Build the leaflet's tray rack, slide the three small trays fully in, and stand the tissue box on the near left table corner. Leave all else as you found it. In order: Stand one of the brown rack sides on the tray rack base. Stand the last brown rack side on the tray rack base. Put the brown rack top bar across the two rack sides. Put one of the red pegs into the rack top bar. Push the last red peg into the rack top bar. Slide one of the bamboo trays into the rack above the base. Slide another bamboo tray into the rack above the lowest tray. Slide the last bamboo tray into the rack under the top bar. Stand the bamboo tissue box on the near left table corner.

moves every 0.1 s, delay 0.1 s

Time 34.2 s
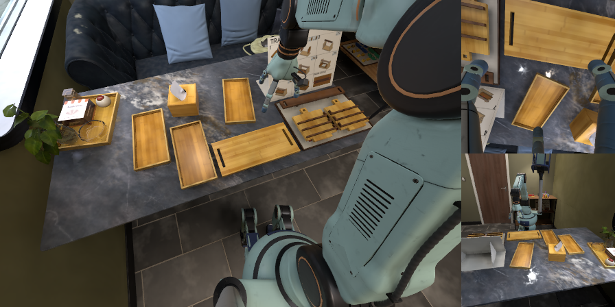C564 R538607362500600500400500501142t500418647i571541647m429541647e547518280 E501564

hold
B503499505
B511496518
B521493535
B530491550
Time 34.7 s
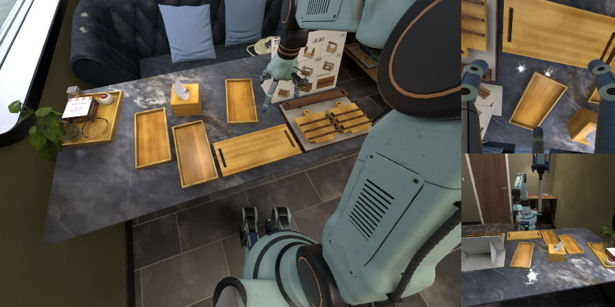C564 R538607362500600500400500501142t500418647i571541647m429541647e547518279 E501564

B536490560
B539489565
B538489563
B534490557
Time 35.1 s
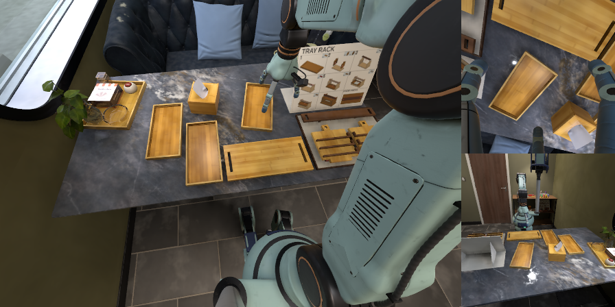C564 R538607362500600500400500501142t500418647i571541647m429541647e547518278 E501564

B527492545
B517495530
B507498513
hold
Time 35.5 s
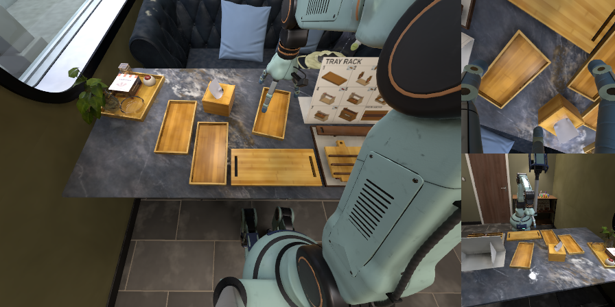C564 R537607362500600500400500501142t500418647i571541647m429541647e546518279 E501564

hold
hold
hold
hold
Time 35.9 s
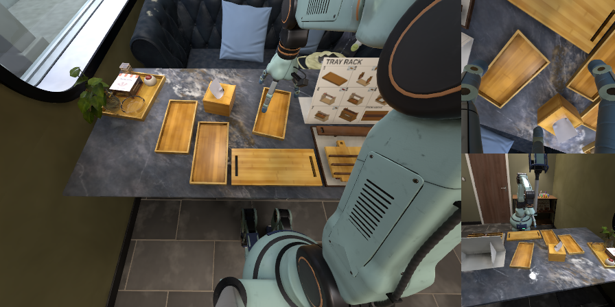C564 R538607362500600500400500501142t500418647i571541647m429541647e547518280 E501564

hold
R513504497500501500500t500511500i491495500m509495500
R529510494500504500500t500512500i490494500m510494500
R543514490499512499500t500511500i490495500m510495500
R551517486498520498500t500507499i492495499m508495499
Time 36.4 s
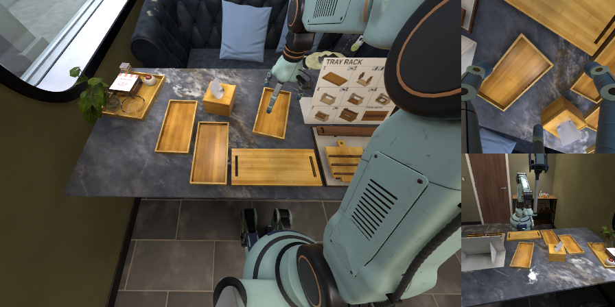C564 R544609361500600500400500504131t500427647i564537647m436537647e548517279 E501564

R555519486497526497500t500506500i497498500m503498500
R556520487496530496500i497498500m503498500
R556520488496531496500t500498501i495497501m505497501
R555520488497531496500t500509501i480489500m520489500
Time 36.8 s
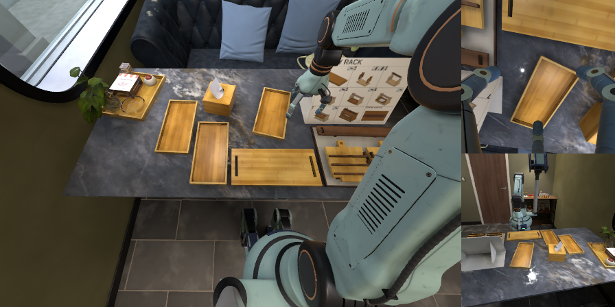C564 R567617355502600495409504541116t500435647i557533647m443533647e555518280 E501564

R557521488497531496500t500501500i496498500m504498500
R559521490496531496500t500515499i485491499m516491499
R559522490496531496500t500497499i510506499m490506499
R558521489497531496500
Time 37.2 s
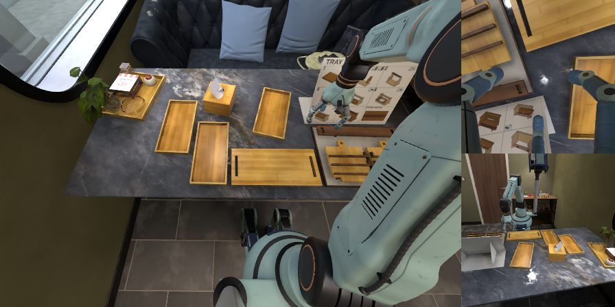C564 R593626350503599488438511578095t500440647i546527647m454527647e564523285 E501564

R556520488497531496500
R554521488497530496500
R549529487497525497500
R541537486498519497500
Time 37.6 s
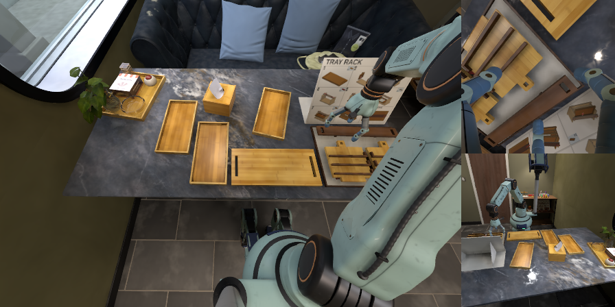C564 R618636344501598482481518597110t500437647i554532647m446532647e577532291 E501564

R524536488499512498500
R508529491
R500516496
R499505499500500499500
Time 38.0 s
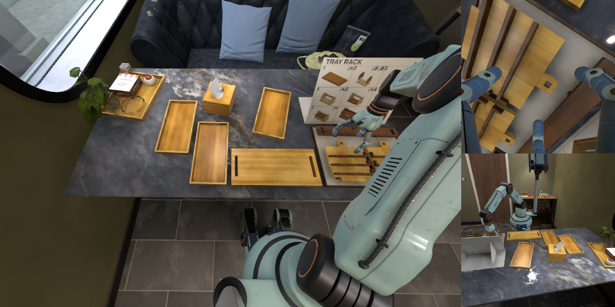C564 R629650339499598479501521598111t500437647i555532647m445532647e586540295 E501564

hold
hold
R499507497
R499514495501500500500
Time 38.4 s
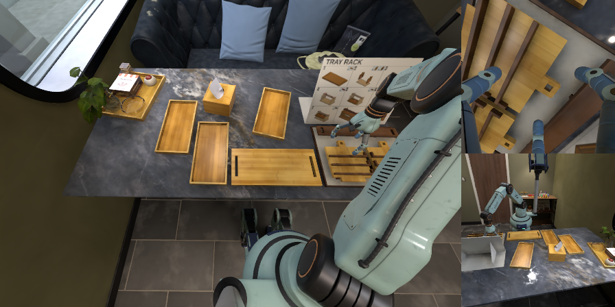C564 R629652339499598479501521598111t500437647i555532647m445532647e586541295 E501564

R500516495
R500516495
R500515496
R500513496500500499500
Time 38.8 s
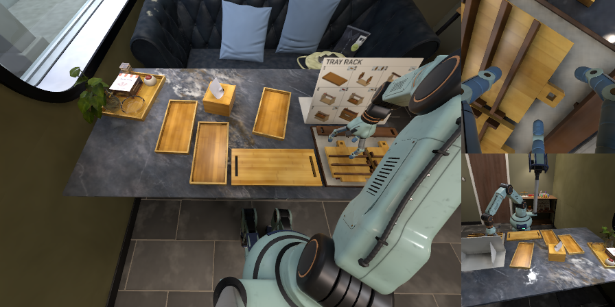C564 R629658336499598480501520598111t500437647i555532647m445532647e587542296 E501564

R499507497
hold
R500500500
hold
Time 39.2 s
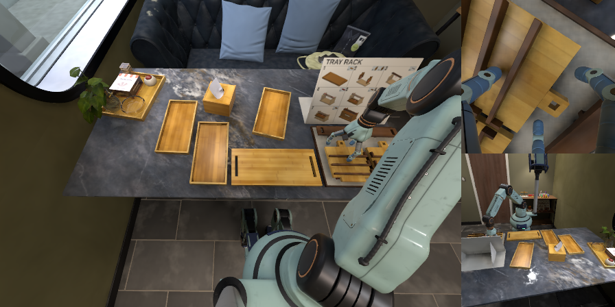C564 R629662335500598480502520598111t500437647i555532647m445532647e588543296 E501564

Rt500506500i496497500m504497500
hold
Ri495497500m505497500
Ri495497500m505497500
Ri495497500m505497500
Rt500501500i495497500m505497500
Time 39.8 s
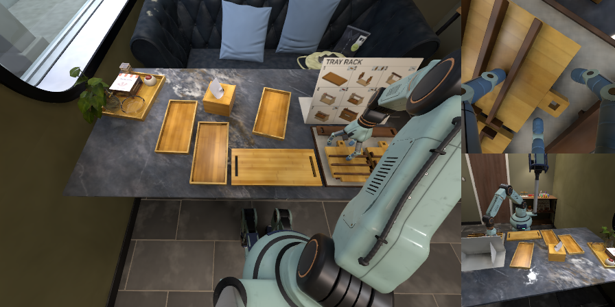C564 R629662335500598480502520598100t500442647i550529646m450529646e588543296 E501564

Rt500503500i495497500m505498500
Rt500504500i495498500m505498500
Rt500504500i495498500m505497500
Rt500499500i495498500m504497500
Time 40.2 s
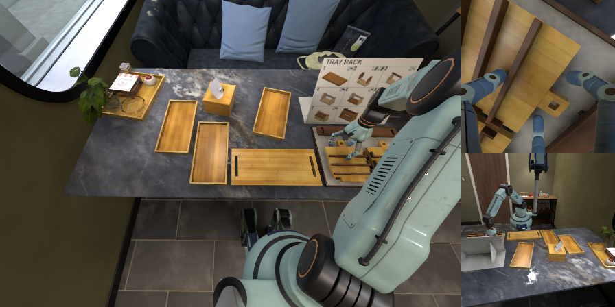C564 R629662335500598480502520598090t500444647i544525646m456526646e588543296 E501564

Ri496497500m504497500
Ri496497500m504497500
Ri496497500m504498500
Ri496498500m504498500
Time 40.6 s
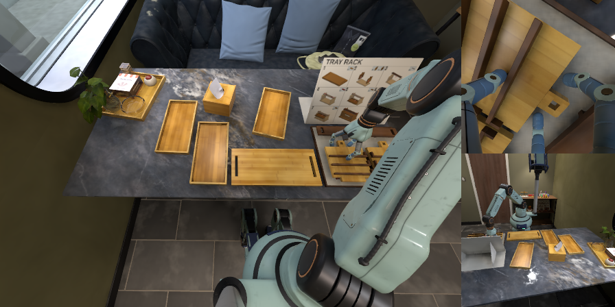C564 R629662335500598480502520598083t500444647i539523646m460523646e588543296 E501564

Ri496498500m504498500
Ri496498500m504498500
Ri496498500m504498500
Ri496497500m504498500
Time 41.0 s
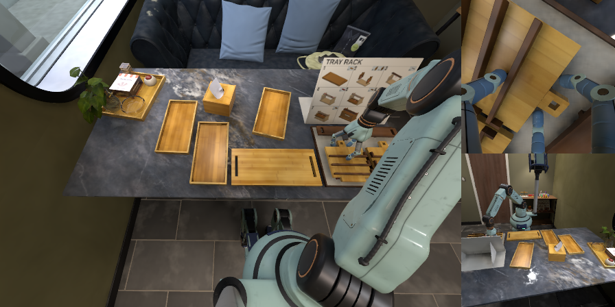C564 R629662335500598480502520598076t500444647i535520647m465520647e588543296 E501564

Ri496497500m504498500
Ri496497500m504498500
Ri496498500m504497500
Ri496498500m504497500
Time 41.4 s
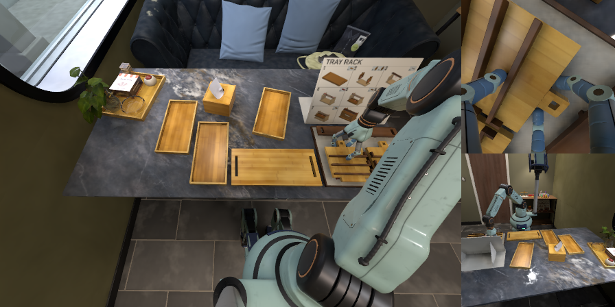C564 R629662335500598480502520598069t500444647i530517647m469518647e588543296 E501564

Ri496498500m504498500
Ri496497500m504498500
Ri496497500m504497500
Ri496497500m504497500
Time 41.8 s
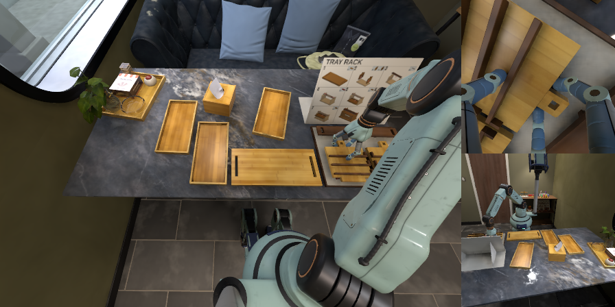C564 R629662335500598480502520598064t500443647i527516647m473516647e588543296 E501564

Ri495497500m504497500
Ri495497500m505497500
Ri495497500m505497500
Rt500502500i498498499m501499499
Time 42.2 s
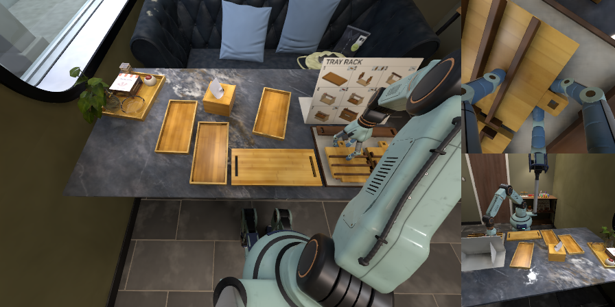C564 R629662335500598480502520598059t500442647i523514647m477514647e588543296 E501564

Rt500514499i486491493m514491493
Rt500527497i473484484m527484484
Rt500535493i465479475m535479475
Rm534480476
R500498501
R500489500m533479477
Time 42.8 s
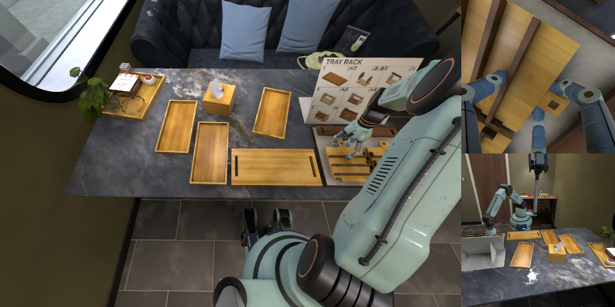C564 R629662335500598480501520598053t500446646i520513646m479514646e588543296 E501564

R499478500500500500500t500532494i467479476
R500469502502499498500
R500462504504498495500
R493459499506494490500
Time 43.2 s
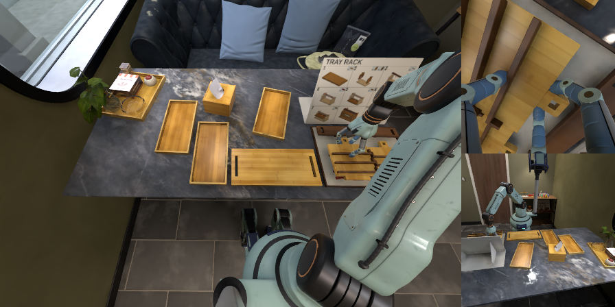C564 R629654336502598482501518598053t500446646i520513646m479514646e585538293 E501564

R486461494508489485500
R485467494511486482500
R487473497514483482500
R484476502516481484500
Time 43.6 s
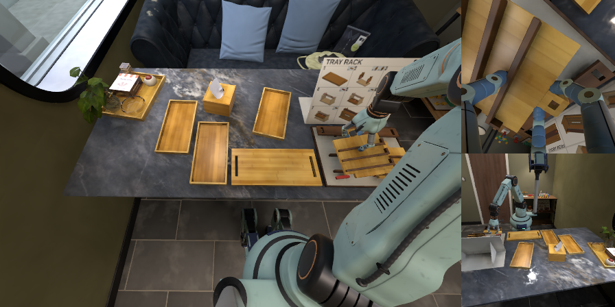C564 R625637335524597498489505599053t500446646i520513646m479514646e572521281 E501564

R478477506517480487500
R475481507516482492500
R476485507513485496500
R477486508512486497500
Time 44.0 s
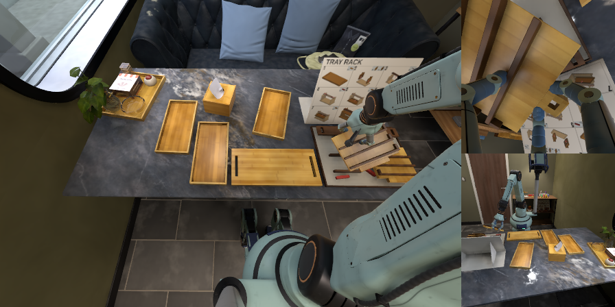C564 R617628338538587531460485590053t500446646i520513646m479514646e561511267 E501564

R470486508514483499500
R460484507515479502500
R454485505515478504500
R452489503513478507500
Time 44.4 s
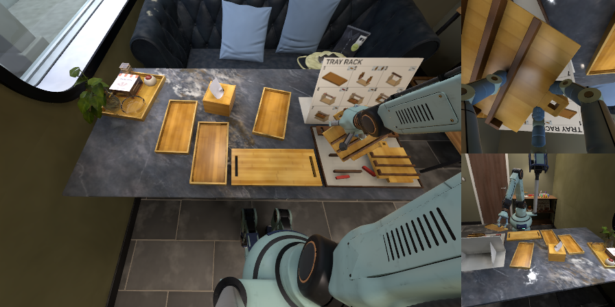C564 R603620342526577558438467572053t500446646i520513646m479513646e556507257 E501564

R451490502511479509500
R449490501509479511500
R449491500508479512500
R450492499507479512500
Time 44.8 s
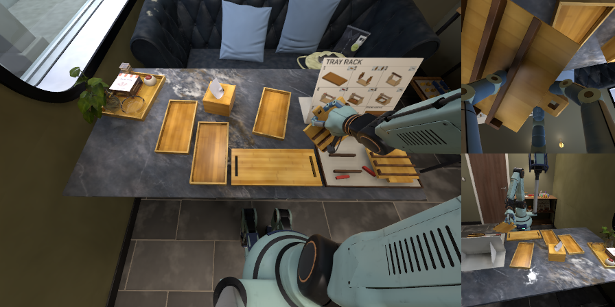C564 R580615344496567575425448542053t500446646i520513646m478513646e553505252 E501564

R449492496505478513500
R446491493503478515500
R446491489502478515500
R447491486501476515500
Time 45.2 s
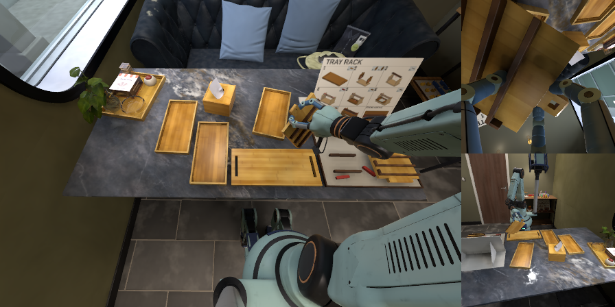C564 R555611341459556572429431514053t500446646i520513646m478513646e554506253 E501564

R449492484499476516500
R451493484498476516500
R453495481496476516500
R456496478494476515500
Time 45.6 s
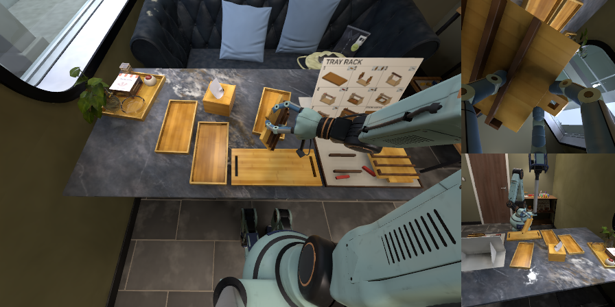C564 R531607333425542550447416492053t500446646i520513646m478513646e556508260 E501564

R459503476492477514500
R463512477489479514500
R473525481485483513500
R482537486483487511500
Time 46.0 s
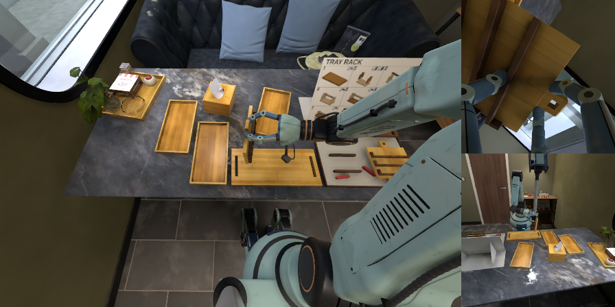C564 R512608321405527516471405490053t500446646i520513646m478513646e558514273 E501564

R491536492488493507500
R497528497494498503500
R500515499498500501500
R500505500
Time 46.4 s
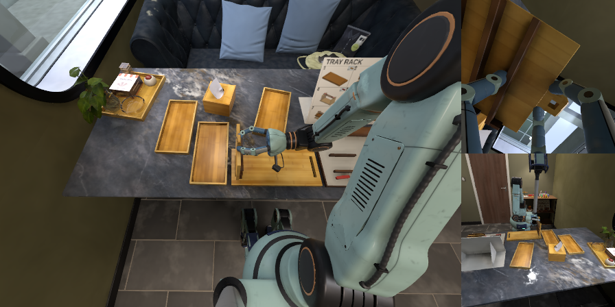C564 R507622316402517500483402505053t500446646i520513646m479513646e560528292 E501564

hold
hold
hold
R500502499
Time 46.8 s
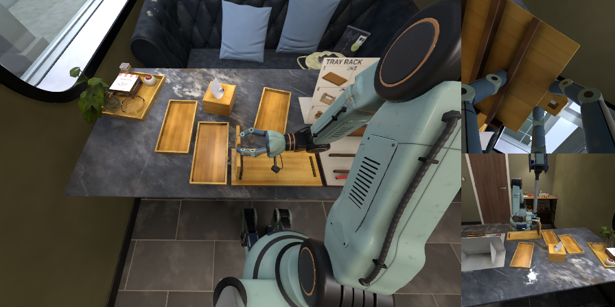C564 R507624316402517500483402506053t500446646i520513646m479513646e561529293 E501564

R499504498499500499500
R498504499
R499504500
R500504502
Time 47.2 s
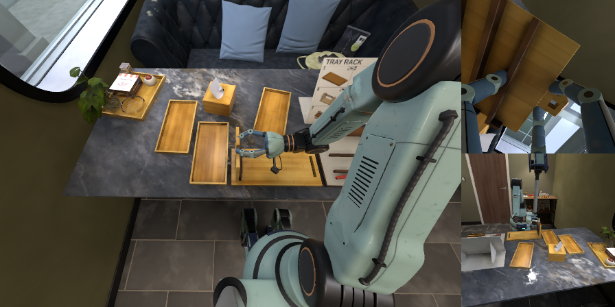C564 R506625316402518500482402506053t500446646i520513646m479513646e560530294 E501564

R501503504
R500503503
R499504500
R500504499502500500500
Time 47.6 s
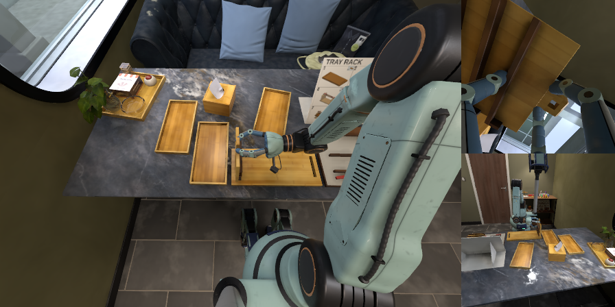C564 R506627317402518500482402507053t500446646i520513646m478513646e561531296 E501564

R500504498
R500504497503500500500i468479477m534481477
R500504496503500500500
R500504496503500500500
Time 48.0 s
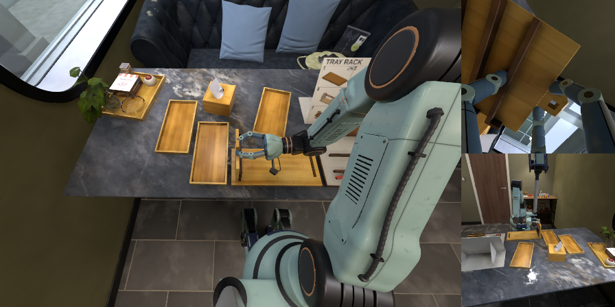C564 R506629316402518500482402503053t500446646i520513646m478513646e561533297 E501564

R500504497
R500504498501500500500
R500504499
R500503500501500500500
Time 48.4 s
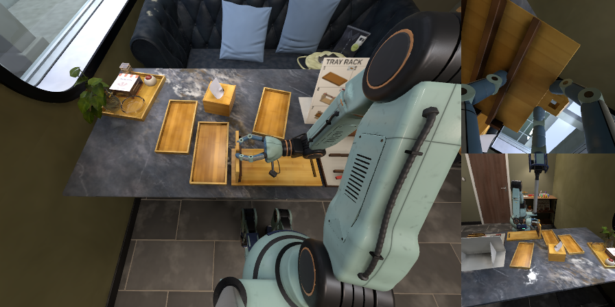C564 R506630314402518501482402501053t500447646i520514646m479514646e561534298 E501564

hold
R499502500500500500500
hold
Rt500490500i495496496m506496496
Rt500482498i514508502m485508502
Rt500478497i515509503m483509503
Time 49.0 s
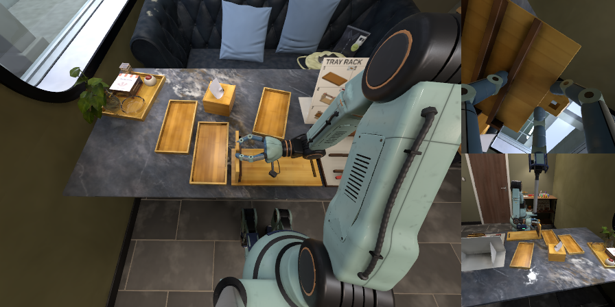C564 R506631314402518501482402501054t500447646i520515646m478515646e561534298 E501564

Rt500482497i517510503m482510503
Rt500501501i516509501m484509501
Rt500511502i513506498m488506498
Rt500518503i511505497m491504497
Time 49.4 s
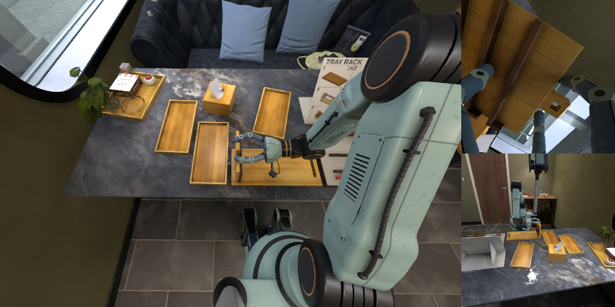C564 R506631314402518501482402501094t500427644i537525649m460525649e561534298 E501564

Rt500509502i507502498m495501498
Rt500502501m498500499
Rt500497500i502499500
hold
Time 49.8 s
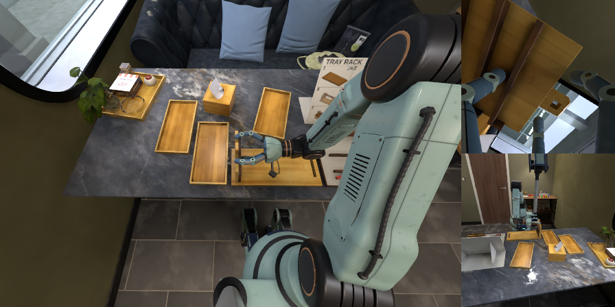C564 R506631314402518501482402501098t500441647i548529647m452528647e561535298 E501564

hold
R509496500t500497500i507504500m493504500
R516491500t500497500
R512483499
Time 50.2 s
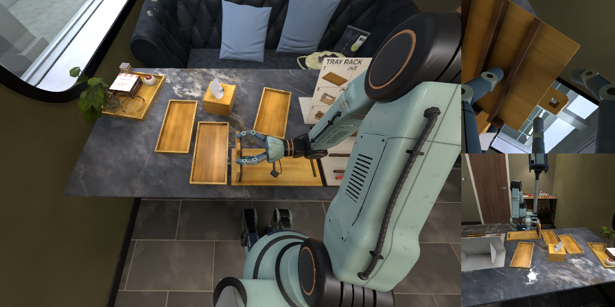C564 R508630314402518501482402501105t500438647i551530647m449530647e562534298 E501564

R504477499
R499474499
R500474501m499500500
R506478504502502499500
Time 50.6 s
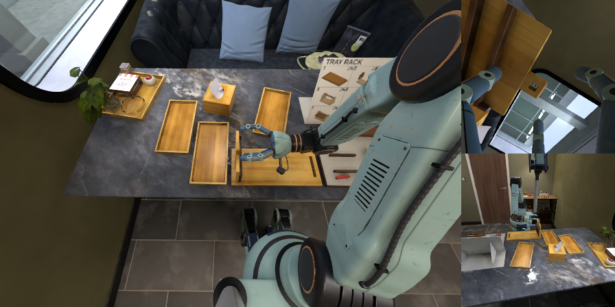C564 R510620314402518501482402501111t500436647i555532647m445532647e562526290 E501564

R515484509505505497500
R528495517505511494500
R540506524505516492500
R547511527505518489500
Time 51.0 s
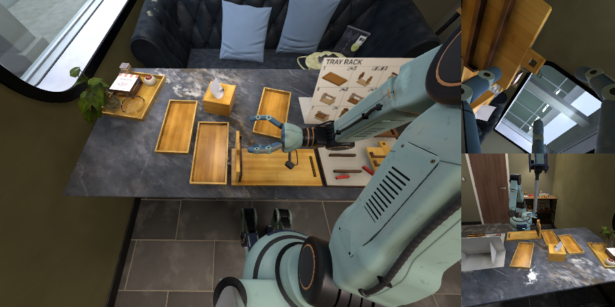C564 R520615320404525514475403497112t500436647i555532647m445532647e563520282 E501564

R550513528505520486500
R552513526506521483500
R553512524505521481500
R554510521504522480500
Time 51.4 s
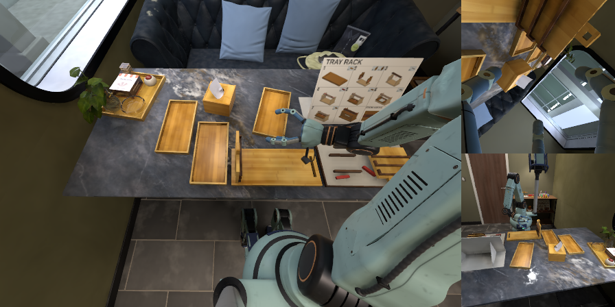C564 R542621333420542543454411500112t500436647i555532647m445532647e568518277 E501564

R554507517503521479500
R553505514502520479500
R554505513501520480500
R556505512499519480500
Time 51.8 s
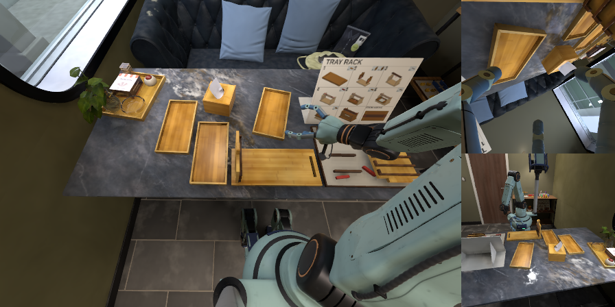C564 R567624341452558565432428514112t500436647i555532647m445532647e566513269 E501564

R557504510498519480500
R556501508497518481500
R557499507496518482500
R558498506495518483500
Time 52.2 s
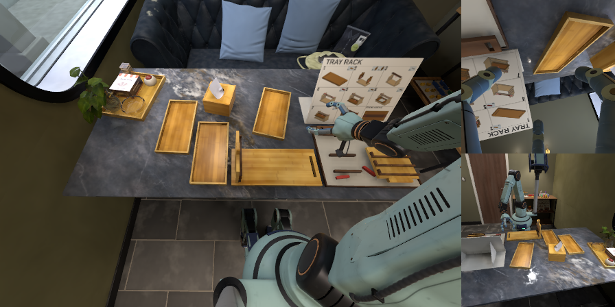C564 R593626345488569571421450535112t500436647i555532647m445532647e565511266 E501564

R558497504493518484500
R557495502492519485500
R556494501491520485500
R557494501489522487500
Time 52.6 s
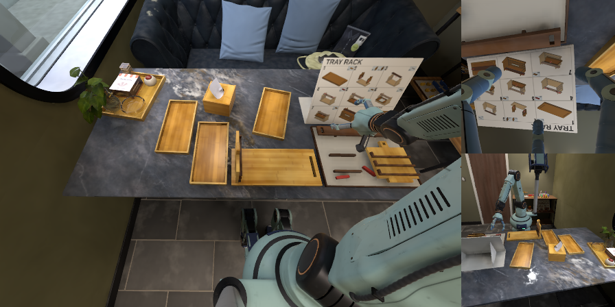C564 R619624346523575563425472560112t500436647i555532647m445532647e565511266 E501564

R558494502488523489500
R554494501487522493500
R546496498487521497500
R542498497486521499500
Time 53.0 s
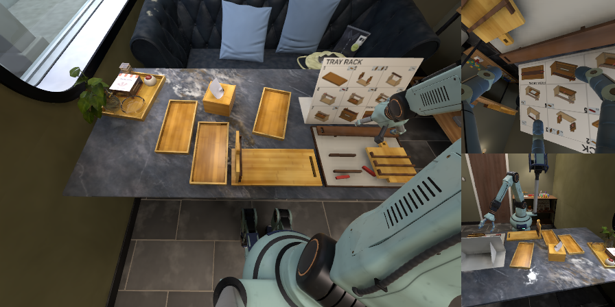C564 R644623345549579537447494584112t500436647i555532647m445532647e569515272 E501564

R546503495483525504500
R547509494481529512500
R537517495482528520500
R526522497486524525500
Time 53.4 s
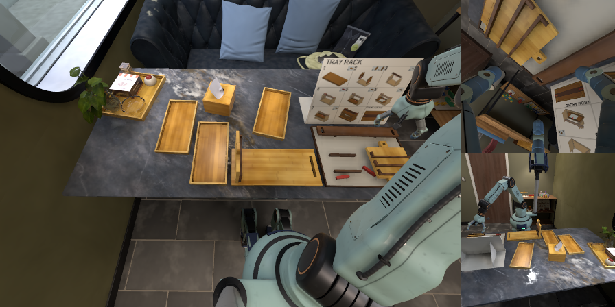C564 R663625342544590496481514597112t500436647i555532647m445532647e581527284 E501564

R525523500492518524500
R528524502498512521500
R527531499501508516500
R523540495501505510500
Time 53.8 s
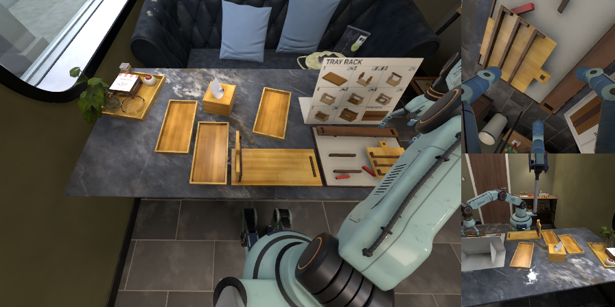C564 R673635341508598480500521598112t500436647i555532647m445532647e604556294 E501564

R516541493501502506500
R508536493500501503500
R503522494
R501509498
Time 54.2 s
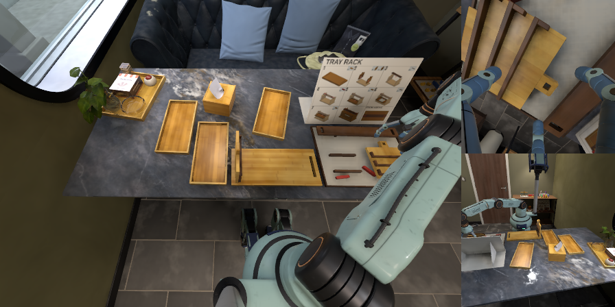C564 R679651338499598479502521598112t500436647i555532647m445532647e615577293 E501564

hold
hold
R500500500
R500506497
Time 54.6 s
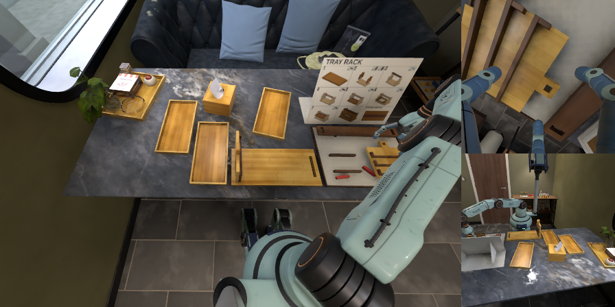C564 R679652338499598480502520598112t500436647i555532647m445532647e615578293 E501564

R500512494
R500515495501499499500
R499515496
R499513496500500500500
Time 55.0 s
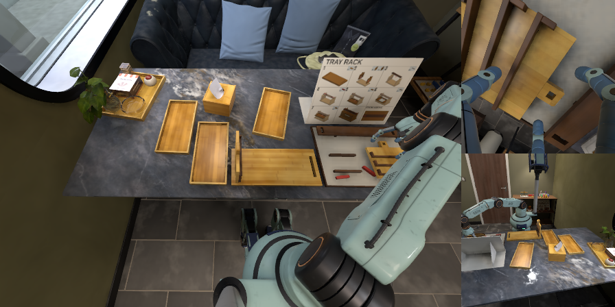C564 R679658336500598480501520598112t500436647i555532647m445532647e615575293 E501564

R500510497
R500506499
R500502500
hold
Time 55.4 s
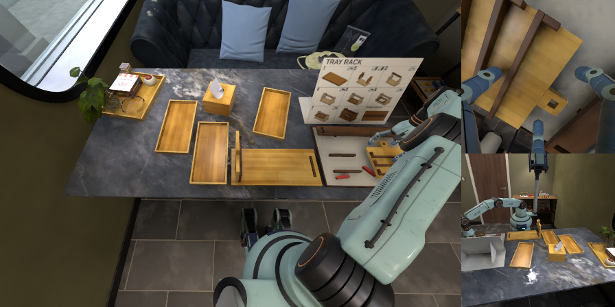C564 R679661335500598480501520598112t500436647i555532647m445532647e615576293 E501564

hold
Rt500505500i496498500m504498500
hold
Ri496498500
Rt500502500i496498500m504498500
Ri496497500m504498500
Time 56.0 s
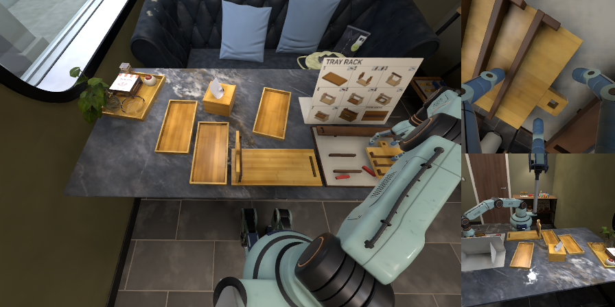C564 R679661335500598480501520598104t500441647i552530647m448530647e615576293 E501564

Rt500497500i496497500m504498500
Rt500496500i496497500m504498500
Ri496498500m504497500
Ri496498500m504497500
Ri496498500m504497500
Ri496498500m504498500
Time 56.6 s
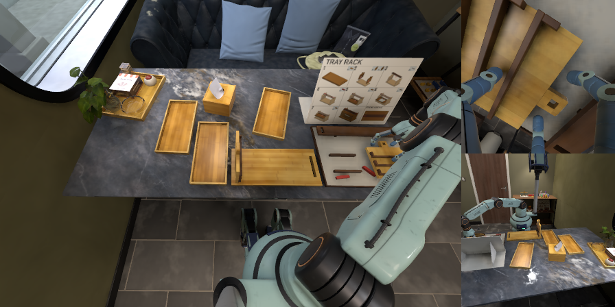C564 R679661335500598480501520598094t500438647i544526647m455526647e615576293 E501564

Ri496498500m504498500
Ri496497500m504498500
Ri496497500m504498500
Ri496497500m504497500
Ri495498500m504497500
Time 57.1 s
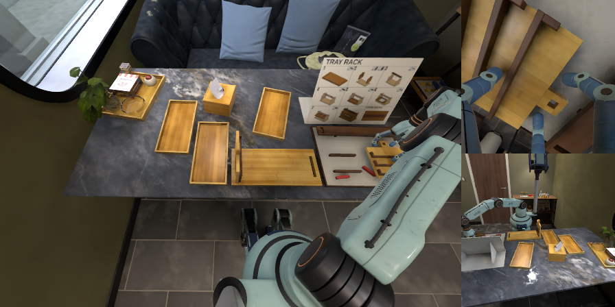C564 R679661335500598480501520598087t500437647i539522647m460523647e615576293 E501564

Ri495498500m504497500
Ri495498500m505498500
Ri496497500m505498500
Ri495497500m505498500
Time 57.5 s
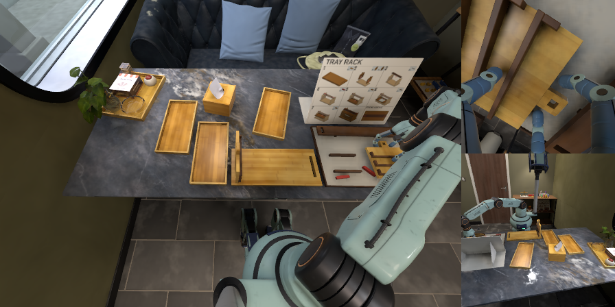C564 R679661335500598480501520598079t500437647i534520647m465520647e615576293 E501564

Ri495497500m505497500
Ri495497500m505497500
Ri495497500m505497500
Ri495497500m505497500
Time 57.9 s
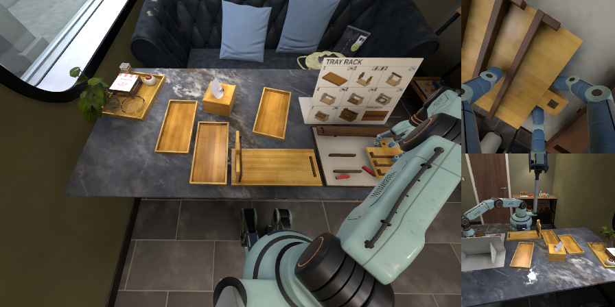C564 R679661335500598480501520598071t500437647i529517647m471517647e615576293 E501564

Ri495497500m505497500
Ri495497500m505497500
Ri495497500m505497500
Ri495497500m505497500
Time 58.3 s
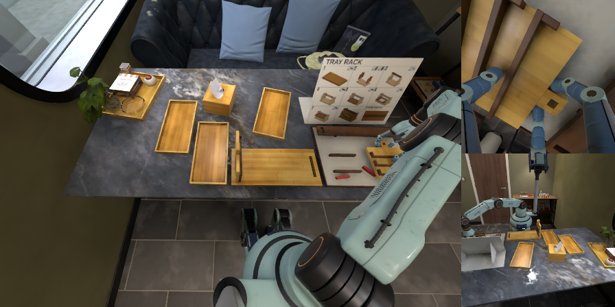C564 R679661335500598480501520598063t500437647i524514647m476514647e615576293 E501564

Ri495497500m501499500
Rt500512500i491495496m509495496
Rt500524498i479488488m521488488
Rt500534495i469482478m533482479
Rt500534494i466481475m535481475
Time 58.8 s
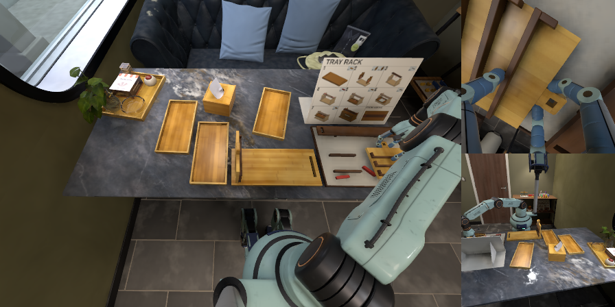C564 R679661335500598480501520598056t500442647i521512647m478512647e615576293 E501564

hold
Ri467480475
Rt500531495i467480476m534479476
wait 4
R500499499
Rm534480476
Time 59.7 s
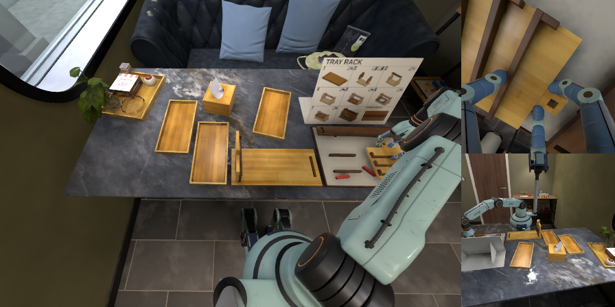C564 R679661335500598481501519598054t500445646i520513646m478513646e615576293 E501564

hold
R499499500
hold
R500497500
R500488499
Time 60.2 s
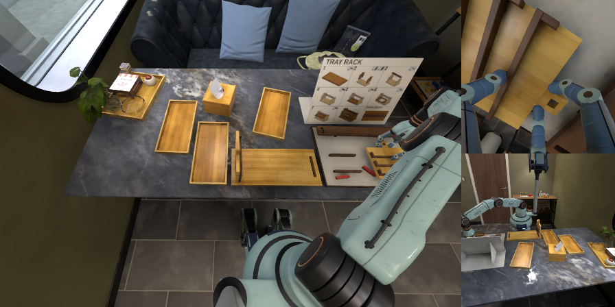C564 R679661335500598481501519598054t500445646i520513646m478513646e615575293 E501564

R499478498
R495467498502502500500
R490461497505505499500
R480461495511510499500
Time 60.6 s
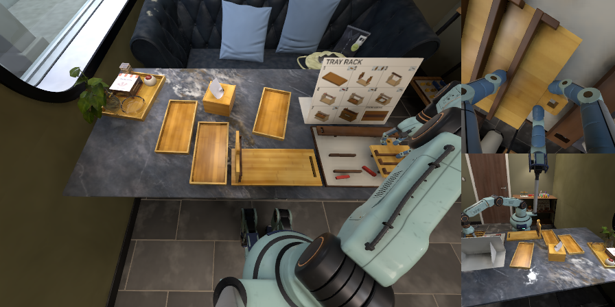C564 R678653334500598482502518598054t500445646i520513646m478513646e613568292 E501564

R470466492516515499500
R467475490518519498500i467481476m534481476
R467484490518522498500
R466488490518524497500
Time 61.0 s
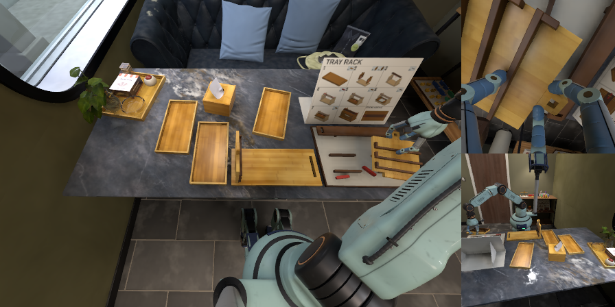C564 R667639332502600505523495597054t500445646i520513646m478513646e602540283 E501564

R465489490517525495500
R464488490516526492500
R463487491515525491500
R462487491514525490500
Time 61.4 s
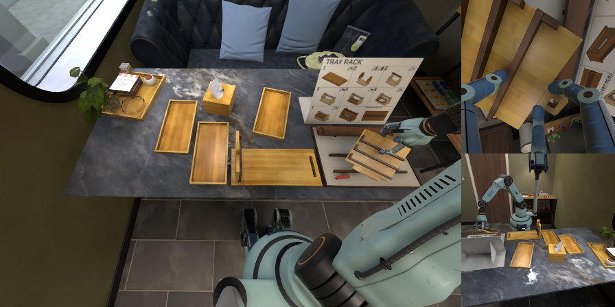C564 R652633329518594529556466576054t500445646i520513646m478513646e584521273 E501564

R461487491513525489500
R458486491512523487500
R456486490511522486500
R456487488509522485500
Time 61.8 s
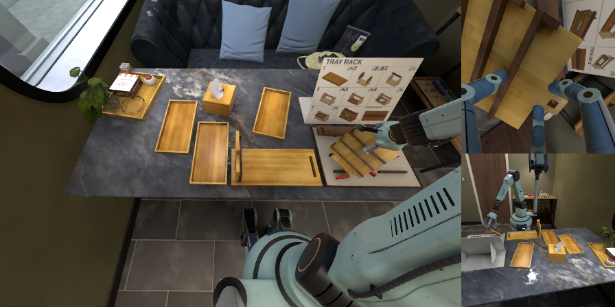C564 R635627326547580537569441541053t500445646i520513646m478513646e565510264 E501564

R457487489507520485500m535482477
R456485491507518484500
R456484491505518482500
R458486493503517481500
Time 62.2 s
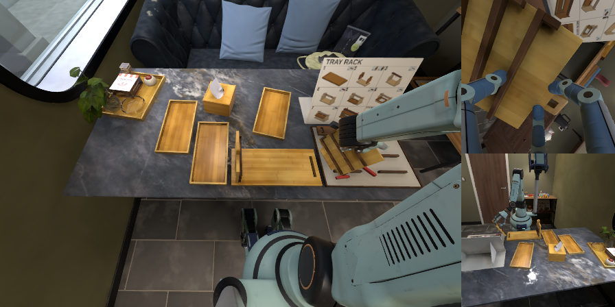C564 R616620320574561528561421512053t500445646i520513646m478513646e554508260 E501564

R458488494502516481500
R456490494500515480500
R457495495498512481500
R467509498494508485500
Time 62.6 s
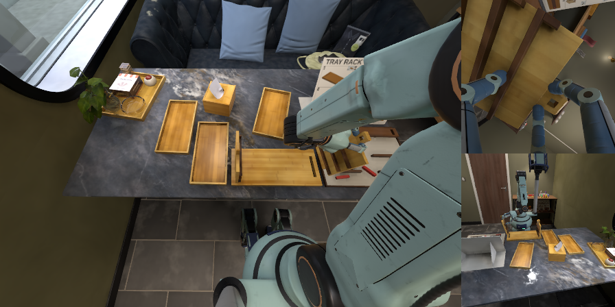C564 R598613316593536508536407497053t500445646i520513646m479513646e546513272 E501564

R478522500491504489500
R490527502493502494500i467481477m535483477
R498524502496501497500
R501514501498500499500
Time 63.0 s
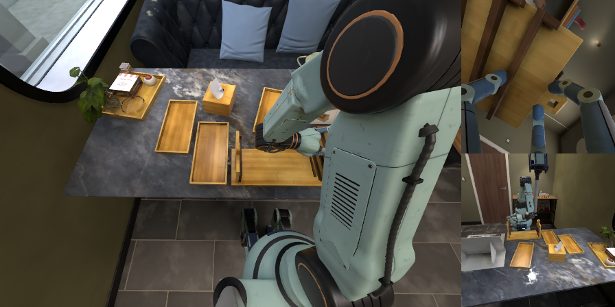C564 R587620314598519498519402504053t500445646i520513646m479513646e538526289 E501564

R500504501
hold
hold
hold
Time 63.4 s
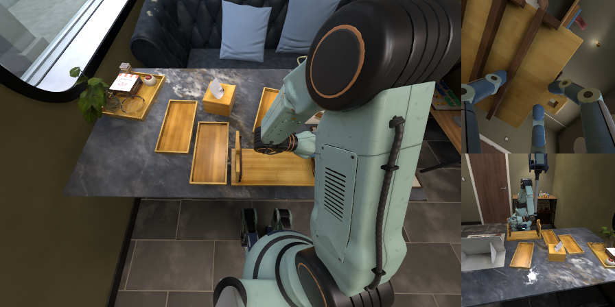C564 R587623315598518498518402506053t500445646i520513646m479513646e537529293 E501564

Ri467482477m536484477
R500500500
R500500501
hold
R500500500
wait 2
R500501500501500499500
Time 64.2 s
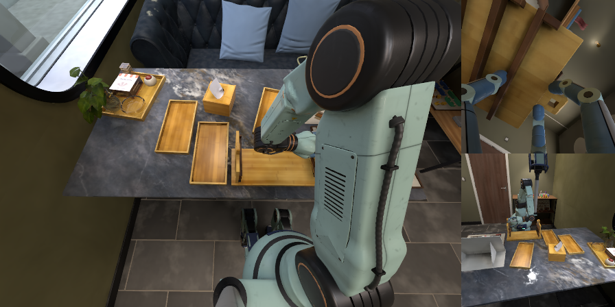C564 R587624315598518498519402506053t500446646i520513646m479513646e537529293 E501564

R500503501501500497500
R499504501500500497500
R499504500
R500504501
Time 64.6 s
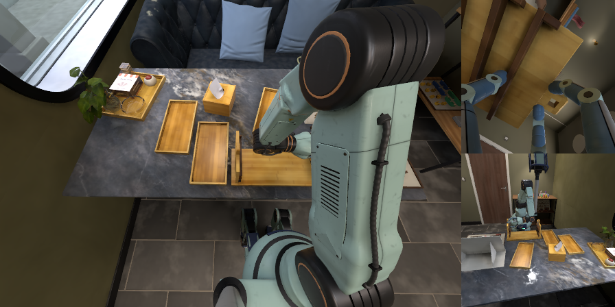C564 R587625315599515498515401505053t500446646i520513646m479513646e536531295 E501564

R500503503
R500502503
R500503501i466482477m536485477
R500504498501499500500
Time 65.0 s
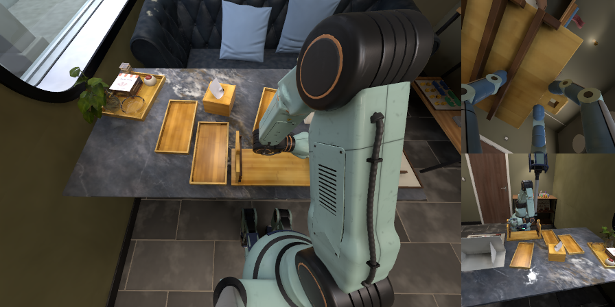C564 R587626316599515498515401505053t500446646i520513646m479513646e535533296 E501564

R500505497502500500500
R500504496502500500500
R501504496502500500500
R501504496502500500500
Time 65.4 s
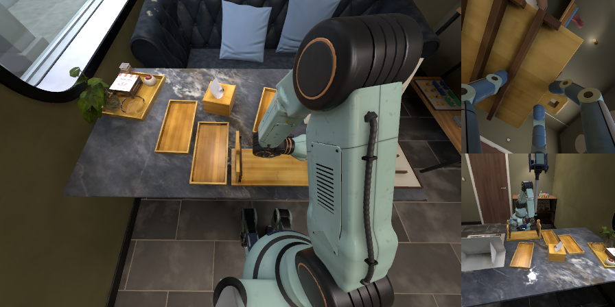C564 R587628315599515499515401503053t500446646i520514647m479514646e535534297 E501564

R500504497502500500500
R500504497
R500504498
hold
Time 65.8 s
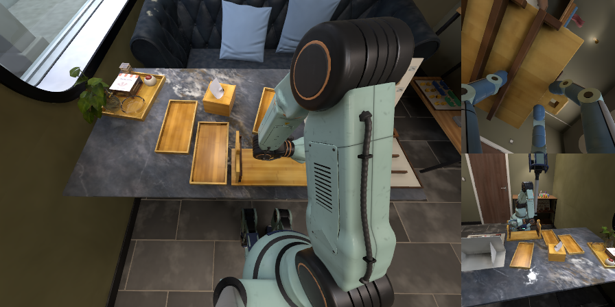C564 R588630314599515499515401500053t500447646i520514647m479514646e535536298 E501564

hold
R500501499500500500500t500522497i469482480m533485480
Rt500484499i507504500m493505500
Rt500480498i515509503m485508503
Rt500476496i517511503m482509503
Rt500492499i517511502m482509502
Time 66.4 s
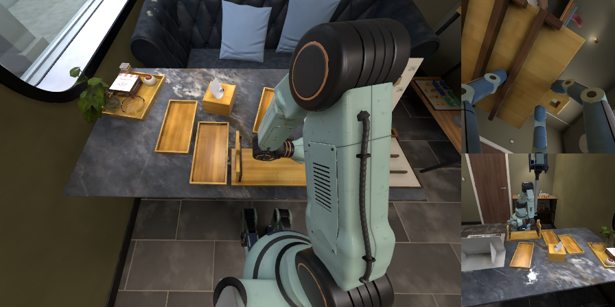C564 R587631314599515500515401500066t500438646i525518647m476518647e534536299 E501564

Rt500506501i514506499m486506499
Rt500514503i511504497m489505497
Rt500510502i508502497m492503498
Rt500504501i505501498
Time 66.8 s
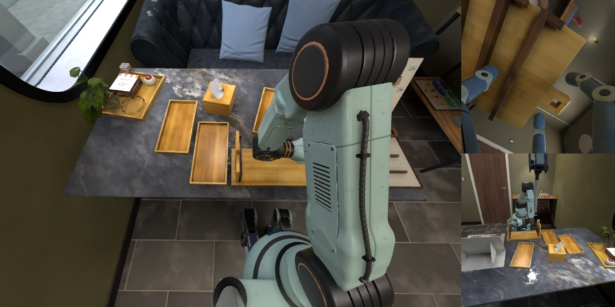C564 R588631313599515499515401500096t500435646i544527649m457527648e534536299 E501564

hold
Rm499500500
hold
hold
R493496501
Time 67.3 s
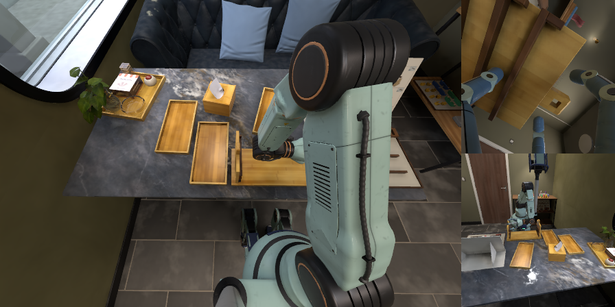C564 R588631313599515499515401500100t500439647i549528647m452528647e534536299 E501564

R486491501
R489484500
R496478499
R500476498
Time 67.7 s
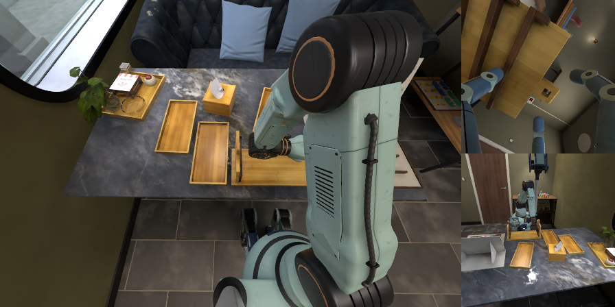C564 R584626314599515500515401500100t500439647i549528647m452528647e533533296 E501564

R501475499501500500500
R502469504506498504500
R504464510511496509500
R512466517515491514500
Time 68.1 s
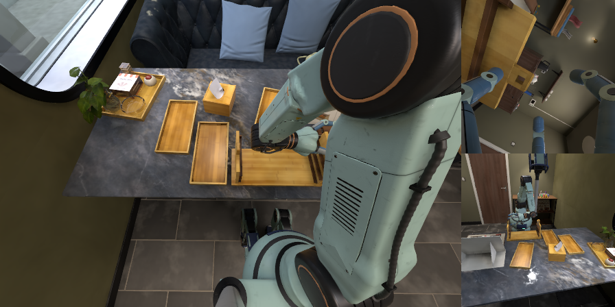C564 R584613315598520503520402494100t500439647i549528647m452528647e537523285 E501564

R521473525516486518500
R529487533510481519500
R534501538504477518500
R538509539499475517500
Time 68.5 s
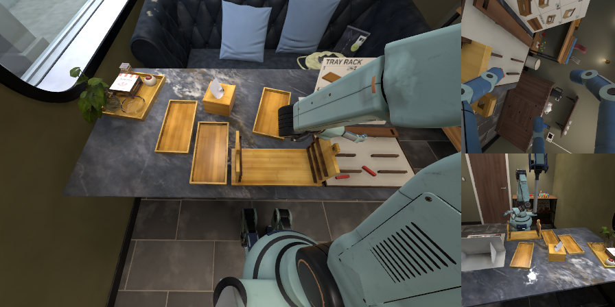C564 R594605328586542529548413485100t500439647i549528647m452528647e547508262 E501564

R540511537495475514500
R542511536491474512500
R543512537489473511500
R544514534486472510500
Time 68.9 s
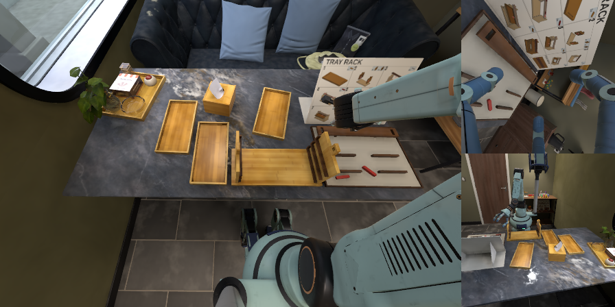C564 R611610346560562552565425515100t500439647i549528647m452528647e553507257 E501564

R545517530483470508500
R546519529481468507500
R547521528479468506500
R548524524477469504500
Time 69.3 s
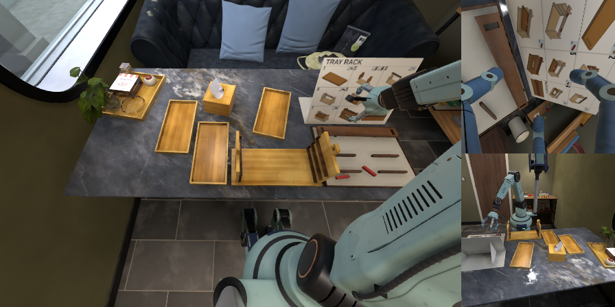C564 R630618359527581552555443561100t500439647i549528647m452528647e566513270 E501564

R546527519476470503500
R542533512475472502500
R538539505474475501500
R529546499477481501500
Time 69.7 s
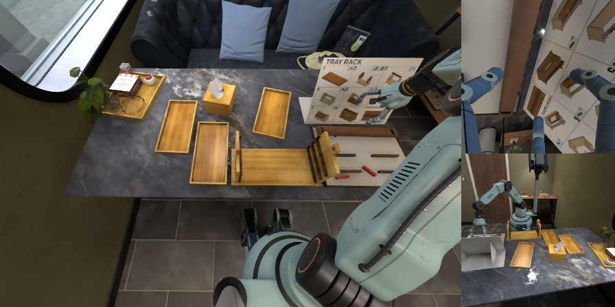C564 R648632365505597524521475595100t500439647i549528647m452528647e589535288 E501564

R519550496482487501500
R509542497489493501500
R502532498495497501500
R499517499
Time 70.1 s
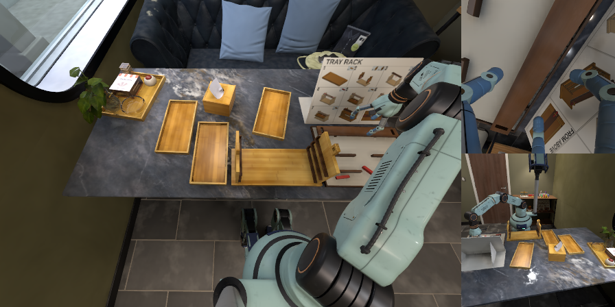C564 R655651363500600501504499600100t500439647i549528647m452528647e601561299 E501564

R499505500500500500500
hold
hold
R500506501t500508500i496498500m503498500
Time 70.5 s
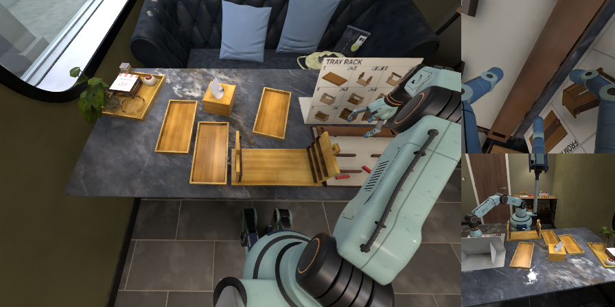C564 R655654363500600500504500600100t500439647i549528647m452528647e602564300 E501564

R500513501
R500515501500499500500i497498500
R500514501t500503500
R500513500t500502500
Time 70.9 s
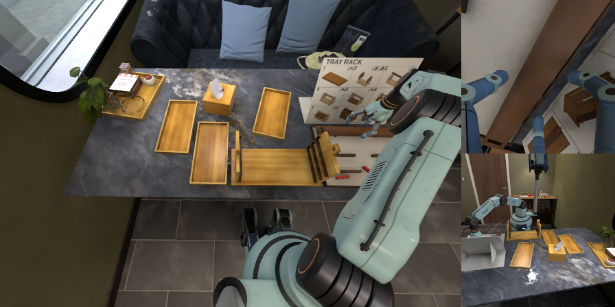C564 R655659363500600500503500600090t500446647i545527647m454527647e602566301 E501564

R501512500t500504500i491495499m508495499
R501507501t500501500i500499500m500499500
Ri501500500m499500500
hold
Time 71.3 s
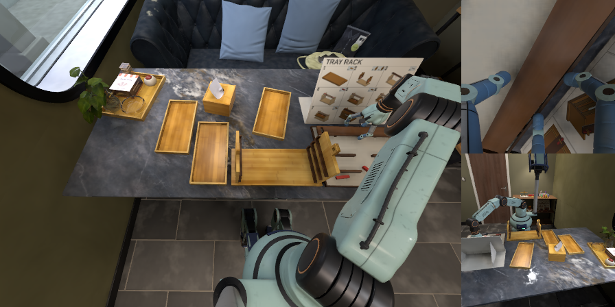C564 R655663363500600500503500600083t500449647i542524646m458524647e603569301 E501564

hold
Rt500510500i490494500m508495500
Rt500516500i488493500m512493500
hold
Rt500512499
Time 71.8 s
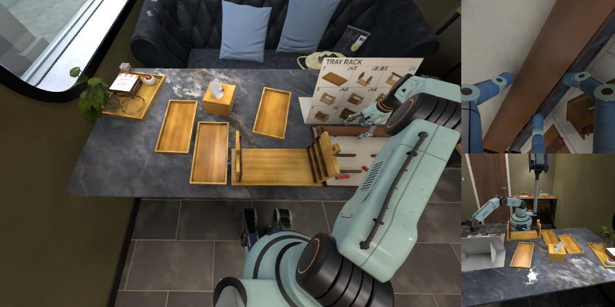C564 R655663363500600500503500600073t500456647i538522647m461522647e603569301 E501564

Rt500514498i494495500m507495499
Rt500519496i492493499m508493498
Rt500521495i490490499m510490498
Rt500523493i490487497m510486496
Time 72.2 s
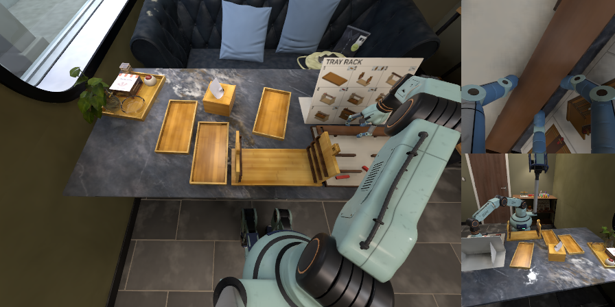C564 R656663363500600500503500600064t500461647i534522647m466523647e603569301 E501564

Rt500524492i490483496m510482495
Rt500525490i491481495m509479495
hold
hold
R500490499
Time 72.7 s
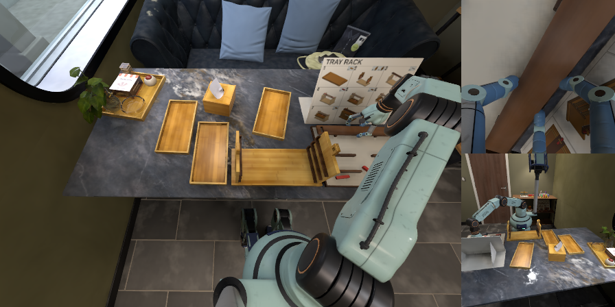C564 R655663363500600500503500600062t500462647i532522647m467521647e603569301 E501564

R499480499
R498469499t500504500i501497500m501497500
R495461498t500507499i502494499m501495499
R487452494t500510499i503492499m501493499
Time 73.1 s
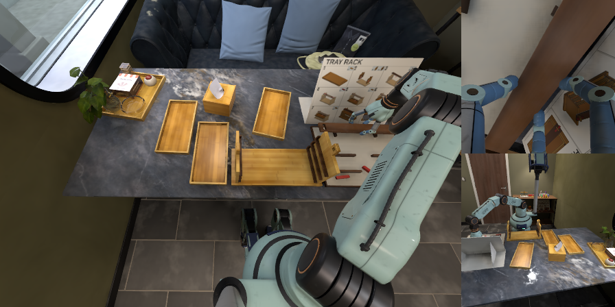C564 R655655363500600500503500600062t500461647i532522647m467521647e602564300 E501564

R478447491t500515498i502489498m502491499
R467451486t500519496i501488498m502489498
R459460482t500523494i500488498m502487498
R453469479
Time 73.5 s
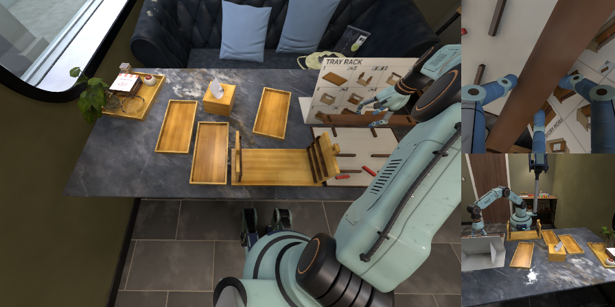C564 R646634359500600501503499600063t500460648i534520646m467521647e593545295 E501564

R449475478
R448477478
R449477479499499501500
R449478480
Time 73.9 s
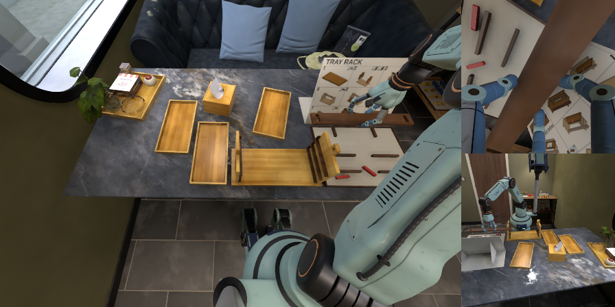C564 R624622350501600501503499600063t500460648i534520646m468521647e577526284 E501564

R448479480
R448478479
R447477478
R446479478
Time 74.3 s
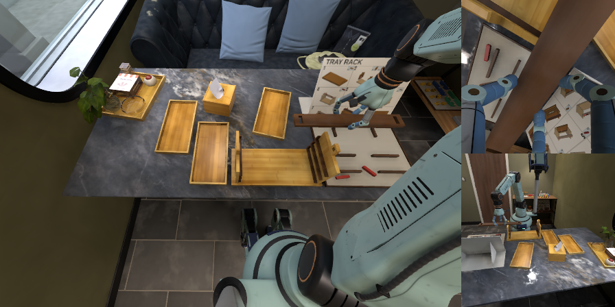C564 R602613340501600501502499600063t500460648i534520646m468521647e563513271 E501564

R446481478
R447479477
R447477475499499501500
R446476474
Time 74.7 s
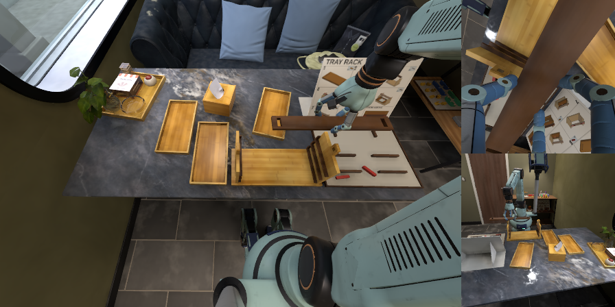C564 R578603330501600501502499600063t500460648i534520646m468521647e553506254 E501564

R447479475
R451493479499500501500
R459509483
R472527489
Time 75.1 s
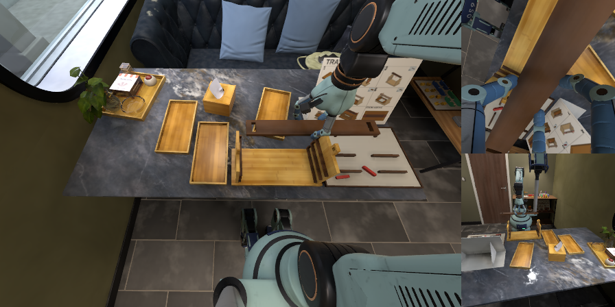C564 R556596320501600500502500600063t500460648i534520646m468521647e550503239 E501564

R483540493
R492538497
R498527500
R500514500
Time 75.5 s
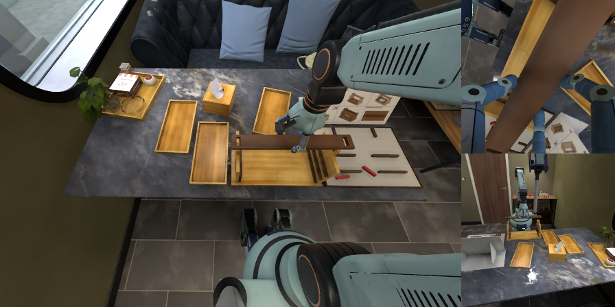C564 R547610316501600500502500600063t500460648i534520646m468521647e550503242 E501564

R500504500
hold
hold
R500501501499500500500
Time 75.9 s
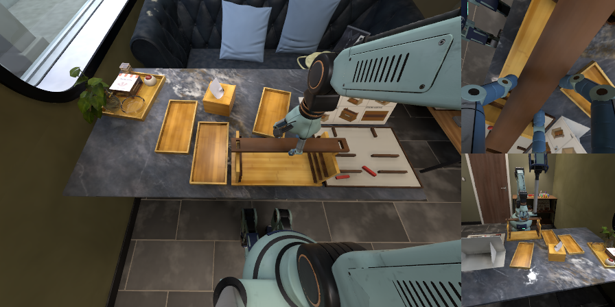C564 R547614316500600500501500600063t500460648i534520646m468521647e550504244 E501564

R501503502498500499500
R501504503498501499500
R501504503
R501505501499500500500
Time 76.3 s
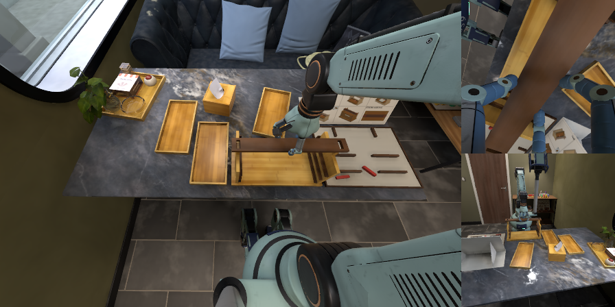C564 R548616317501600497502503600063t500460648i534520646m468521647e550504246 E501564

R500505500
R499505500
R499505500
R500506500
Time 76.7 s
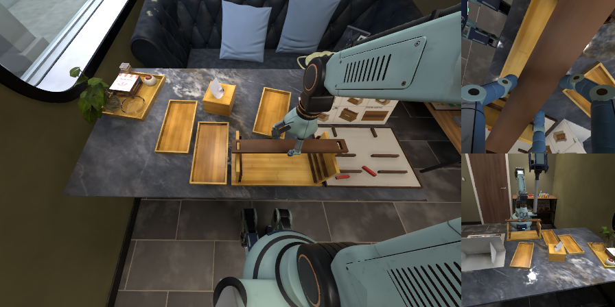C564 R548618317501600496502503600063t500460648i534520646m468521646e550504249 E501564

R500506500
R500505501t500508497i497498500m500497500
R500505501t500512495i495498500m499495500
R500505501t500516493i493497500m499494500
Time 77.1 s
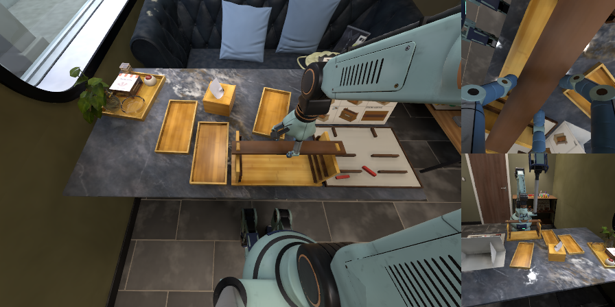C564 R548621317501600496502504600064t500459648i534520647m467521647e550505250 E501564

R500506501t500520493i493495500m500492500
R501506501t500523493i494492500m501489499
R501506501t500524494i497488499m503486498
R500505501
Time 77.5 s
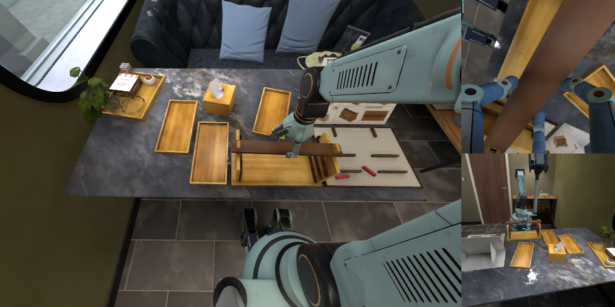C564 R548623317501600496502503600062t500462646i530523648m466522648e550505252 E501564

R500505501
R500505501t500504501i504493498m503495499
Rt500507501i507491497m504492498
Rt500511500i509490496m504491497
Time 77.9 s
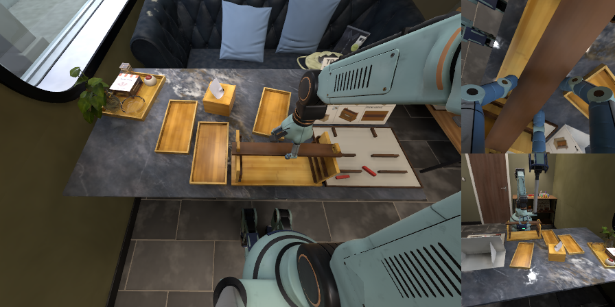C564 R548625317501600497502503600063t500459648i532520647m467521647e550506254 E501564

Rt500517497i507490496m503490497
Rt500523494i504491498m503490497
R499501501t500516496i500496500m502495499
Rt500503500i499499501m500499501
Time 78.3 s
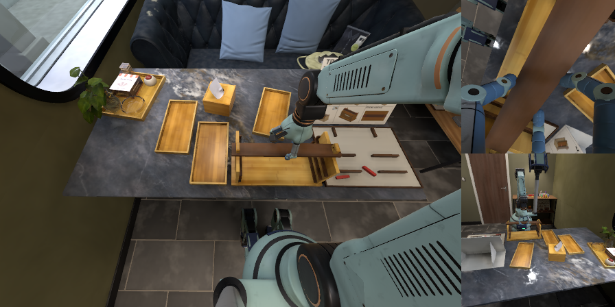C564 R548625317501600496502504600064t500459648i537518644m468519645e550506254 E501564

Rt500497501i500501501m498500501
Rt500495500i503501500m497501500
R500501500t500492499i506503500m494503500
Rt500490498i509506501m490505500
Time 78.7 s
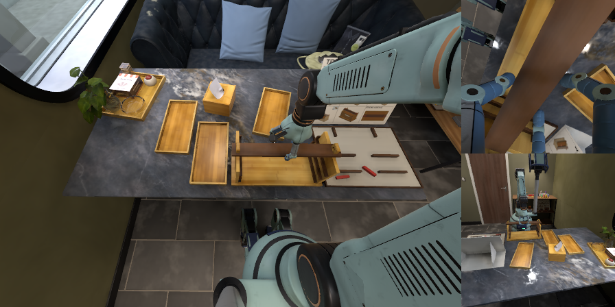C564 R548625318501600496502504600069t500454649i538520645m466521646e550506254 E501564

Rt500494498i505504501
Rt500499499i502503501
Rt500502499
Rt500502500
R500499500t500502500
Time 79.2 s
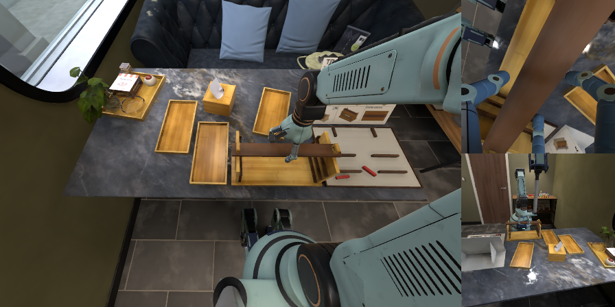C564 R548626317501600497502503600085t500449647i544525646m458525646e550506254 E501564

hold
R500496500
R500490499
R500486499
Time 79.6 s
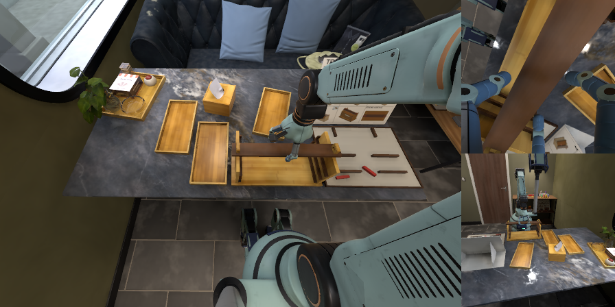C564 R548624317501600496502504600084t500450647i543525646m457525646e550506253 E501564

R500485500
R499487500
R499493500
hold
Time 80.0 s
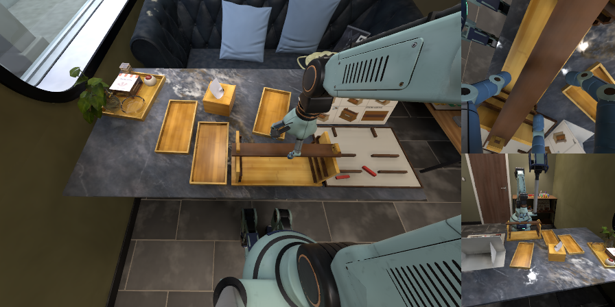C564 R547618317501600497502503600084t500450647i543525646m457525646e550505249 E501564

hold
R502488500503502500500t500508500i493496500m507495500
R506475501506504500500t500512500i489494500m510493500
R516469504508512500500t500512500m510494500
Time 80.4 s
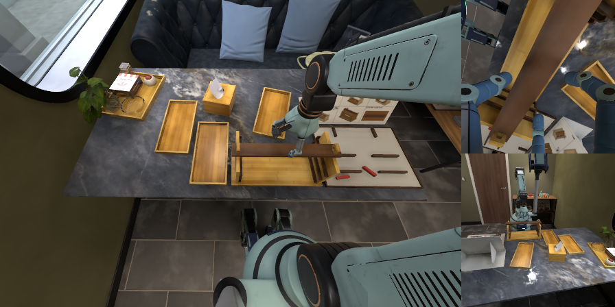C564 R548614317501600500504500600077t500454647i541523646m460523646e550504246 E501564

R526471508509522500500t500512500i490494500m510494500
R532480509508530500500t500513500i490494500m510494500
R535490508505535500500t500513500i490494500m510494500
R535497508503538501500t500506500i491495500m509495500
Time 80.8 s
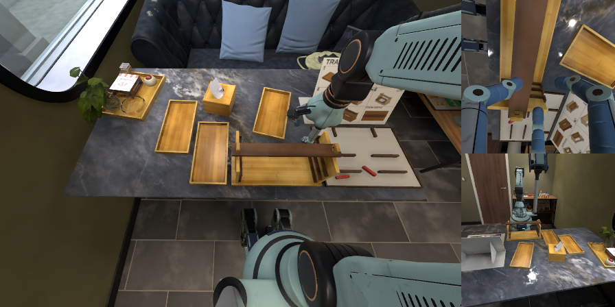C564 R560604321503599511540489591048t500470647i528516646m472516646e549503237 E501564

R535502507503539502500t500504500i496498500m504498500
R534505505503538502500i499500500m501500500
R533506503502538503500t500507498i494497498m506497498
R533510501501538503500t500501500i499500500m501500500
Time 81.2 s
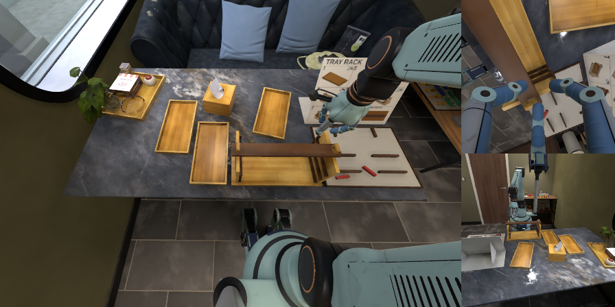C564 R575605324505599512584489553035t500476647i523513646m478513646e549503241 E501564

R533514499500538503500t500505498i494496498m506496498
R532517497499538503500t500497501i501500501m499500501
R530519496499538503500
R530518496499538503500
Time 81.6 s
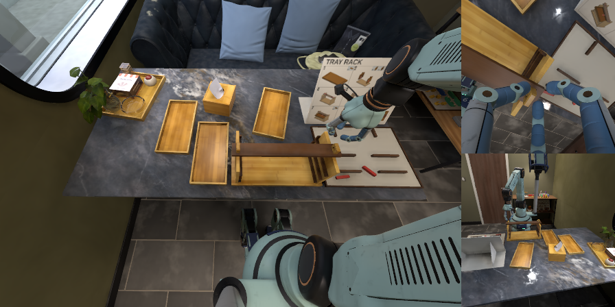C564 R590611323506599508600494497028t500478646i519511646m481511646e551505249 E501564

R531517496499538503500t500499500
R533517496500538502500
R534517495501538501500
R534517494501538501500
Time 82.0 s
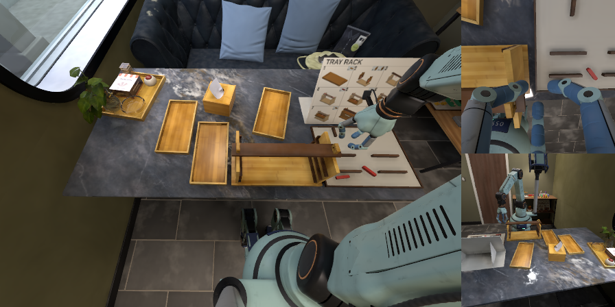C564 R604619321505600505582499442031t500476647i521512646m480511646e558508259 E501564

R535517494501538501500
R535517494501538501500
R535516493501538501500
R535514493502538500500
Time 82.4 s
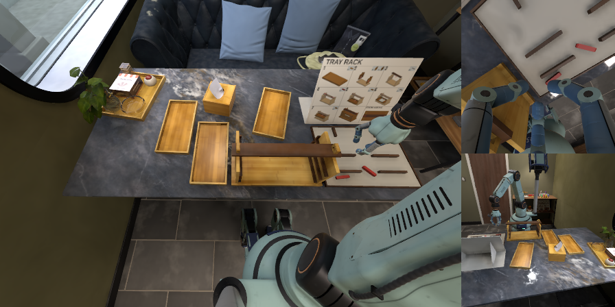C564 R619626318504600503536502407031t500476646i521512647m480511646e566512266 E501564

R535513493502538500500
R534514492503538500500
R534514491503538500500
R533518491502539500500
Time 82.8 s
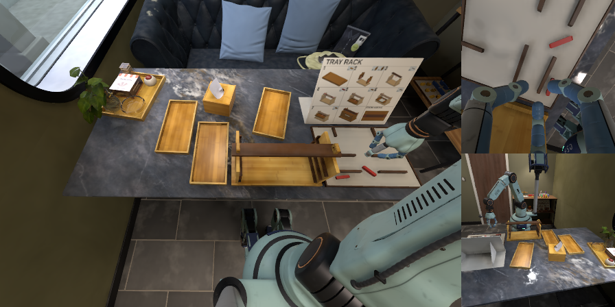C564 R635633315505600504478505403031t500476646i521512647m480511646e576516270 E501564

R533524493502538501500
R529534494500532503500
R524543493498526504500
R515540495498516503500
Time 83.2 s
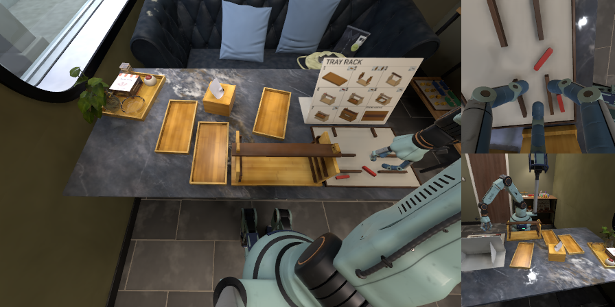C564 R648645312503600502431504427031t500476646i521512647m480511646e589524275 E501564

R505529499499506502500
R501515500
hold
hold
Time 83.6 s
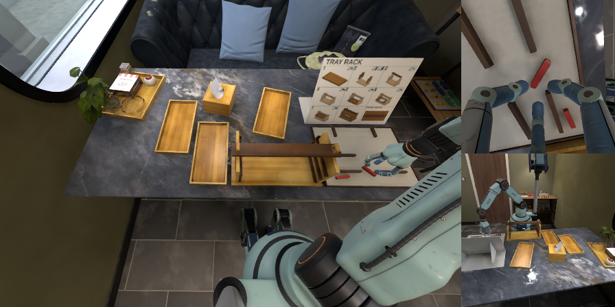C564 R651656311500600501424500435031t500476646i521512647m480511646e597533279 E501564

hold
R499507500499499500500
R499514499499498500500
R500516499
R501515499
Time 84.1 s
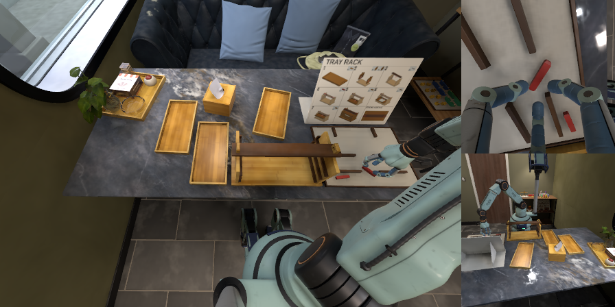C564 R651659310500600500425500433031t500476646i521512647m480511646e598534280 E501564

R500514499
R500512499
R500507499
R500502500
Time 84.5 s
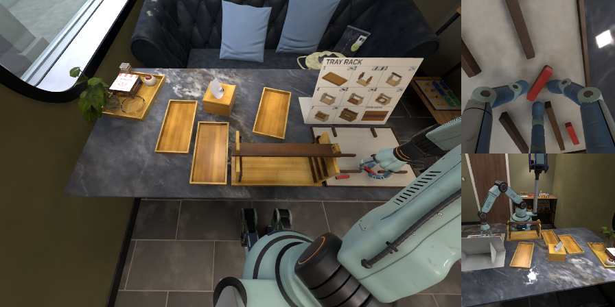C564 R651665310500600500426500433031t500476646i521512647m480511646e601538282 E501564

hold
R500500500
Rt500505500i496498500m504498500
hold
Rt500505500i496498500m504498500
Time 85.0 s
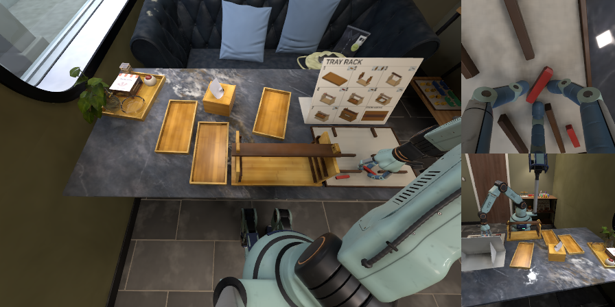C564 R651666310500600500426500433028t500478647i519511647m481511647e601538282 E501564

Rt500505500i496498500m504498500
Rt500505500i496498500m504498500
Rt500505500i496497500m504498500
Rt500499500i495497500m500499500
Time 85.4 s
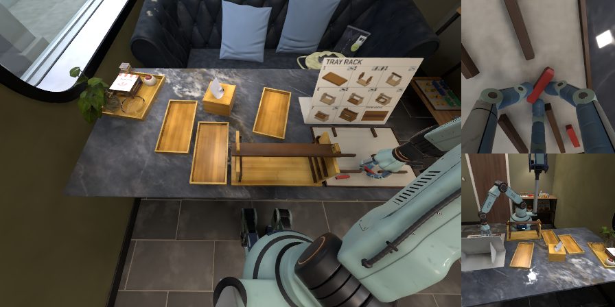C564 R651666310500600500426500433019t500483647i515509647m485509647e601538282 E501564

Ri495497500m499500500
Rt500499499i497498499
Rt500508497i496497497m506496497
Rt500512496i493495496m511493495
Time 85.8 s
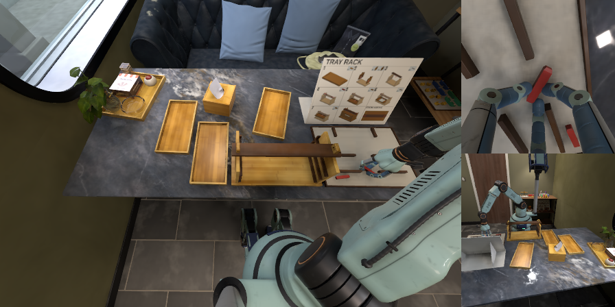C564 R651666310500600500426500433017t500482647i512507647m485509647e601538282 E501564

Rt500514495i491493494m513492493
Rt500511495i490492494m510492494
R500499500i493492495m506493496
R500492500t500511495m504493497
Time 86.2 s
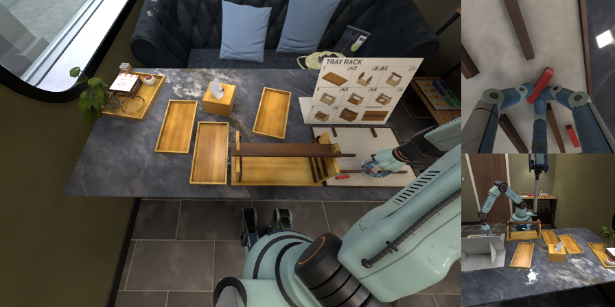C564 R651666310500600500426500433008t500484647i507507645m493508644e601538282 E501564

R499483501i495493496
R496472502
R491464503500498500500
R479459507500494500500
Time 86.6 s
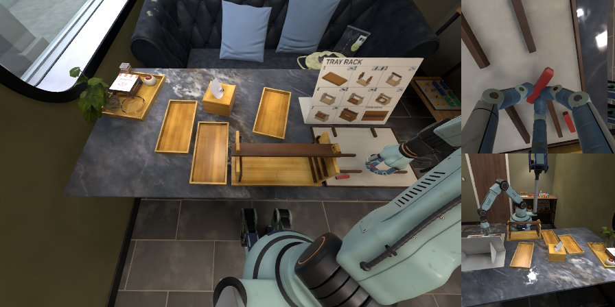C564 R650656311500600500426500433008t500484647i507507645m493507644e597533280 E501564

R467459512500490500500i495492496m503492497
R459464516501486500500
R455470519502484500500i494493495m506493496
R452473521502483500500
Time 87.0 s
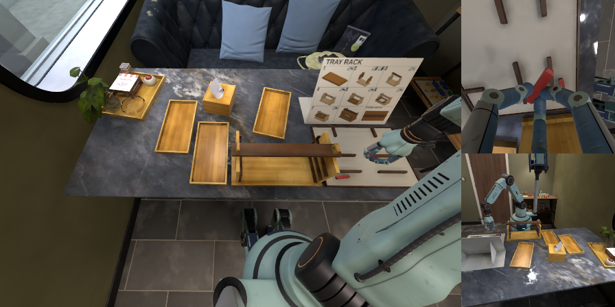C564 R635640316501600502438502421008t500484647i507507645m493507644e583522275 E501564

R451475521501482500500
R451476520501482500500
R451475517502482500500
R450472507502482500500
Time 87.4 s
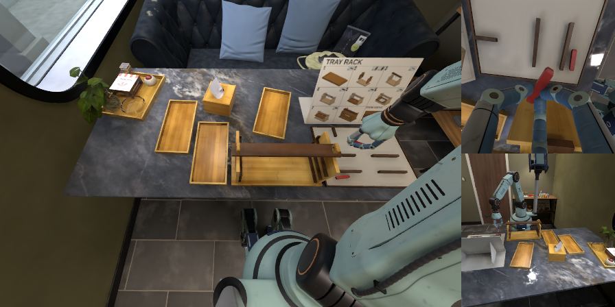C564 R613628325502600504462505408008t500484647i507507644m493507644e569514270 E501564

R449469495502482500500
R452469483502482500500
R455471475501483501500
R459478475501487501500
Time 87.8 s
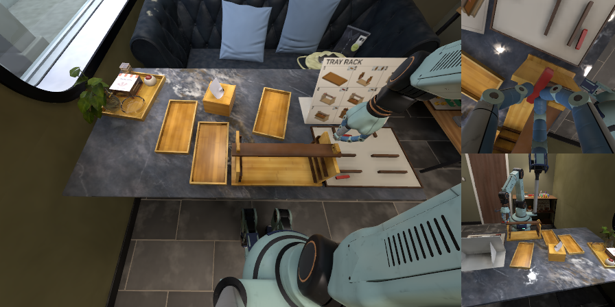C564 R591615322502600508488508401008t500484647i507507644m494507644e555506256 E501564

R463487479500492500500
R472505485500496501500
R482521490
R492526495
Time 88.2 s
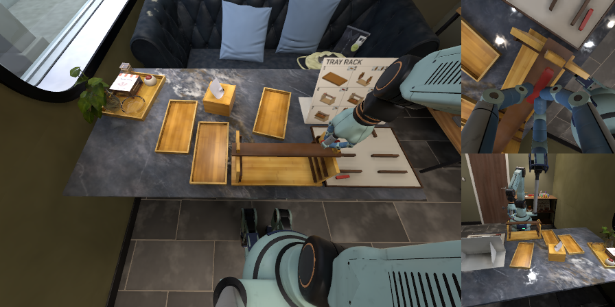C564 R577613313501600509499509400008t500484647i507507644m494507644e548503241 E501564

R497523498
R500513500
hold
hold
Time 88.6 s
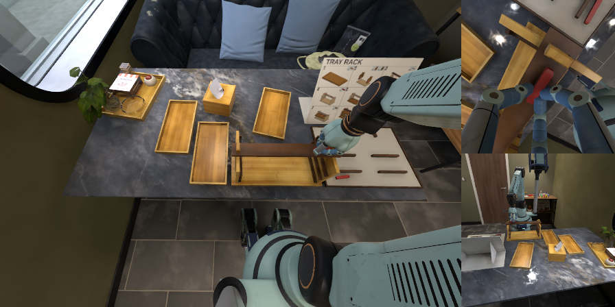C564 R575621312500600509499509400008t500484647i507507644m494507644e549504244 E501564

hold
R501500500
R503501501
R505502501
R505502501
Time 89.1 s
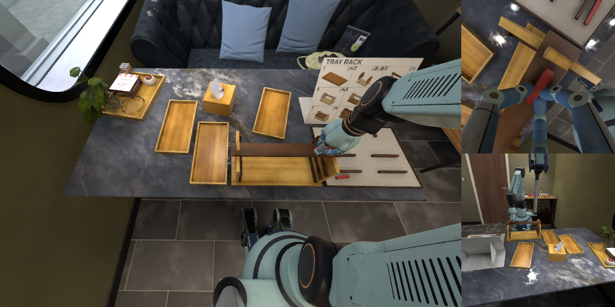C564 R577621313500600509499509400008t500484647i507507644m494507644e550504245 E501564

R505501501
R505500501
R506500500
R506500500
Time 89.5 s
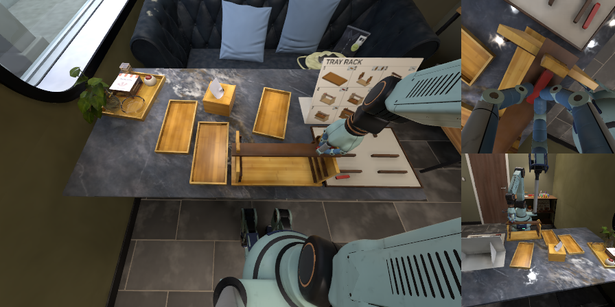C564 R579622313500600509499509400008t500484647i507507644m494507644e550504246 E501564

R506499500
R504499500500500499500
hold
hold
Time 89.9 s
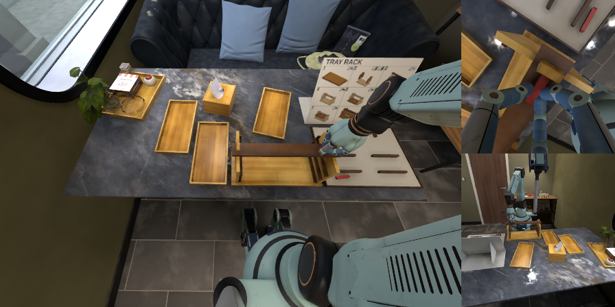C564 R581621313500600509499509400008t500484647i507507644m494507644e550504247 E501564

Rt500509496i495495497m504495497
Rt500503499i498498499m501498499
R500500499t500499500i501501500m499501500
Rt500497500i503501500m497502500
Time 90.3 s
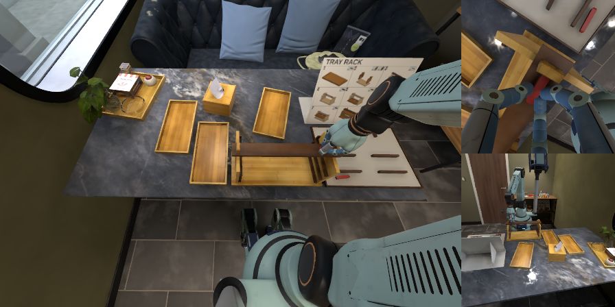C564 R581621313501600509499509400009t500483647i507508645m493508644e550504247 E501564

Rt500495499i505502500m496502500
Rt500493499i511504501m489504501
Rt500495499m490503502
Rt500498500i508502502m492502502
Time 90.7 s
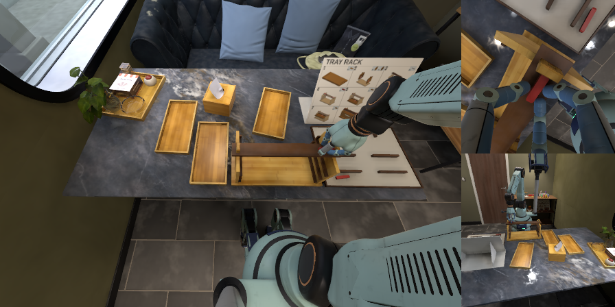C564 R581621313501600509499509400022t500477647i514510645m487510644e550504247 E501564

hold
Rt500501500m498500501
hold
R500498500
R499496500m499500500
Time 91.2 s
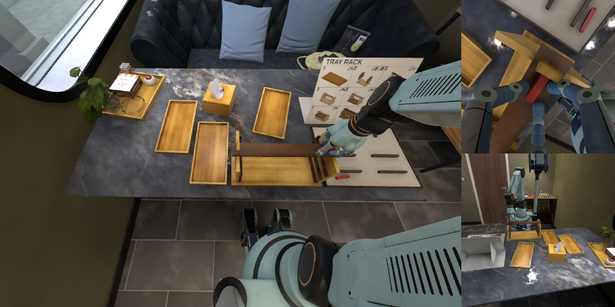C564 R581621313501600509499509400030t500477647i519512647m481512646e550504247 E501564

R498493500
R496491499499500500500
R488492495497500500500
R480495491495500501500
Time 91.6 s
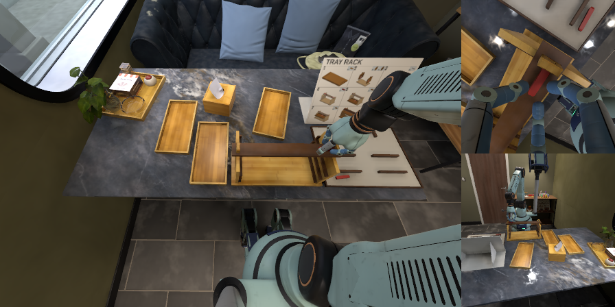C564 R579618312501600508499508400030t500477646i519512647m480512646e549504245 E501564

R478499490494500501500
R482502492495500500500
R489507496497500500500
R497511499
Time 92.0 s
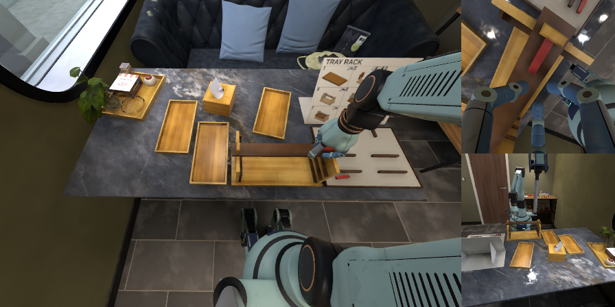C564 R571618308501600501499501400030t500477646i519512647m480512646e549503242 E501564

R503510501
R506506501
R508502500
R510500500
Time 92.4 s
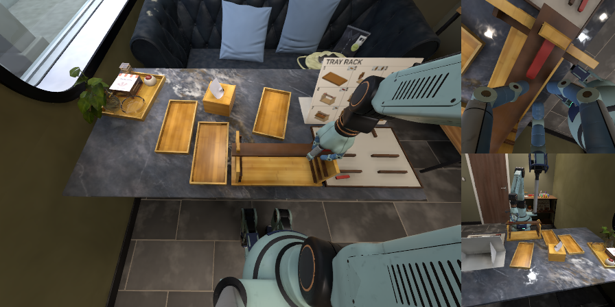C564 R572622308500600500499500400030t500477646i519512647m480512646e550504245 E501564

R510500500
R510500500
R510500500
R510501500
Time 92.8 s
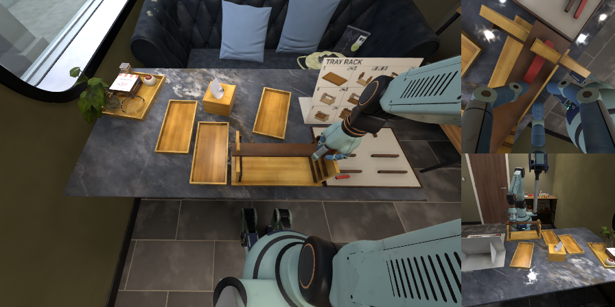C564 R577622308500600500499500400030t500477646i519512647m480512646e550504246 E501564

R510500500
R510499499
R506500499
hold
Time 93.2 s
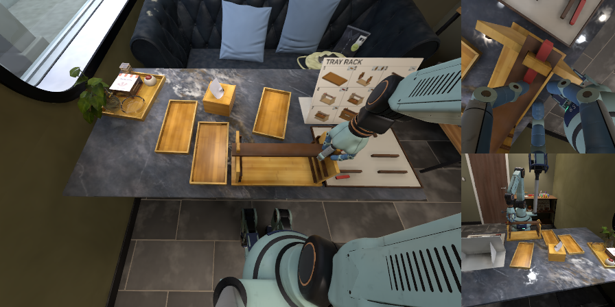C564 R581622308500600500499500400030t500477646i519512647m480512646e550504247 E501564

hold
hold
R497490500t500499500i501500500m499500500
R495480500
R499478503
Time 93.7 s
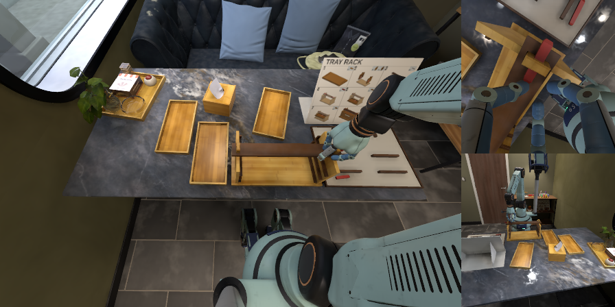C564 R580620308500600500499500400030t500477646i519512647m480512646e550504246 E501564

R507482509
R520489520501500500500
R533495527503499499500
R546500519506497497500
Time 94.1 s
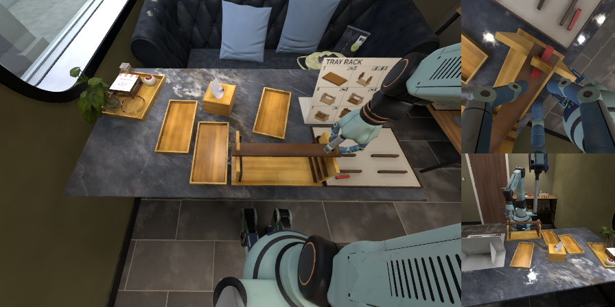C564 R584612313501600501499501400032t500476646i520512647m479512646e550504246 E501564

R555503505508497497500
R557509490508496500500
R556517480508495503500
R554525476506496509500
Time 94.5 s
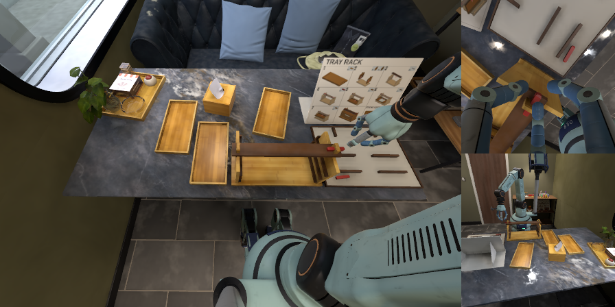C564 R606614316501599511504511401032t500476646i520512647m479512646e556506254 E501564

R550531475504496515500
R543540477503496520500
R532548480503496522500
R516555490502497518500
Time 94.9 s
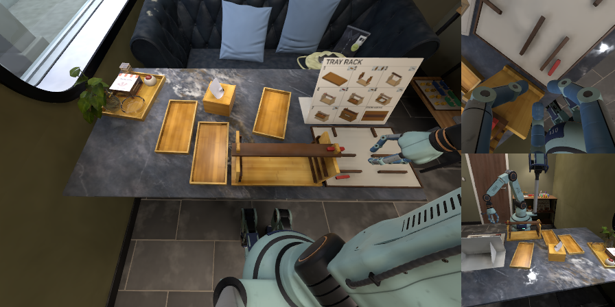C564 R627627306478596517507519402032t500476646i520512647m479512646e579514264 E501564

R502558500501498513500
R493546505500499506500
R490532505
R493515502
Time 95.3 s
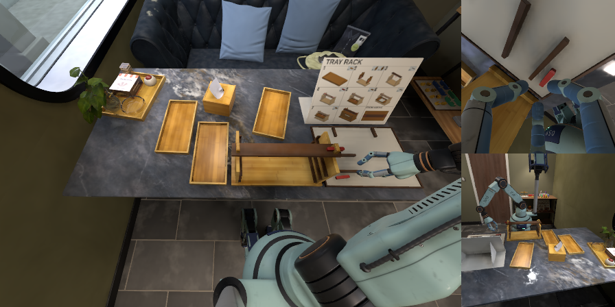C564 R629650304458589518506522403032t500476646i520512647m479512646e600530272 E501564

R497505500
hold
hold
R500507501500501500500
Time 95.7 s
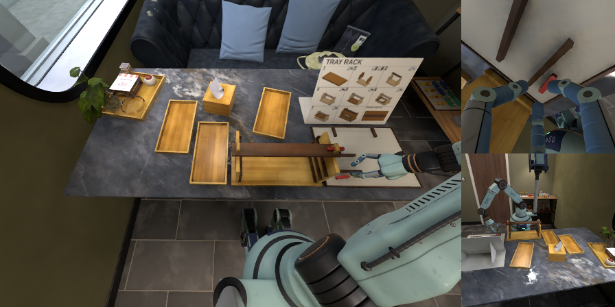C564 R628654305458589518506522403032t500476646i520512647m479512646e601532274 E501564

R499514500501501500500
R499515499
R499513499
R500512500
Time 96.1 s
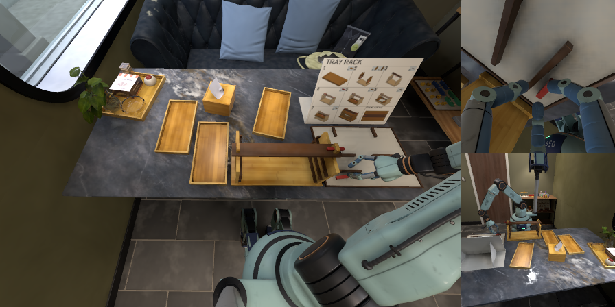C564 R627659305458589519505523403032t500476646i520512647m479512646e603534275 E501564

R499511500
R494507500
R490502500
R488500499
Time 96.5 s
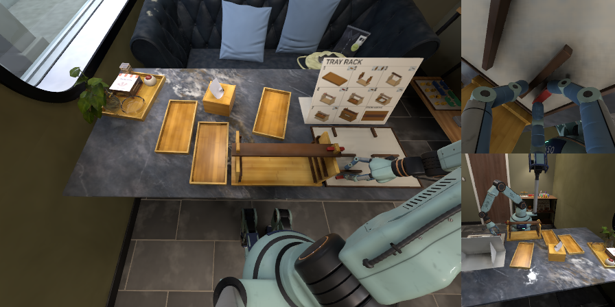C564 R626663305458589519505523403032t500476646i520512647m479512646e605537276 E501564

R488500499
R488500499
R488500499
R488500499
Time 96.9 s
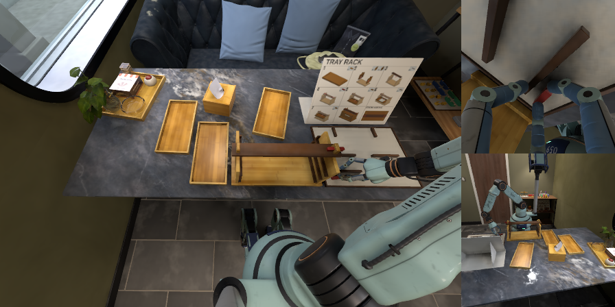C564 R621663304459589519505523403032t500476646i520512647m479512646e602535276 E501564

R490499499
R494493499
R499486500500500499500
R499488499499500497500
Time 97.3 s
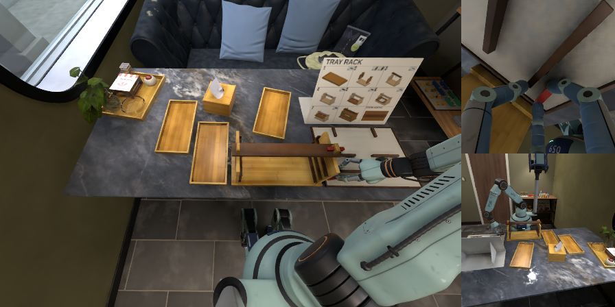C564 R617662304459589519505523403032t500476646i520512647m479512646e600532276 E501564

R496494498497500495500
R494496497495500491500
R492496496494500487500
R490497496494500486500
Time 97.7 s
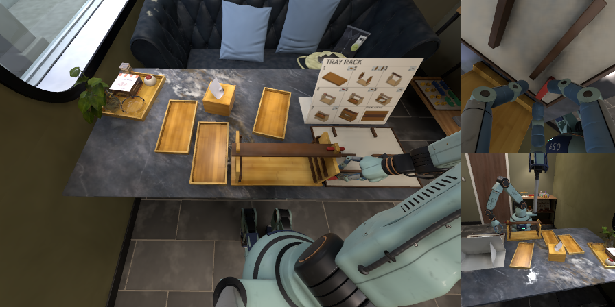C564 R616659303467593515507519402032t500476646i520512647m479512646e593527275 E501564

R490498496493500486500
R490498495493500486500
R489498495494500486500
R491499497495500489500
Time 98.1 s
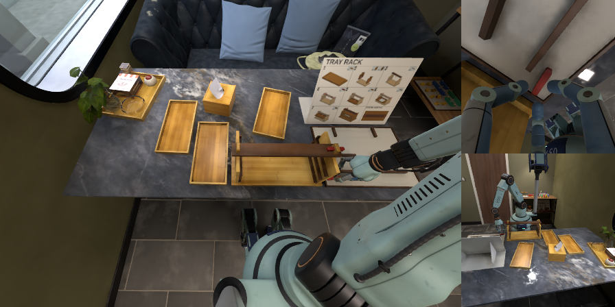C564 R612658301487599506509507401032t500476646i520512647m479512646e582521274 E501564

R494499498496500492500
R497500499
hold
hold
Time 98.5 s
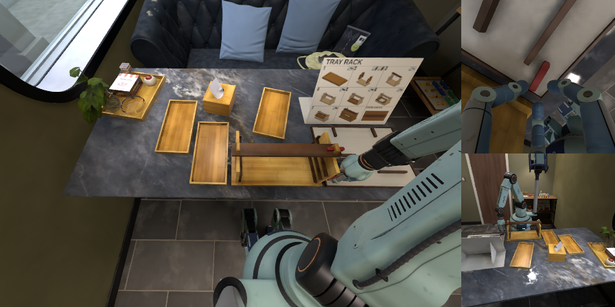C564 R609657300500600501510501400032t500476646i520512647m479512646e576518274 E501564

hold
R500507499500497500500
R500515497500495500500
R500518498
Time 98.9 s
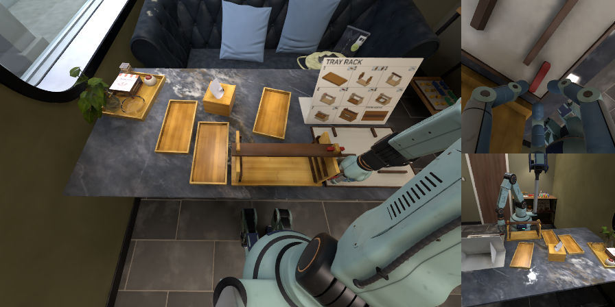C564 R609659299500600500513500401032t500476646i520512647m479512646e577519275 E501564

R499517499499499500500
R499510500
hold
hold
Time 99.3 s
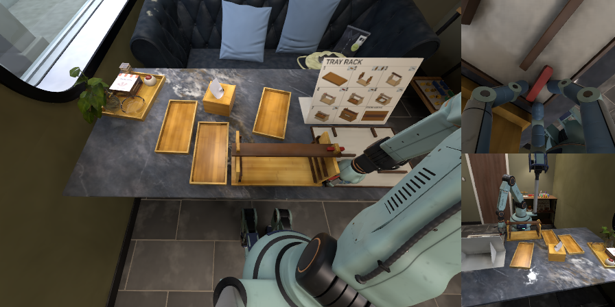C564 R609665299500600499515499401032t500476646i520512647m479512646e580523279 E501564

Rt500505500i496498500m504498500
hold
Rt500505500i496498500m504498500
Rt500505500i496497500m504498500
Rt500505500i496497500m504498500
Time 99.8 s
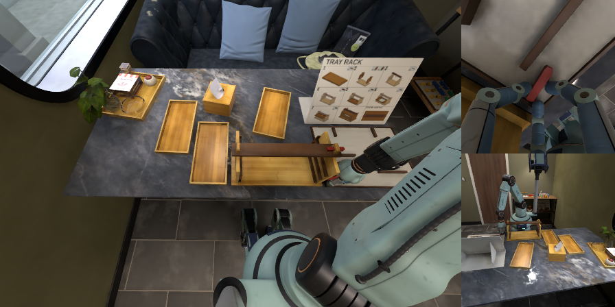C564 R609665299500600499515500401023t500481646i517510647m483510646e580523279 E501564

Rt500505500i496497500m504498500
Rt500501499i498499499m501499499
Rt500504498i494497497m505496497
R500501500t500508496i490494494m509494495
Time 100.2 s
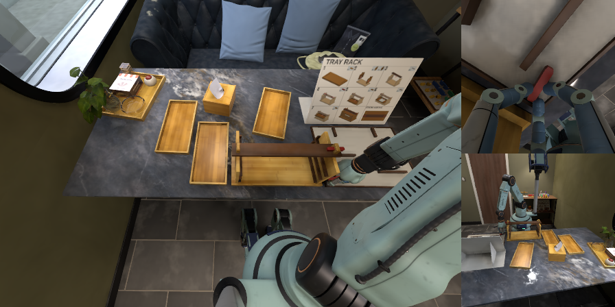C564 R609665299500600500515500401018t500483647i514508647m486509647e580523279 E501564

Rt500511495i490493494m510493494
Rt500510495i491493494m509494495
Rt500510495i494494496
hold
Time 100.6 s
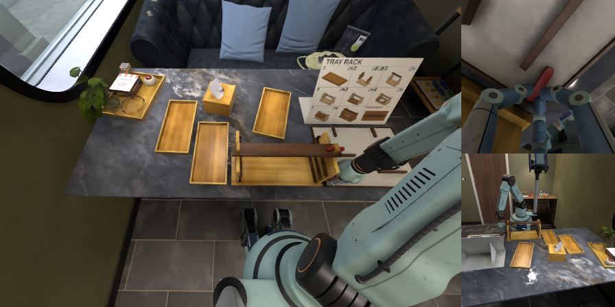C564 R609665299500600500515500401008t500484646i506507643m493507643e580523279 E501564

R500499500
R500493500
R500485500501499500500
R500473501501498500500
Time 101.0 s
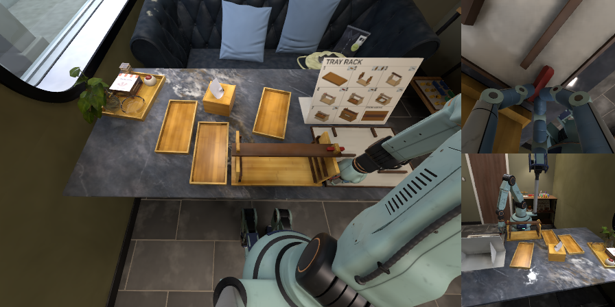C564 R609663299500600500515500401007t500486645i506507643m493507643e579522278 E501564

R499462502500495500500
R498450503499487500500
R496442505500480501500t500504499i500496500m499497500
R495443508500474501500
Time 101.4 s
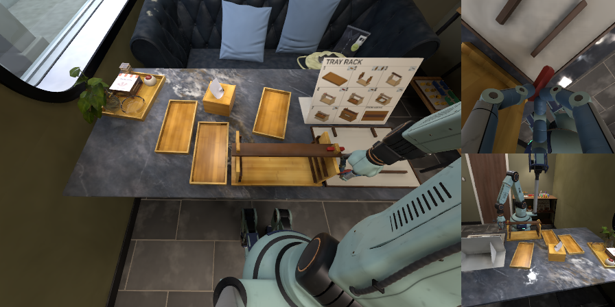C564 R609644300500600500529500404007t500486645i506507643m493508643e570513268 E501564

R493448510499469501500
R489455513499468502500
R483460516500468502500
R476467523500467502500
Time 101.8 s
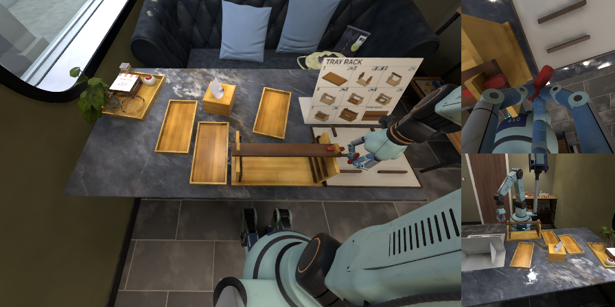C564 R604622305499600500568501427008t500486646i507507644m492508644e558507256 E501564

R470474527500467502500
R466478526500468502500
R462479523500468502500
R458478516500468502500
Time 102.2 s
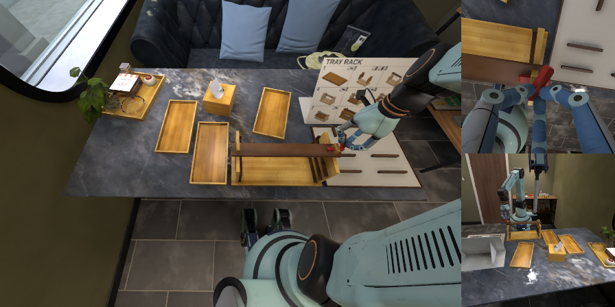C564 R591610315497600499595502468008t500486646i507507644m492508644e553505252 E501564

R456477510500468502500
R456477505500468502500
R455478503499467502500
R456478501499468502500
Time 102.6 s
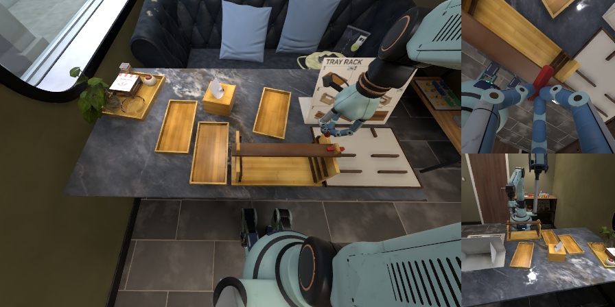C564 R571600319497600497598503517008t500486646i507507644m492508644e550504245 E501564

R456477500499468503500
R454480498499468503500
R451484496499467503500
R450489495499468503500
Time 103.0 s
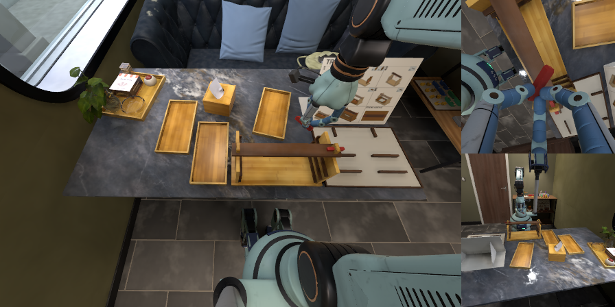C564 R551590318498600494578506562008t500486646i507507644m492508644e550503240 E501564

R450495496500468502500
R452505496499467502500
R454517497499468503500
R460534498499470503500
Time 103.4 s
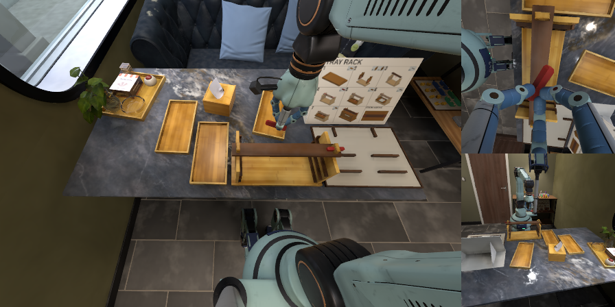C564 R530590316499600492539507592008t500486646i507507644m492508644e552503240 E501564

R468547499499472503500
R479553499499479502500
R489552498500487502500
R496542499
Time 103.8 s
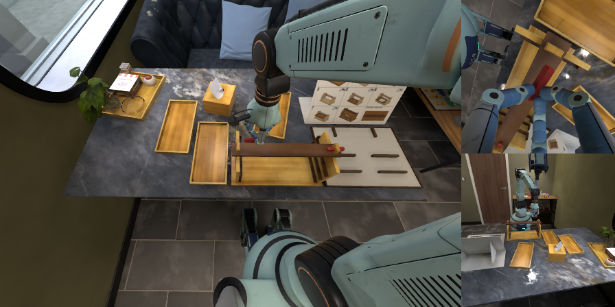C564 R519610316500600490504510599008t500486646i507507645m492508644e549505250 E501564

R499529500
R500515500
R500505500500500500500
hold
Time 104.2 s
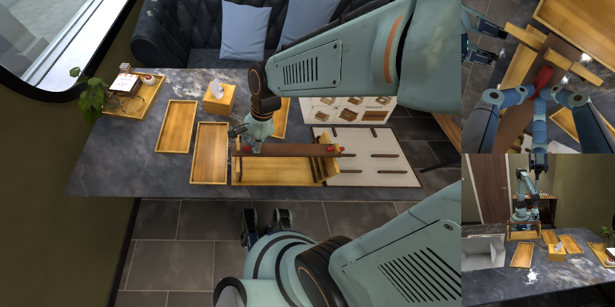C564 R518620316500600491501509600008t500486646i507507645m492508644e546507257 E501564

R500500500
hold
R501501502
R501502505
R500503506501500500500
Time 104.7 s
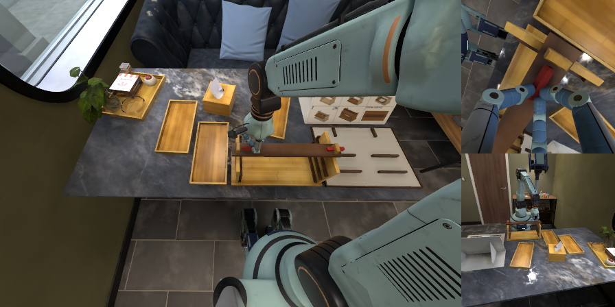C564 R518620316500600491501509600008t500486646i507507645m492508644e546507257 E501564

R500504505501501500500
R500500499500500500500
hold
hold
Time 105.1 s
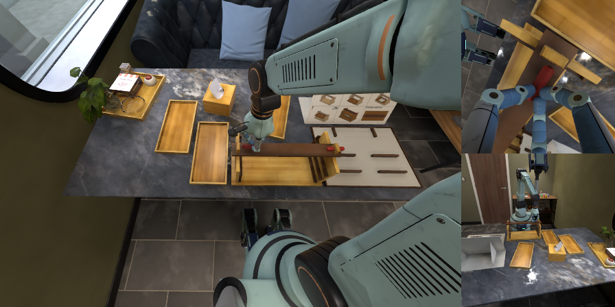C564 R518620317499600491501509600008t500486645i507507645m491508644e546507258 E501564

hold
hold
hold
R504501503
R508502505500501500500
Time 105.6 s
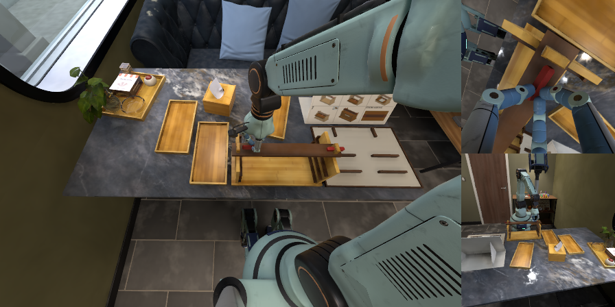C564 R518620317500600491501509600008t500486646i507507645m491508644e546507258 E501564

R506502504
hold
hold
hold
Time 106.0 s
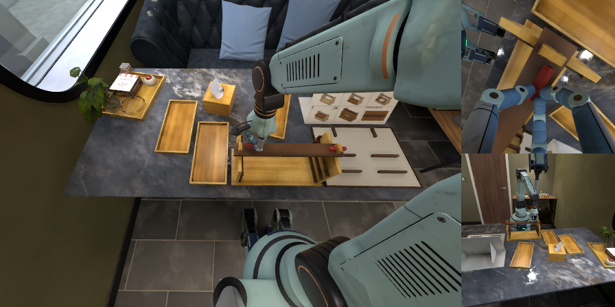C564 R520621318499600491502509600007t500486645i507507645m491507644e546507258 E501564

R498503501
R496504501501499499500
R494505501
R494505501
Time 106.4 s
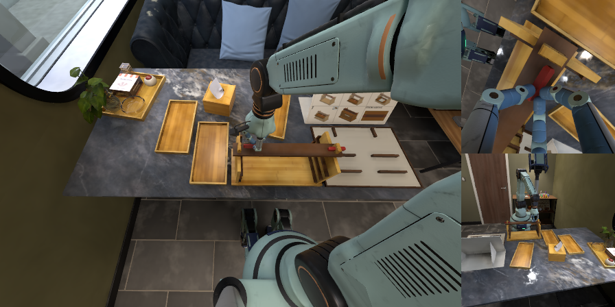C564 R519621318500600491501509600007t500487645i507507645m491507644e546507259 E501564

R500500501
hold
R501501500
hold
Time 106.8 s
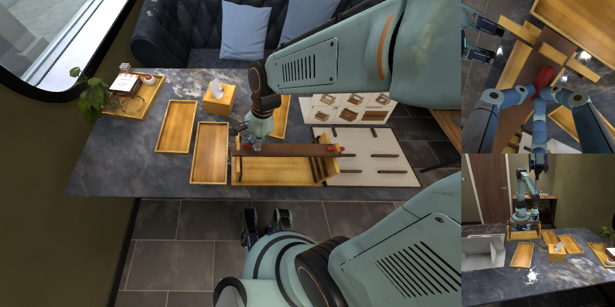C564 R519621318500600491501509600008t500486645i507507645m491508644e546507258 E501564

hold
hold
R504501500
R507502500500500501500
R506502500
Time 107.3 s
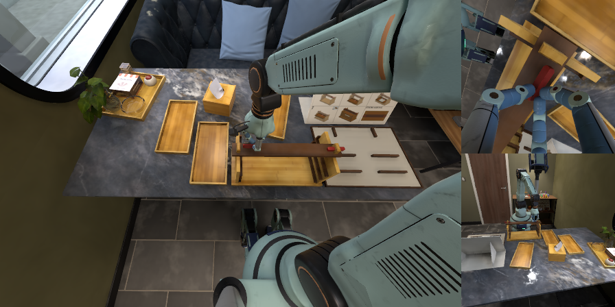C564 R519621318500600491501509600008t500486645i507507645m491508644e546507258 E501564

hold
hold
R500502499
R498503499
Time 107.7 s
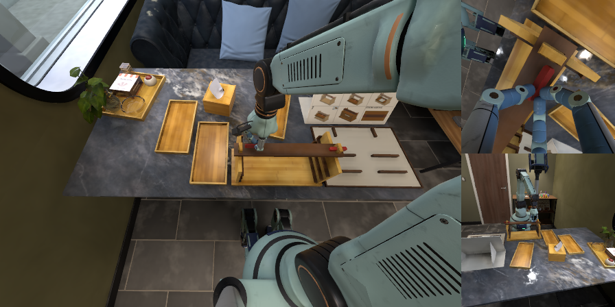C564 R521621318499600492501508600008t500486645i507507645m491508644e546507258 E501564

R497504499499501499500
R496505498
R495505498
R502500500500500500500
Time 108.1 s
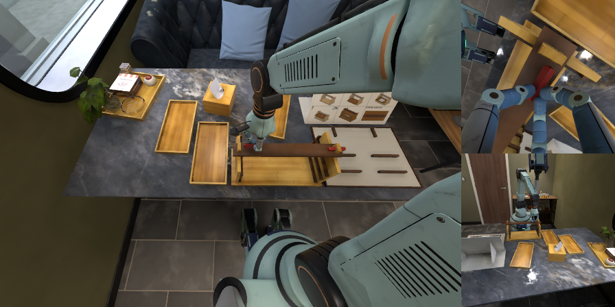C564 R519621318500600491502509600008t500487645i507507644m492508644e546507258 E501564

hold
hold
hold
hold
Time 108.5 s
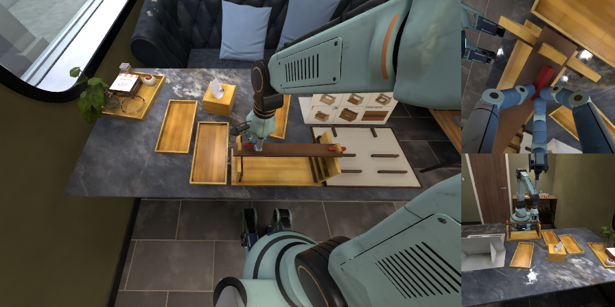C564 R520620318500600491502509600008t500487645i507507644m491508644e546507258 E501564

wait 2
R501502500
hold
R501502500
hold
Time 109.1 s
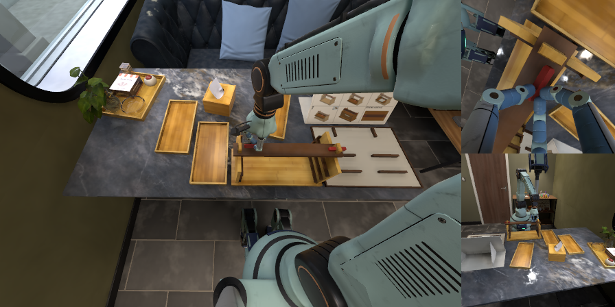C564 R520621318500600491502509600008t500487645i507507644m491508644e546507258 E501564

hold
hold
R498504499
R496505498501501500500
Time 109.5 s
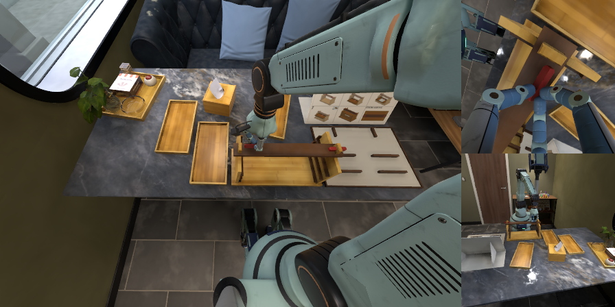C564 R520621318500600491502509600008t500487645i507507644m491508644e546507258 E501564

R496506497
R502500501499499500500
R503500501499499500500
hold
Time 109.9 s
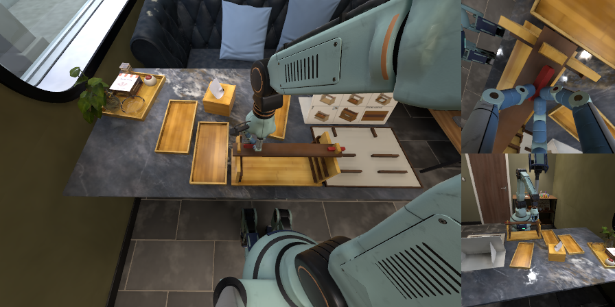C564 R520620318499600491502509600008t500487645i507507644m491508644e546507258 E501564

hold
hold
hold
R502502499
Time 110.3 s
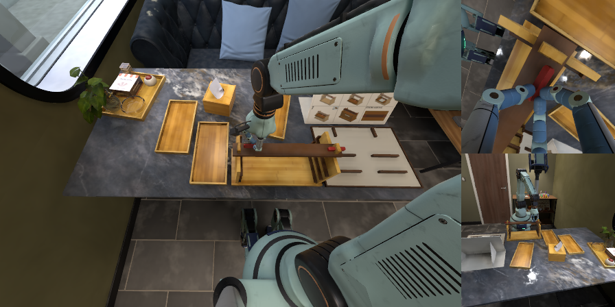C564 R519621318499600492502508600008t500487645i507507644m491508644e546507258 E501564

R504503498
R503503498500501500500
hold
hold
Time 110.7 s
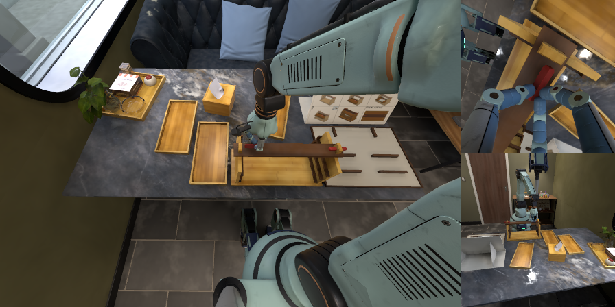C564 R520621318499600492503508600008t500487645i507507644m492508644e546507257 E501564

R500502499
R501501499
hold
hold
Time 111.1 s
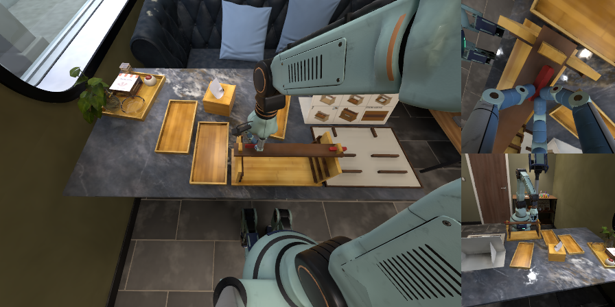C564 R521620318499600492503508600008t500487645i507507644m492508644e547507257 E501564

hold
R500500500500500500500
hold
hold
hold
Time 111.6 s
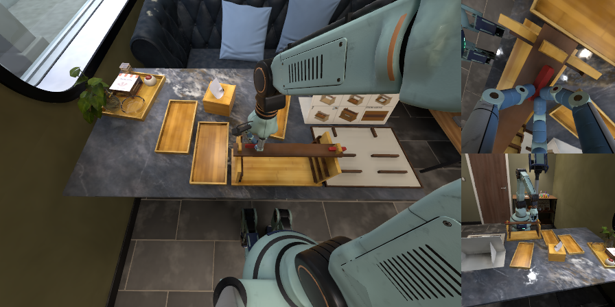C564 R521620318499600492503508600008t500486646i507507645m491508644e547507257 E501564

Rt500503499i501497499m500497499
Rt500498499i505499500m496499500
Rt500493501i511503502m491503502
Rt500490501i513504503m488504503
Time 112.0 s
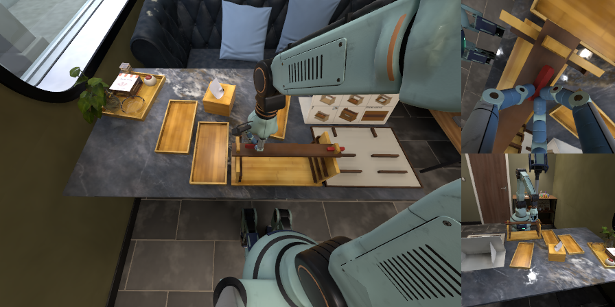C564 R521620318499600492503508600009t500486646i508507644m491508644e547507257 E501564

Ri512505502m490505502
Ri506503501m494503501
Rm498501500
hold
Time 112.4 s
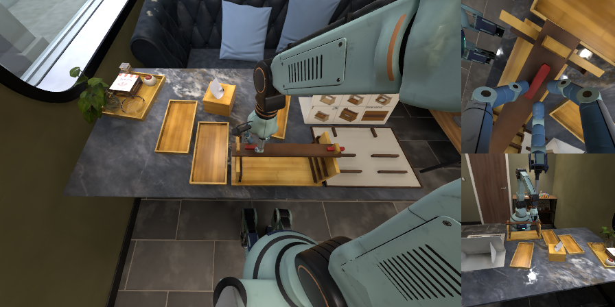C564 R521620318499600492503508600032t500476647i521512647m480512647e547507257 E501564

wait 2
R499502498502499500500
R498504496504499499500
R499504496505499499500
R499503497505499500500
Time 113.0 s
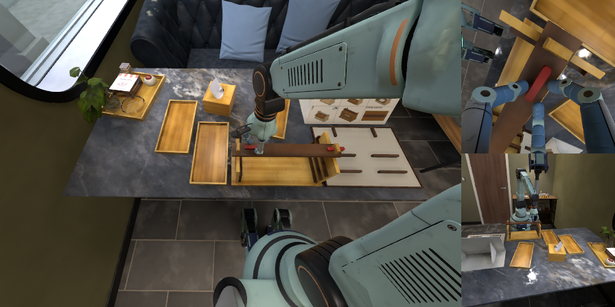C564 R520621317500600495502505600033t500476647i521512647m479512647e547506256 E501564

hold
hold
R500501499
hold
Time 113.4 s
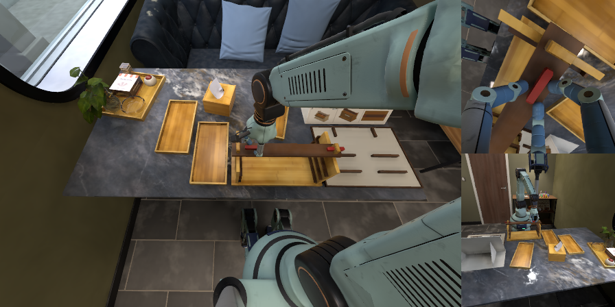C564 R520622316500600500501500600032t500476647i520512647m479512646e548506254 E501564

Rt500505500i496497500m504497500
hold
Rt500505500
Rt500505500i496497500m504498500
Rt500505500i496497500m504498500
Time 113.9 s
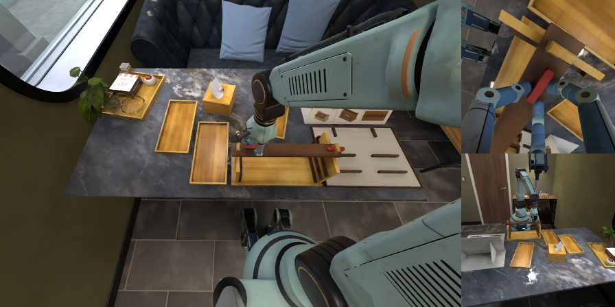C564 R520622316500600499501501600024t500480647i517510647m483510646e548506254 E501564

Rt500505500i496497500m504498500
Rt500501500i496497500m504497500
Rt500502499i499499499m501499499
Rt500506497i495497497m504496497
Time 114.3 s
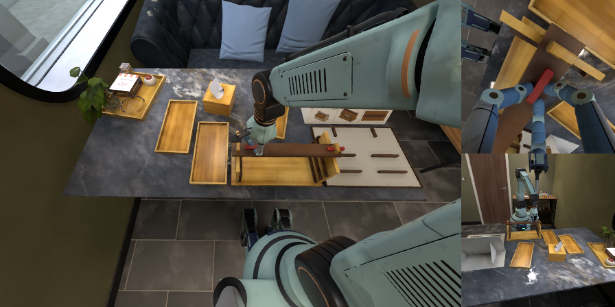C564 R520622316500600499501501600017t500483647i514509647m486509647e548506254 E501564

Rt500510496i491494495m508494495
R497502500499500499500t500512495i489493494m511493494
R495501500497500499500i492493495
R494501500496500500500i496493497m505493497
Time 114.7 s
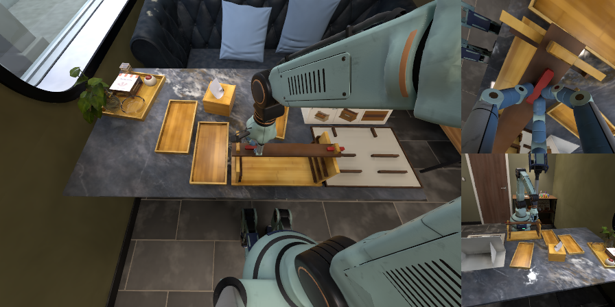C564 R520622316500600499501501600010t500484647i508508644m492508644e547506254 E501564

R494501500497500501500i498492497m503493497
R495501500497500500500m502492497
R495501500497500500500i495493496m505494496
R494501500498500500500
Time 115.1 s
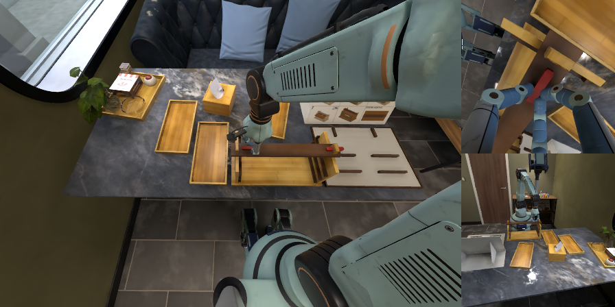C564 R517622316501600493501507600008t500484647i507507644m493507644e546507257 E501564

R494501500
R494500499
R494500500
R496500500
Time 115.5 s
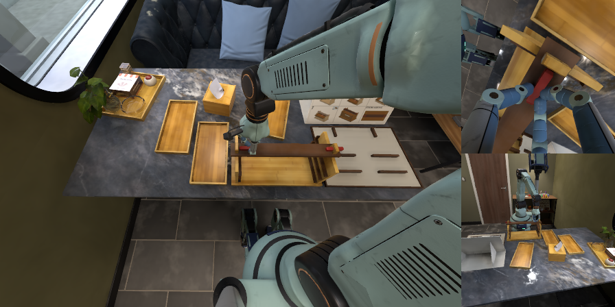C564 R515622316501600491501509600008t500484647i507507644m493508644e545507259 E501564

hold
hold
R505500500
R509499500500500501500
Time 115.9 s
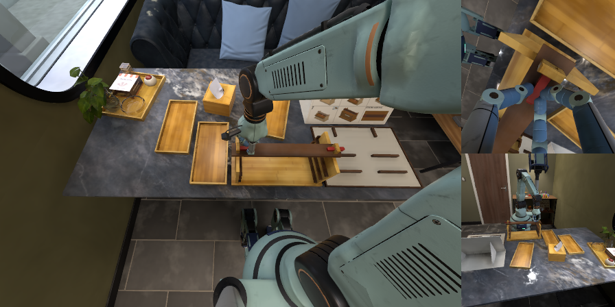C564 R514622316501600492501508600008t500484647i507507644m493508644e545507259 E501564

R510498500
R509497500
R506498501500501500500
hold
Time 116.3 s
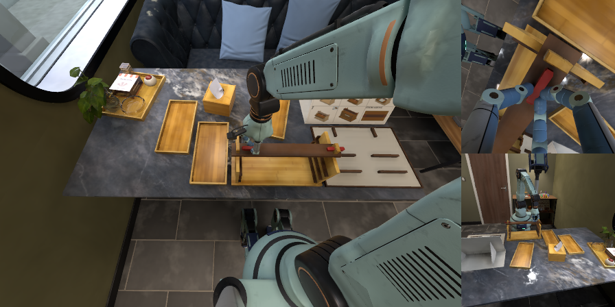C564 R518621316499600492501508600008t500484647i507507644m493508644e546507257 E501564

hold
hold
R498500500500499500500
R496501500
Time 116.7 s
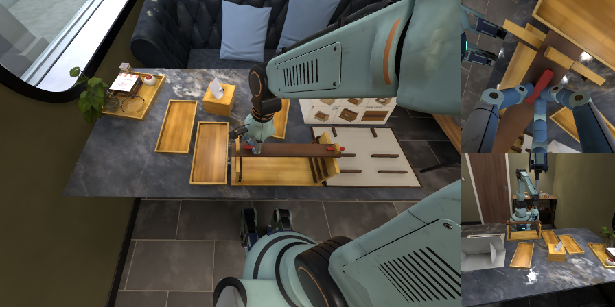C564 R518621316499600492502508600008t500484647i507507644m493508644e546507257 E501564

R495502499
R495501499500499500500
R494500500
R494500500
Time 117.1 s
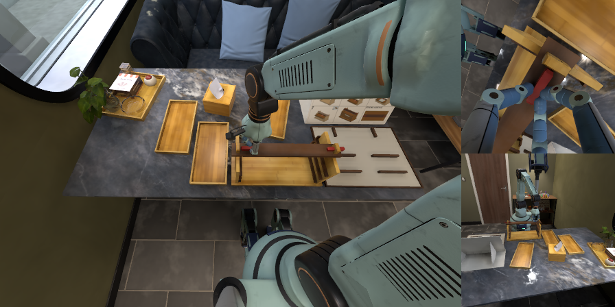C564 R516622316500600491500509600008t500484647i507507644m493508644e546507258 E501564

R494501500
R494501500
R496500499
hold
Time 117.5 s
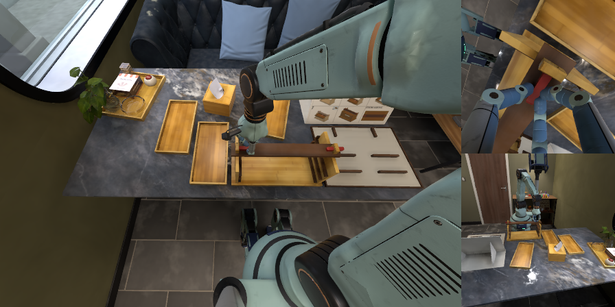C564 R513622315500600491500509600008t500484647i507508644m493508644e545507259 E501564

R500500500
hold
Rt500509496i496494497m504494497
Rt500504498i498497499m502497499
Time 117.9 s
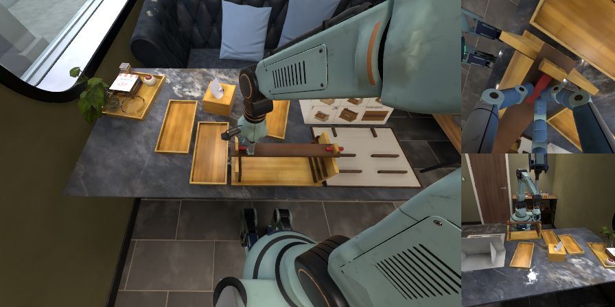C564 R513622315500600491500509600008t500484647i507508644m493508644e545507258 E501564

Rt500499500i501500500m499500500
Rt500497500i502501500m498501500
Rt500496500i504502500m496502500
Rt500494499i509504501m491504501
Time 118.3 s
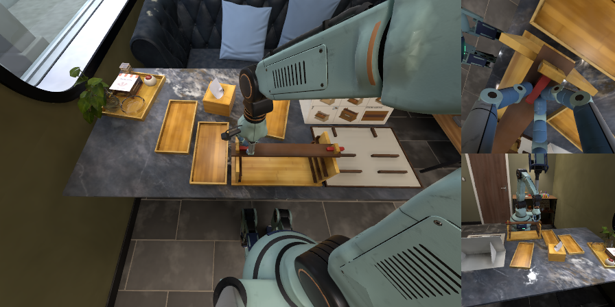C564 R513622315500600491500509600012t500482647i508509644m492508644e545507259 E501564

Ri511503502m491503502
Rt500497500m492502502
Rm495501502
Ri503500501
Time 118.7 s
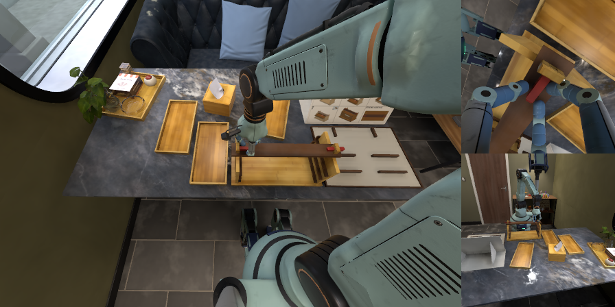C564 R513622315500600491500509600028t500476647i518512646m483511645e545507259 E501564

Rm497500501
R500499500i503499501
R500498501m496501501
R501495501i502499501m498501501
R502491500
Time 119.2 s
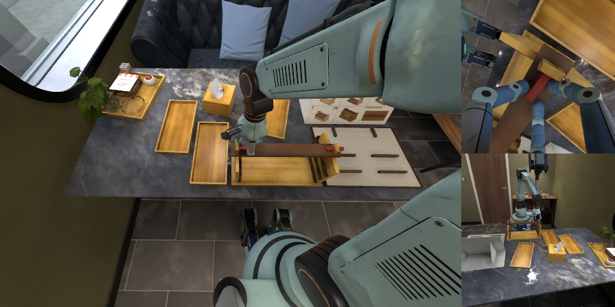C564 R513621316500600491500509600031t500476647i520511647m480511647e545507258 E501564

R509491503502500499500m501500500
R517495507504500499500i499500500
R520498509505500500500
R519500510505500500500
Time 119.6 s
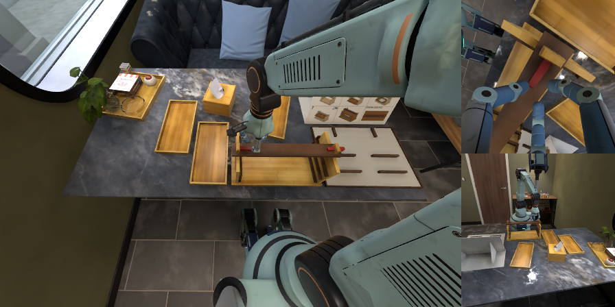C564 R519618318500600495500505600031t500476647i521511647m480512647e547506256 E501564

R512506507504500499500
R505511503
R499510501
R496506499
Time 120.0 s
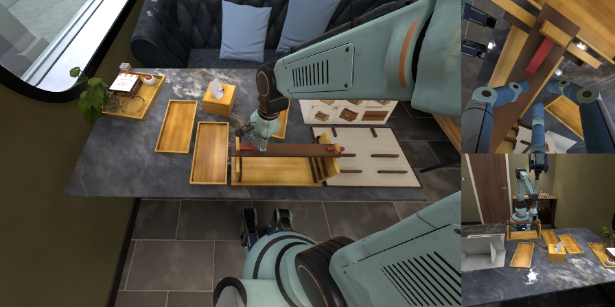C564 R523621320501600500500500600031t500476647i520511647m480512647e547506255 E501564

R492502499
R489500500
R487500500
R487500500
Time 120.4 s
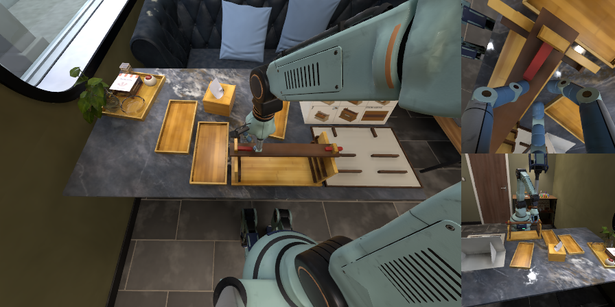C564 R519622320501600500500500600030t500477647i520511647m480512647e546507257 E501564

R487500500
R487500500
R490500500
hold
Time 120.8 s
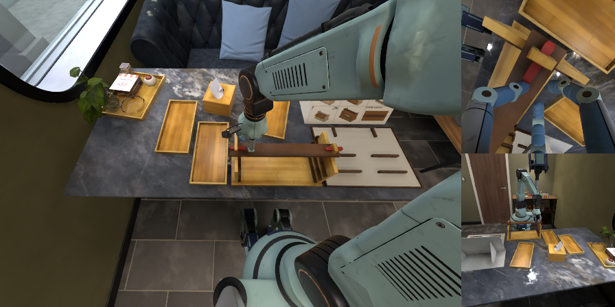C564 R514622320501600500500500600031t500477647i520511647m480512647e545507258 E501564

hold
hold
hold
hold
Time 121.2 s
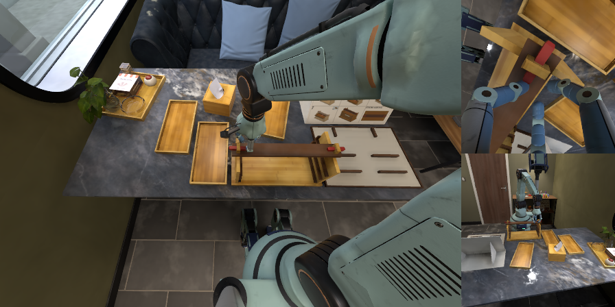C564 R513622320501600500500500600031t500477647i520511647m480512647e545507258 E501564

hold
hold
hold
R504489500
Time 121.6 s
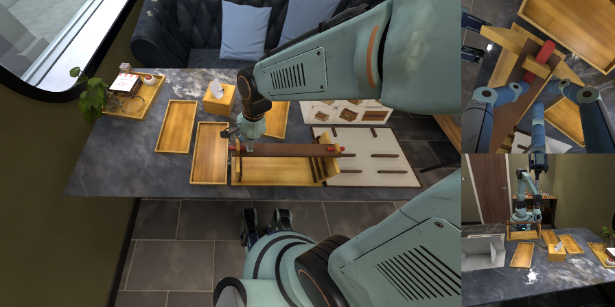C564 R513622320501600500500500600031t500477647i520511647m480512647e545507258 E501564

R507479501
R506476504
R502480510
R502491524
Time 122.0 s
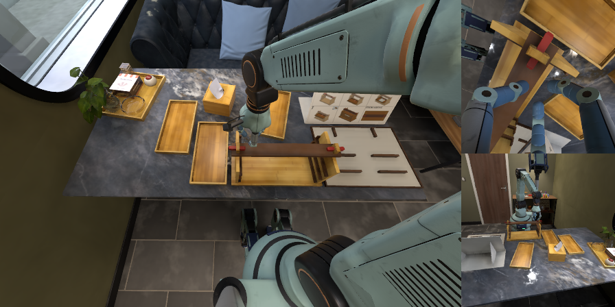C564 R515613322500600500500500600031t500477647i520511647m480512647e547506255 E501564

R503503536
R502509538
R501510531
R501506517
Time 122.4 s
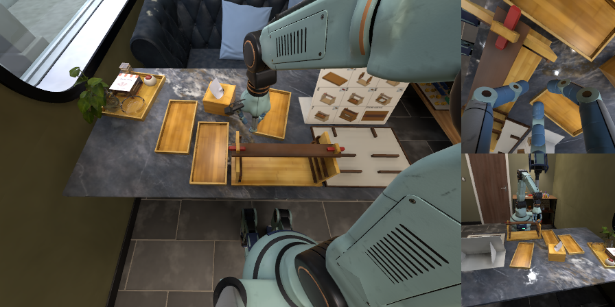C564 R516614336501600499500501600031t500477647i520511647m480512647e544509263 E501564

hold
hold
hold
hold
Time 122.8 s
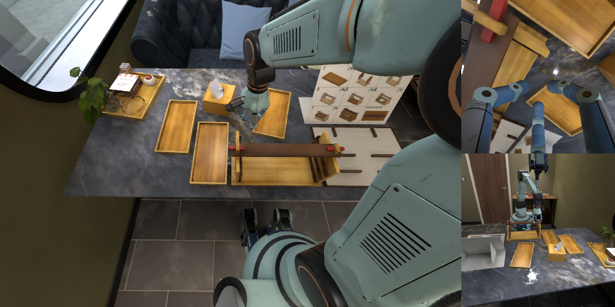C564 R516615339501600500500500600031t500477647i520511647m480512647e543511267 E501564

B500502500
R500500500 B499504500
B498507500
B498510500
B498513500
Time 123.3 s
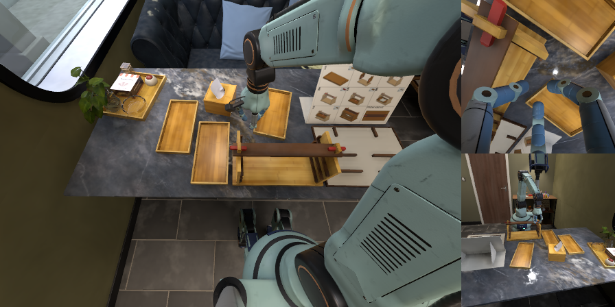C564 R516615339501600500500500600031t500477647i520511647m480512647e543511267 E501564

B497516500
B496519501
B496522501
B496524500
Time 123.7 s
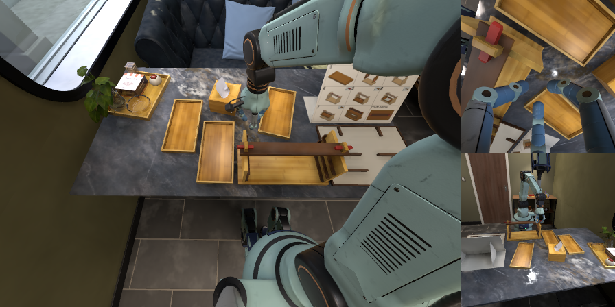C564 R516615338501600500500500600031t500477647i520511647m480512647e543511267 E501564

B495526500
B495528500
B494530501
B494532501
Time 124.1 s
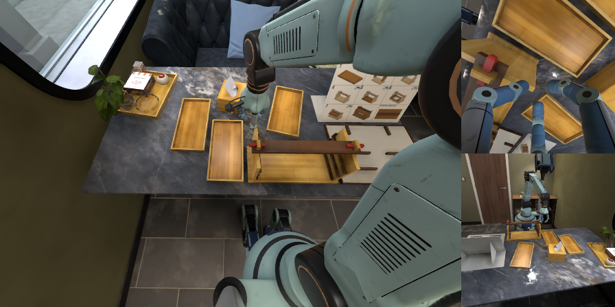C564 R516615339501600500500500600031t500477647i520511647m480512647e543511267 E501564

B494534501
B494536500
B493536500
B493537500
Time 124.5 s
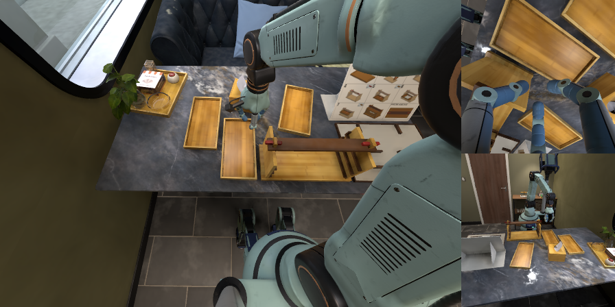C564 R516615339501600500500500600031t500477647i520511647m480512647e543511267 E501564

B493538501
B493539501
B492539501
B492539500
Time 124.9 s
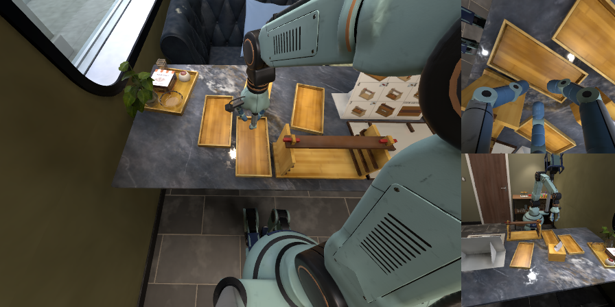C564 R516615338501600500500500600031t500477647i520511647m480512647e543511267 E501564

B493539500
B493538501
B493537501
B493536501
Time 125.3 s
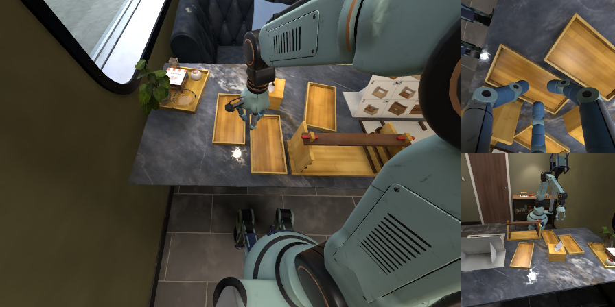C564 R516615338501600500500500600031t500477647i520511647m480512647e543511267 E501564

B493536500
B494535500
B494533501
B494531501
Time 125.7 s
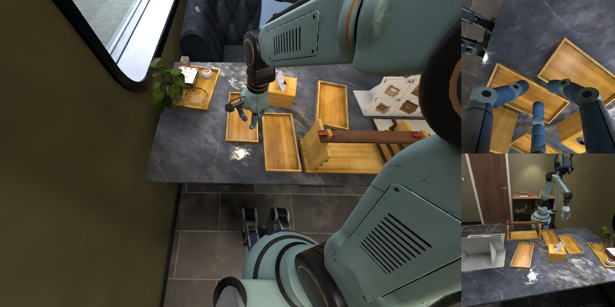C564 R516615339501600500500500600031t500477647i520511647m480512647e543511267 E501564

B494529500
B495526500
B496524500
B496522501
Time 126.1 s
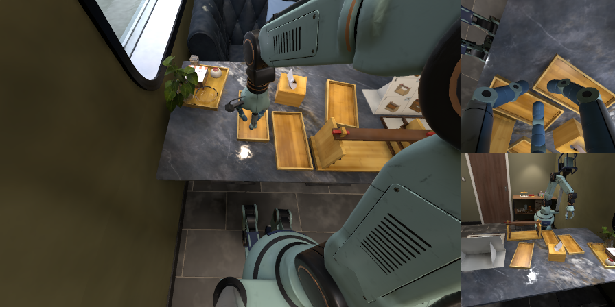C564 R516615339501600500500500600031t500477647i520511647m480512647e543511267 E501564

B496520501
B497518500
B497515500
B498511500
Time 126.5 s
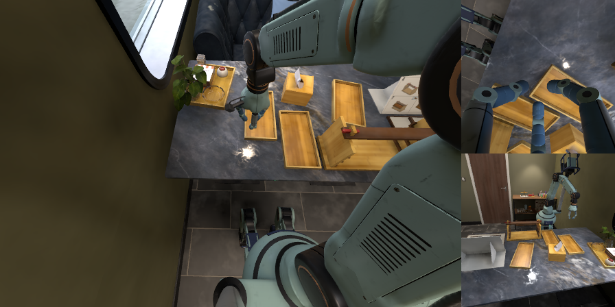C564 R516615339501600500500500600031t500477647i520511647m480512647e543511267 E501564

B498508500
B499506500
hold
hold
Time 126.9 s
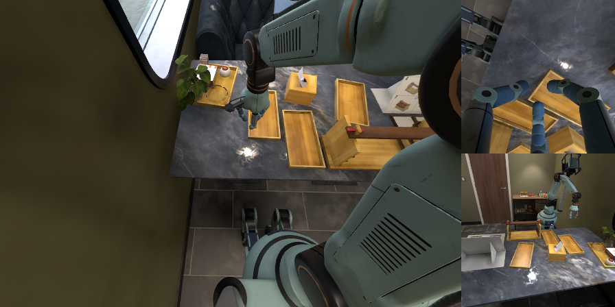C564 R516615339501600500500500600031t500477647i520511647m480512647e543511267 E501564

hold
hold
hold
R500507513500497500500t500501500i499500500m501499500
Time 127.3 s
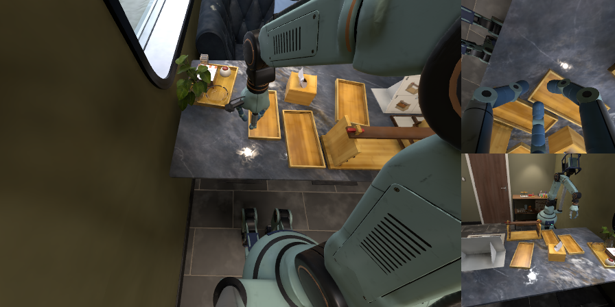C564 R516615339501600500500500600031t500477647i520511647m480512647e543511267 E501564

R501515527499492499500
R500521539498481498500
R500525545497470497500
R499525547496463496500
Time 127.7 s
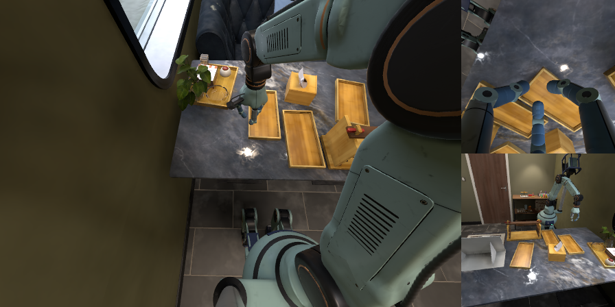C564 R516621349502600498485502599029t500478647i519511647m481511647e540517278 E501564

R498524547496461496500
R499524547497461496500
R499524547497461496500
R499523548496460496500
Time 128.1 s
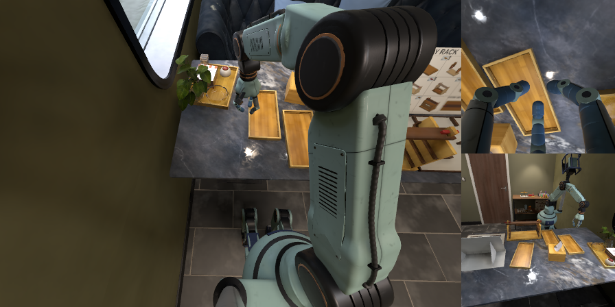C564 R516632369510599495434511575029t500478647i519511647m481511647e534534297 E501564

R500524547497461496500
R503533541497464497500
R506540531497468497500
R506538518499479498500
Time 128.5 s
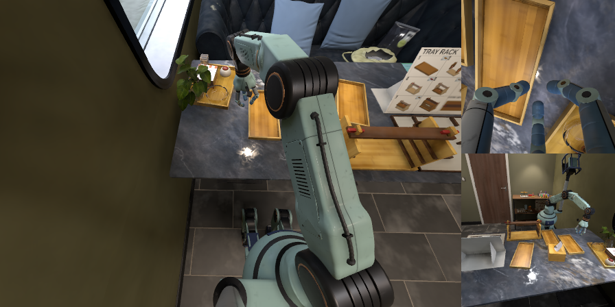C564 R517644389518598496405519525029t500478647i519511647m481511647e529558312 E501564

R506531508501490499500
R503517502
R501506500
hold
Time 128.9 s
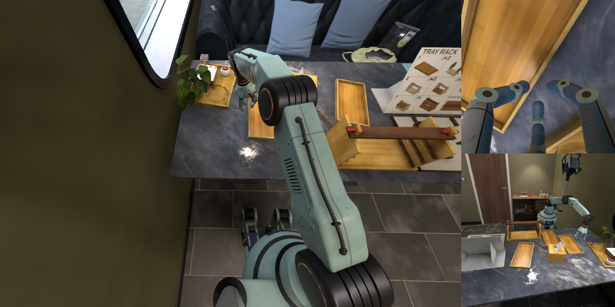C564 R519657394521598498402521506029t500478647i519511647m481511647e528568316 E501564

hold
R502506500
R504513499
R505515499
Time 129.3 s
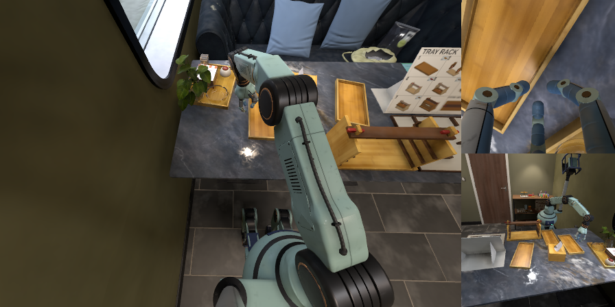C564 R519658394521598499402521506029t500478647i519511647m481511647e529568316 E501564

R504513499
R503512500
R502512500
R501507500
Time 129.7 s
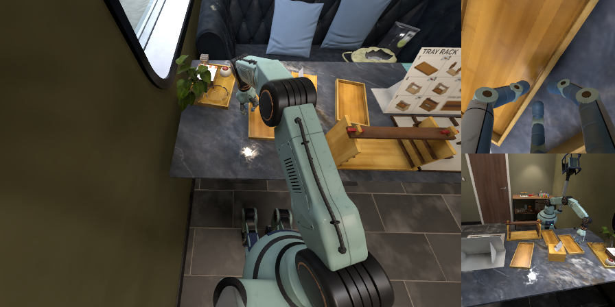C564 R521664394521598499402521506029t500478647i519511647m481511647e529570316 E501564

R500502500
hold
hold
Rt500505500i495497500m505497500
hold
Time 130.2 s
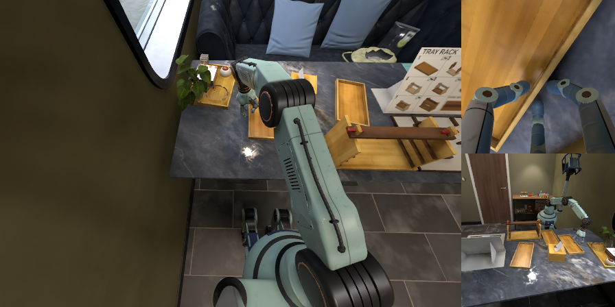C564 R521666394521598499402521506029t500478647i519511647m481511647e529571317 E501564

Rt500506500i495497500m505497500
Rt500506500i495497500m505497500
Rt500505500i495497500m505497500
Rt500500499i495497499m505497499
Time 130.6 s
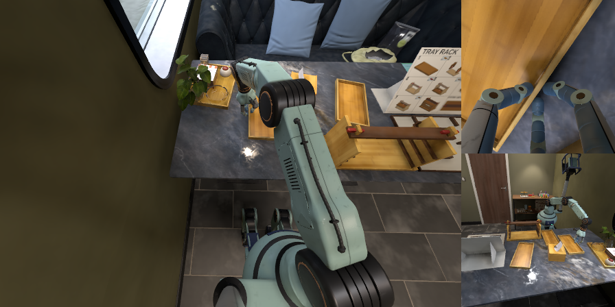C564 R521666394521598499402521506015t500484647i513508647m487507647e529571317 E501564

Rt500499499i494497499m505497499
Ri494497499m505497499
Ri495497500m505497500
Ri496497500m504497500
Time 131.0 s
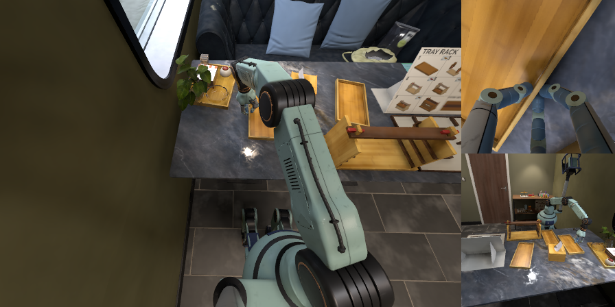C564 R521666394521598499402521506008t500483647i508505647m492505647e529571317 E501564

Rt500502499i499498499m501499499
Rt500512494i486491490m514491490
Rt500522488i475484478m525485478
Rt500528483i468481469m532481470
Rt500528483
Rm530482471
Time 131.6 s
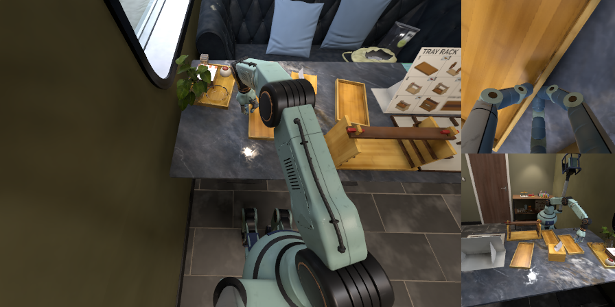C564 R521666394520598499402520506003t500484646i505504646m495504645e529571317 E501564

hold
hold
hold
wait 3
R500493501499499501500
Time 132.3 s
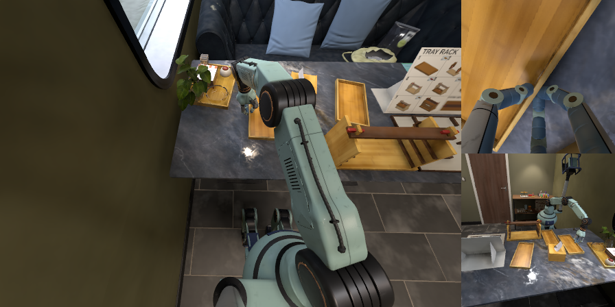C564 R521666394520598499402520506003t500485646i505504646m495504645e529571317 E501564

R499485501499499502500
R500475500500500501500
R502467498500502500500
R505456496500506499500
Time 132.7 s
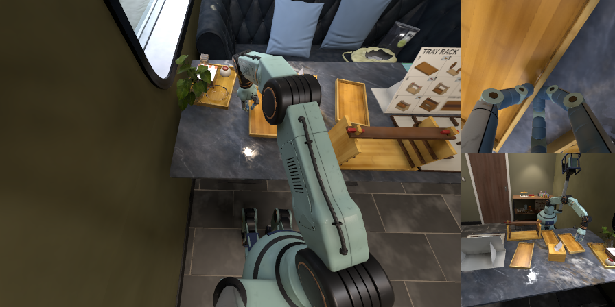C564 R521658394517598499402517505003t500485646i505504646m495504645e530568316 E501564

R508448493500510499500
R513445486500516499500
R518446479499522499500
R522453473499527499500
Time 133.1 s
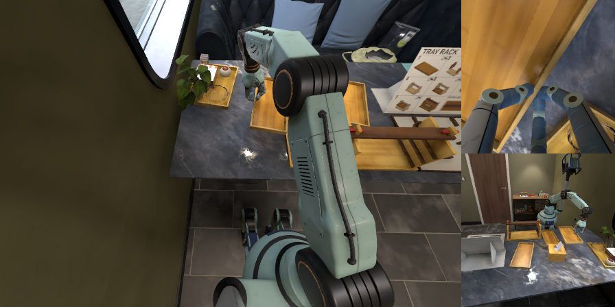C564 R526636389517598496405517524003t500485646i505504646m495504645e534554311 E501564

R525462469499531499500
R527472467499533499500
R531480466499534499500
R532484465499534500500
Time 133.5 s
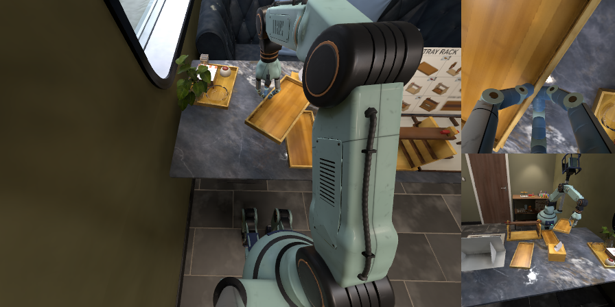C564 R537621376513598489426517565003t500485646i505504646m495504645e540538301 E501564

R533486465499534500500
R533488464499534499500
R533491463498534499500
R533491463498534500500
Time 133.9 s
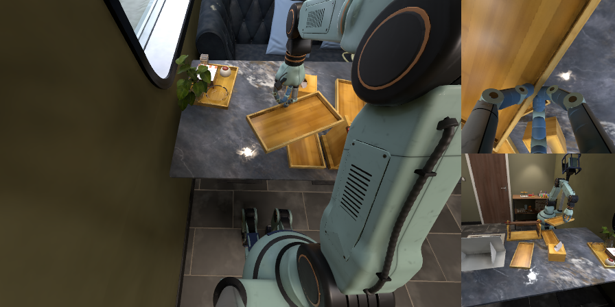C564 R551616360506599484467517593003t500485646i505504646m495504645e548525290 E501564

R534491463499534500500
R535490462499533500500
R535489462499533500500
R534490463498533500500
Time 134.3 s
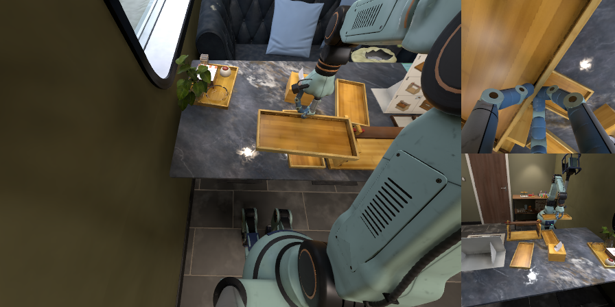C564 R566612343496599484517517597003t500485646i505504646m495504645e554516277 E501564

R533491464498533500500
R533492465498533499500
R534492465499533500500
R534491464499533500500
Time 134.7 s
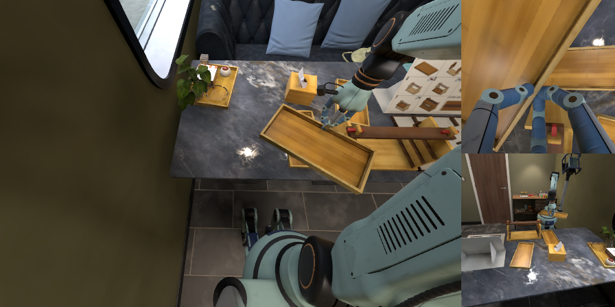C564 R580608327488599487563517576003t500485646i505504646m495504645e557510264 E501564

R534491463499533500500
R535491464499533500500
R536492465498533500500
R536492464498533500500
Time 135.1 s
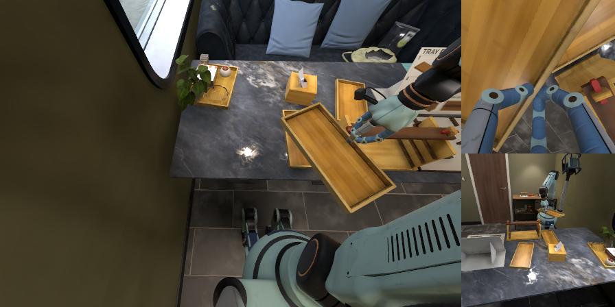C564 R596605312483598495592517535003t500485646i505504646m495504645e556506255 E501564

R535492463499533500500
R534494463499533500500
R535496464499533500500i470481471
R535499464499533500500
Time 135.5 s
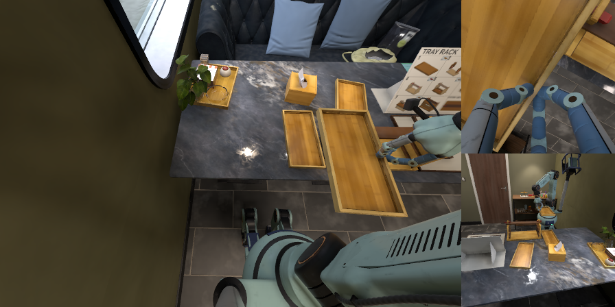C564 R611602296483598504597518485003t500485646i505504646m495504645e555505251 E501564

R535503463499533500500
R535509465500533500500
R535514469500533500500
R533520474499533500500
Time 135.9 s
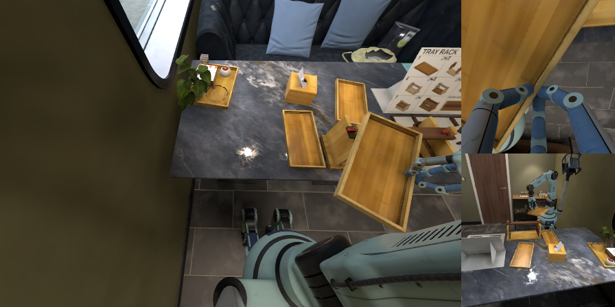C564 R627604280486598512578518440003t500485646i505504646m495504645e559505250 E501564

R531526477499533500500
R529533479500532500500
R527540481500532500500
R526547484500530500500
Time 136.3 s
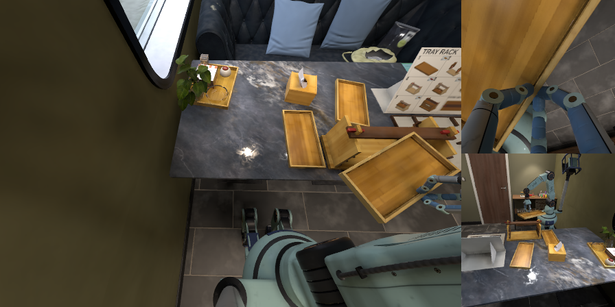C564 R640617270493598517538518409003t500485646i505504646m495504645e570507251 E501564

R525551488500527500500
R522554490500522499500
R519555491500517499500
R516549492500511499500
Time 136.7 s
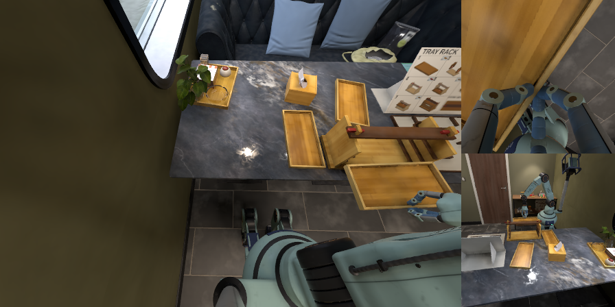C564 R650640265500598518501518402003t500485646i505504646m495504645e588514253 E501564

R513540494500505499500
R508525501501502499500
R504511508
R501503507
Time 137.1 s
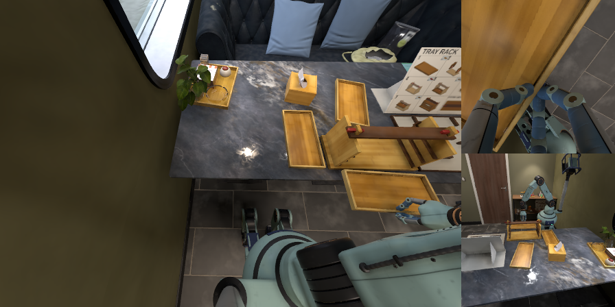C564 R655655263502598517493518402003t500485646i505504646m495504645e602523255 E501564

hold
hold
hold
R502498502
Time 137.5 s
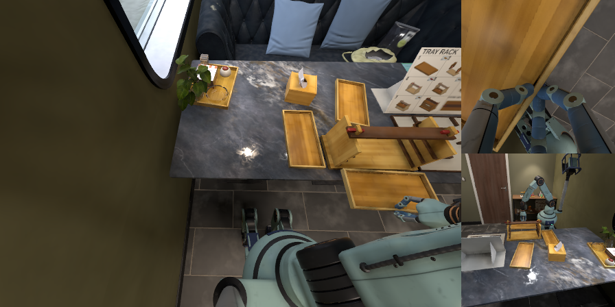C564 R655655265502598517493518402003t500485646i505504646m495504645e603523255 E501564

R504497504502500501500
R504498505
R503498505501501501500
R501498504501502500500
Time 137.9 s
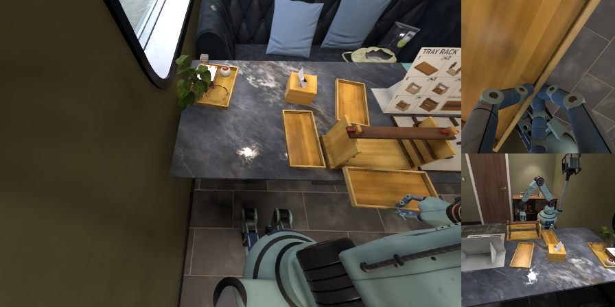C564 R657655266501598518493518402003t500485646i505504646m495504645e603524256 E501564

R499499503501502500500
R498500506
R499500511
R497499513
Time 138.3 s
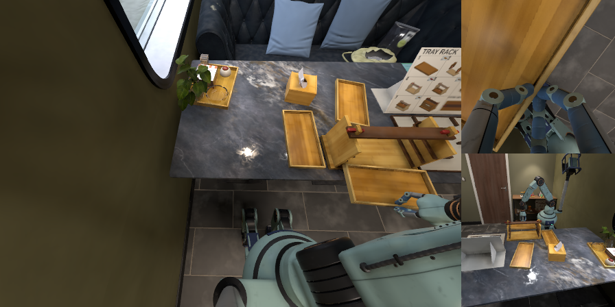C564 R656655269501598519491519402003t500485646i505504646m495504645e603524257 E501564

R495499513
R497499515
R501499518501499500500
R506499525501497500500
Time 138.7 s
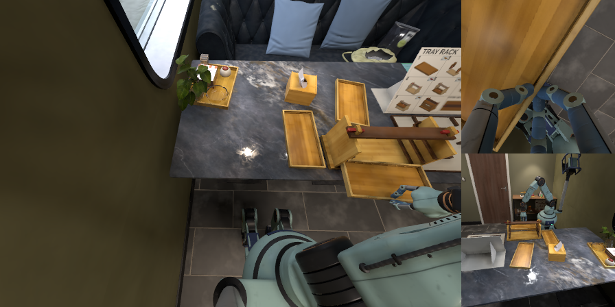C564 R655655275501598518491518402003t500485646i505504646m495504645e602524259 E501564

R509499531501496500500
R508499536501497500500
R505498538502497500500
R504499541
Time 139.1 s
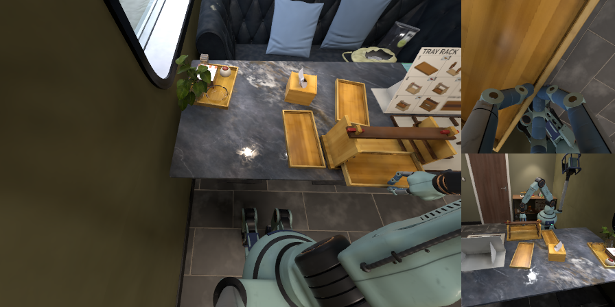C564 R658655290500598518495518402003t500485646i505504646m495504645e602527265 E501564

R503501541501499499500
R501502536
R500501530
R501500522
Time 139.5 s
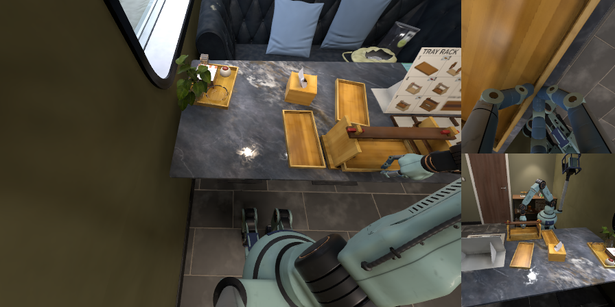C564 R659656306500598518497518402003t500485646i505504646m495504645e602532272 E501564

R501500515
R501500510
R501499506
R501499503
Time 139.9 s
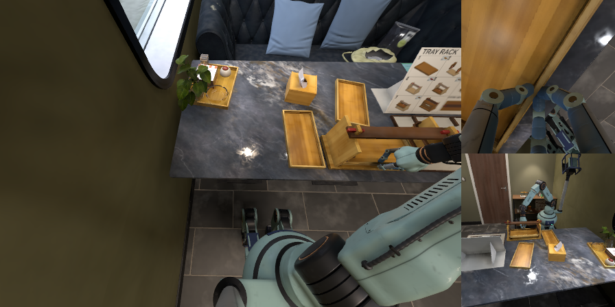C564 R660656312500598518497518402003t500485646i505504646m495505645e603534275 E501564

hold
hold
R500499500
hold
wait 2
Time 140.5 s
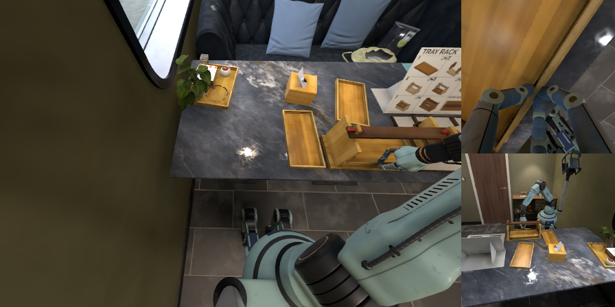C564 R660656312500598519497519402003t500485646i505505646m495505645e602534275 E501564

R500499500
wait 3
R500500500500500500500t500526484i471481472m529482473
R501500501t500518489i480487482m519487483
R502499501t500504497i499498496m500498496
Rt500494500i512505501m488505501
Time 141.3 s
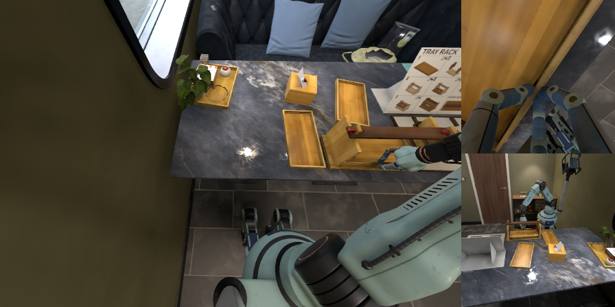C564 R660656312500598518497518402003t500485646i505505645m495505645e602534275 E501564

R501499501t500493501i513506502m487506502
Rt500493501i512505502
Rt500497501
hold
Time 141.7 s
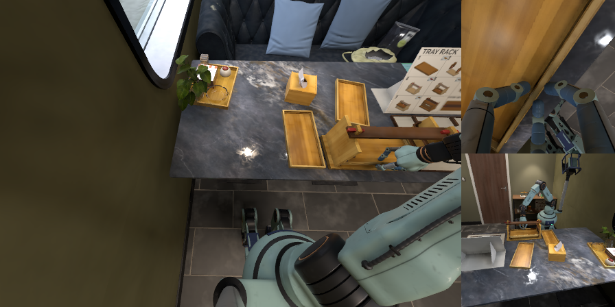C564 R660656313500598519497519402025t500478647i517510646m483510646e603534275 E501564

Rt500501500m499500500
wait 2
R500490498t500499500m499500500
R499480495
R499477489
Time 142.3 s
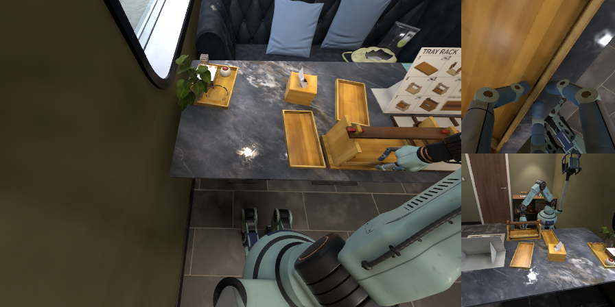C564 R660654312500598519497519402027t500479647i518511646m482510647e602533275 E501564

R499478482
R489478477499496499500
R476479474497491499500
R460485478495480499500
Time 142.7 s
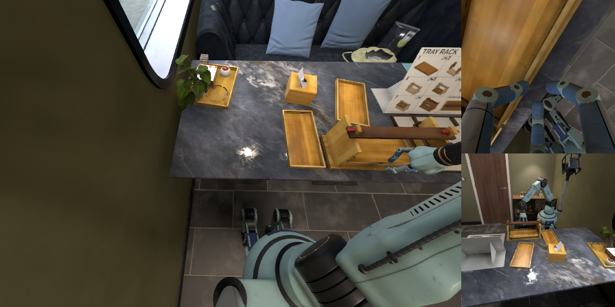C564 R658644305501598519500519402028t500478647i519511646m481511647e596525269 E501564

R450494484494470500500
R448499487493464501500
R452500487493461501500
R455500490495461501500
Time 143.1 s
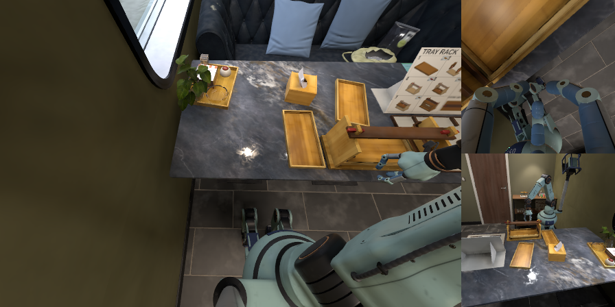C564 R638640297496599510539511408028t500478647i519511646m481511647e583517266 E501564

R456500493496461501500
R458500495496460501500
R462499497496460502500
R465498500497461502500
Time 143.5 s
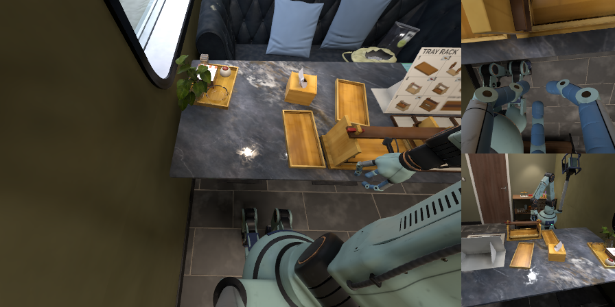C564 R619640293493600500584505446028t500478647i519511646m481511647e573512264 E501564

R466499502498461502500
R467499504498460503500
R469499506498461503500
R471499509499462502500
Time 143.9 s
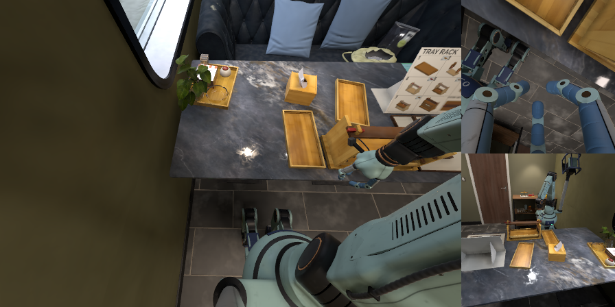C564 R604639293494599492600507504028t500478647i519511646m481511647e565510263 E501564

R473499512500461502500
R474498513500461503500
R475498515500462502500
R475498518500461502500
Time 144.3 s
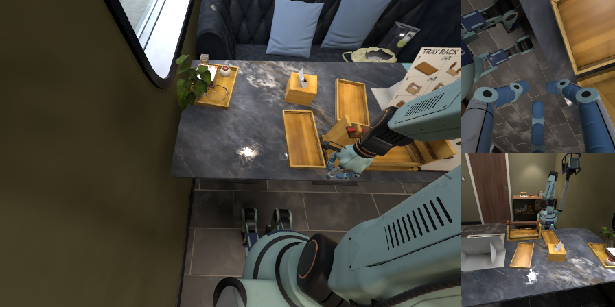C564 R591639297497599488580509559028t500478647i519511646m481511647e560509262 E501564

R477498520500461502500
R479498523500461502500
R481499525501462501500
R482499528501461501500
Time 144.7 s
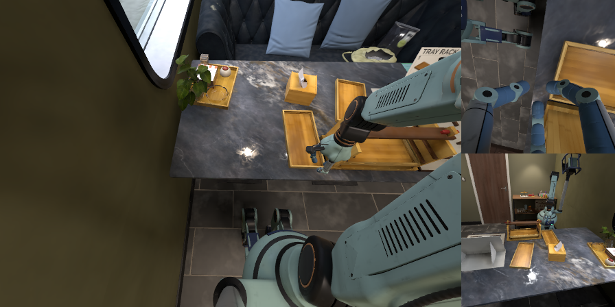C564 R581638306503599487532511594028t500478647i519511646m481511647e556509263 E501564

R482499530501461501500
R483500532501462500500
R484500534501461499500
R484500536501461499500
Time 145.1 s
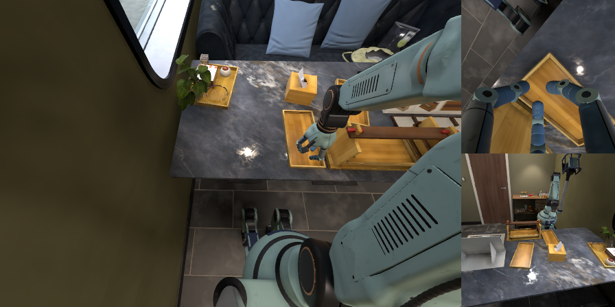C564 R574637320509599492473510596028t500478647i519511646m481511647e554511268 E501564

R485500538501462498500
R487500540501461497500
R488502541501462497500
R488507543500462496500
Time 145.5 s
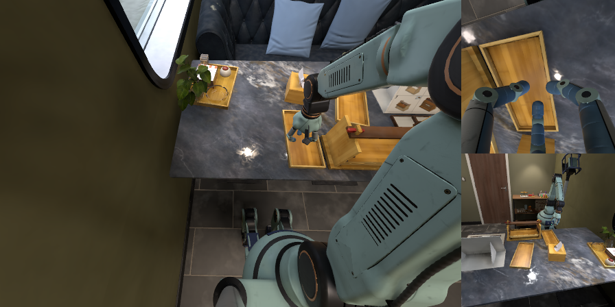C564 R567637337515599500424512563028t500478647i519511646m481511647e552515275 E501564

R489514543498464495500
R492526533495471496500
R497536521494479497500
R502536509494488498500
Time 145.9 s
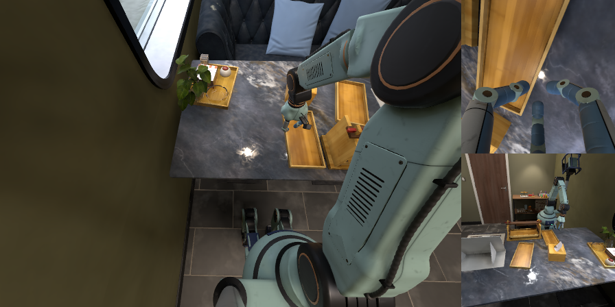C564 R563644354520598504403519516028t500478647i519511646m481511647e550523288 E501564

R504529500496496499500
R503517497498499500500
R502505499
hold
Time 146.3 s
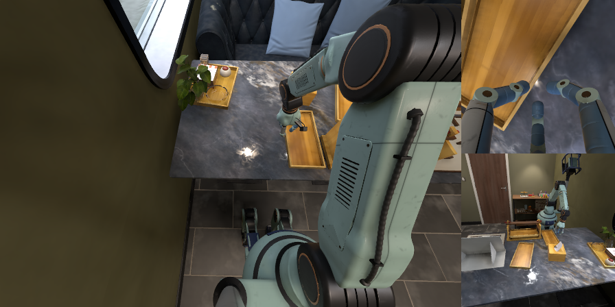C564 R563656356521598500402521503028t500478647i519511646m481511647e550532297 E501564

R500500500
R500501499
R501508498
R503515497
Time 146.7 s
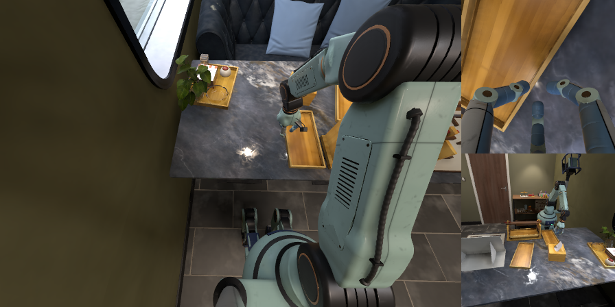C564 R564657356521598500402521503028t500478647i519511646m481511647e550532297 E501564

R503516497499501500500
R503514498
R502514499
R502513499
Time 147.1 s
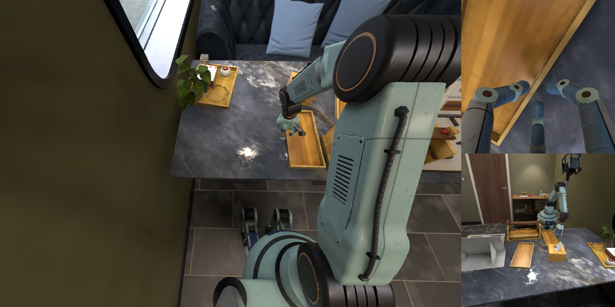C564 R565664355521598499402521504028t500478647i519511646m481511647e551535300 E501564

R501508499
hold
hold
R500500500
Rt500505500i496498500m505498500
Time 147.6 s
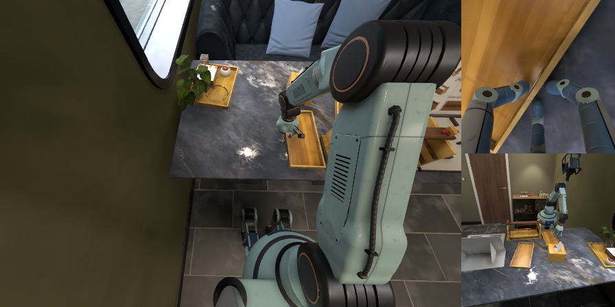C564 R565667355521598499402521504028t500478647i519511646m481511647e551537302 E501564

hold
Rt500505500i496498500
Rt500501500i496498500m505497500
Ri496498500m504497500
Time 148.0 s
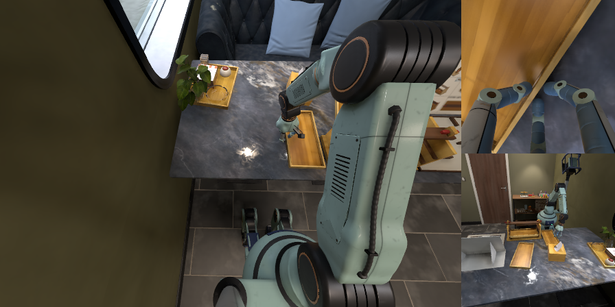C564 R566667355521598499402521504019t500482647i515509646m485509647e551537302 E501564

Ri496498500m505497500
Ri496497500m505497500
Ri496497500m505497500
Ri496497500m505497500
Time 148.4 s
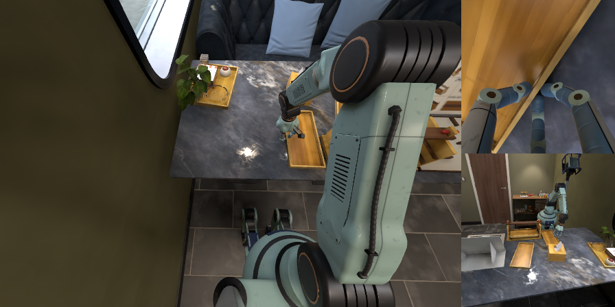C564 R566667355521598499402521504012t500481647i511506647m491505647e551537302 E501564

Ri495497500m505497500
Ri495497499m504497499
Rt500506497i493496496m507495495
Rt500507497i493496495m508495494
Rt500508497i493496495m509495494
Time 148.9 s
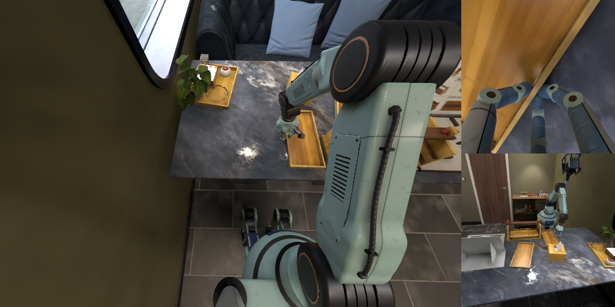C564 R565667355521598499402521504006t500482646i507504647m494504647e551537301 E501564

Rt500508497i492495495m509494494
Rt500509497i491495495m510493494
Rt500509496i490494494m511493493
Rt500510496i489493493m512492492
Rt500511495i488493492m513491491
Ri487492492m514491491
Rt500512495i486491491m515490490
Rt500513494i485491490m516490489
Rt500514493i484490489m517489488
Rt500515493i483490488m518489487
Rt500516492i482489487m519488486
Ri481489486m520488485
Rt500517491i480488485m521487484
R500500500t500518491i479488484m522486483
R500499500t500519490i478487483m523486482
R500497499i478487482m523485481
Rt500520489i477486481m524485480
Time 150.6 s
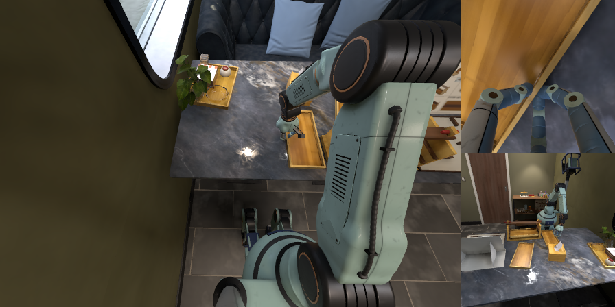C564 R565667354521598499402521504004t500484646i506504646m495504647e551537301 E501564

Rt500521488i476486480m525484479
Ri475485480m526484478
Rt500522487i474485478m527483477
Rt500523487m528483476
Rt500524486i473484476m528482475
Rt500524485i472483475m529482473
Rt500525485i471483474m530482472
R500498500500500500500t500526484i470482473m530481471
R501492501501499502500i470482472m531481470
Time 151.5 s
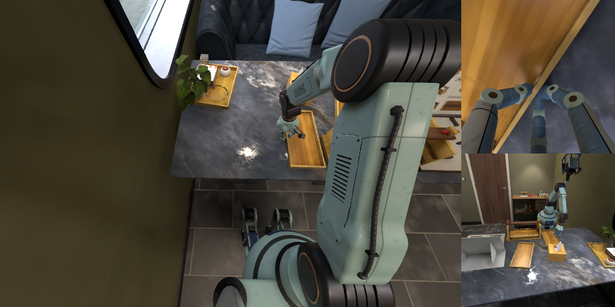C564 R565666354520598499402520504003t500484646i506504646m496504646e551537301 E501564

R502484501501499503500t500527483i469482471m532480469
R501475499i469481470
R499465498500502500500
R497451497500506499500
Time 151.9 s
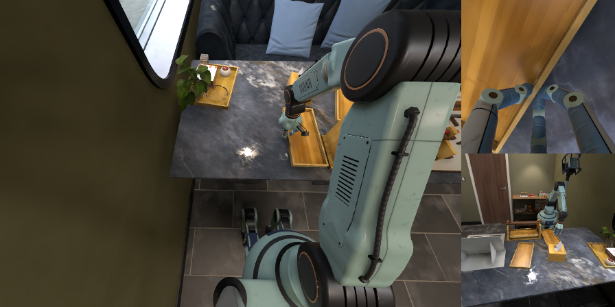C564 R566660354517599500401517503003t500484646i506504646m496504646e552532297 E501564

R495441495500511499500
R493439493499518499500
R492441491499524499500
R492445490499529500500
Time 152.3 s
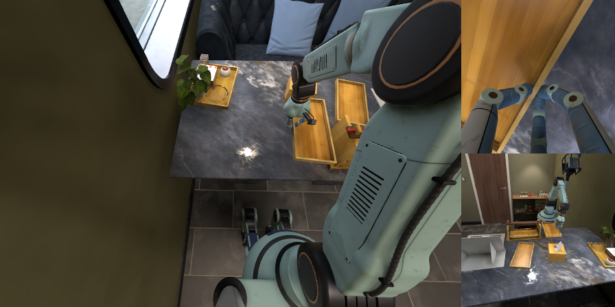C564 R564636352516599497403517520003t500484646i506503646m496504646e551521285 E501564

R494448490499533500500
R498451487499535499500
R503453484499535499500
R510456482499535499500
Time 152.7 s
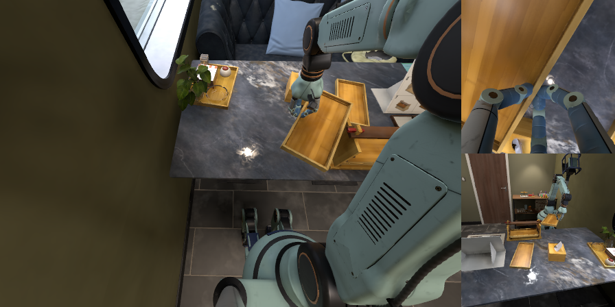C564 R561613347513599490423516562003t500484646i506503646m496504646e551514274 E501564

R516460479499535499500
R521466475499535500500
R525472471499535500500
R528479468499535499500
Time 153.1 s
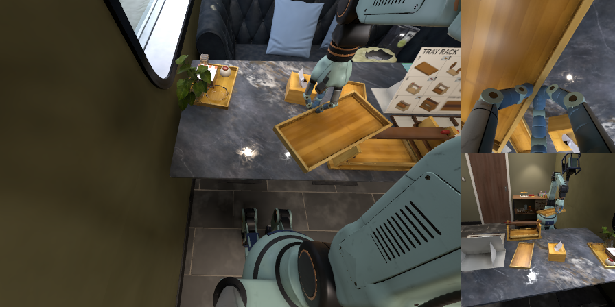C564 R567596337506599485465516592003t500484646i506503646m496504646e553509264 E501564

R530486467498534499500
R534495467498534500500
R537501467499535500500
R538503467499535500500
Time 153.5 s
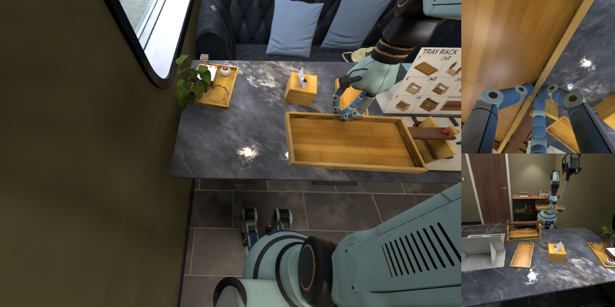C564 R580590323497599484516516597003t500484646i506503646m496504646e553506254 E501564

R538503468499534499500
R536504468498534499500
R534504467498534500500
R535504468499534500500m531480469
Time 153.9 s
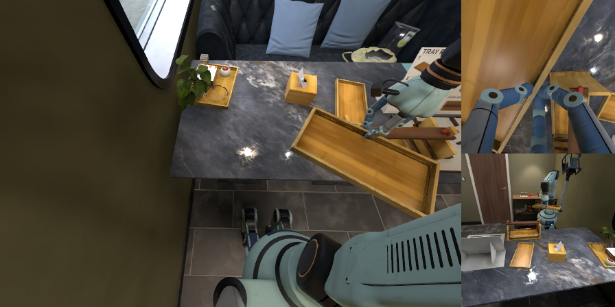C564 R597591309489599488564516575003t500484646i506503646m497504646e553505250 E501564

R536504469499534500500
R535505468498533500500
R536505467498534500500
R536505467499534500500
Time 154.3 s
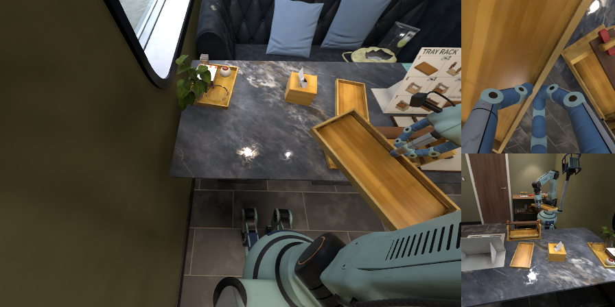C564 R612593295484598495593517533003t500484646i506503646m496504646e555505250 E501564

R536504467499534500500
R536505467499534500500
R537506468499533500500
R536507469499534500500
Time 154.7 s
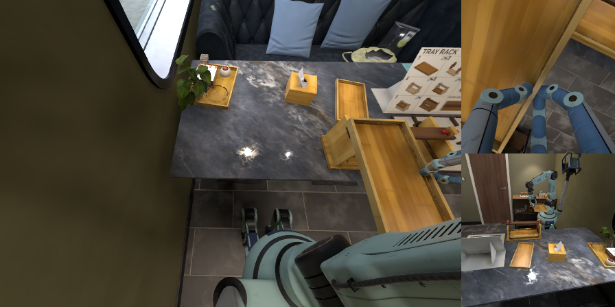C564 R628596280483598504597518481003t500484646i506503646m496504646e561506251 E501564

R535508469499534500500
R534512468499534500500
R532517469500533500500
R528525473500534500500
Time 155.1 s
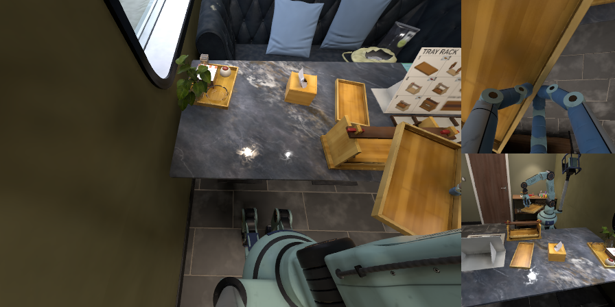C564 R643600266486598511574517435003t500484646i506503646m496504646e571507250 E501564

R524532477499534500500
R519543482499533500500
R513552487500532499500
R507558493500528499500
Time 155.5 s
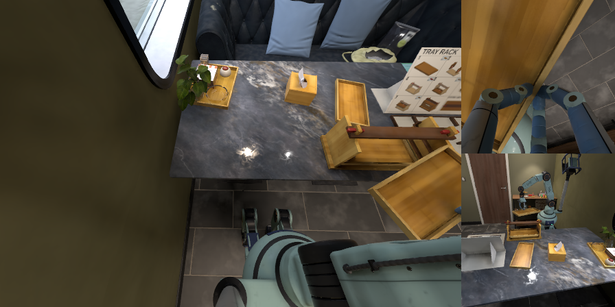C564 R655614256493599516532517407003t500484646i506503646m496504646e583510248 E501564

R503558499500523500500
R501551509500516500500
R499540517500509499500
R498524524501504499500
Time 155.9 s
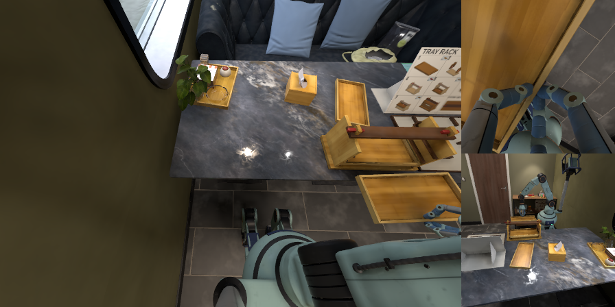C564 R657639255499599517497517401003t500484646i506503646m496504646e595517250 E501564

R499510526
R500502517501500499500
R499500506
hold
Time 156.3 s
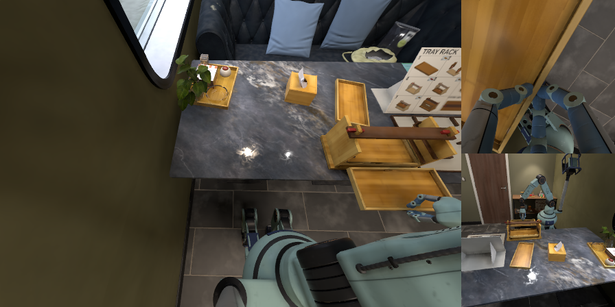C564 R657646264501599516493516402003t500484646i506503646m497504646e598519254 E501564

hold
R500498501502501500500
R501497502502502501500
R501497503502502501500
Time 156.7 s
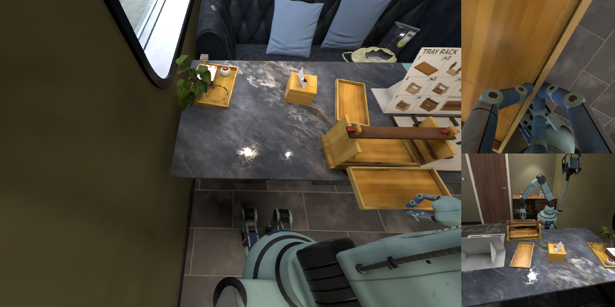C564 R657646265501598517492517402003t500484646i506503646m497504646e597519254 E501564

R501497504502502501500
R500497503502502501500
R500497503502502500500
R500498502502502500500
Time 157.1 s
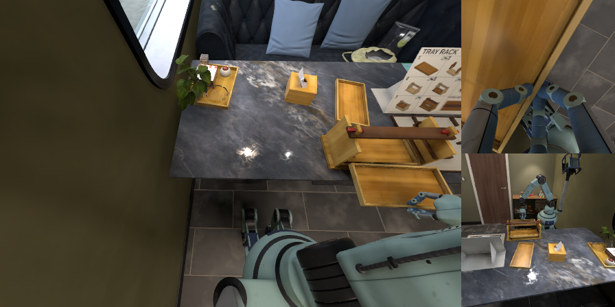C564 R657645266500598519489519402003t500484646i506503646m496504646e598519254 E501564

R499499502501502500500
R499499506
R499499511
R497499512
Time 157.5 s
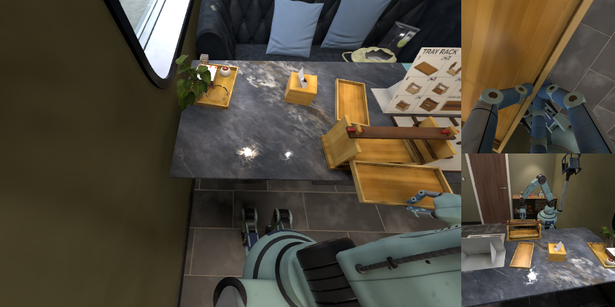C564 R657644268501598520486519403003t500484646i506503646m496504646e597519255 E501564

R495500513
R497500515
R501499518501499500500
R505499524501497500500
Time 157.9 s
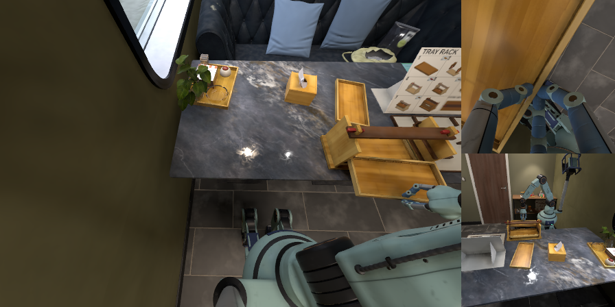C564 R655644274501598519486519403003t500484646i506503646m496504646e596519257 E501564

R506499531501496500500
R506499537501496500500
R505499540501497500500
R503499540
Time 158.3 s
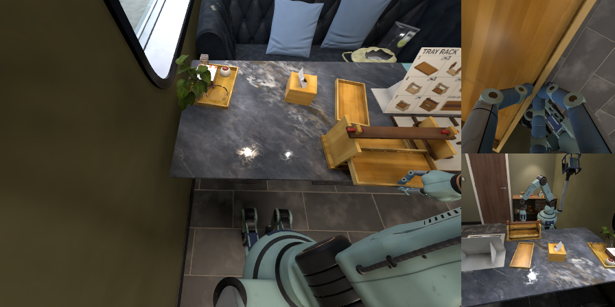C564 R658644287500598519491519402003t500484646i506503646m496504646e597522262 E501564

R503499538502499500500
R502500534
R501500529
R500500521
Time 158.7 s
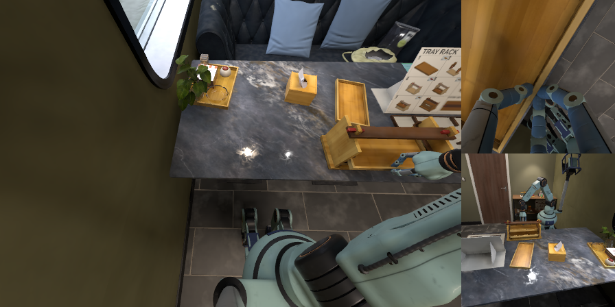C564 R659645304499598519493519402003t500484646i506503646m496504646e598526269 E501564

R500500515
R500501510
R501500507
R501499504
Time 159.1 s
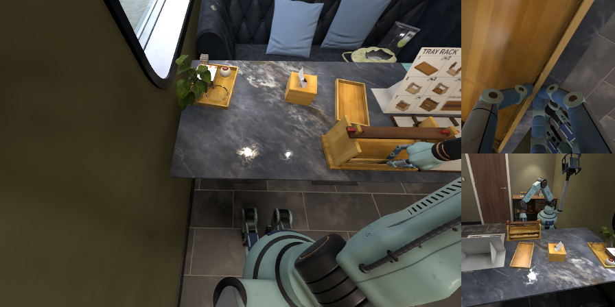C564 R659645311499598520493520402003t500484646i506503646m496504646e598528272 E501564

hold
hold
R500500500500500500500t500515493i482490488m518489487
R501500500t500501500i499500500m501500500
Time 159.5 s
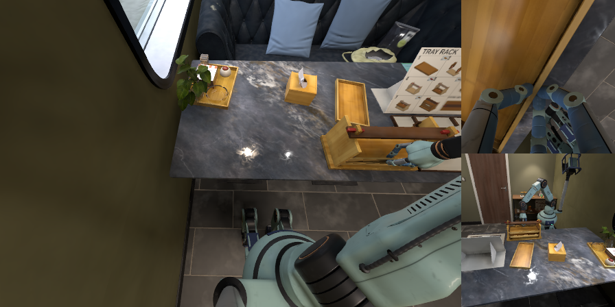C564 R659645312499598520493520402003t500484646i506503646m496504646e598529272 E501564

R501499500t500498500i502501500m498501500
Rt500496500i503502500m497502500
Rt500491499i510506499m488506499
Rt500491500
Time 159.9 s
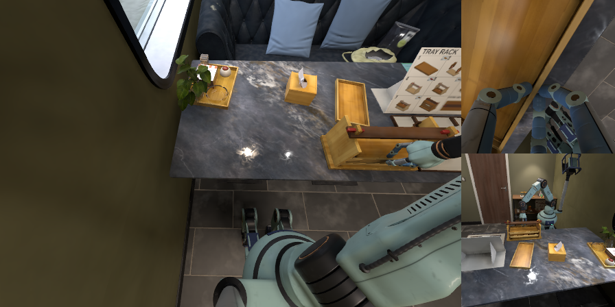C564 R659645312499598520493520402010t500481647i509505646m493506647e599529272 E501564

Rt500497500i508505500m490505500
Rt500503500
Rt500505500
Rm499500500
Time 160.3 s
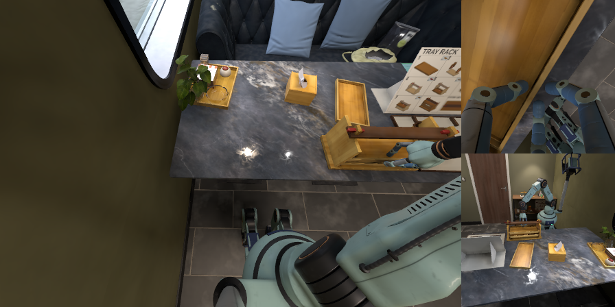C564 R659645312499598520493520402027t500477647i518510646m483511647e599529272 E501564

hold
hold
R500490499
R500481497
R499478489
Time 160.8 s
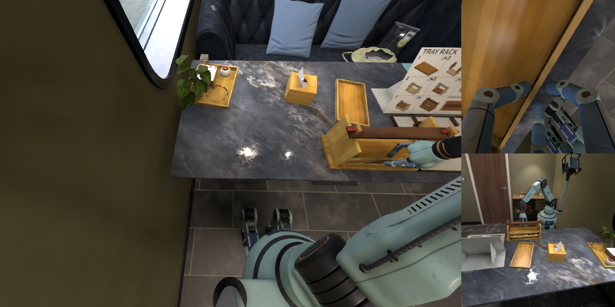C564 R659643312499598520493520402026t500479647i518511646m482511646e598528272 E501564

R499477482
R498467478
R496456480499500500500
R494450494
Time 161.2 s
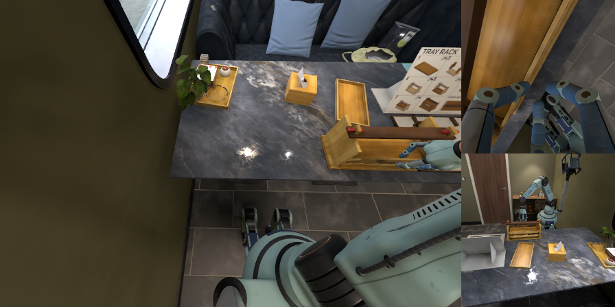C564 R659632305499598520493520402026t500479647i518511646m482511646e592521266 E501564

R494450513
R495456531
R495463543
R495477551
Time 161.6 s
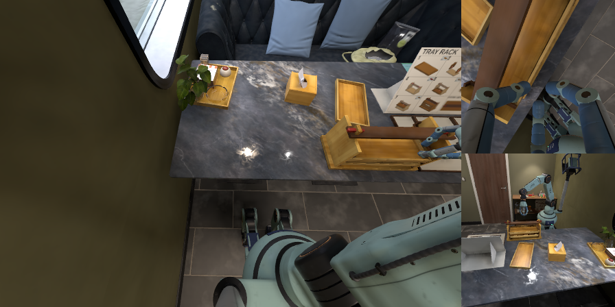C564 R657610309500598519493519402026t500479647i518511646m482511646e584516263 E501564

R494491555
R492506555
R491518554
R492531549
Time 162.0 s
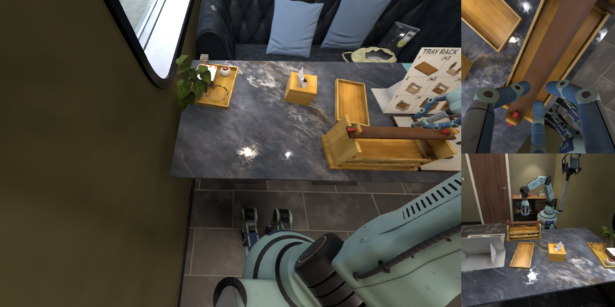C564 R654605332499598518493518402026t500479647i518511646m482511646e586521272 E501564

R494542542
R496547537
R498546534
R498538527
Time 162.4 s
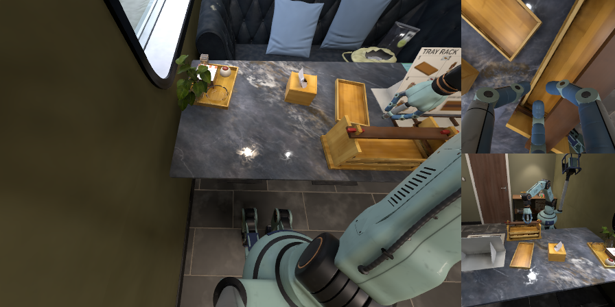C564 R651621352499598518493518402026t500479647i518511646m482511646e591532284 E501564

R497528519
R498516510
hold
hold
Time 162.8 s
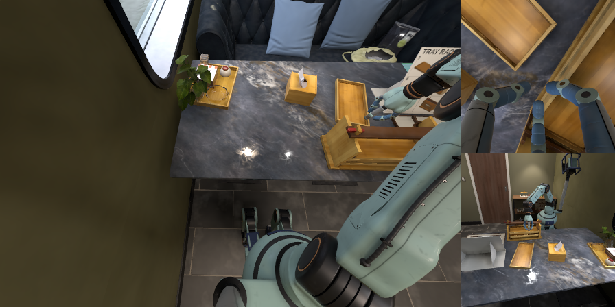C564 R650634361499598519493518402026t500479647i518511646m482511646e594541290 E501564

hold
B504500500
B514501499
B529501499
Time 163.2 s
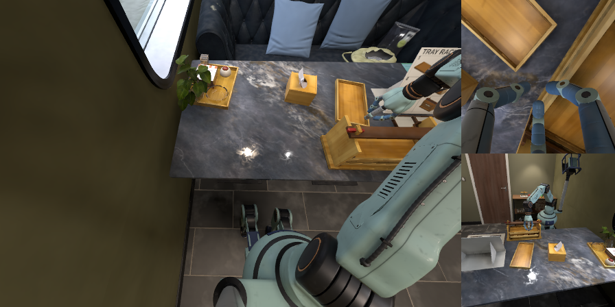C564 R650634361499598519493519402026t500479647i518511646m482511646e594541291 E501564

B543502499
B553503498
B557503497
B556503498
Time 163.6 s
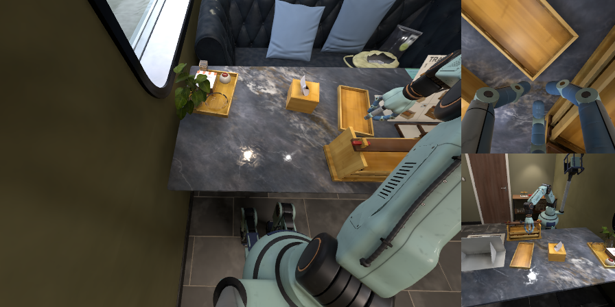C564 R650634361499598519493519402026t500479647i518511646m482511646e594541290 E501564

B551502498
B541502498
B528501499
B513501500
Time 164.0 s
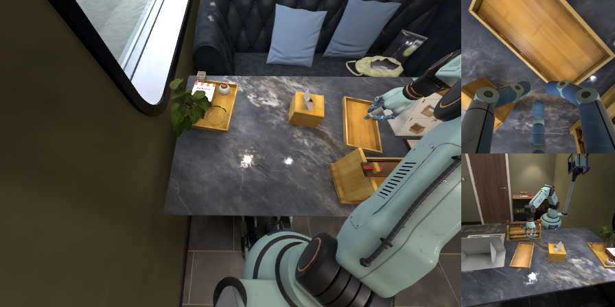C564 R650634360499598519493519402026t500479647i518511646m482511646e594541289 E501564

hold
hold
hold
hold
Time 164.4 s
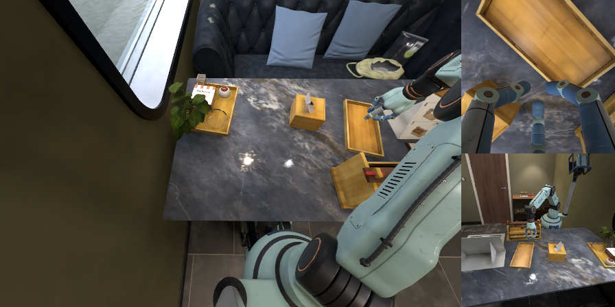C564 R650634361499598519493519402026t500479647i518511646m482511646e594541291 E501564

hold
hold
R497500507500491498500t500499500i501500500m499500500
R494500513500481496500
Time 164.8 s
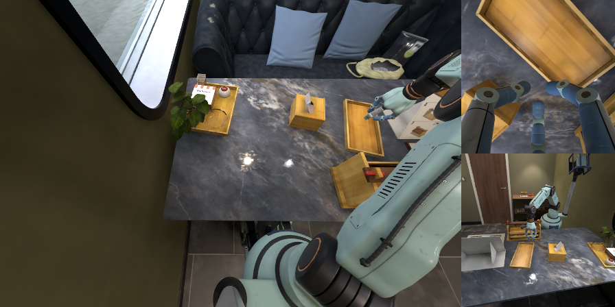C564 R650634361499598519493519402026t500479647i518511646m482511646e594541290 E501564

R493500514500471493500
R494500512499464492500
R496500510498462491500
R496500509498462491500
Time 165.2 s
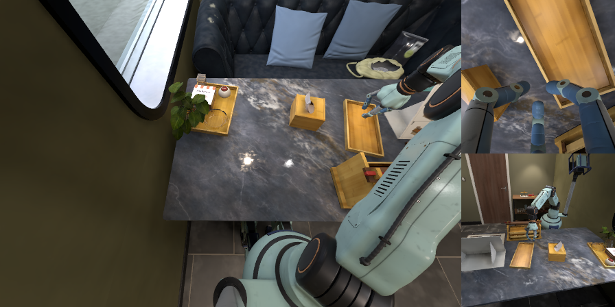C564 R647634366500598518535517408027t500478647i519511646m481511647e593543293 E501564

R496499509498461492500
R496500508498461492500
R496500508498461492500
R495500508497461492500
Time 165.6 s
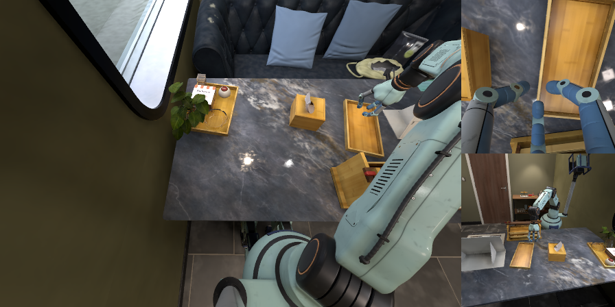C564 R646634370503599516582507443028t500478647i519511646m481511647e592545295 E501564

R496501508497461492500
R496501508497461492500
R496502508496461493500
R496504507495461493500
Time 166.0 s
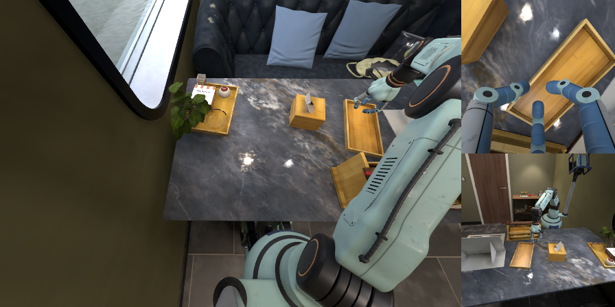C564 R644634373506599514600494499028t500478647i519511646m481511647e591547297 E501564

R498507506495461493500
R499508505494461494500
R499509504494461494500
R500510503494461494500
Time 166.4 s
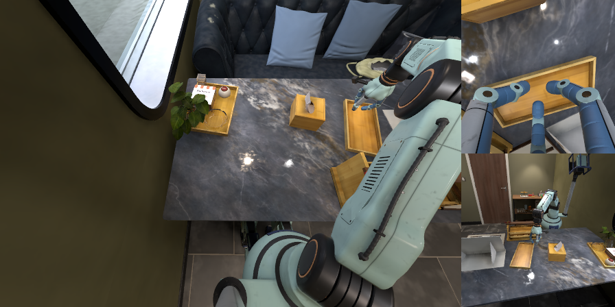C564 R643637376508599511582487556028t500478647i519511646m481511647e590551300 E501564

R501510502493461495500
R502509502493461495500
R501510502493461496500
R501510501492462496500
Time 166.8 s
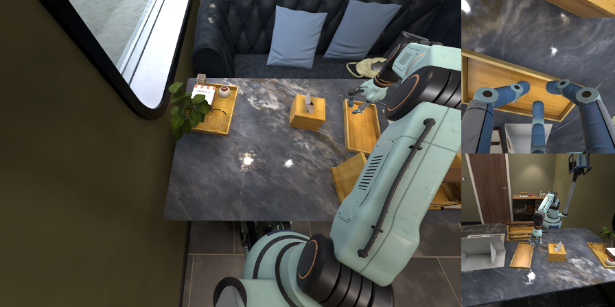C564 R643641377511599507534490594028t500478647i519511646m481511647e590555303 E501564

R501510501492462496500
R501510500492461497500
R501509500492461497500
R502510500491461497500
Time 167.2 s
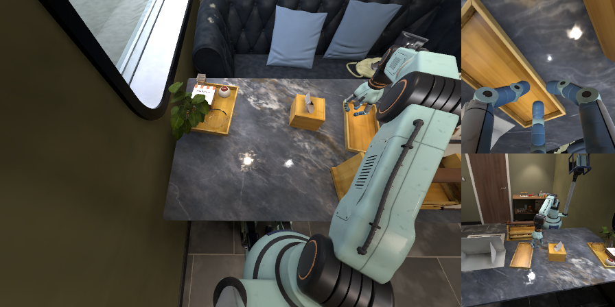C564 R644645377514599502475501597028t500478647i519511646m481511647e591560305 E501564

R502510501491461497500
R502510501491462498500
R502511500490463499500
R503512500490465499500
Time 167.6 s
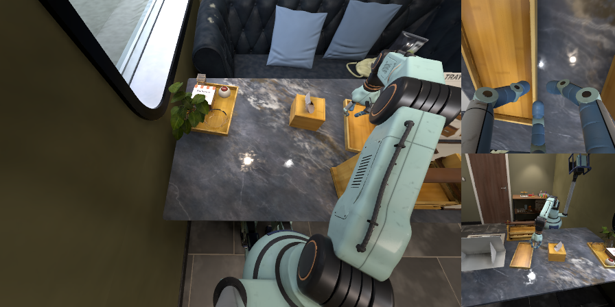C564 R645650377518598498426515565028t500478647i519511646m481511647e591564307 E501564

R503515500493473499500
R503515499496483500500
R502511499497492500500
hold
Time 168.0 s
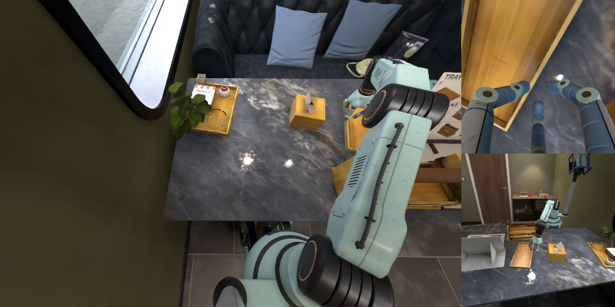C564 R646656377520598495406520528028t500478647i519511646m481511647e591569309 E501564

hold
hold
R501507500
R503514500501500500500
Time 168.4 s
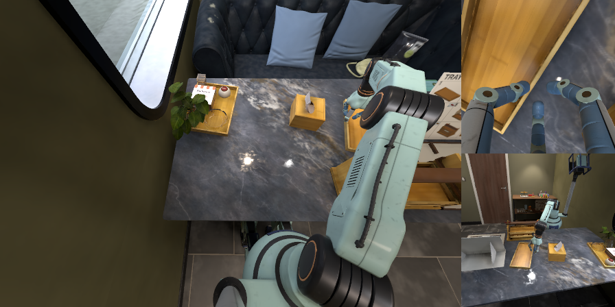C564 R646657377520598494406521526028t500478647i519511646m481511647e591571309 E501564

R503516500
R503514500
R502513500
R502512499
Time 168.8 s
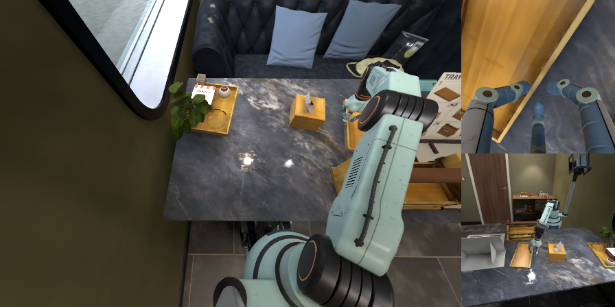C564 R647663377520598495406521526028t500478647i519511646m481511647e592574309 E501564

R501507500
hold
R500500500
hold
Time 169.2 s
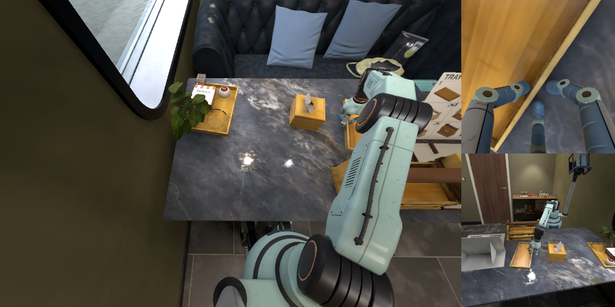C564 R648666377520598495406521526028t500478647i519511646m481511647e593577310 E501564

Rt500505500i496498500m504498500
hold
Rt500505500m504497500
Rt500503500i496498500m504497500
Rt500500499i496498500m504497500
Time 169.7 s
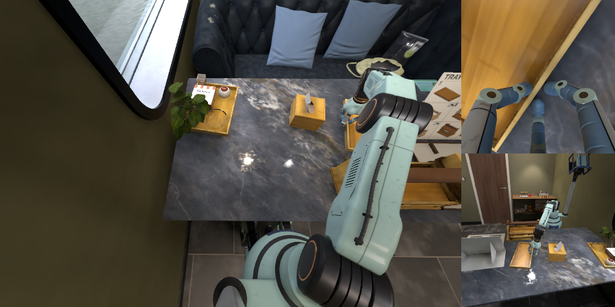C564 R648666377520598495406521526020t500482647i516509646m485509647e593576310 E501564

Rt500500499i496498500m505498500
Ri496498500m505498500
Ri496498500m505498500
Rt500500501i496498500m505497500
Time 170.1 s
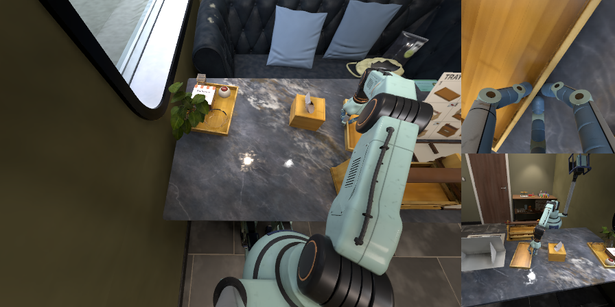C564 R648666377520598495406521526014t500482646i511507646m489506647e593576310 E501564

Rt500500501i496497500m505497500
Ri496497500m504497500
Rt500500499i496497500
Rt500508497i493496496m508495495
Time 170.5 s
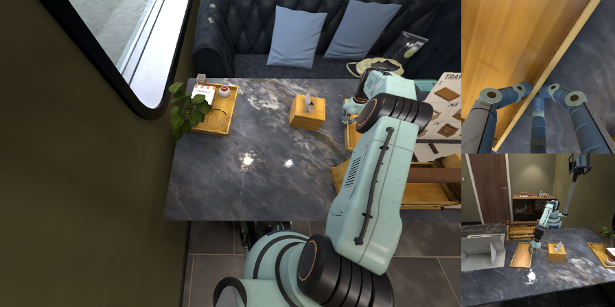C564 R648666377520598495406521526008t500481648i508504647m494504648e593576310 E501564

Rt500519491i480489485m521488484
Rt500527484i470483472m531482470
Rt500528482i469482469m533481467
Rt500528482i469482470
Rm532481468
hold
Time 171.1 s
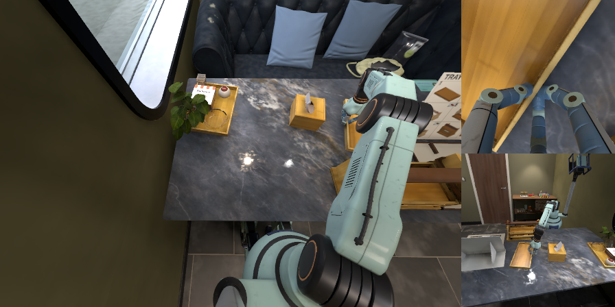C564 R648666377520598495406520526003t500484646i505503646m496503646e593576310 E501564

hold
hold
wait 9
R500493500500500501500
R500485499500501503500
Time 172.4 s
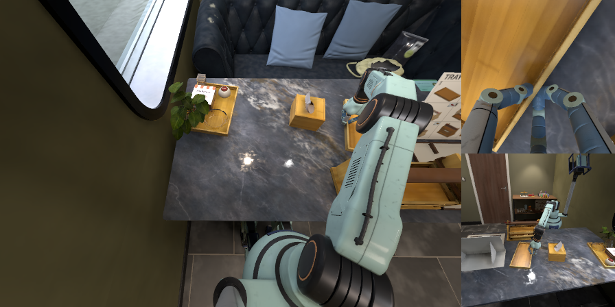C564 R648666377519598495406520526003t500484646i505504646m496503646e593577310 E501564

R501475499
R501465499500502500500
R500454497500508499500
R500447493500514499500
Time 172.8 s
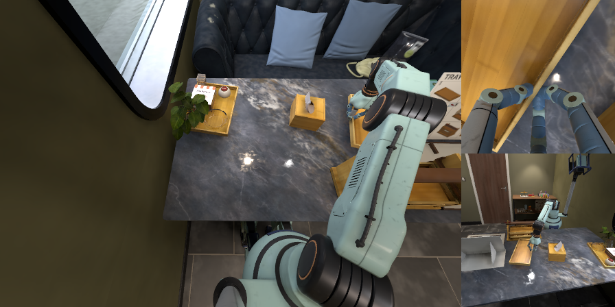C564 R648654376516599495406517530003t500484646i505503646m496504646e594572308 E501564

R499444487500522499500
R498445481499529500500
R499451478499532500500
R500457476499534500500
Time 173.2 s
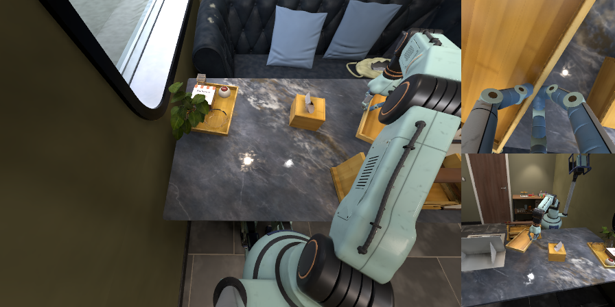C564 R647630370513599490423517561003t500484646i505503646m496504646e592560304 E501564

R500464470499535500500
R500470466499535500500
R500475462499534500500
R500478460499534500500
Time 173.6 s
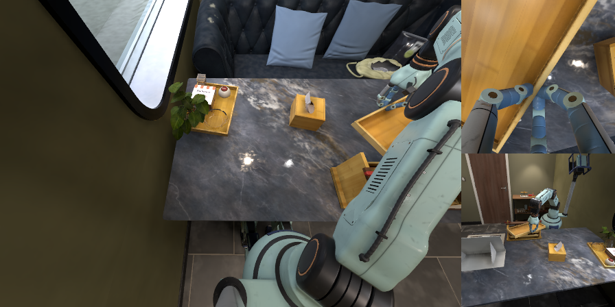C564 R647616356506599485463516592002t500484646i505503646m496504646e592548297 E501564

R501482458498535500500
R501486457498534500500
R501490457499534500500
R500492456499534500500
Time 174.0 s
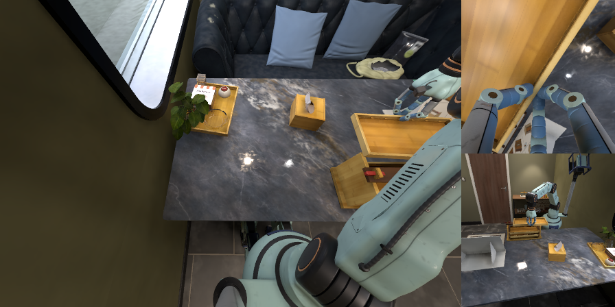C564 R647609338498599484514517598002t500484646i505503646m496504646e590535287 E501564

R499493456499534501500
R500494455499534501500
R501496454498534501500
R501497455498534501500
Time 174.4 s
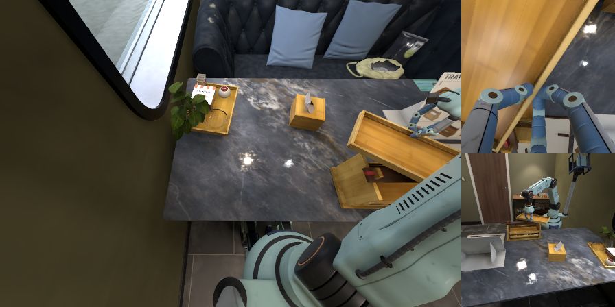C564 R647606318489599487561516577002t500484646i505503646m496504646e588524276 E501564

R501497456499534500500
R501498456499534500500
R501499455499533501500
R501500454499533501500
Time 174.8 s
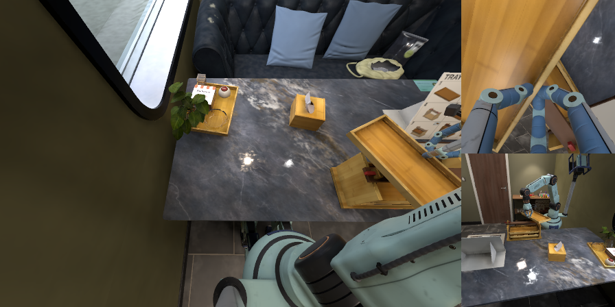C564 R648606299484599494592517536002t500484646i505503646m496504646e584517266 E501564

R501501454499533501500
R501502455499534501500
R502502456500533501500
R502503456499533501500
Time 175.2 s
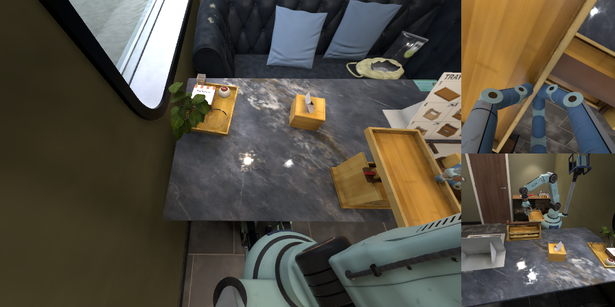C564 R648607279483598503597517486002t500484646i505503646m496504646e581512257 E501564

R503503456499533501500
R503503456500533501500
R503503456500534500500
R504503458499534500500
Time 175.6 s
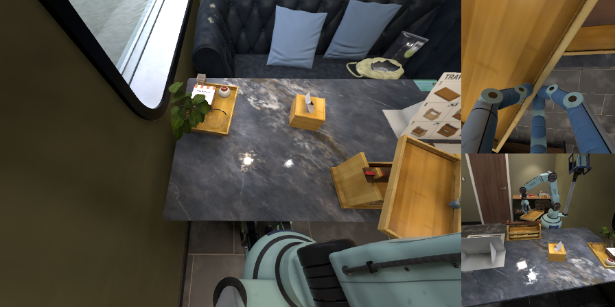C564 R649608259486598512578518439002t500484646i505503646m496504646e580510250 E501564

R505504458499533501500
R507505458500533501500
R508510454500534500500
R507518452500532500500
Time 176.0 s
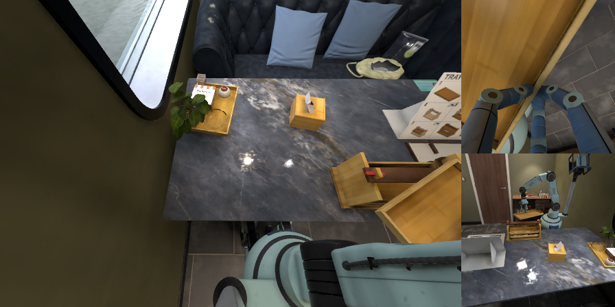C564 R652611240494598517537518409002t500485646i505503646m496504646e580509244 E501564

R508531457500528501500
R508542465500523501500
R508544475500515500500
R506538485499507499500
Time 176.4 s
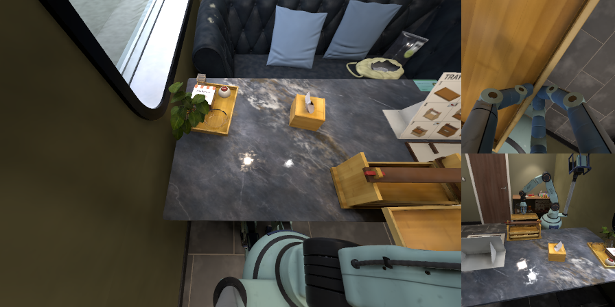C564 R656626223500598518498518402002t500485646i505503646m496503646e589511237 E501564

R503524497
R502511506500500500500
R501503506
hold
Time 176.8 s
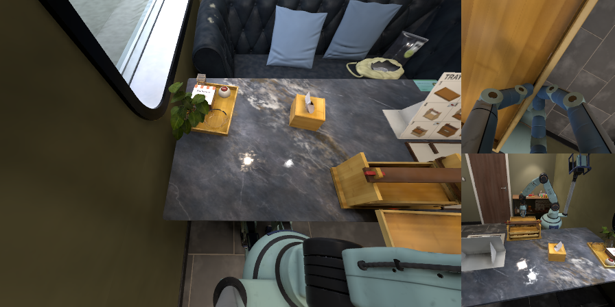C564 R658635222501599517494517402002t500484646i505503646m496503646e597515235 E501564

R500499500501500499500
hold
hold
E498500
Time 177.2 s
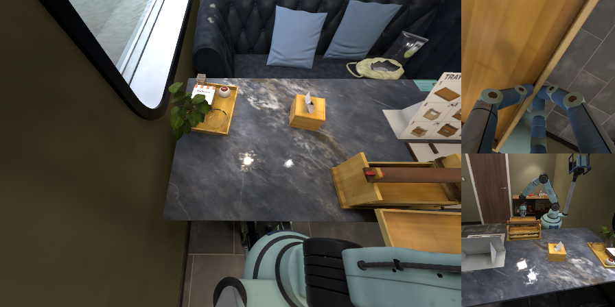C564 R658635222501599517494517402002t500485646i505503646m496503646e597515235 E501564

E482500
E457500
E436500
E433500
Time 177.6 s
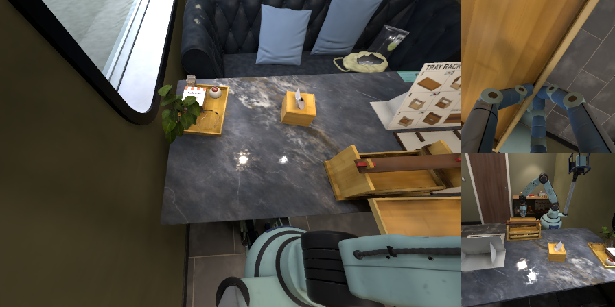C564 R658635239500599517504517402002t500485646i505503646m496503646e596515245 E495564

E451500
hold
hold
R500499500501500501500
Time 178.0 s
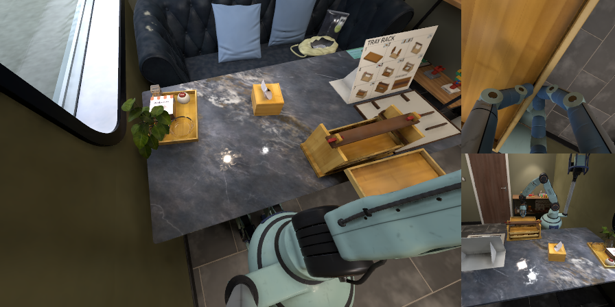C564 R654635271496599517524517404002t500485646i505503646m496503646e592515265 E483564

hold
hold
R500499500501500500500
hold
R499497504
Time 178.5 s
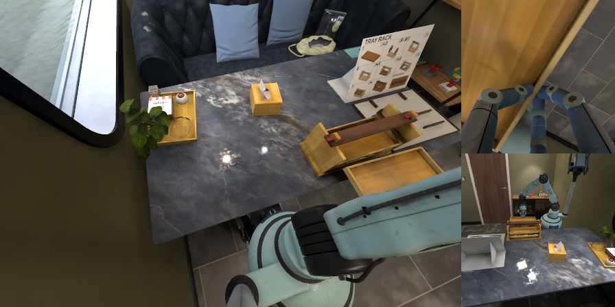C564 R653635272495598517524518405002t500485646i505503646m496503646e592515266 E483564

R499495509500501500500
R498496507499502500500
R498498503500502500500
R497499505
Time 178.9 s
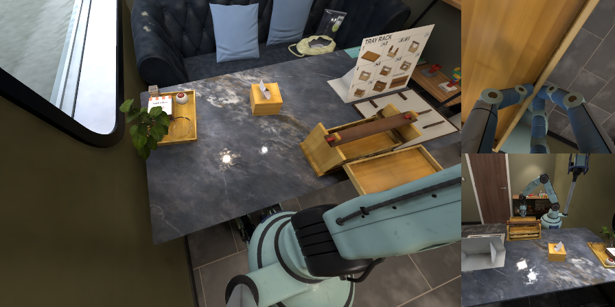C564 R653634274496599516523516404002t500484646i505503646m496503646e590515267 E483564

R495499510
R493499512
R491499511
R492499513
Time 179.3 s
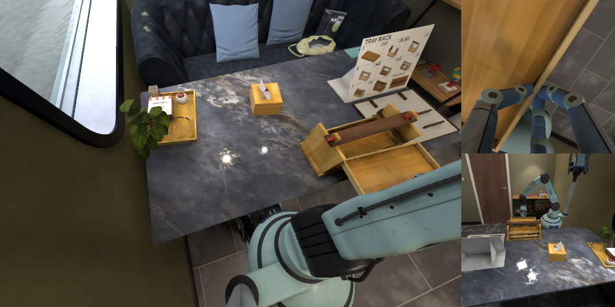C564 R650634279496599516522516404002t500485646i505503646m496503646e588514268 E483564

R495499517
R498499524501498500500
R500499531501496500500
R497500536501496500500
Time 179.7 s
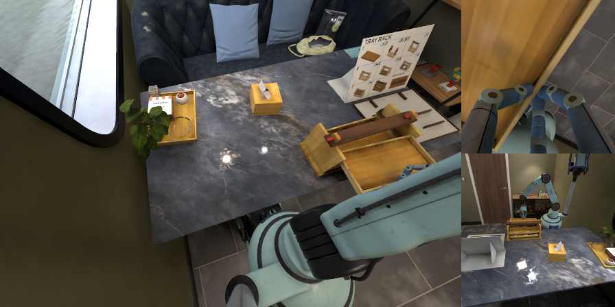C564 R649634288496599516524516404002t500485646i505503646m496503646e586514271 E483564

R493500539501497501500
R490500540
R489501539501499500500
R490499535
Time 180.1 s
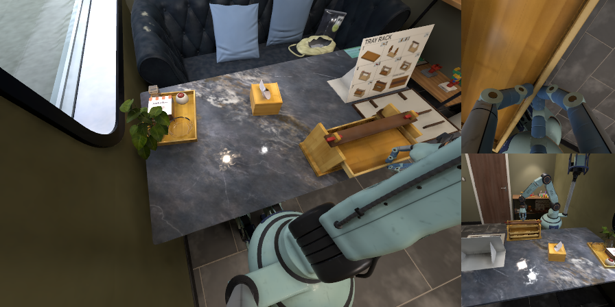C564 R645634305495599515528516405002t500484646i505503646m496503646e585516278 E483564

R491498530
R493499521
R495500515
R496500510
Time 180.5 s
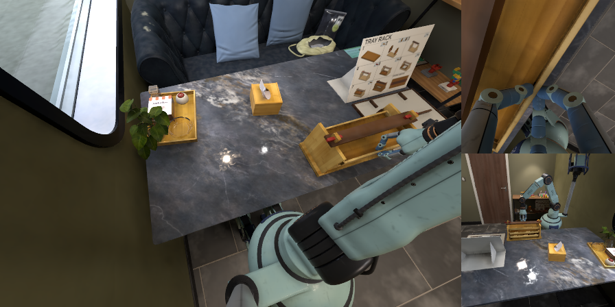C564 R642634317495599515528516405002t500484646i505503646m496503646e583517282 E483564

R498500507
R499500504
hold
hold
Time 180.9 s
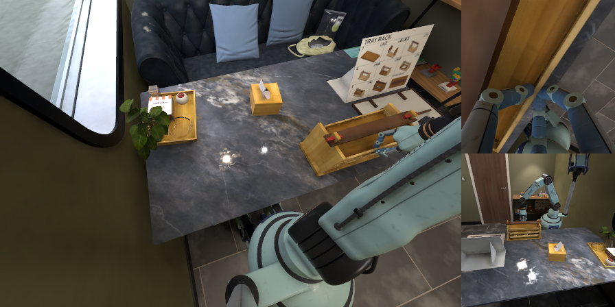C564 R641635319495599515528516405003t500486646i505505646m496505646e582517284 E483564

R500499501
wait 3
R500500501500500500500t500518491i478486483m523485482
R500499501t500504498i494496497m506496497
Rt500498500i501501500m499501500
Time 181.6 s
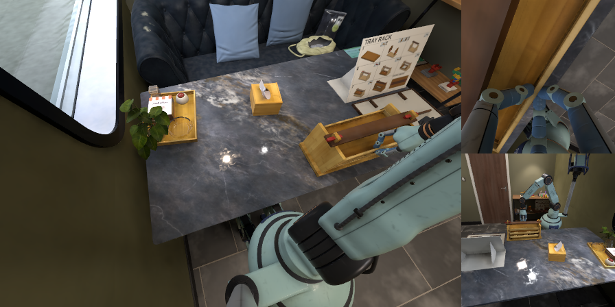C564 R641635319495599514528515405003t500485646i505504646m496505647e582517284 E483564

Rt500496500i503502500m497502500
R500499501501499500500t500493500i507504499m493504499
Rt500491500i510504499m488505499
Rt500496500i511504500m487504499
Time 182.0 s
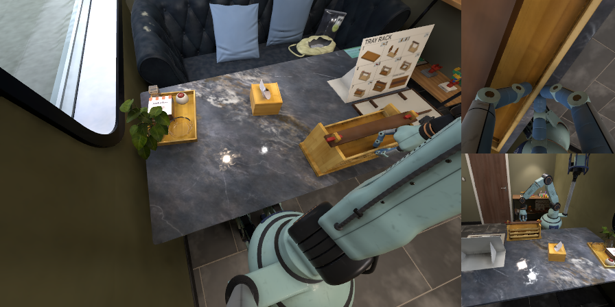C564 R641634319495599515529516406014t500480646i510508646m491508647e582517284 E483564

Rt500501501i507503501m491503500
Ri503501501m497501501
Rt500502500
Rm501499500
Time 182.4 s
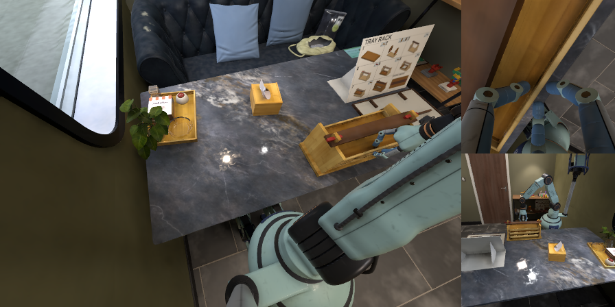C564 R641634319495599515529516406027t500479647i518511647m481511647e582517284 E483564

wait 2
R500491498
R501481496
R503477490
R504477485
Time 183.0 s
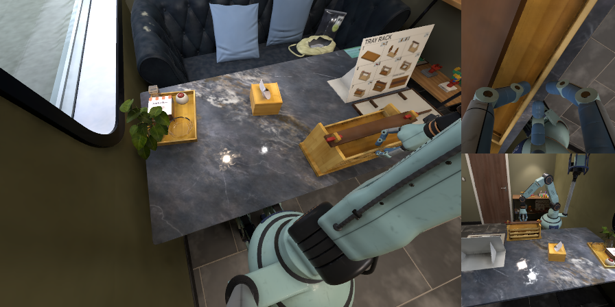C564 R641630318495599516529516406026t500479646i518511647m482510647e580516282 E483564

R499474488500498500500
R491473496500494500500
R480476513500488499500
R471480529500481499500
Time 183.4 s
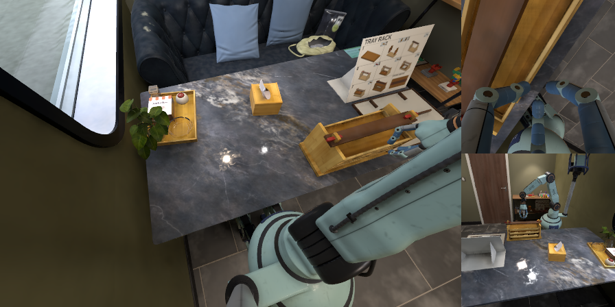C564 R640619314495599516533516407026t500479646i518511647m482510647e574512277 E483564

R464483538500473498500
R460485540500467498500
R459487541500463498500
R460488543501462498500
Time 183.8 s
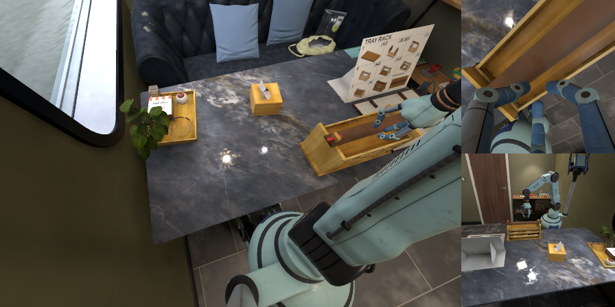C564 R625611329493599513566514427026t500479646i518511647m482510647e565510278 E483564

R459491544501461498500
R458493543501461498500
R458494543501461498500
R460496543501462498500
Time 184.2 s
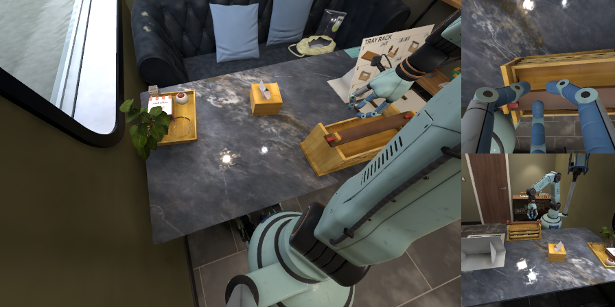C564 R607607348491599508597511477026t500479646i518511647m482510647e560511282 E483564

R460498545501462498500
R460500547501461498500
R459501547502461498500
R458502545502462498500
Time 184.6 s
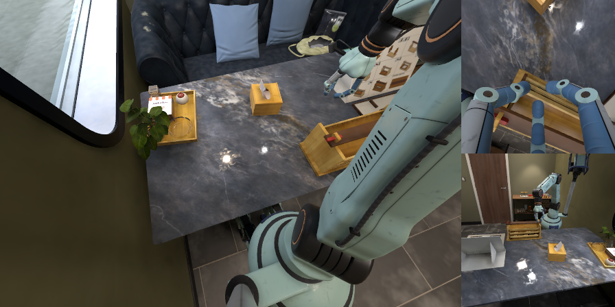C564 R589605367492600503593507535026t500479646i518511647m482510647e558515291 E483564

R458503542501462498500
R458504542501462497500
R456506543501462497500
R456508543501462498500
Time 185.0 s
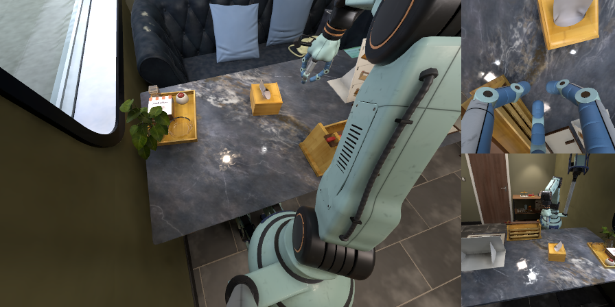C564 R570606386495600500558503581026t500479646i518511647m482510647e554523304 E483564

R458509543501465498500
R460512542501469498500
R466521536501477499500
R473529528501485499500
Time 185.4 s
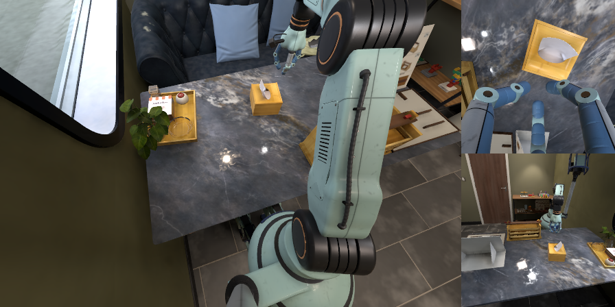C564 R551610405500600499508501600026t500479646i518511647m482510647e548539319 E483564

R485530515501493500500
R494526505501497500500
R499515501
hold
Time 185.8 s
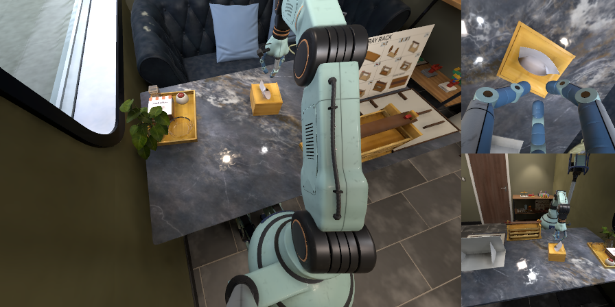C564 R544623413501600499493501600026t500479646i518511647m482510647e545551327 E483564

hold
hold
Rt500499500m499500500
Rt500486504i512507503m488507503
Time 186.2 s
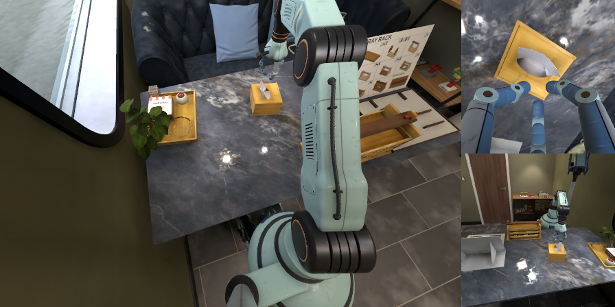C564 R544624413501600500493501600026t500479646i518511647m482510647e545551327 E483564

Rt500457504i538522503m462522503
Rt500430492i560534494m442534495
Rt500431480i560534484m437536482
Rt500453477i546526477m454527477
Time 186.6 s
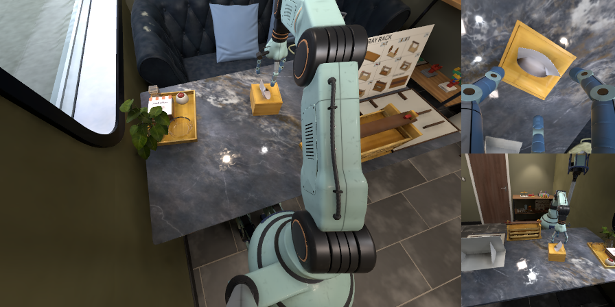C564 R544624413501600500493501600127t500425648i561535649m440535649e545550327 E483564

Rt500477484
hold
Ri504503496
Rt500495495
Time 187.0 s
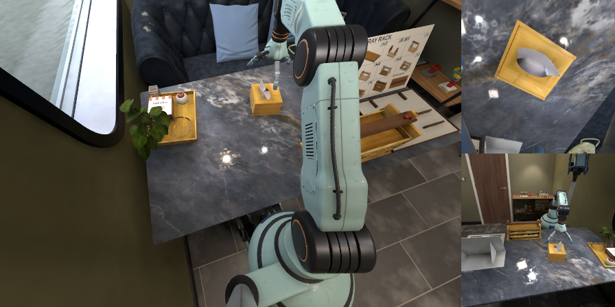C564 R544624413501600500493501600142t500395632i595554629m406554630e545550327 E483564

Rt500498497
R500502500
R500511499t500499499
R500522498500500501500
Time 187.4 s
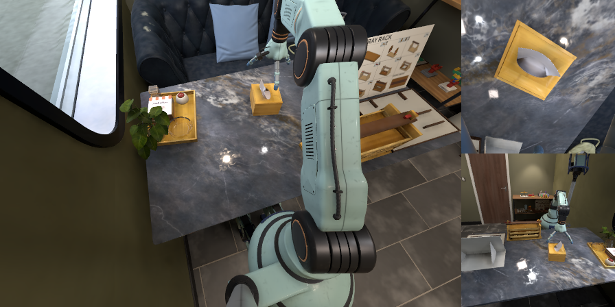C564 R544625413501600500493500600142t500391627i596555628m406554630e545551327 E483564

R500529498501500501500
R500532498
R501531498
R502528499
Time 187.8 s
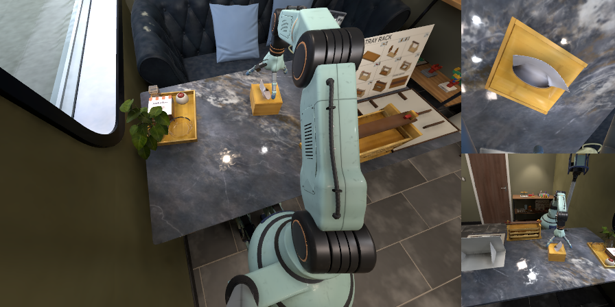C564 R544638412500600500493500600142t500391627i596555628m406554630e545552328 E483564

R501522500
R500517500
R500514500
R500514500
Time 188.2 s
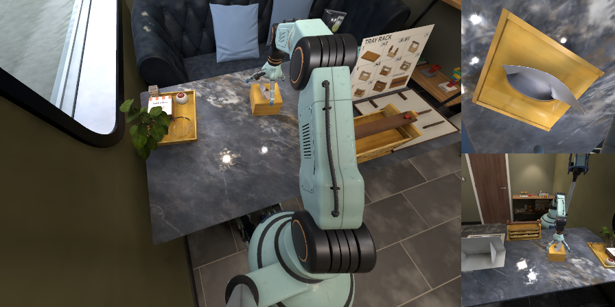C564 R544647412500600500493500600142t500391627i596555628m406554630e545555329 E483564

R499514500
R499513500
R500508499
hold
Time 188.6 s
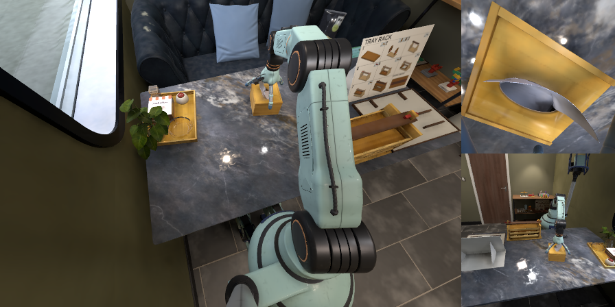C564 R544653412500600500493500600142t500391627i596555628m406554630e545558331 E483564

hold
hold
Rt500505505i495497504m505497504
Rt500505505
Rm505497503
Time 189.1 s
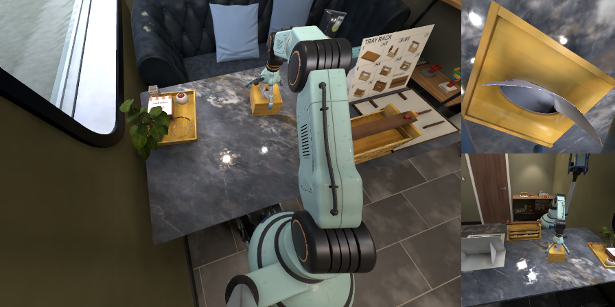C564 R544653412500600500493500600142t500393629i593554630m408553631e545558331 E483564

Rt500508506i496497503m504497502
Rt500508506i496497503m504498503
Rt500507505i496498502m505497503
Rt500505504i496498502m505497504
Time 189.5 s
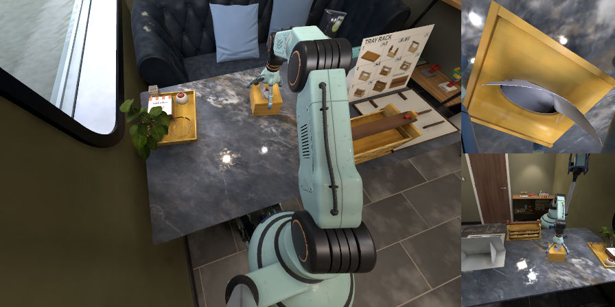C564 R544653412500600500493500600142t500402636i588551634m413550635e545558331 E483564

Rt500505503i496498502m505497504
Rt500505503i495497504
Rt500505503i497498503m503498503
Ri497499503m503498503
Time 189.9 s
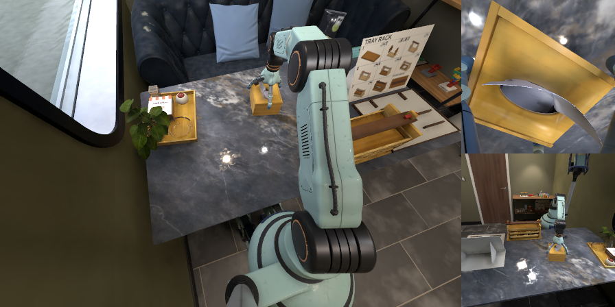C564 R544653412500600500493500600142t500408640i583548637m419547639e545558331 E483564

Rt500503502i497498503m503498503
Rt500502502i496498503m504498503
Rt500498498i496497503m501500500
Rt500503501i493496504m509495504
Rt500516506i478488509m524486509
R500501500t500528508i462479510m540477510
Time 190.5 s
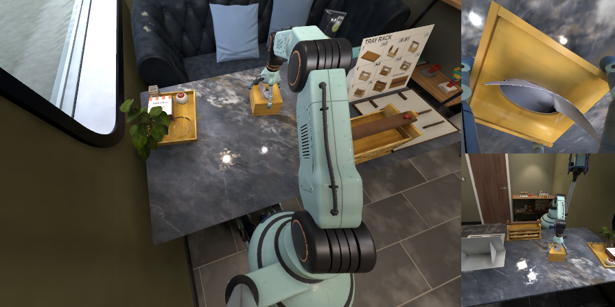C564 R544653412500600500493500600142t500410642i580545641m422544642e545558331 E483564

Rt500530507i458477509m544476508
Rt500527506i458481508m543481507
Ri458485508m543485507
Rm544486506
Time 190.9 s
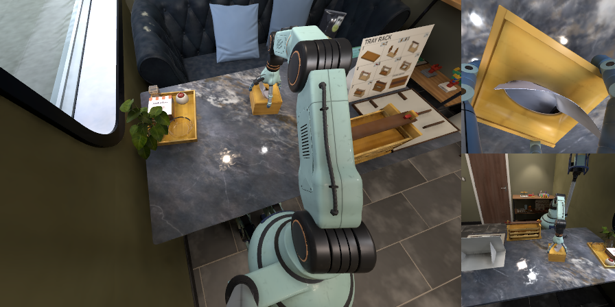C564 R544653411500600500493500600142t500419645i576537642m426536644e545558331 E483564

Ri457487507m544487506
hold
hold
Rt500521505i457488508
hold
Rt500520505m545487507
hold
Ri456488507m545488506
hold
Rt500519504i455489507m546488506
hold
hold
Rt500517504m546488506
hold
Rt500516504i454489507m547489506
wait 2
R500494502t500515504i453490507
R500485502
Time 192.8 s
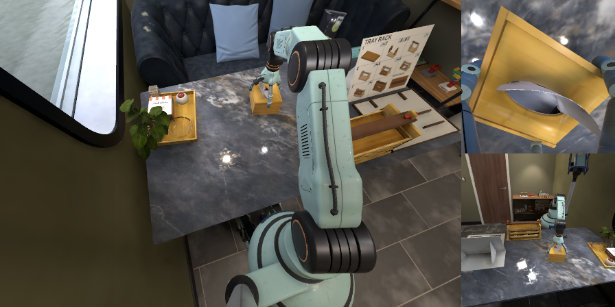C564 R544653411500600500493500600142t500420645i576539642m426538644e545558331 E483564

R500473497
R499465489t500513503i453490507m548490506
R495467476
R490474463500499500500
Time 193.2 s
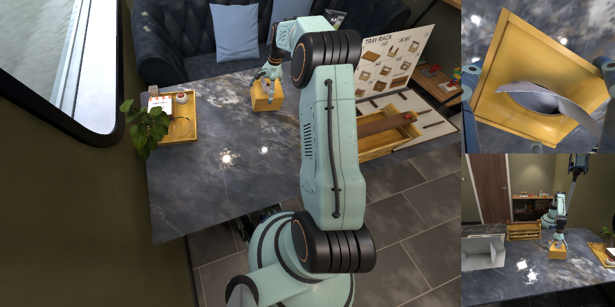C564 R544643410500600500493500600142t500421645i576540642m426539643e545551327 E483564

R488484452t500511503i452490507m549490506
R488492446499498500500
R487495442
R486495442499498500500t500510503i451490507
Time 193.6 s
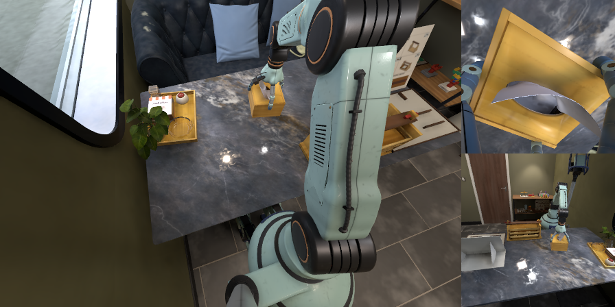C564 R539636390500600501491499600142t500421645i576540642m426539643e542532313 E483564

R485495444499497500500m550491506
R483496445499497500500t500509503i451491507
R482495445499498500500
R481494443499498500500t500508502i450491507
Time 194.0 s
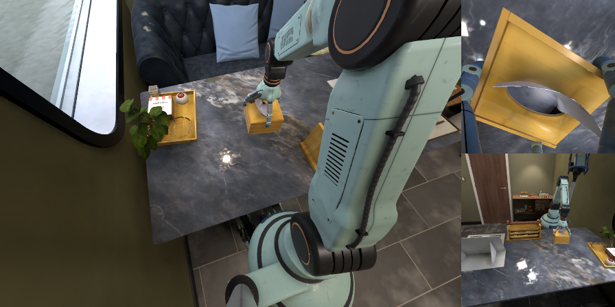C564 R532634365500600501487499599142t500421646i576540642m426539643e540518296 E483564

R478494445499497501500
R475495447499497501500m551491506
R471495451499498500500t500507502i449491507m551492506
R468495453499498500500
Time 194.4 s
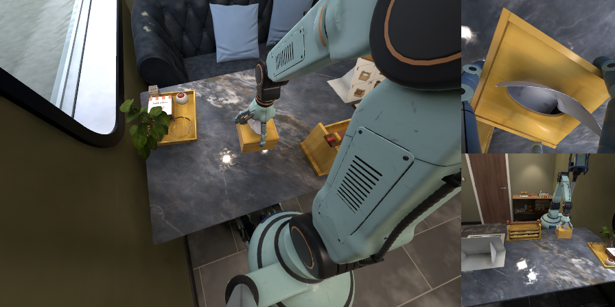C564 R523632341499600502484498599142t500421646i576540642m426540643e539509279 E483564

R466496454498497500500t500506502
R465496454498497501500
R461496456499497501500
R458496459t500506501
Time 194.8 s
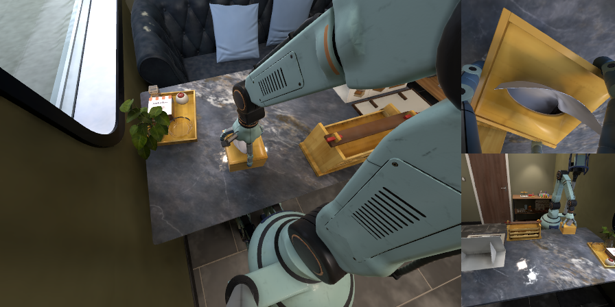C564 R509631319500600501480499598142t500421646i576541642m426540643e541506268 E483564

R455496461499498500500m552492505
R455497462499497501500
R453497465499497501500
R450497467499497501500
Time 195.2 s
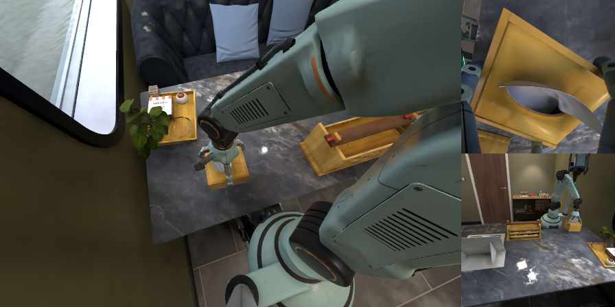C564 R490630302500600502476498597142t500421645i576541642m426540643e540505266 E483564

R448495470499497501500t500505502
R448494471
R447498471499498501500i448491506
R448505472499497501500
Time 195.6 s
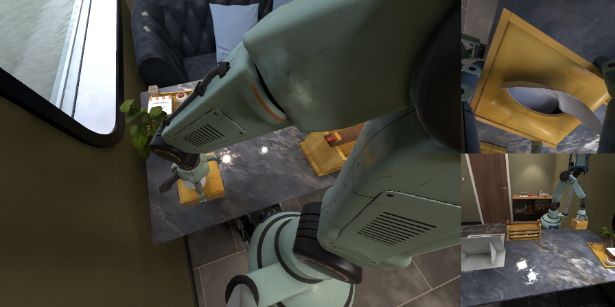C564 R468628288500600502473499596142t500421646i576541642m426540643e530507268 E483564

R454518475t500505501m552491505
R463531479499499501500
R476540486
R487541492
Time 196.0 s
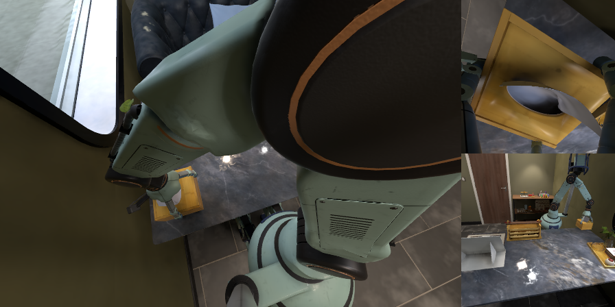C564 R449636277500600501470499596142t500421646i576541642m426540643e512513270 E483564

R493533497
R496521500t500504501
R498513501
R499508501
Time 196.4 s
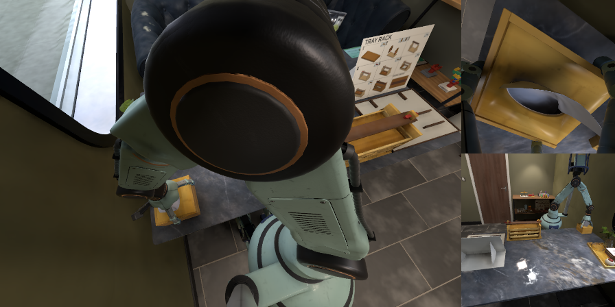C564 R446651275500600501470499595142t500421646i576541642m426540643e501520271 E483564

R500504501m553491505
hold
hold
hold
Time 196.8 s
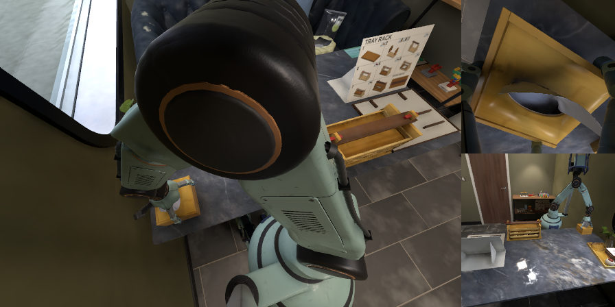C564 R445653275500600500470500595142t500421645i576541642m426540643e499522272 E483564

R500499500500500500500
Ri447490506
hold
Rt500504501
R500500500t500502501i468490509m533490508
R500501500t500501500i495499502m505499502
R501501500t500498500i501501500m499501500
Rt500497500i502503500m498503500
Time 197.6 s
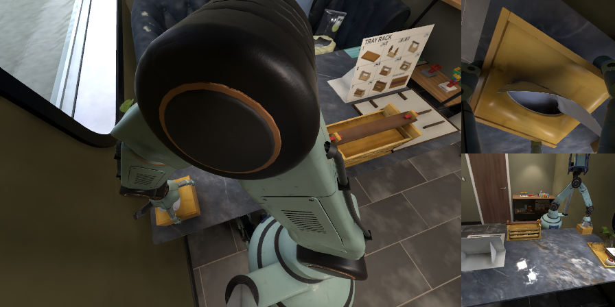C564 R445653275500600500470500595142t500420645i577540642m425539643e499522272 E483564

Rt500493498i504504499m496504499
R500501500t500481489i510509492m488510491
Rt500474481i519515482m479516480
Rt500480485i516513484m482513483
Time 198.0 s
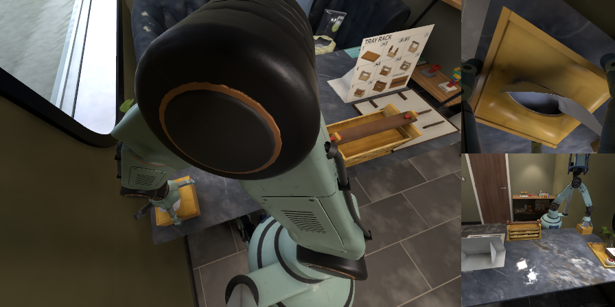C564 R445653275500600500470500595142t500411642i584545639m418544641e499522272 E483564

Ri508506492m491506491
Ri500501500m497502498
Rm499501499
hold
Ri499499501
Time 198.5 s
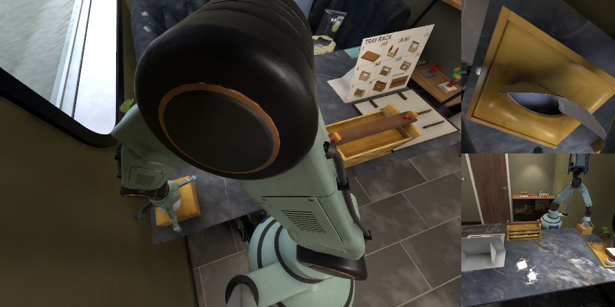C564 R445653275500600500470500595142t500391627i596556628m405555629e499522272 E483564

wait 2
R499487500
R499472500
R499462501
R498458502
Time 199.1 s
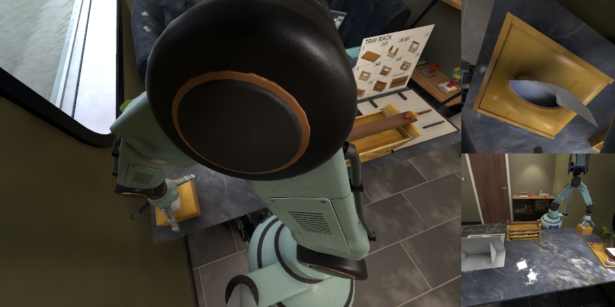C564 R445647275500600500470500595142t500391627i595555629m405555629e503519271 E483564

R499458501
R503459500
R511463497
R514474496
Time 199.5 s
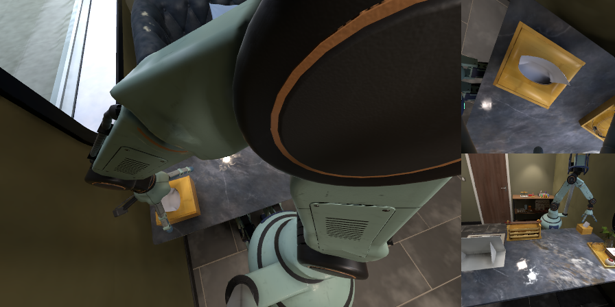C564 R445629276499600500470500595142t500391627i595555629m405555629e514512268 E483564

R508489498
hold
hold
R500500500
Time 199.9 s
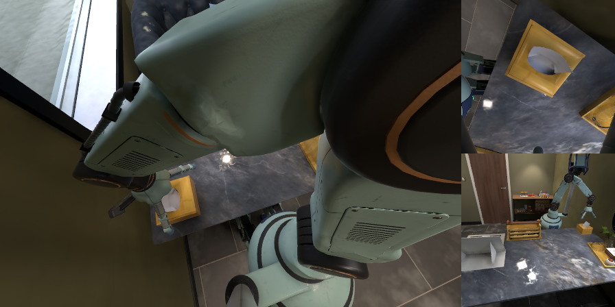C564 R449622274499600500470500595142t500391627i595555629m405555629e520510267 E483564

hold
hold
hold
hold
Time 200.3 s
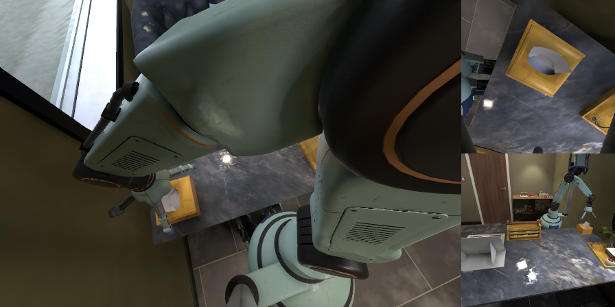C564 R449622274500600500470500595142t500391627i595555629m405555629e520510267 E483564

hold
hold
hold
hold
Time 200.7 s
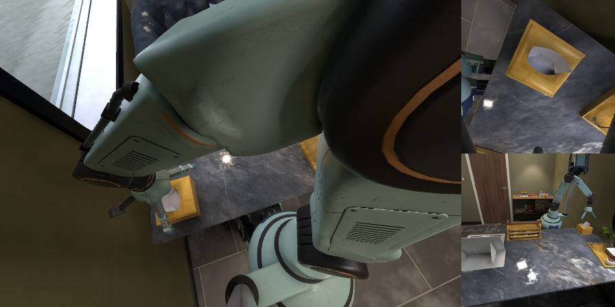C564 R449622274500600500470500595142t500391627i595555629m405555629e520510267 E483564

done
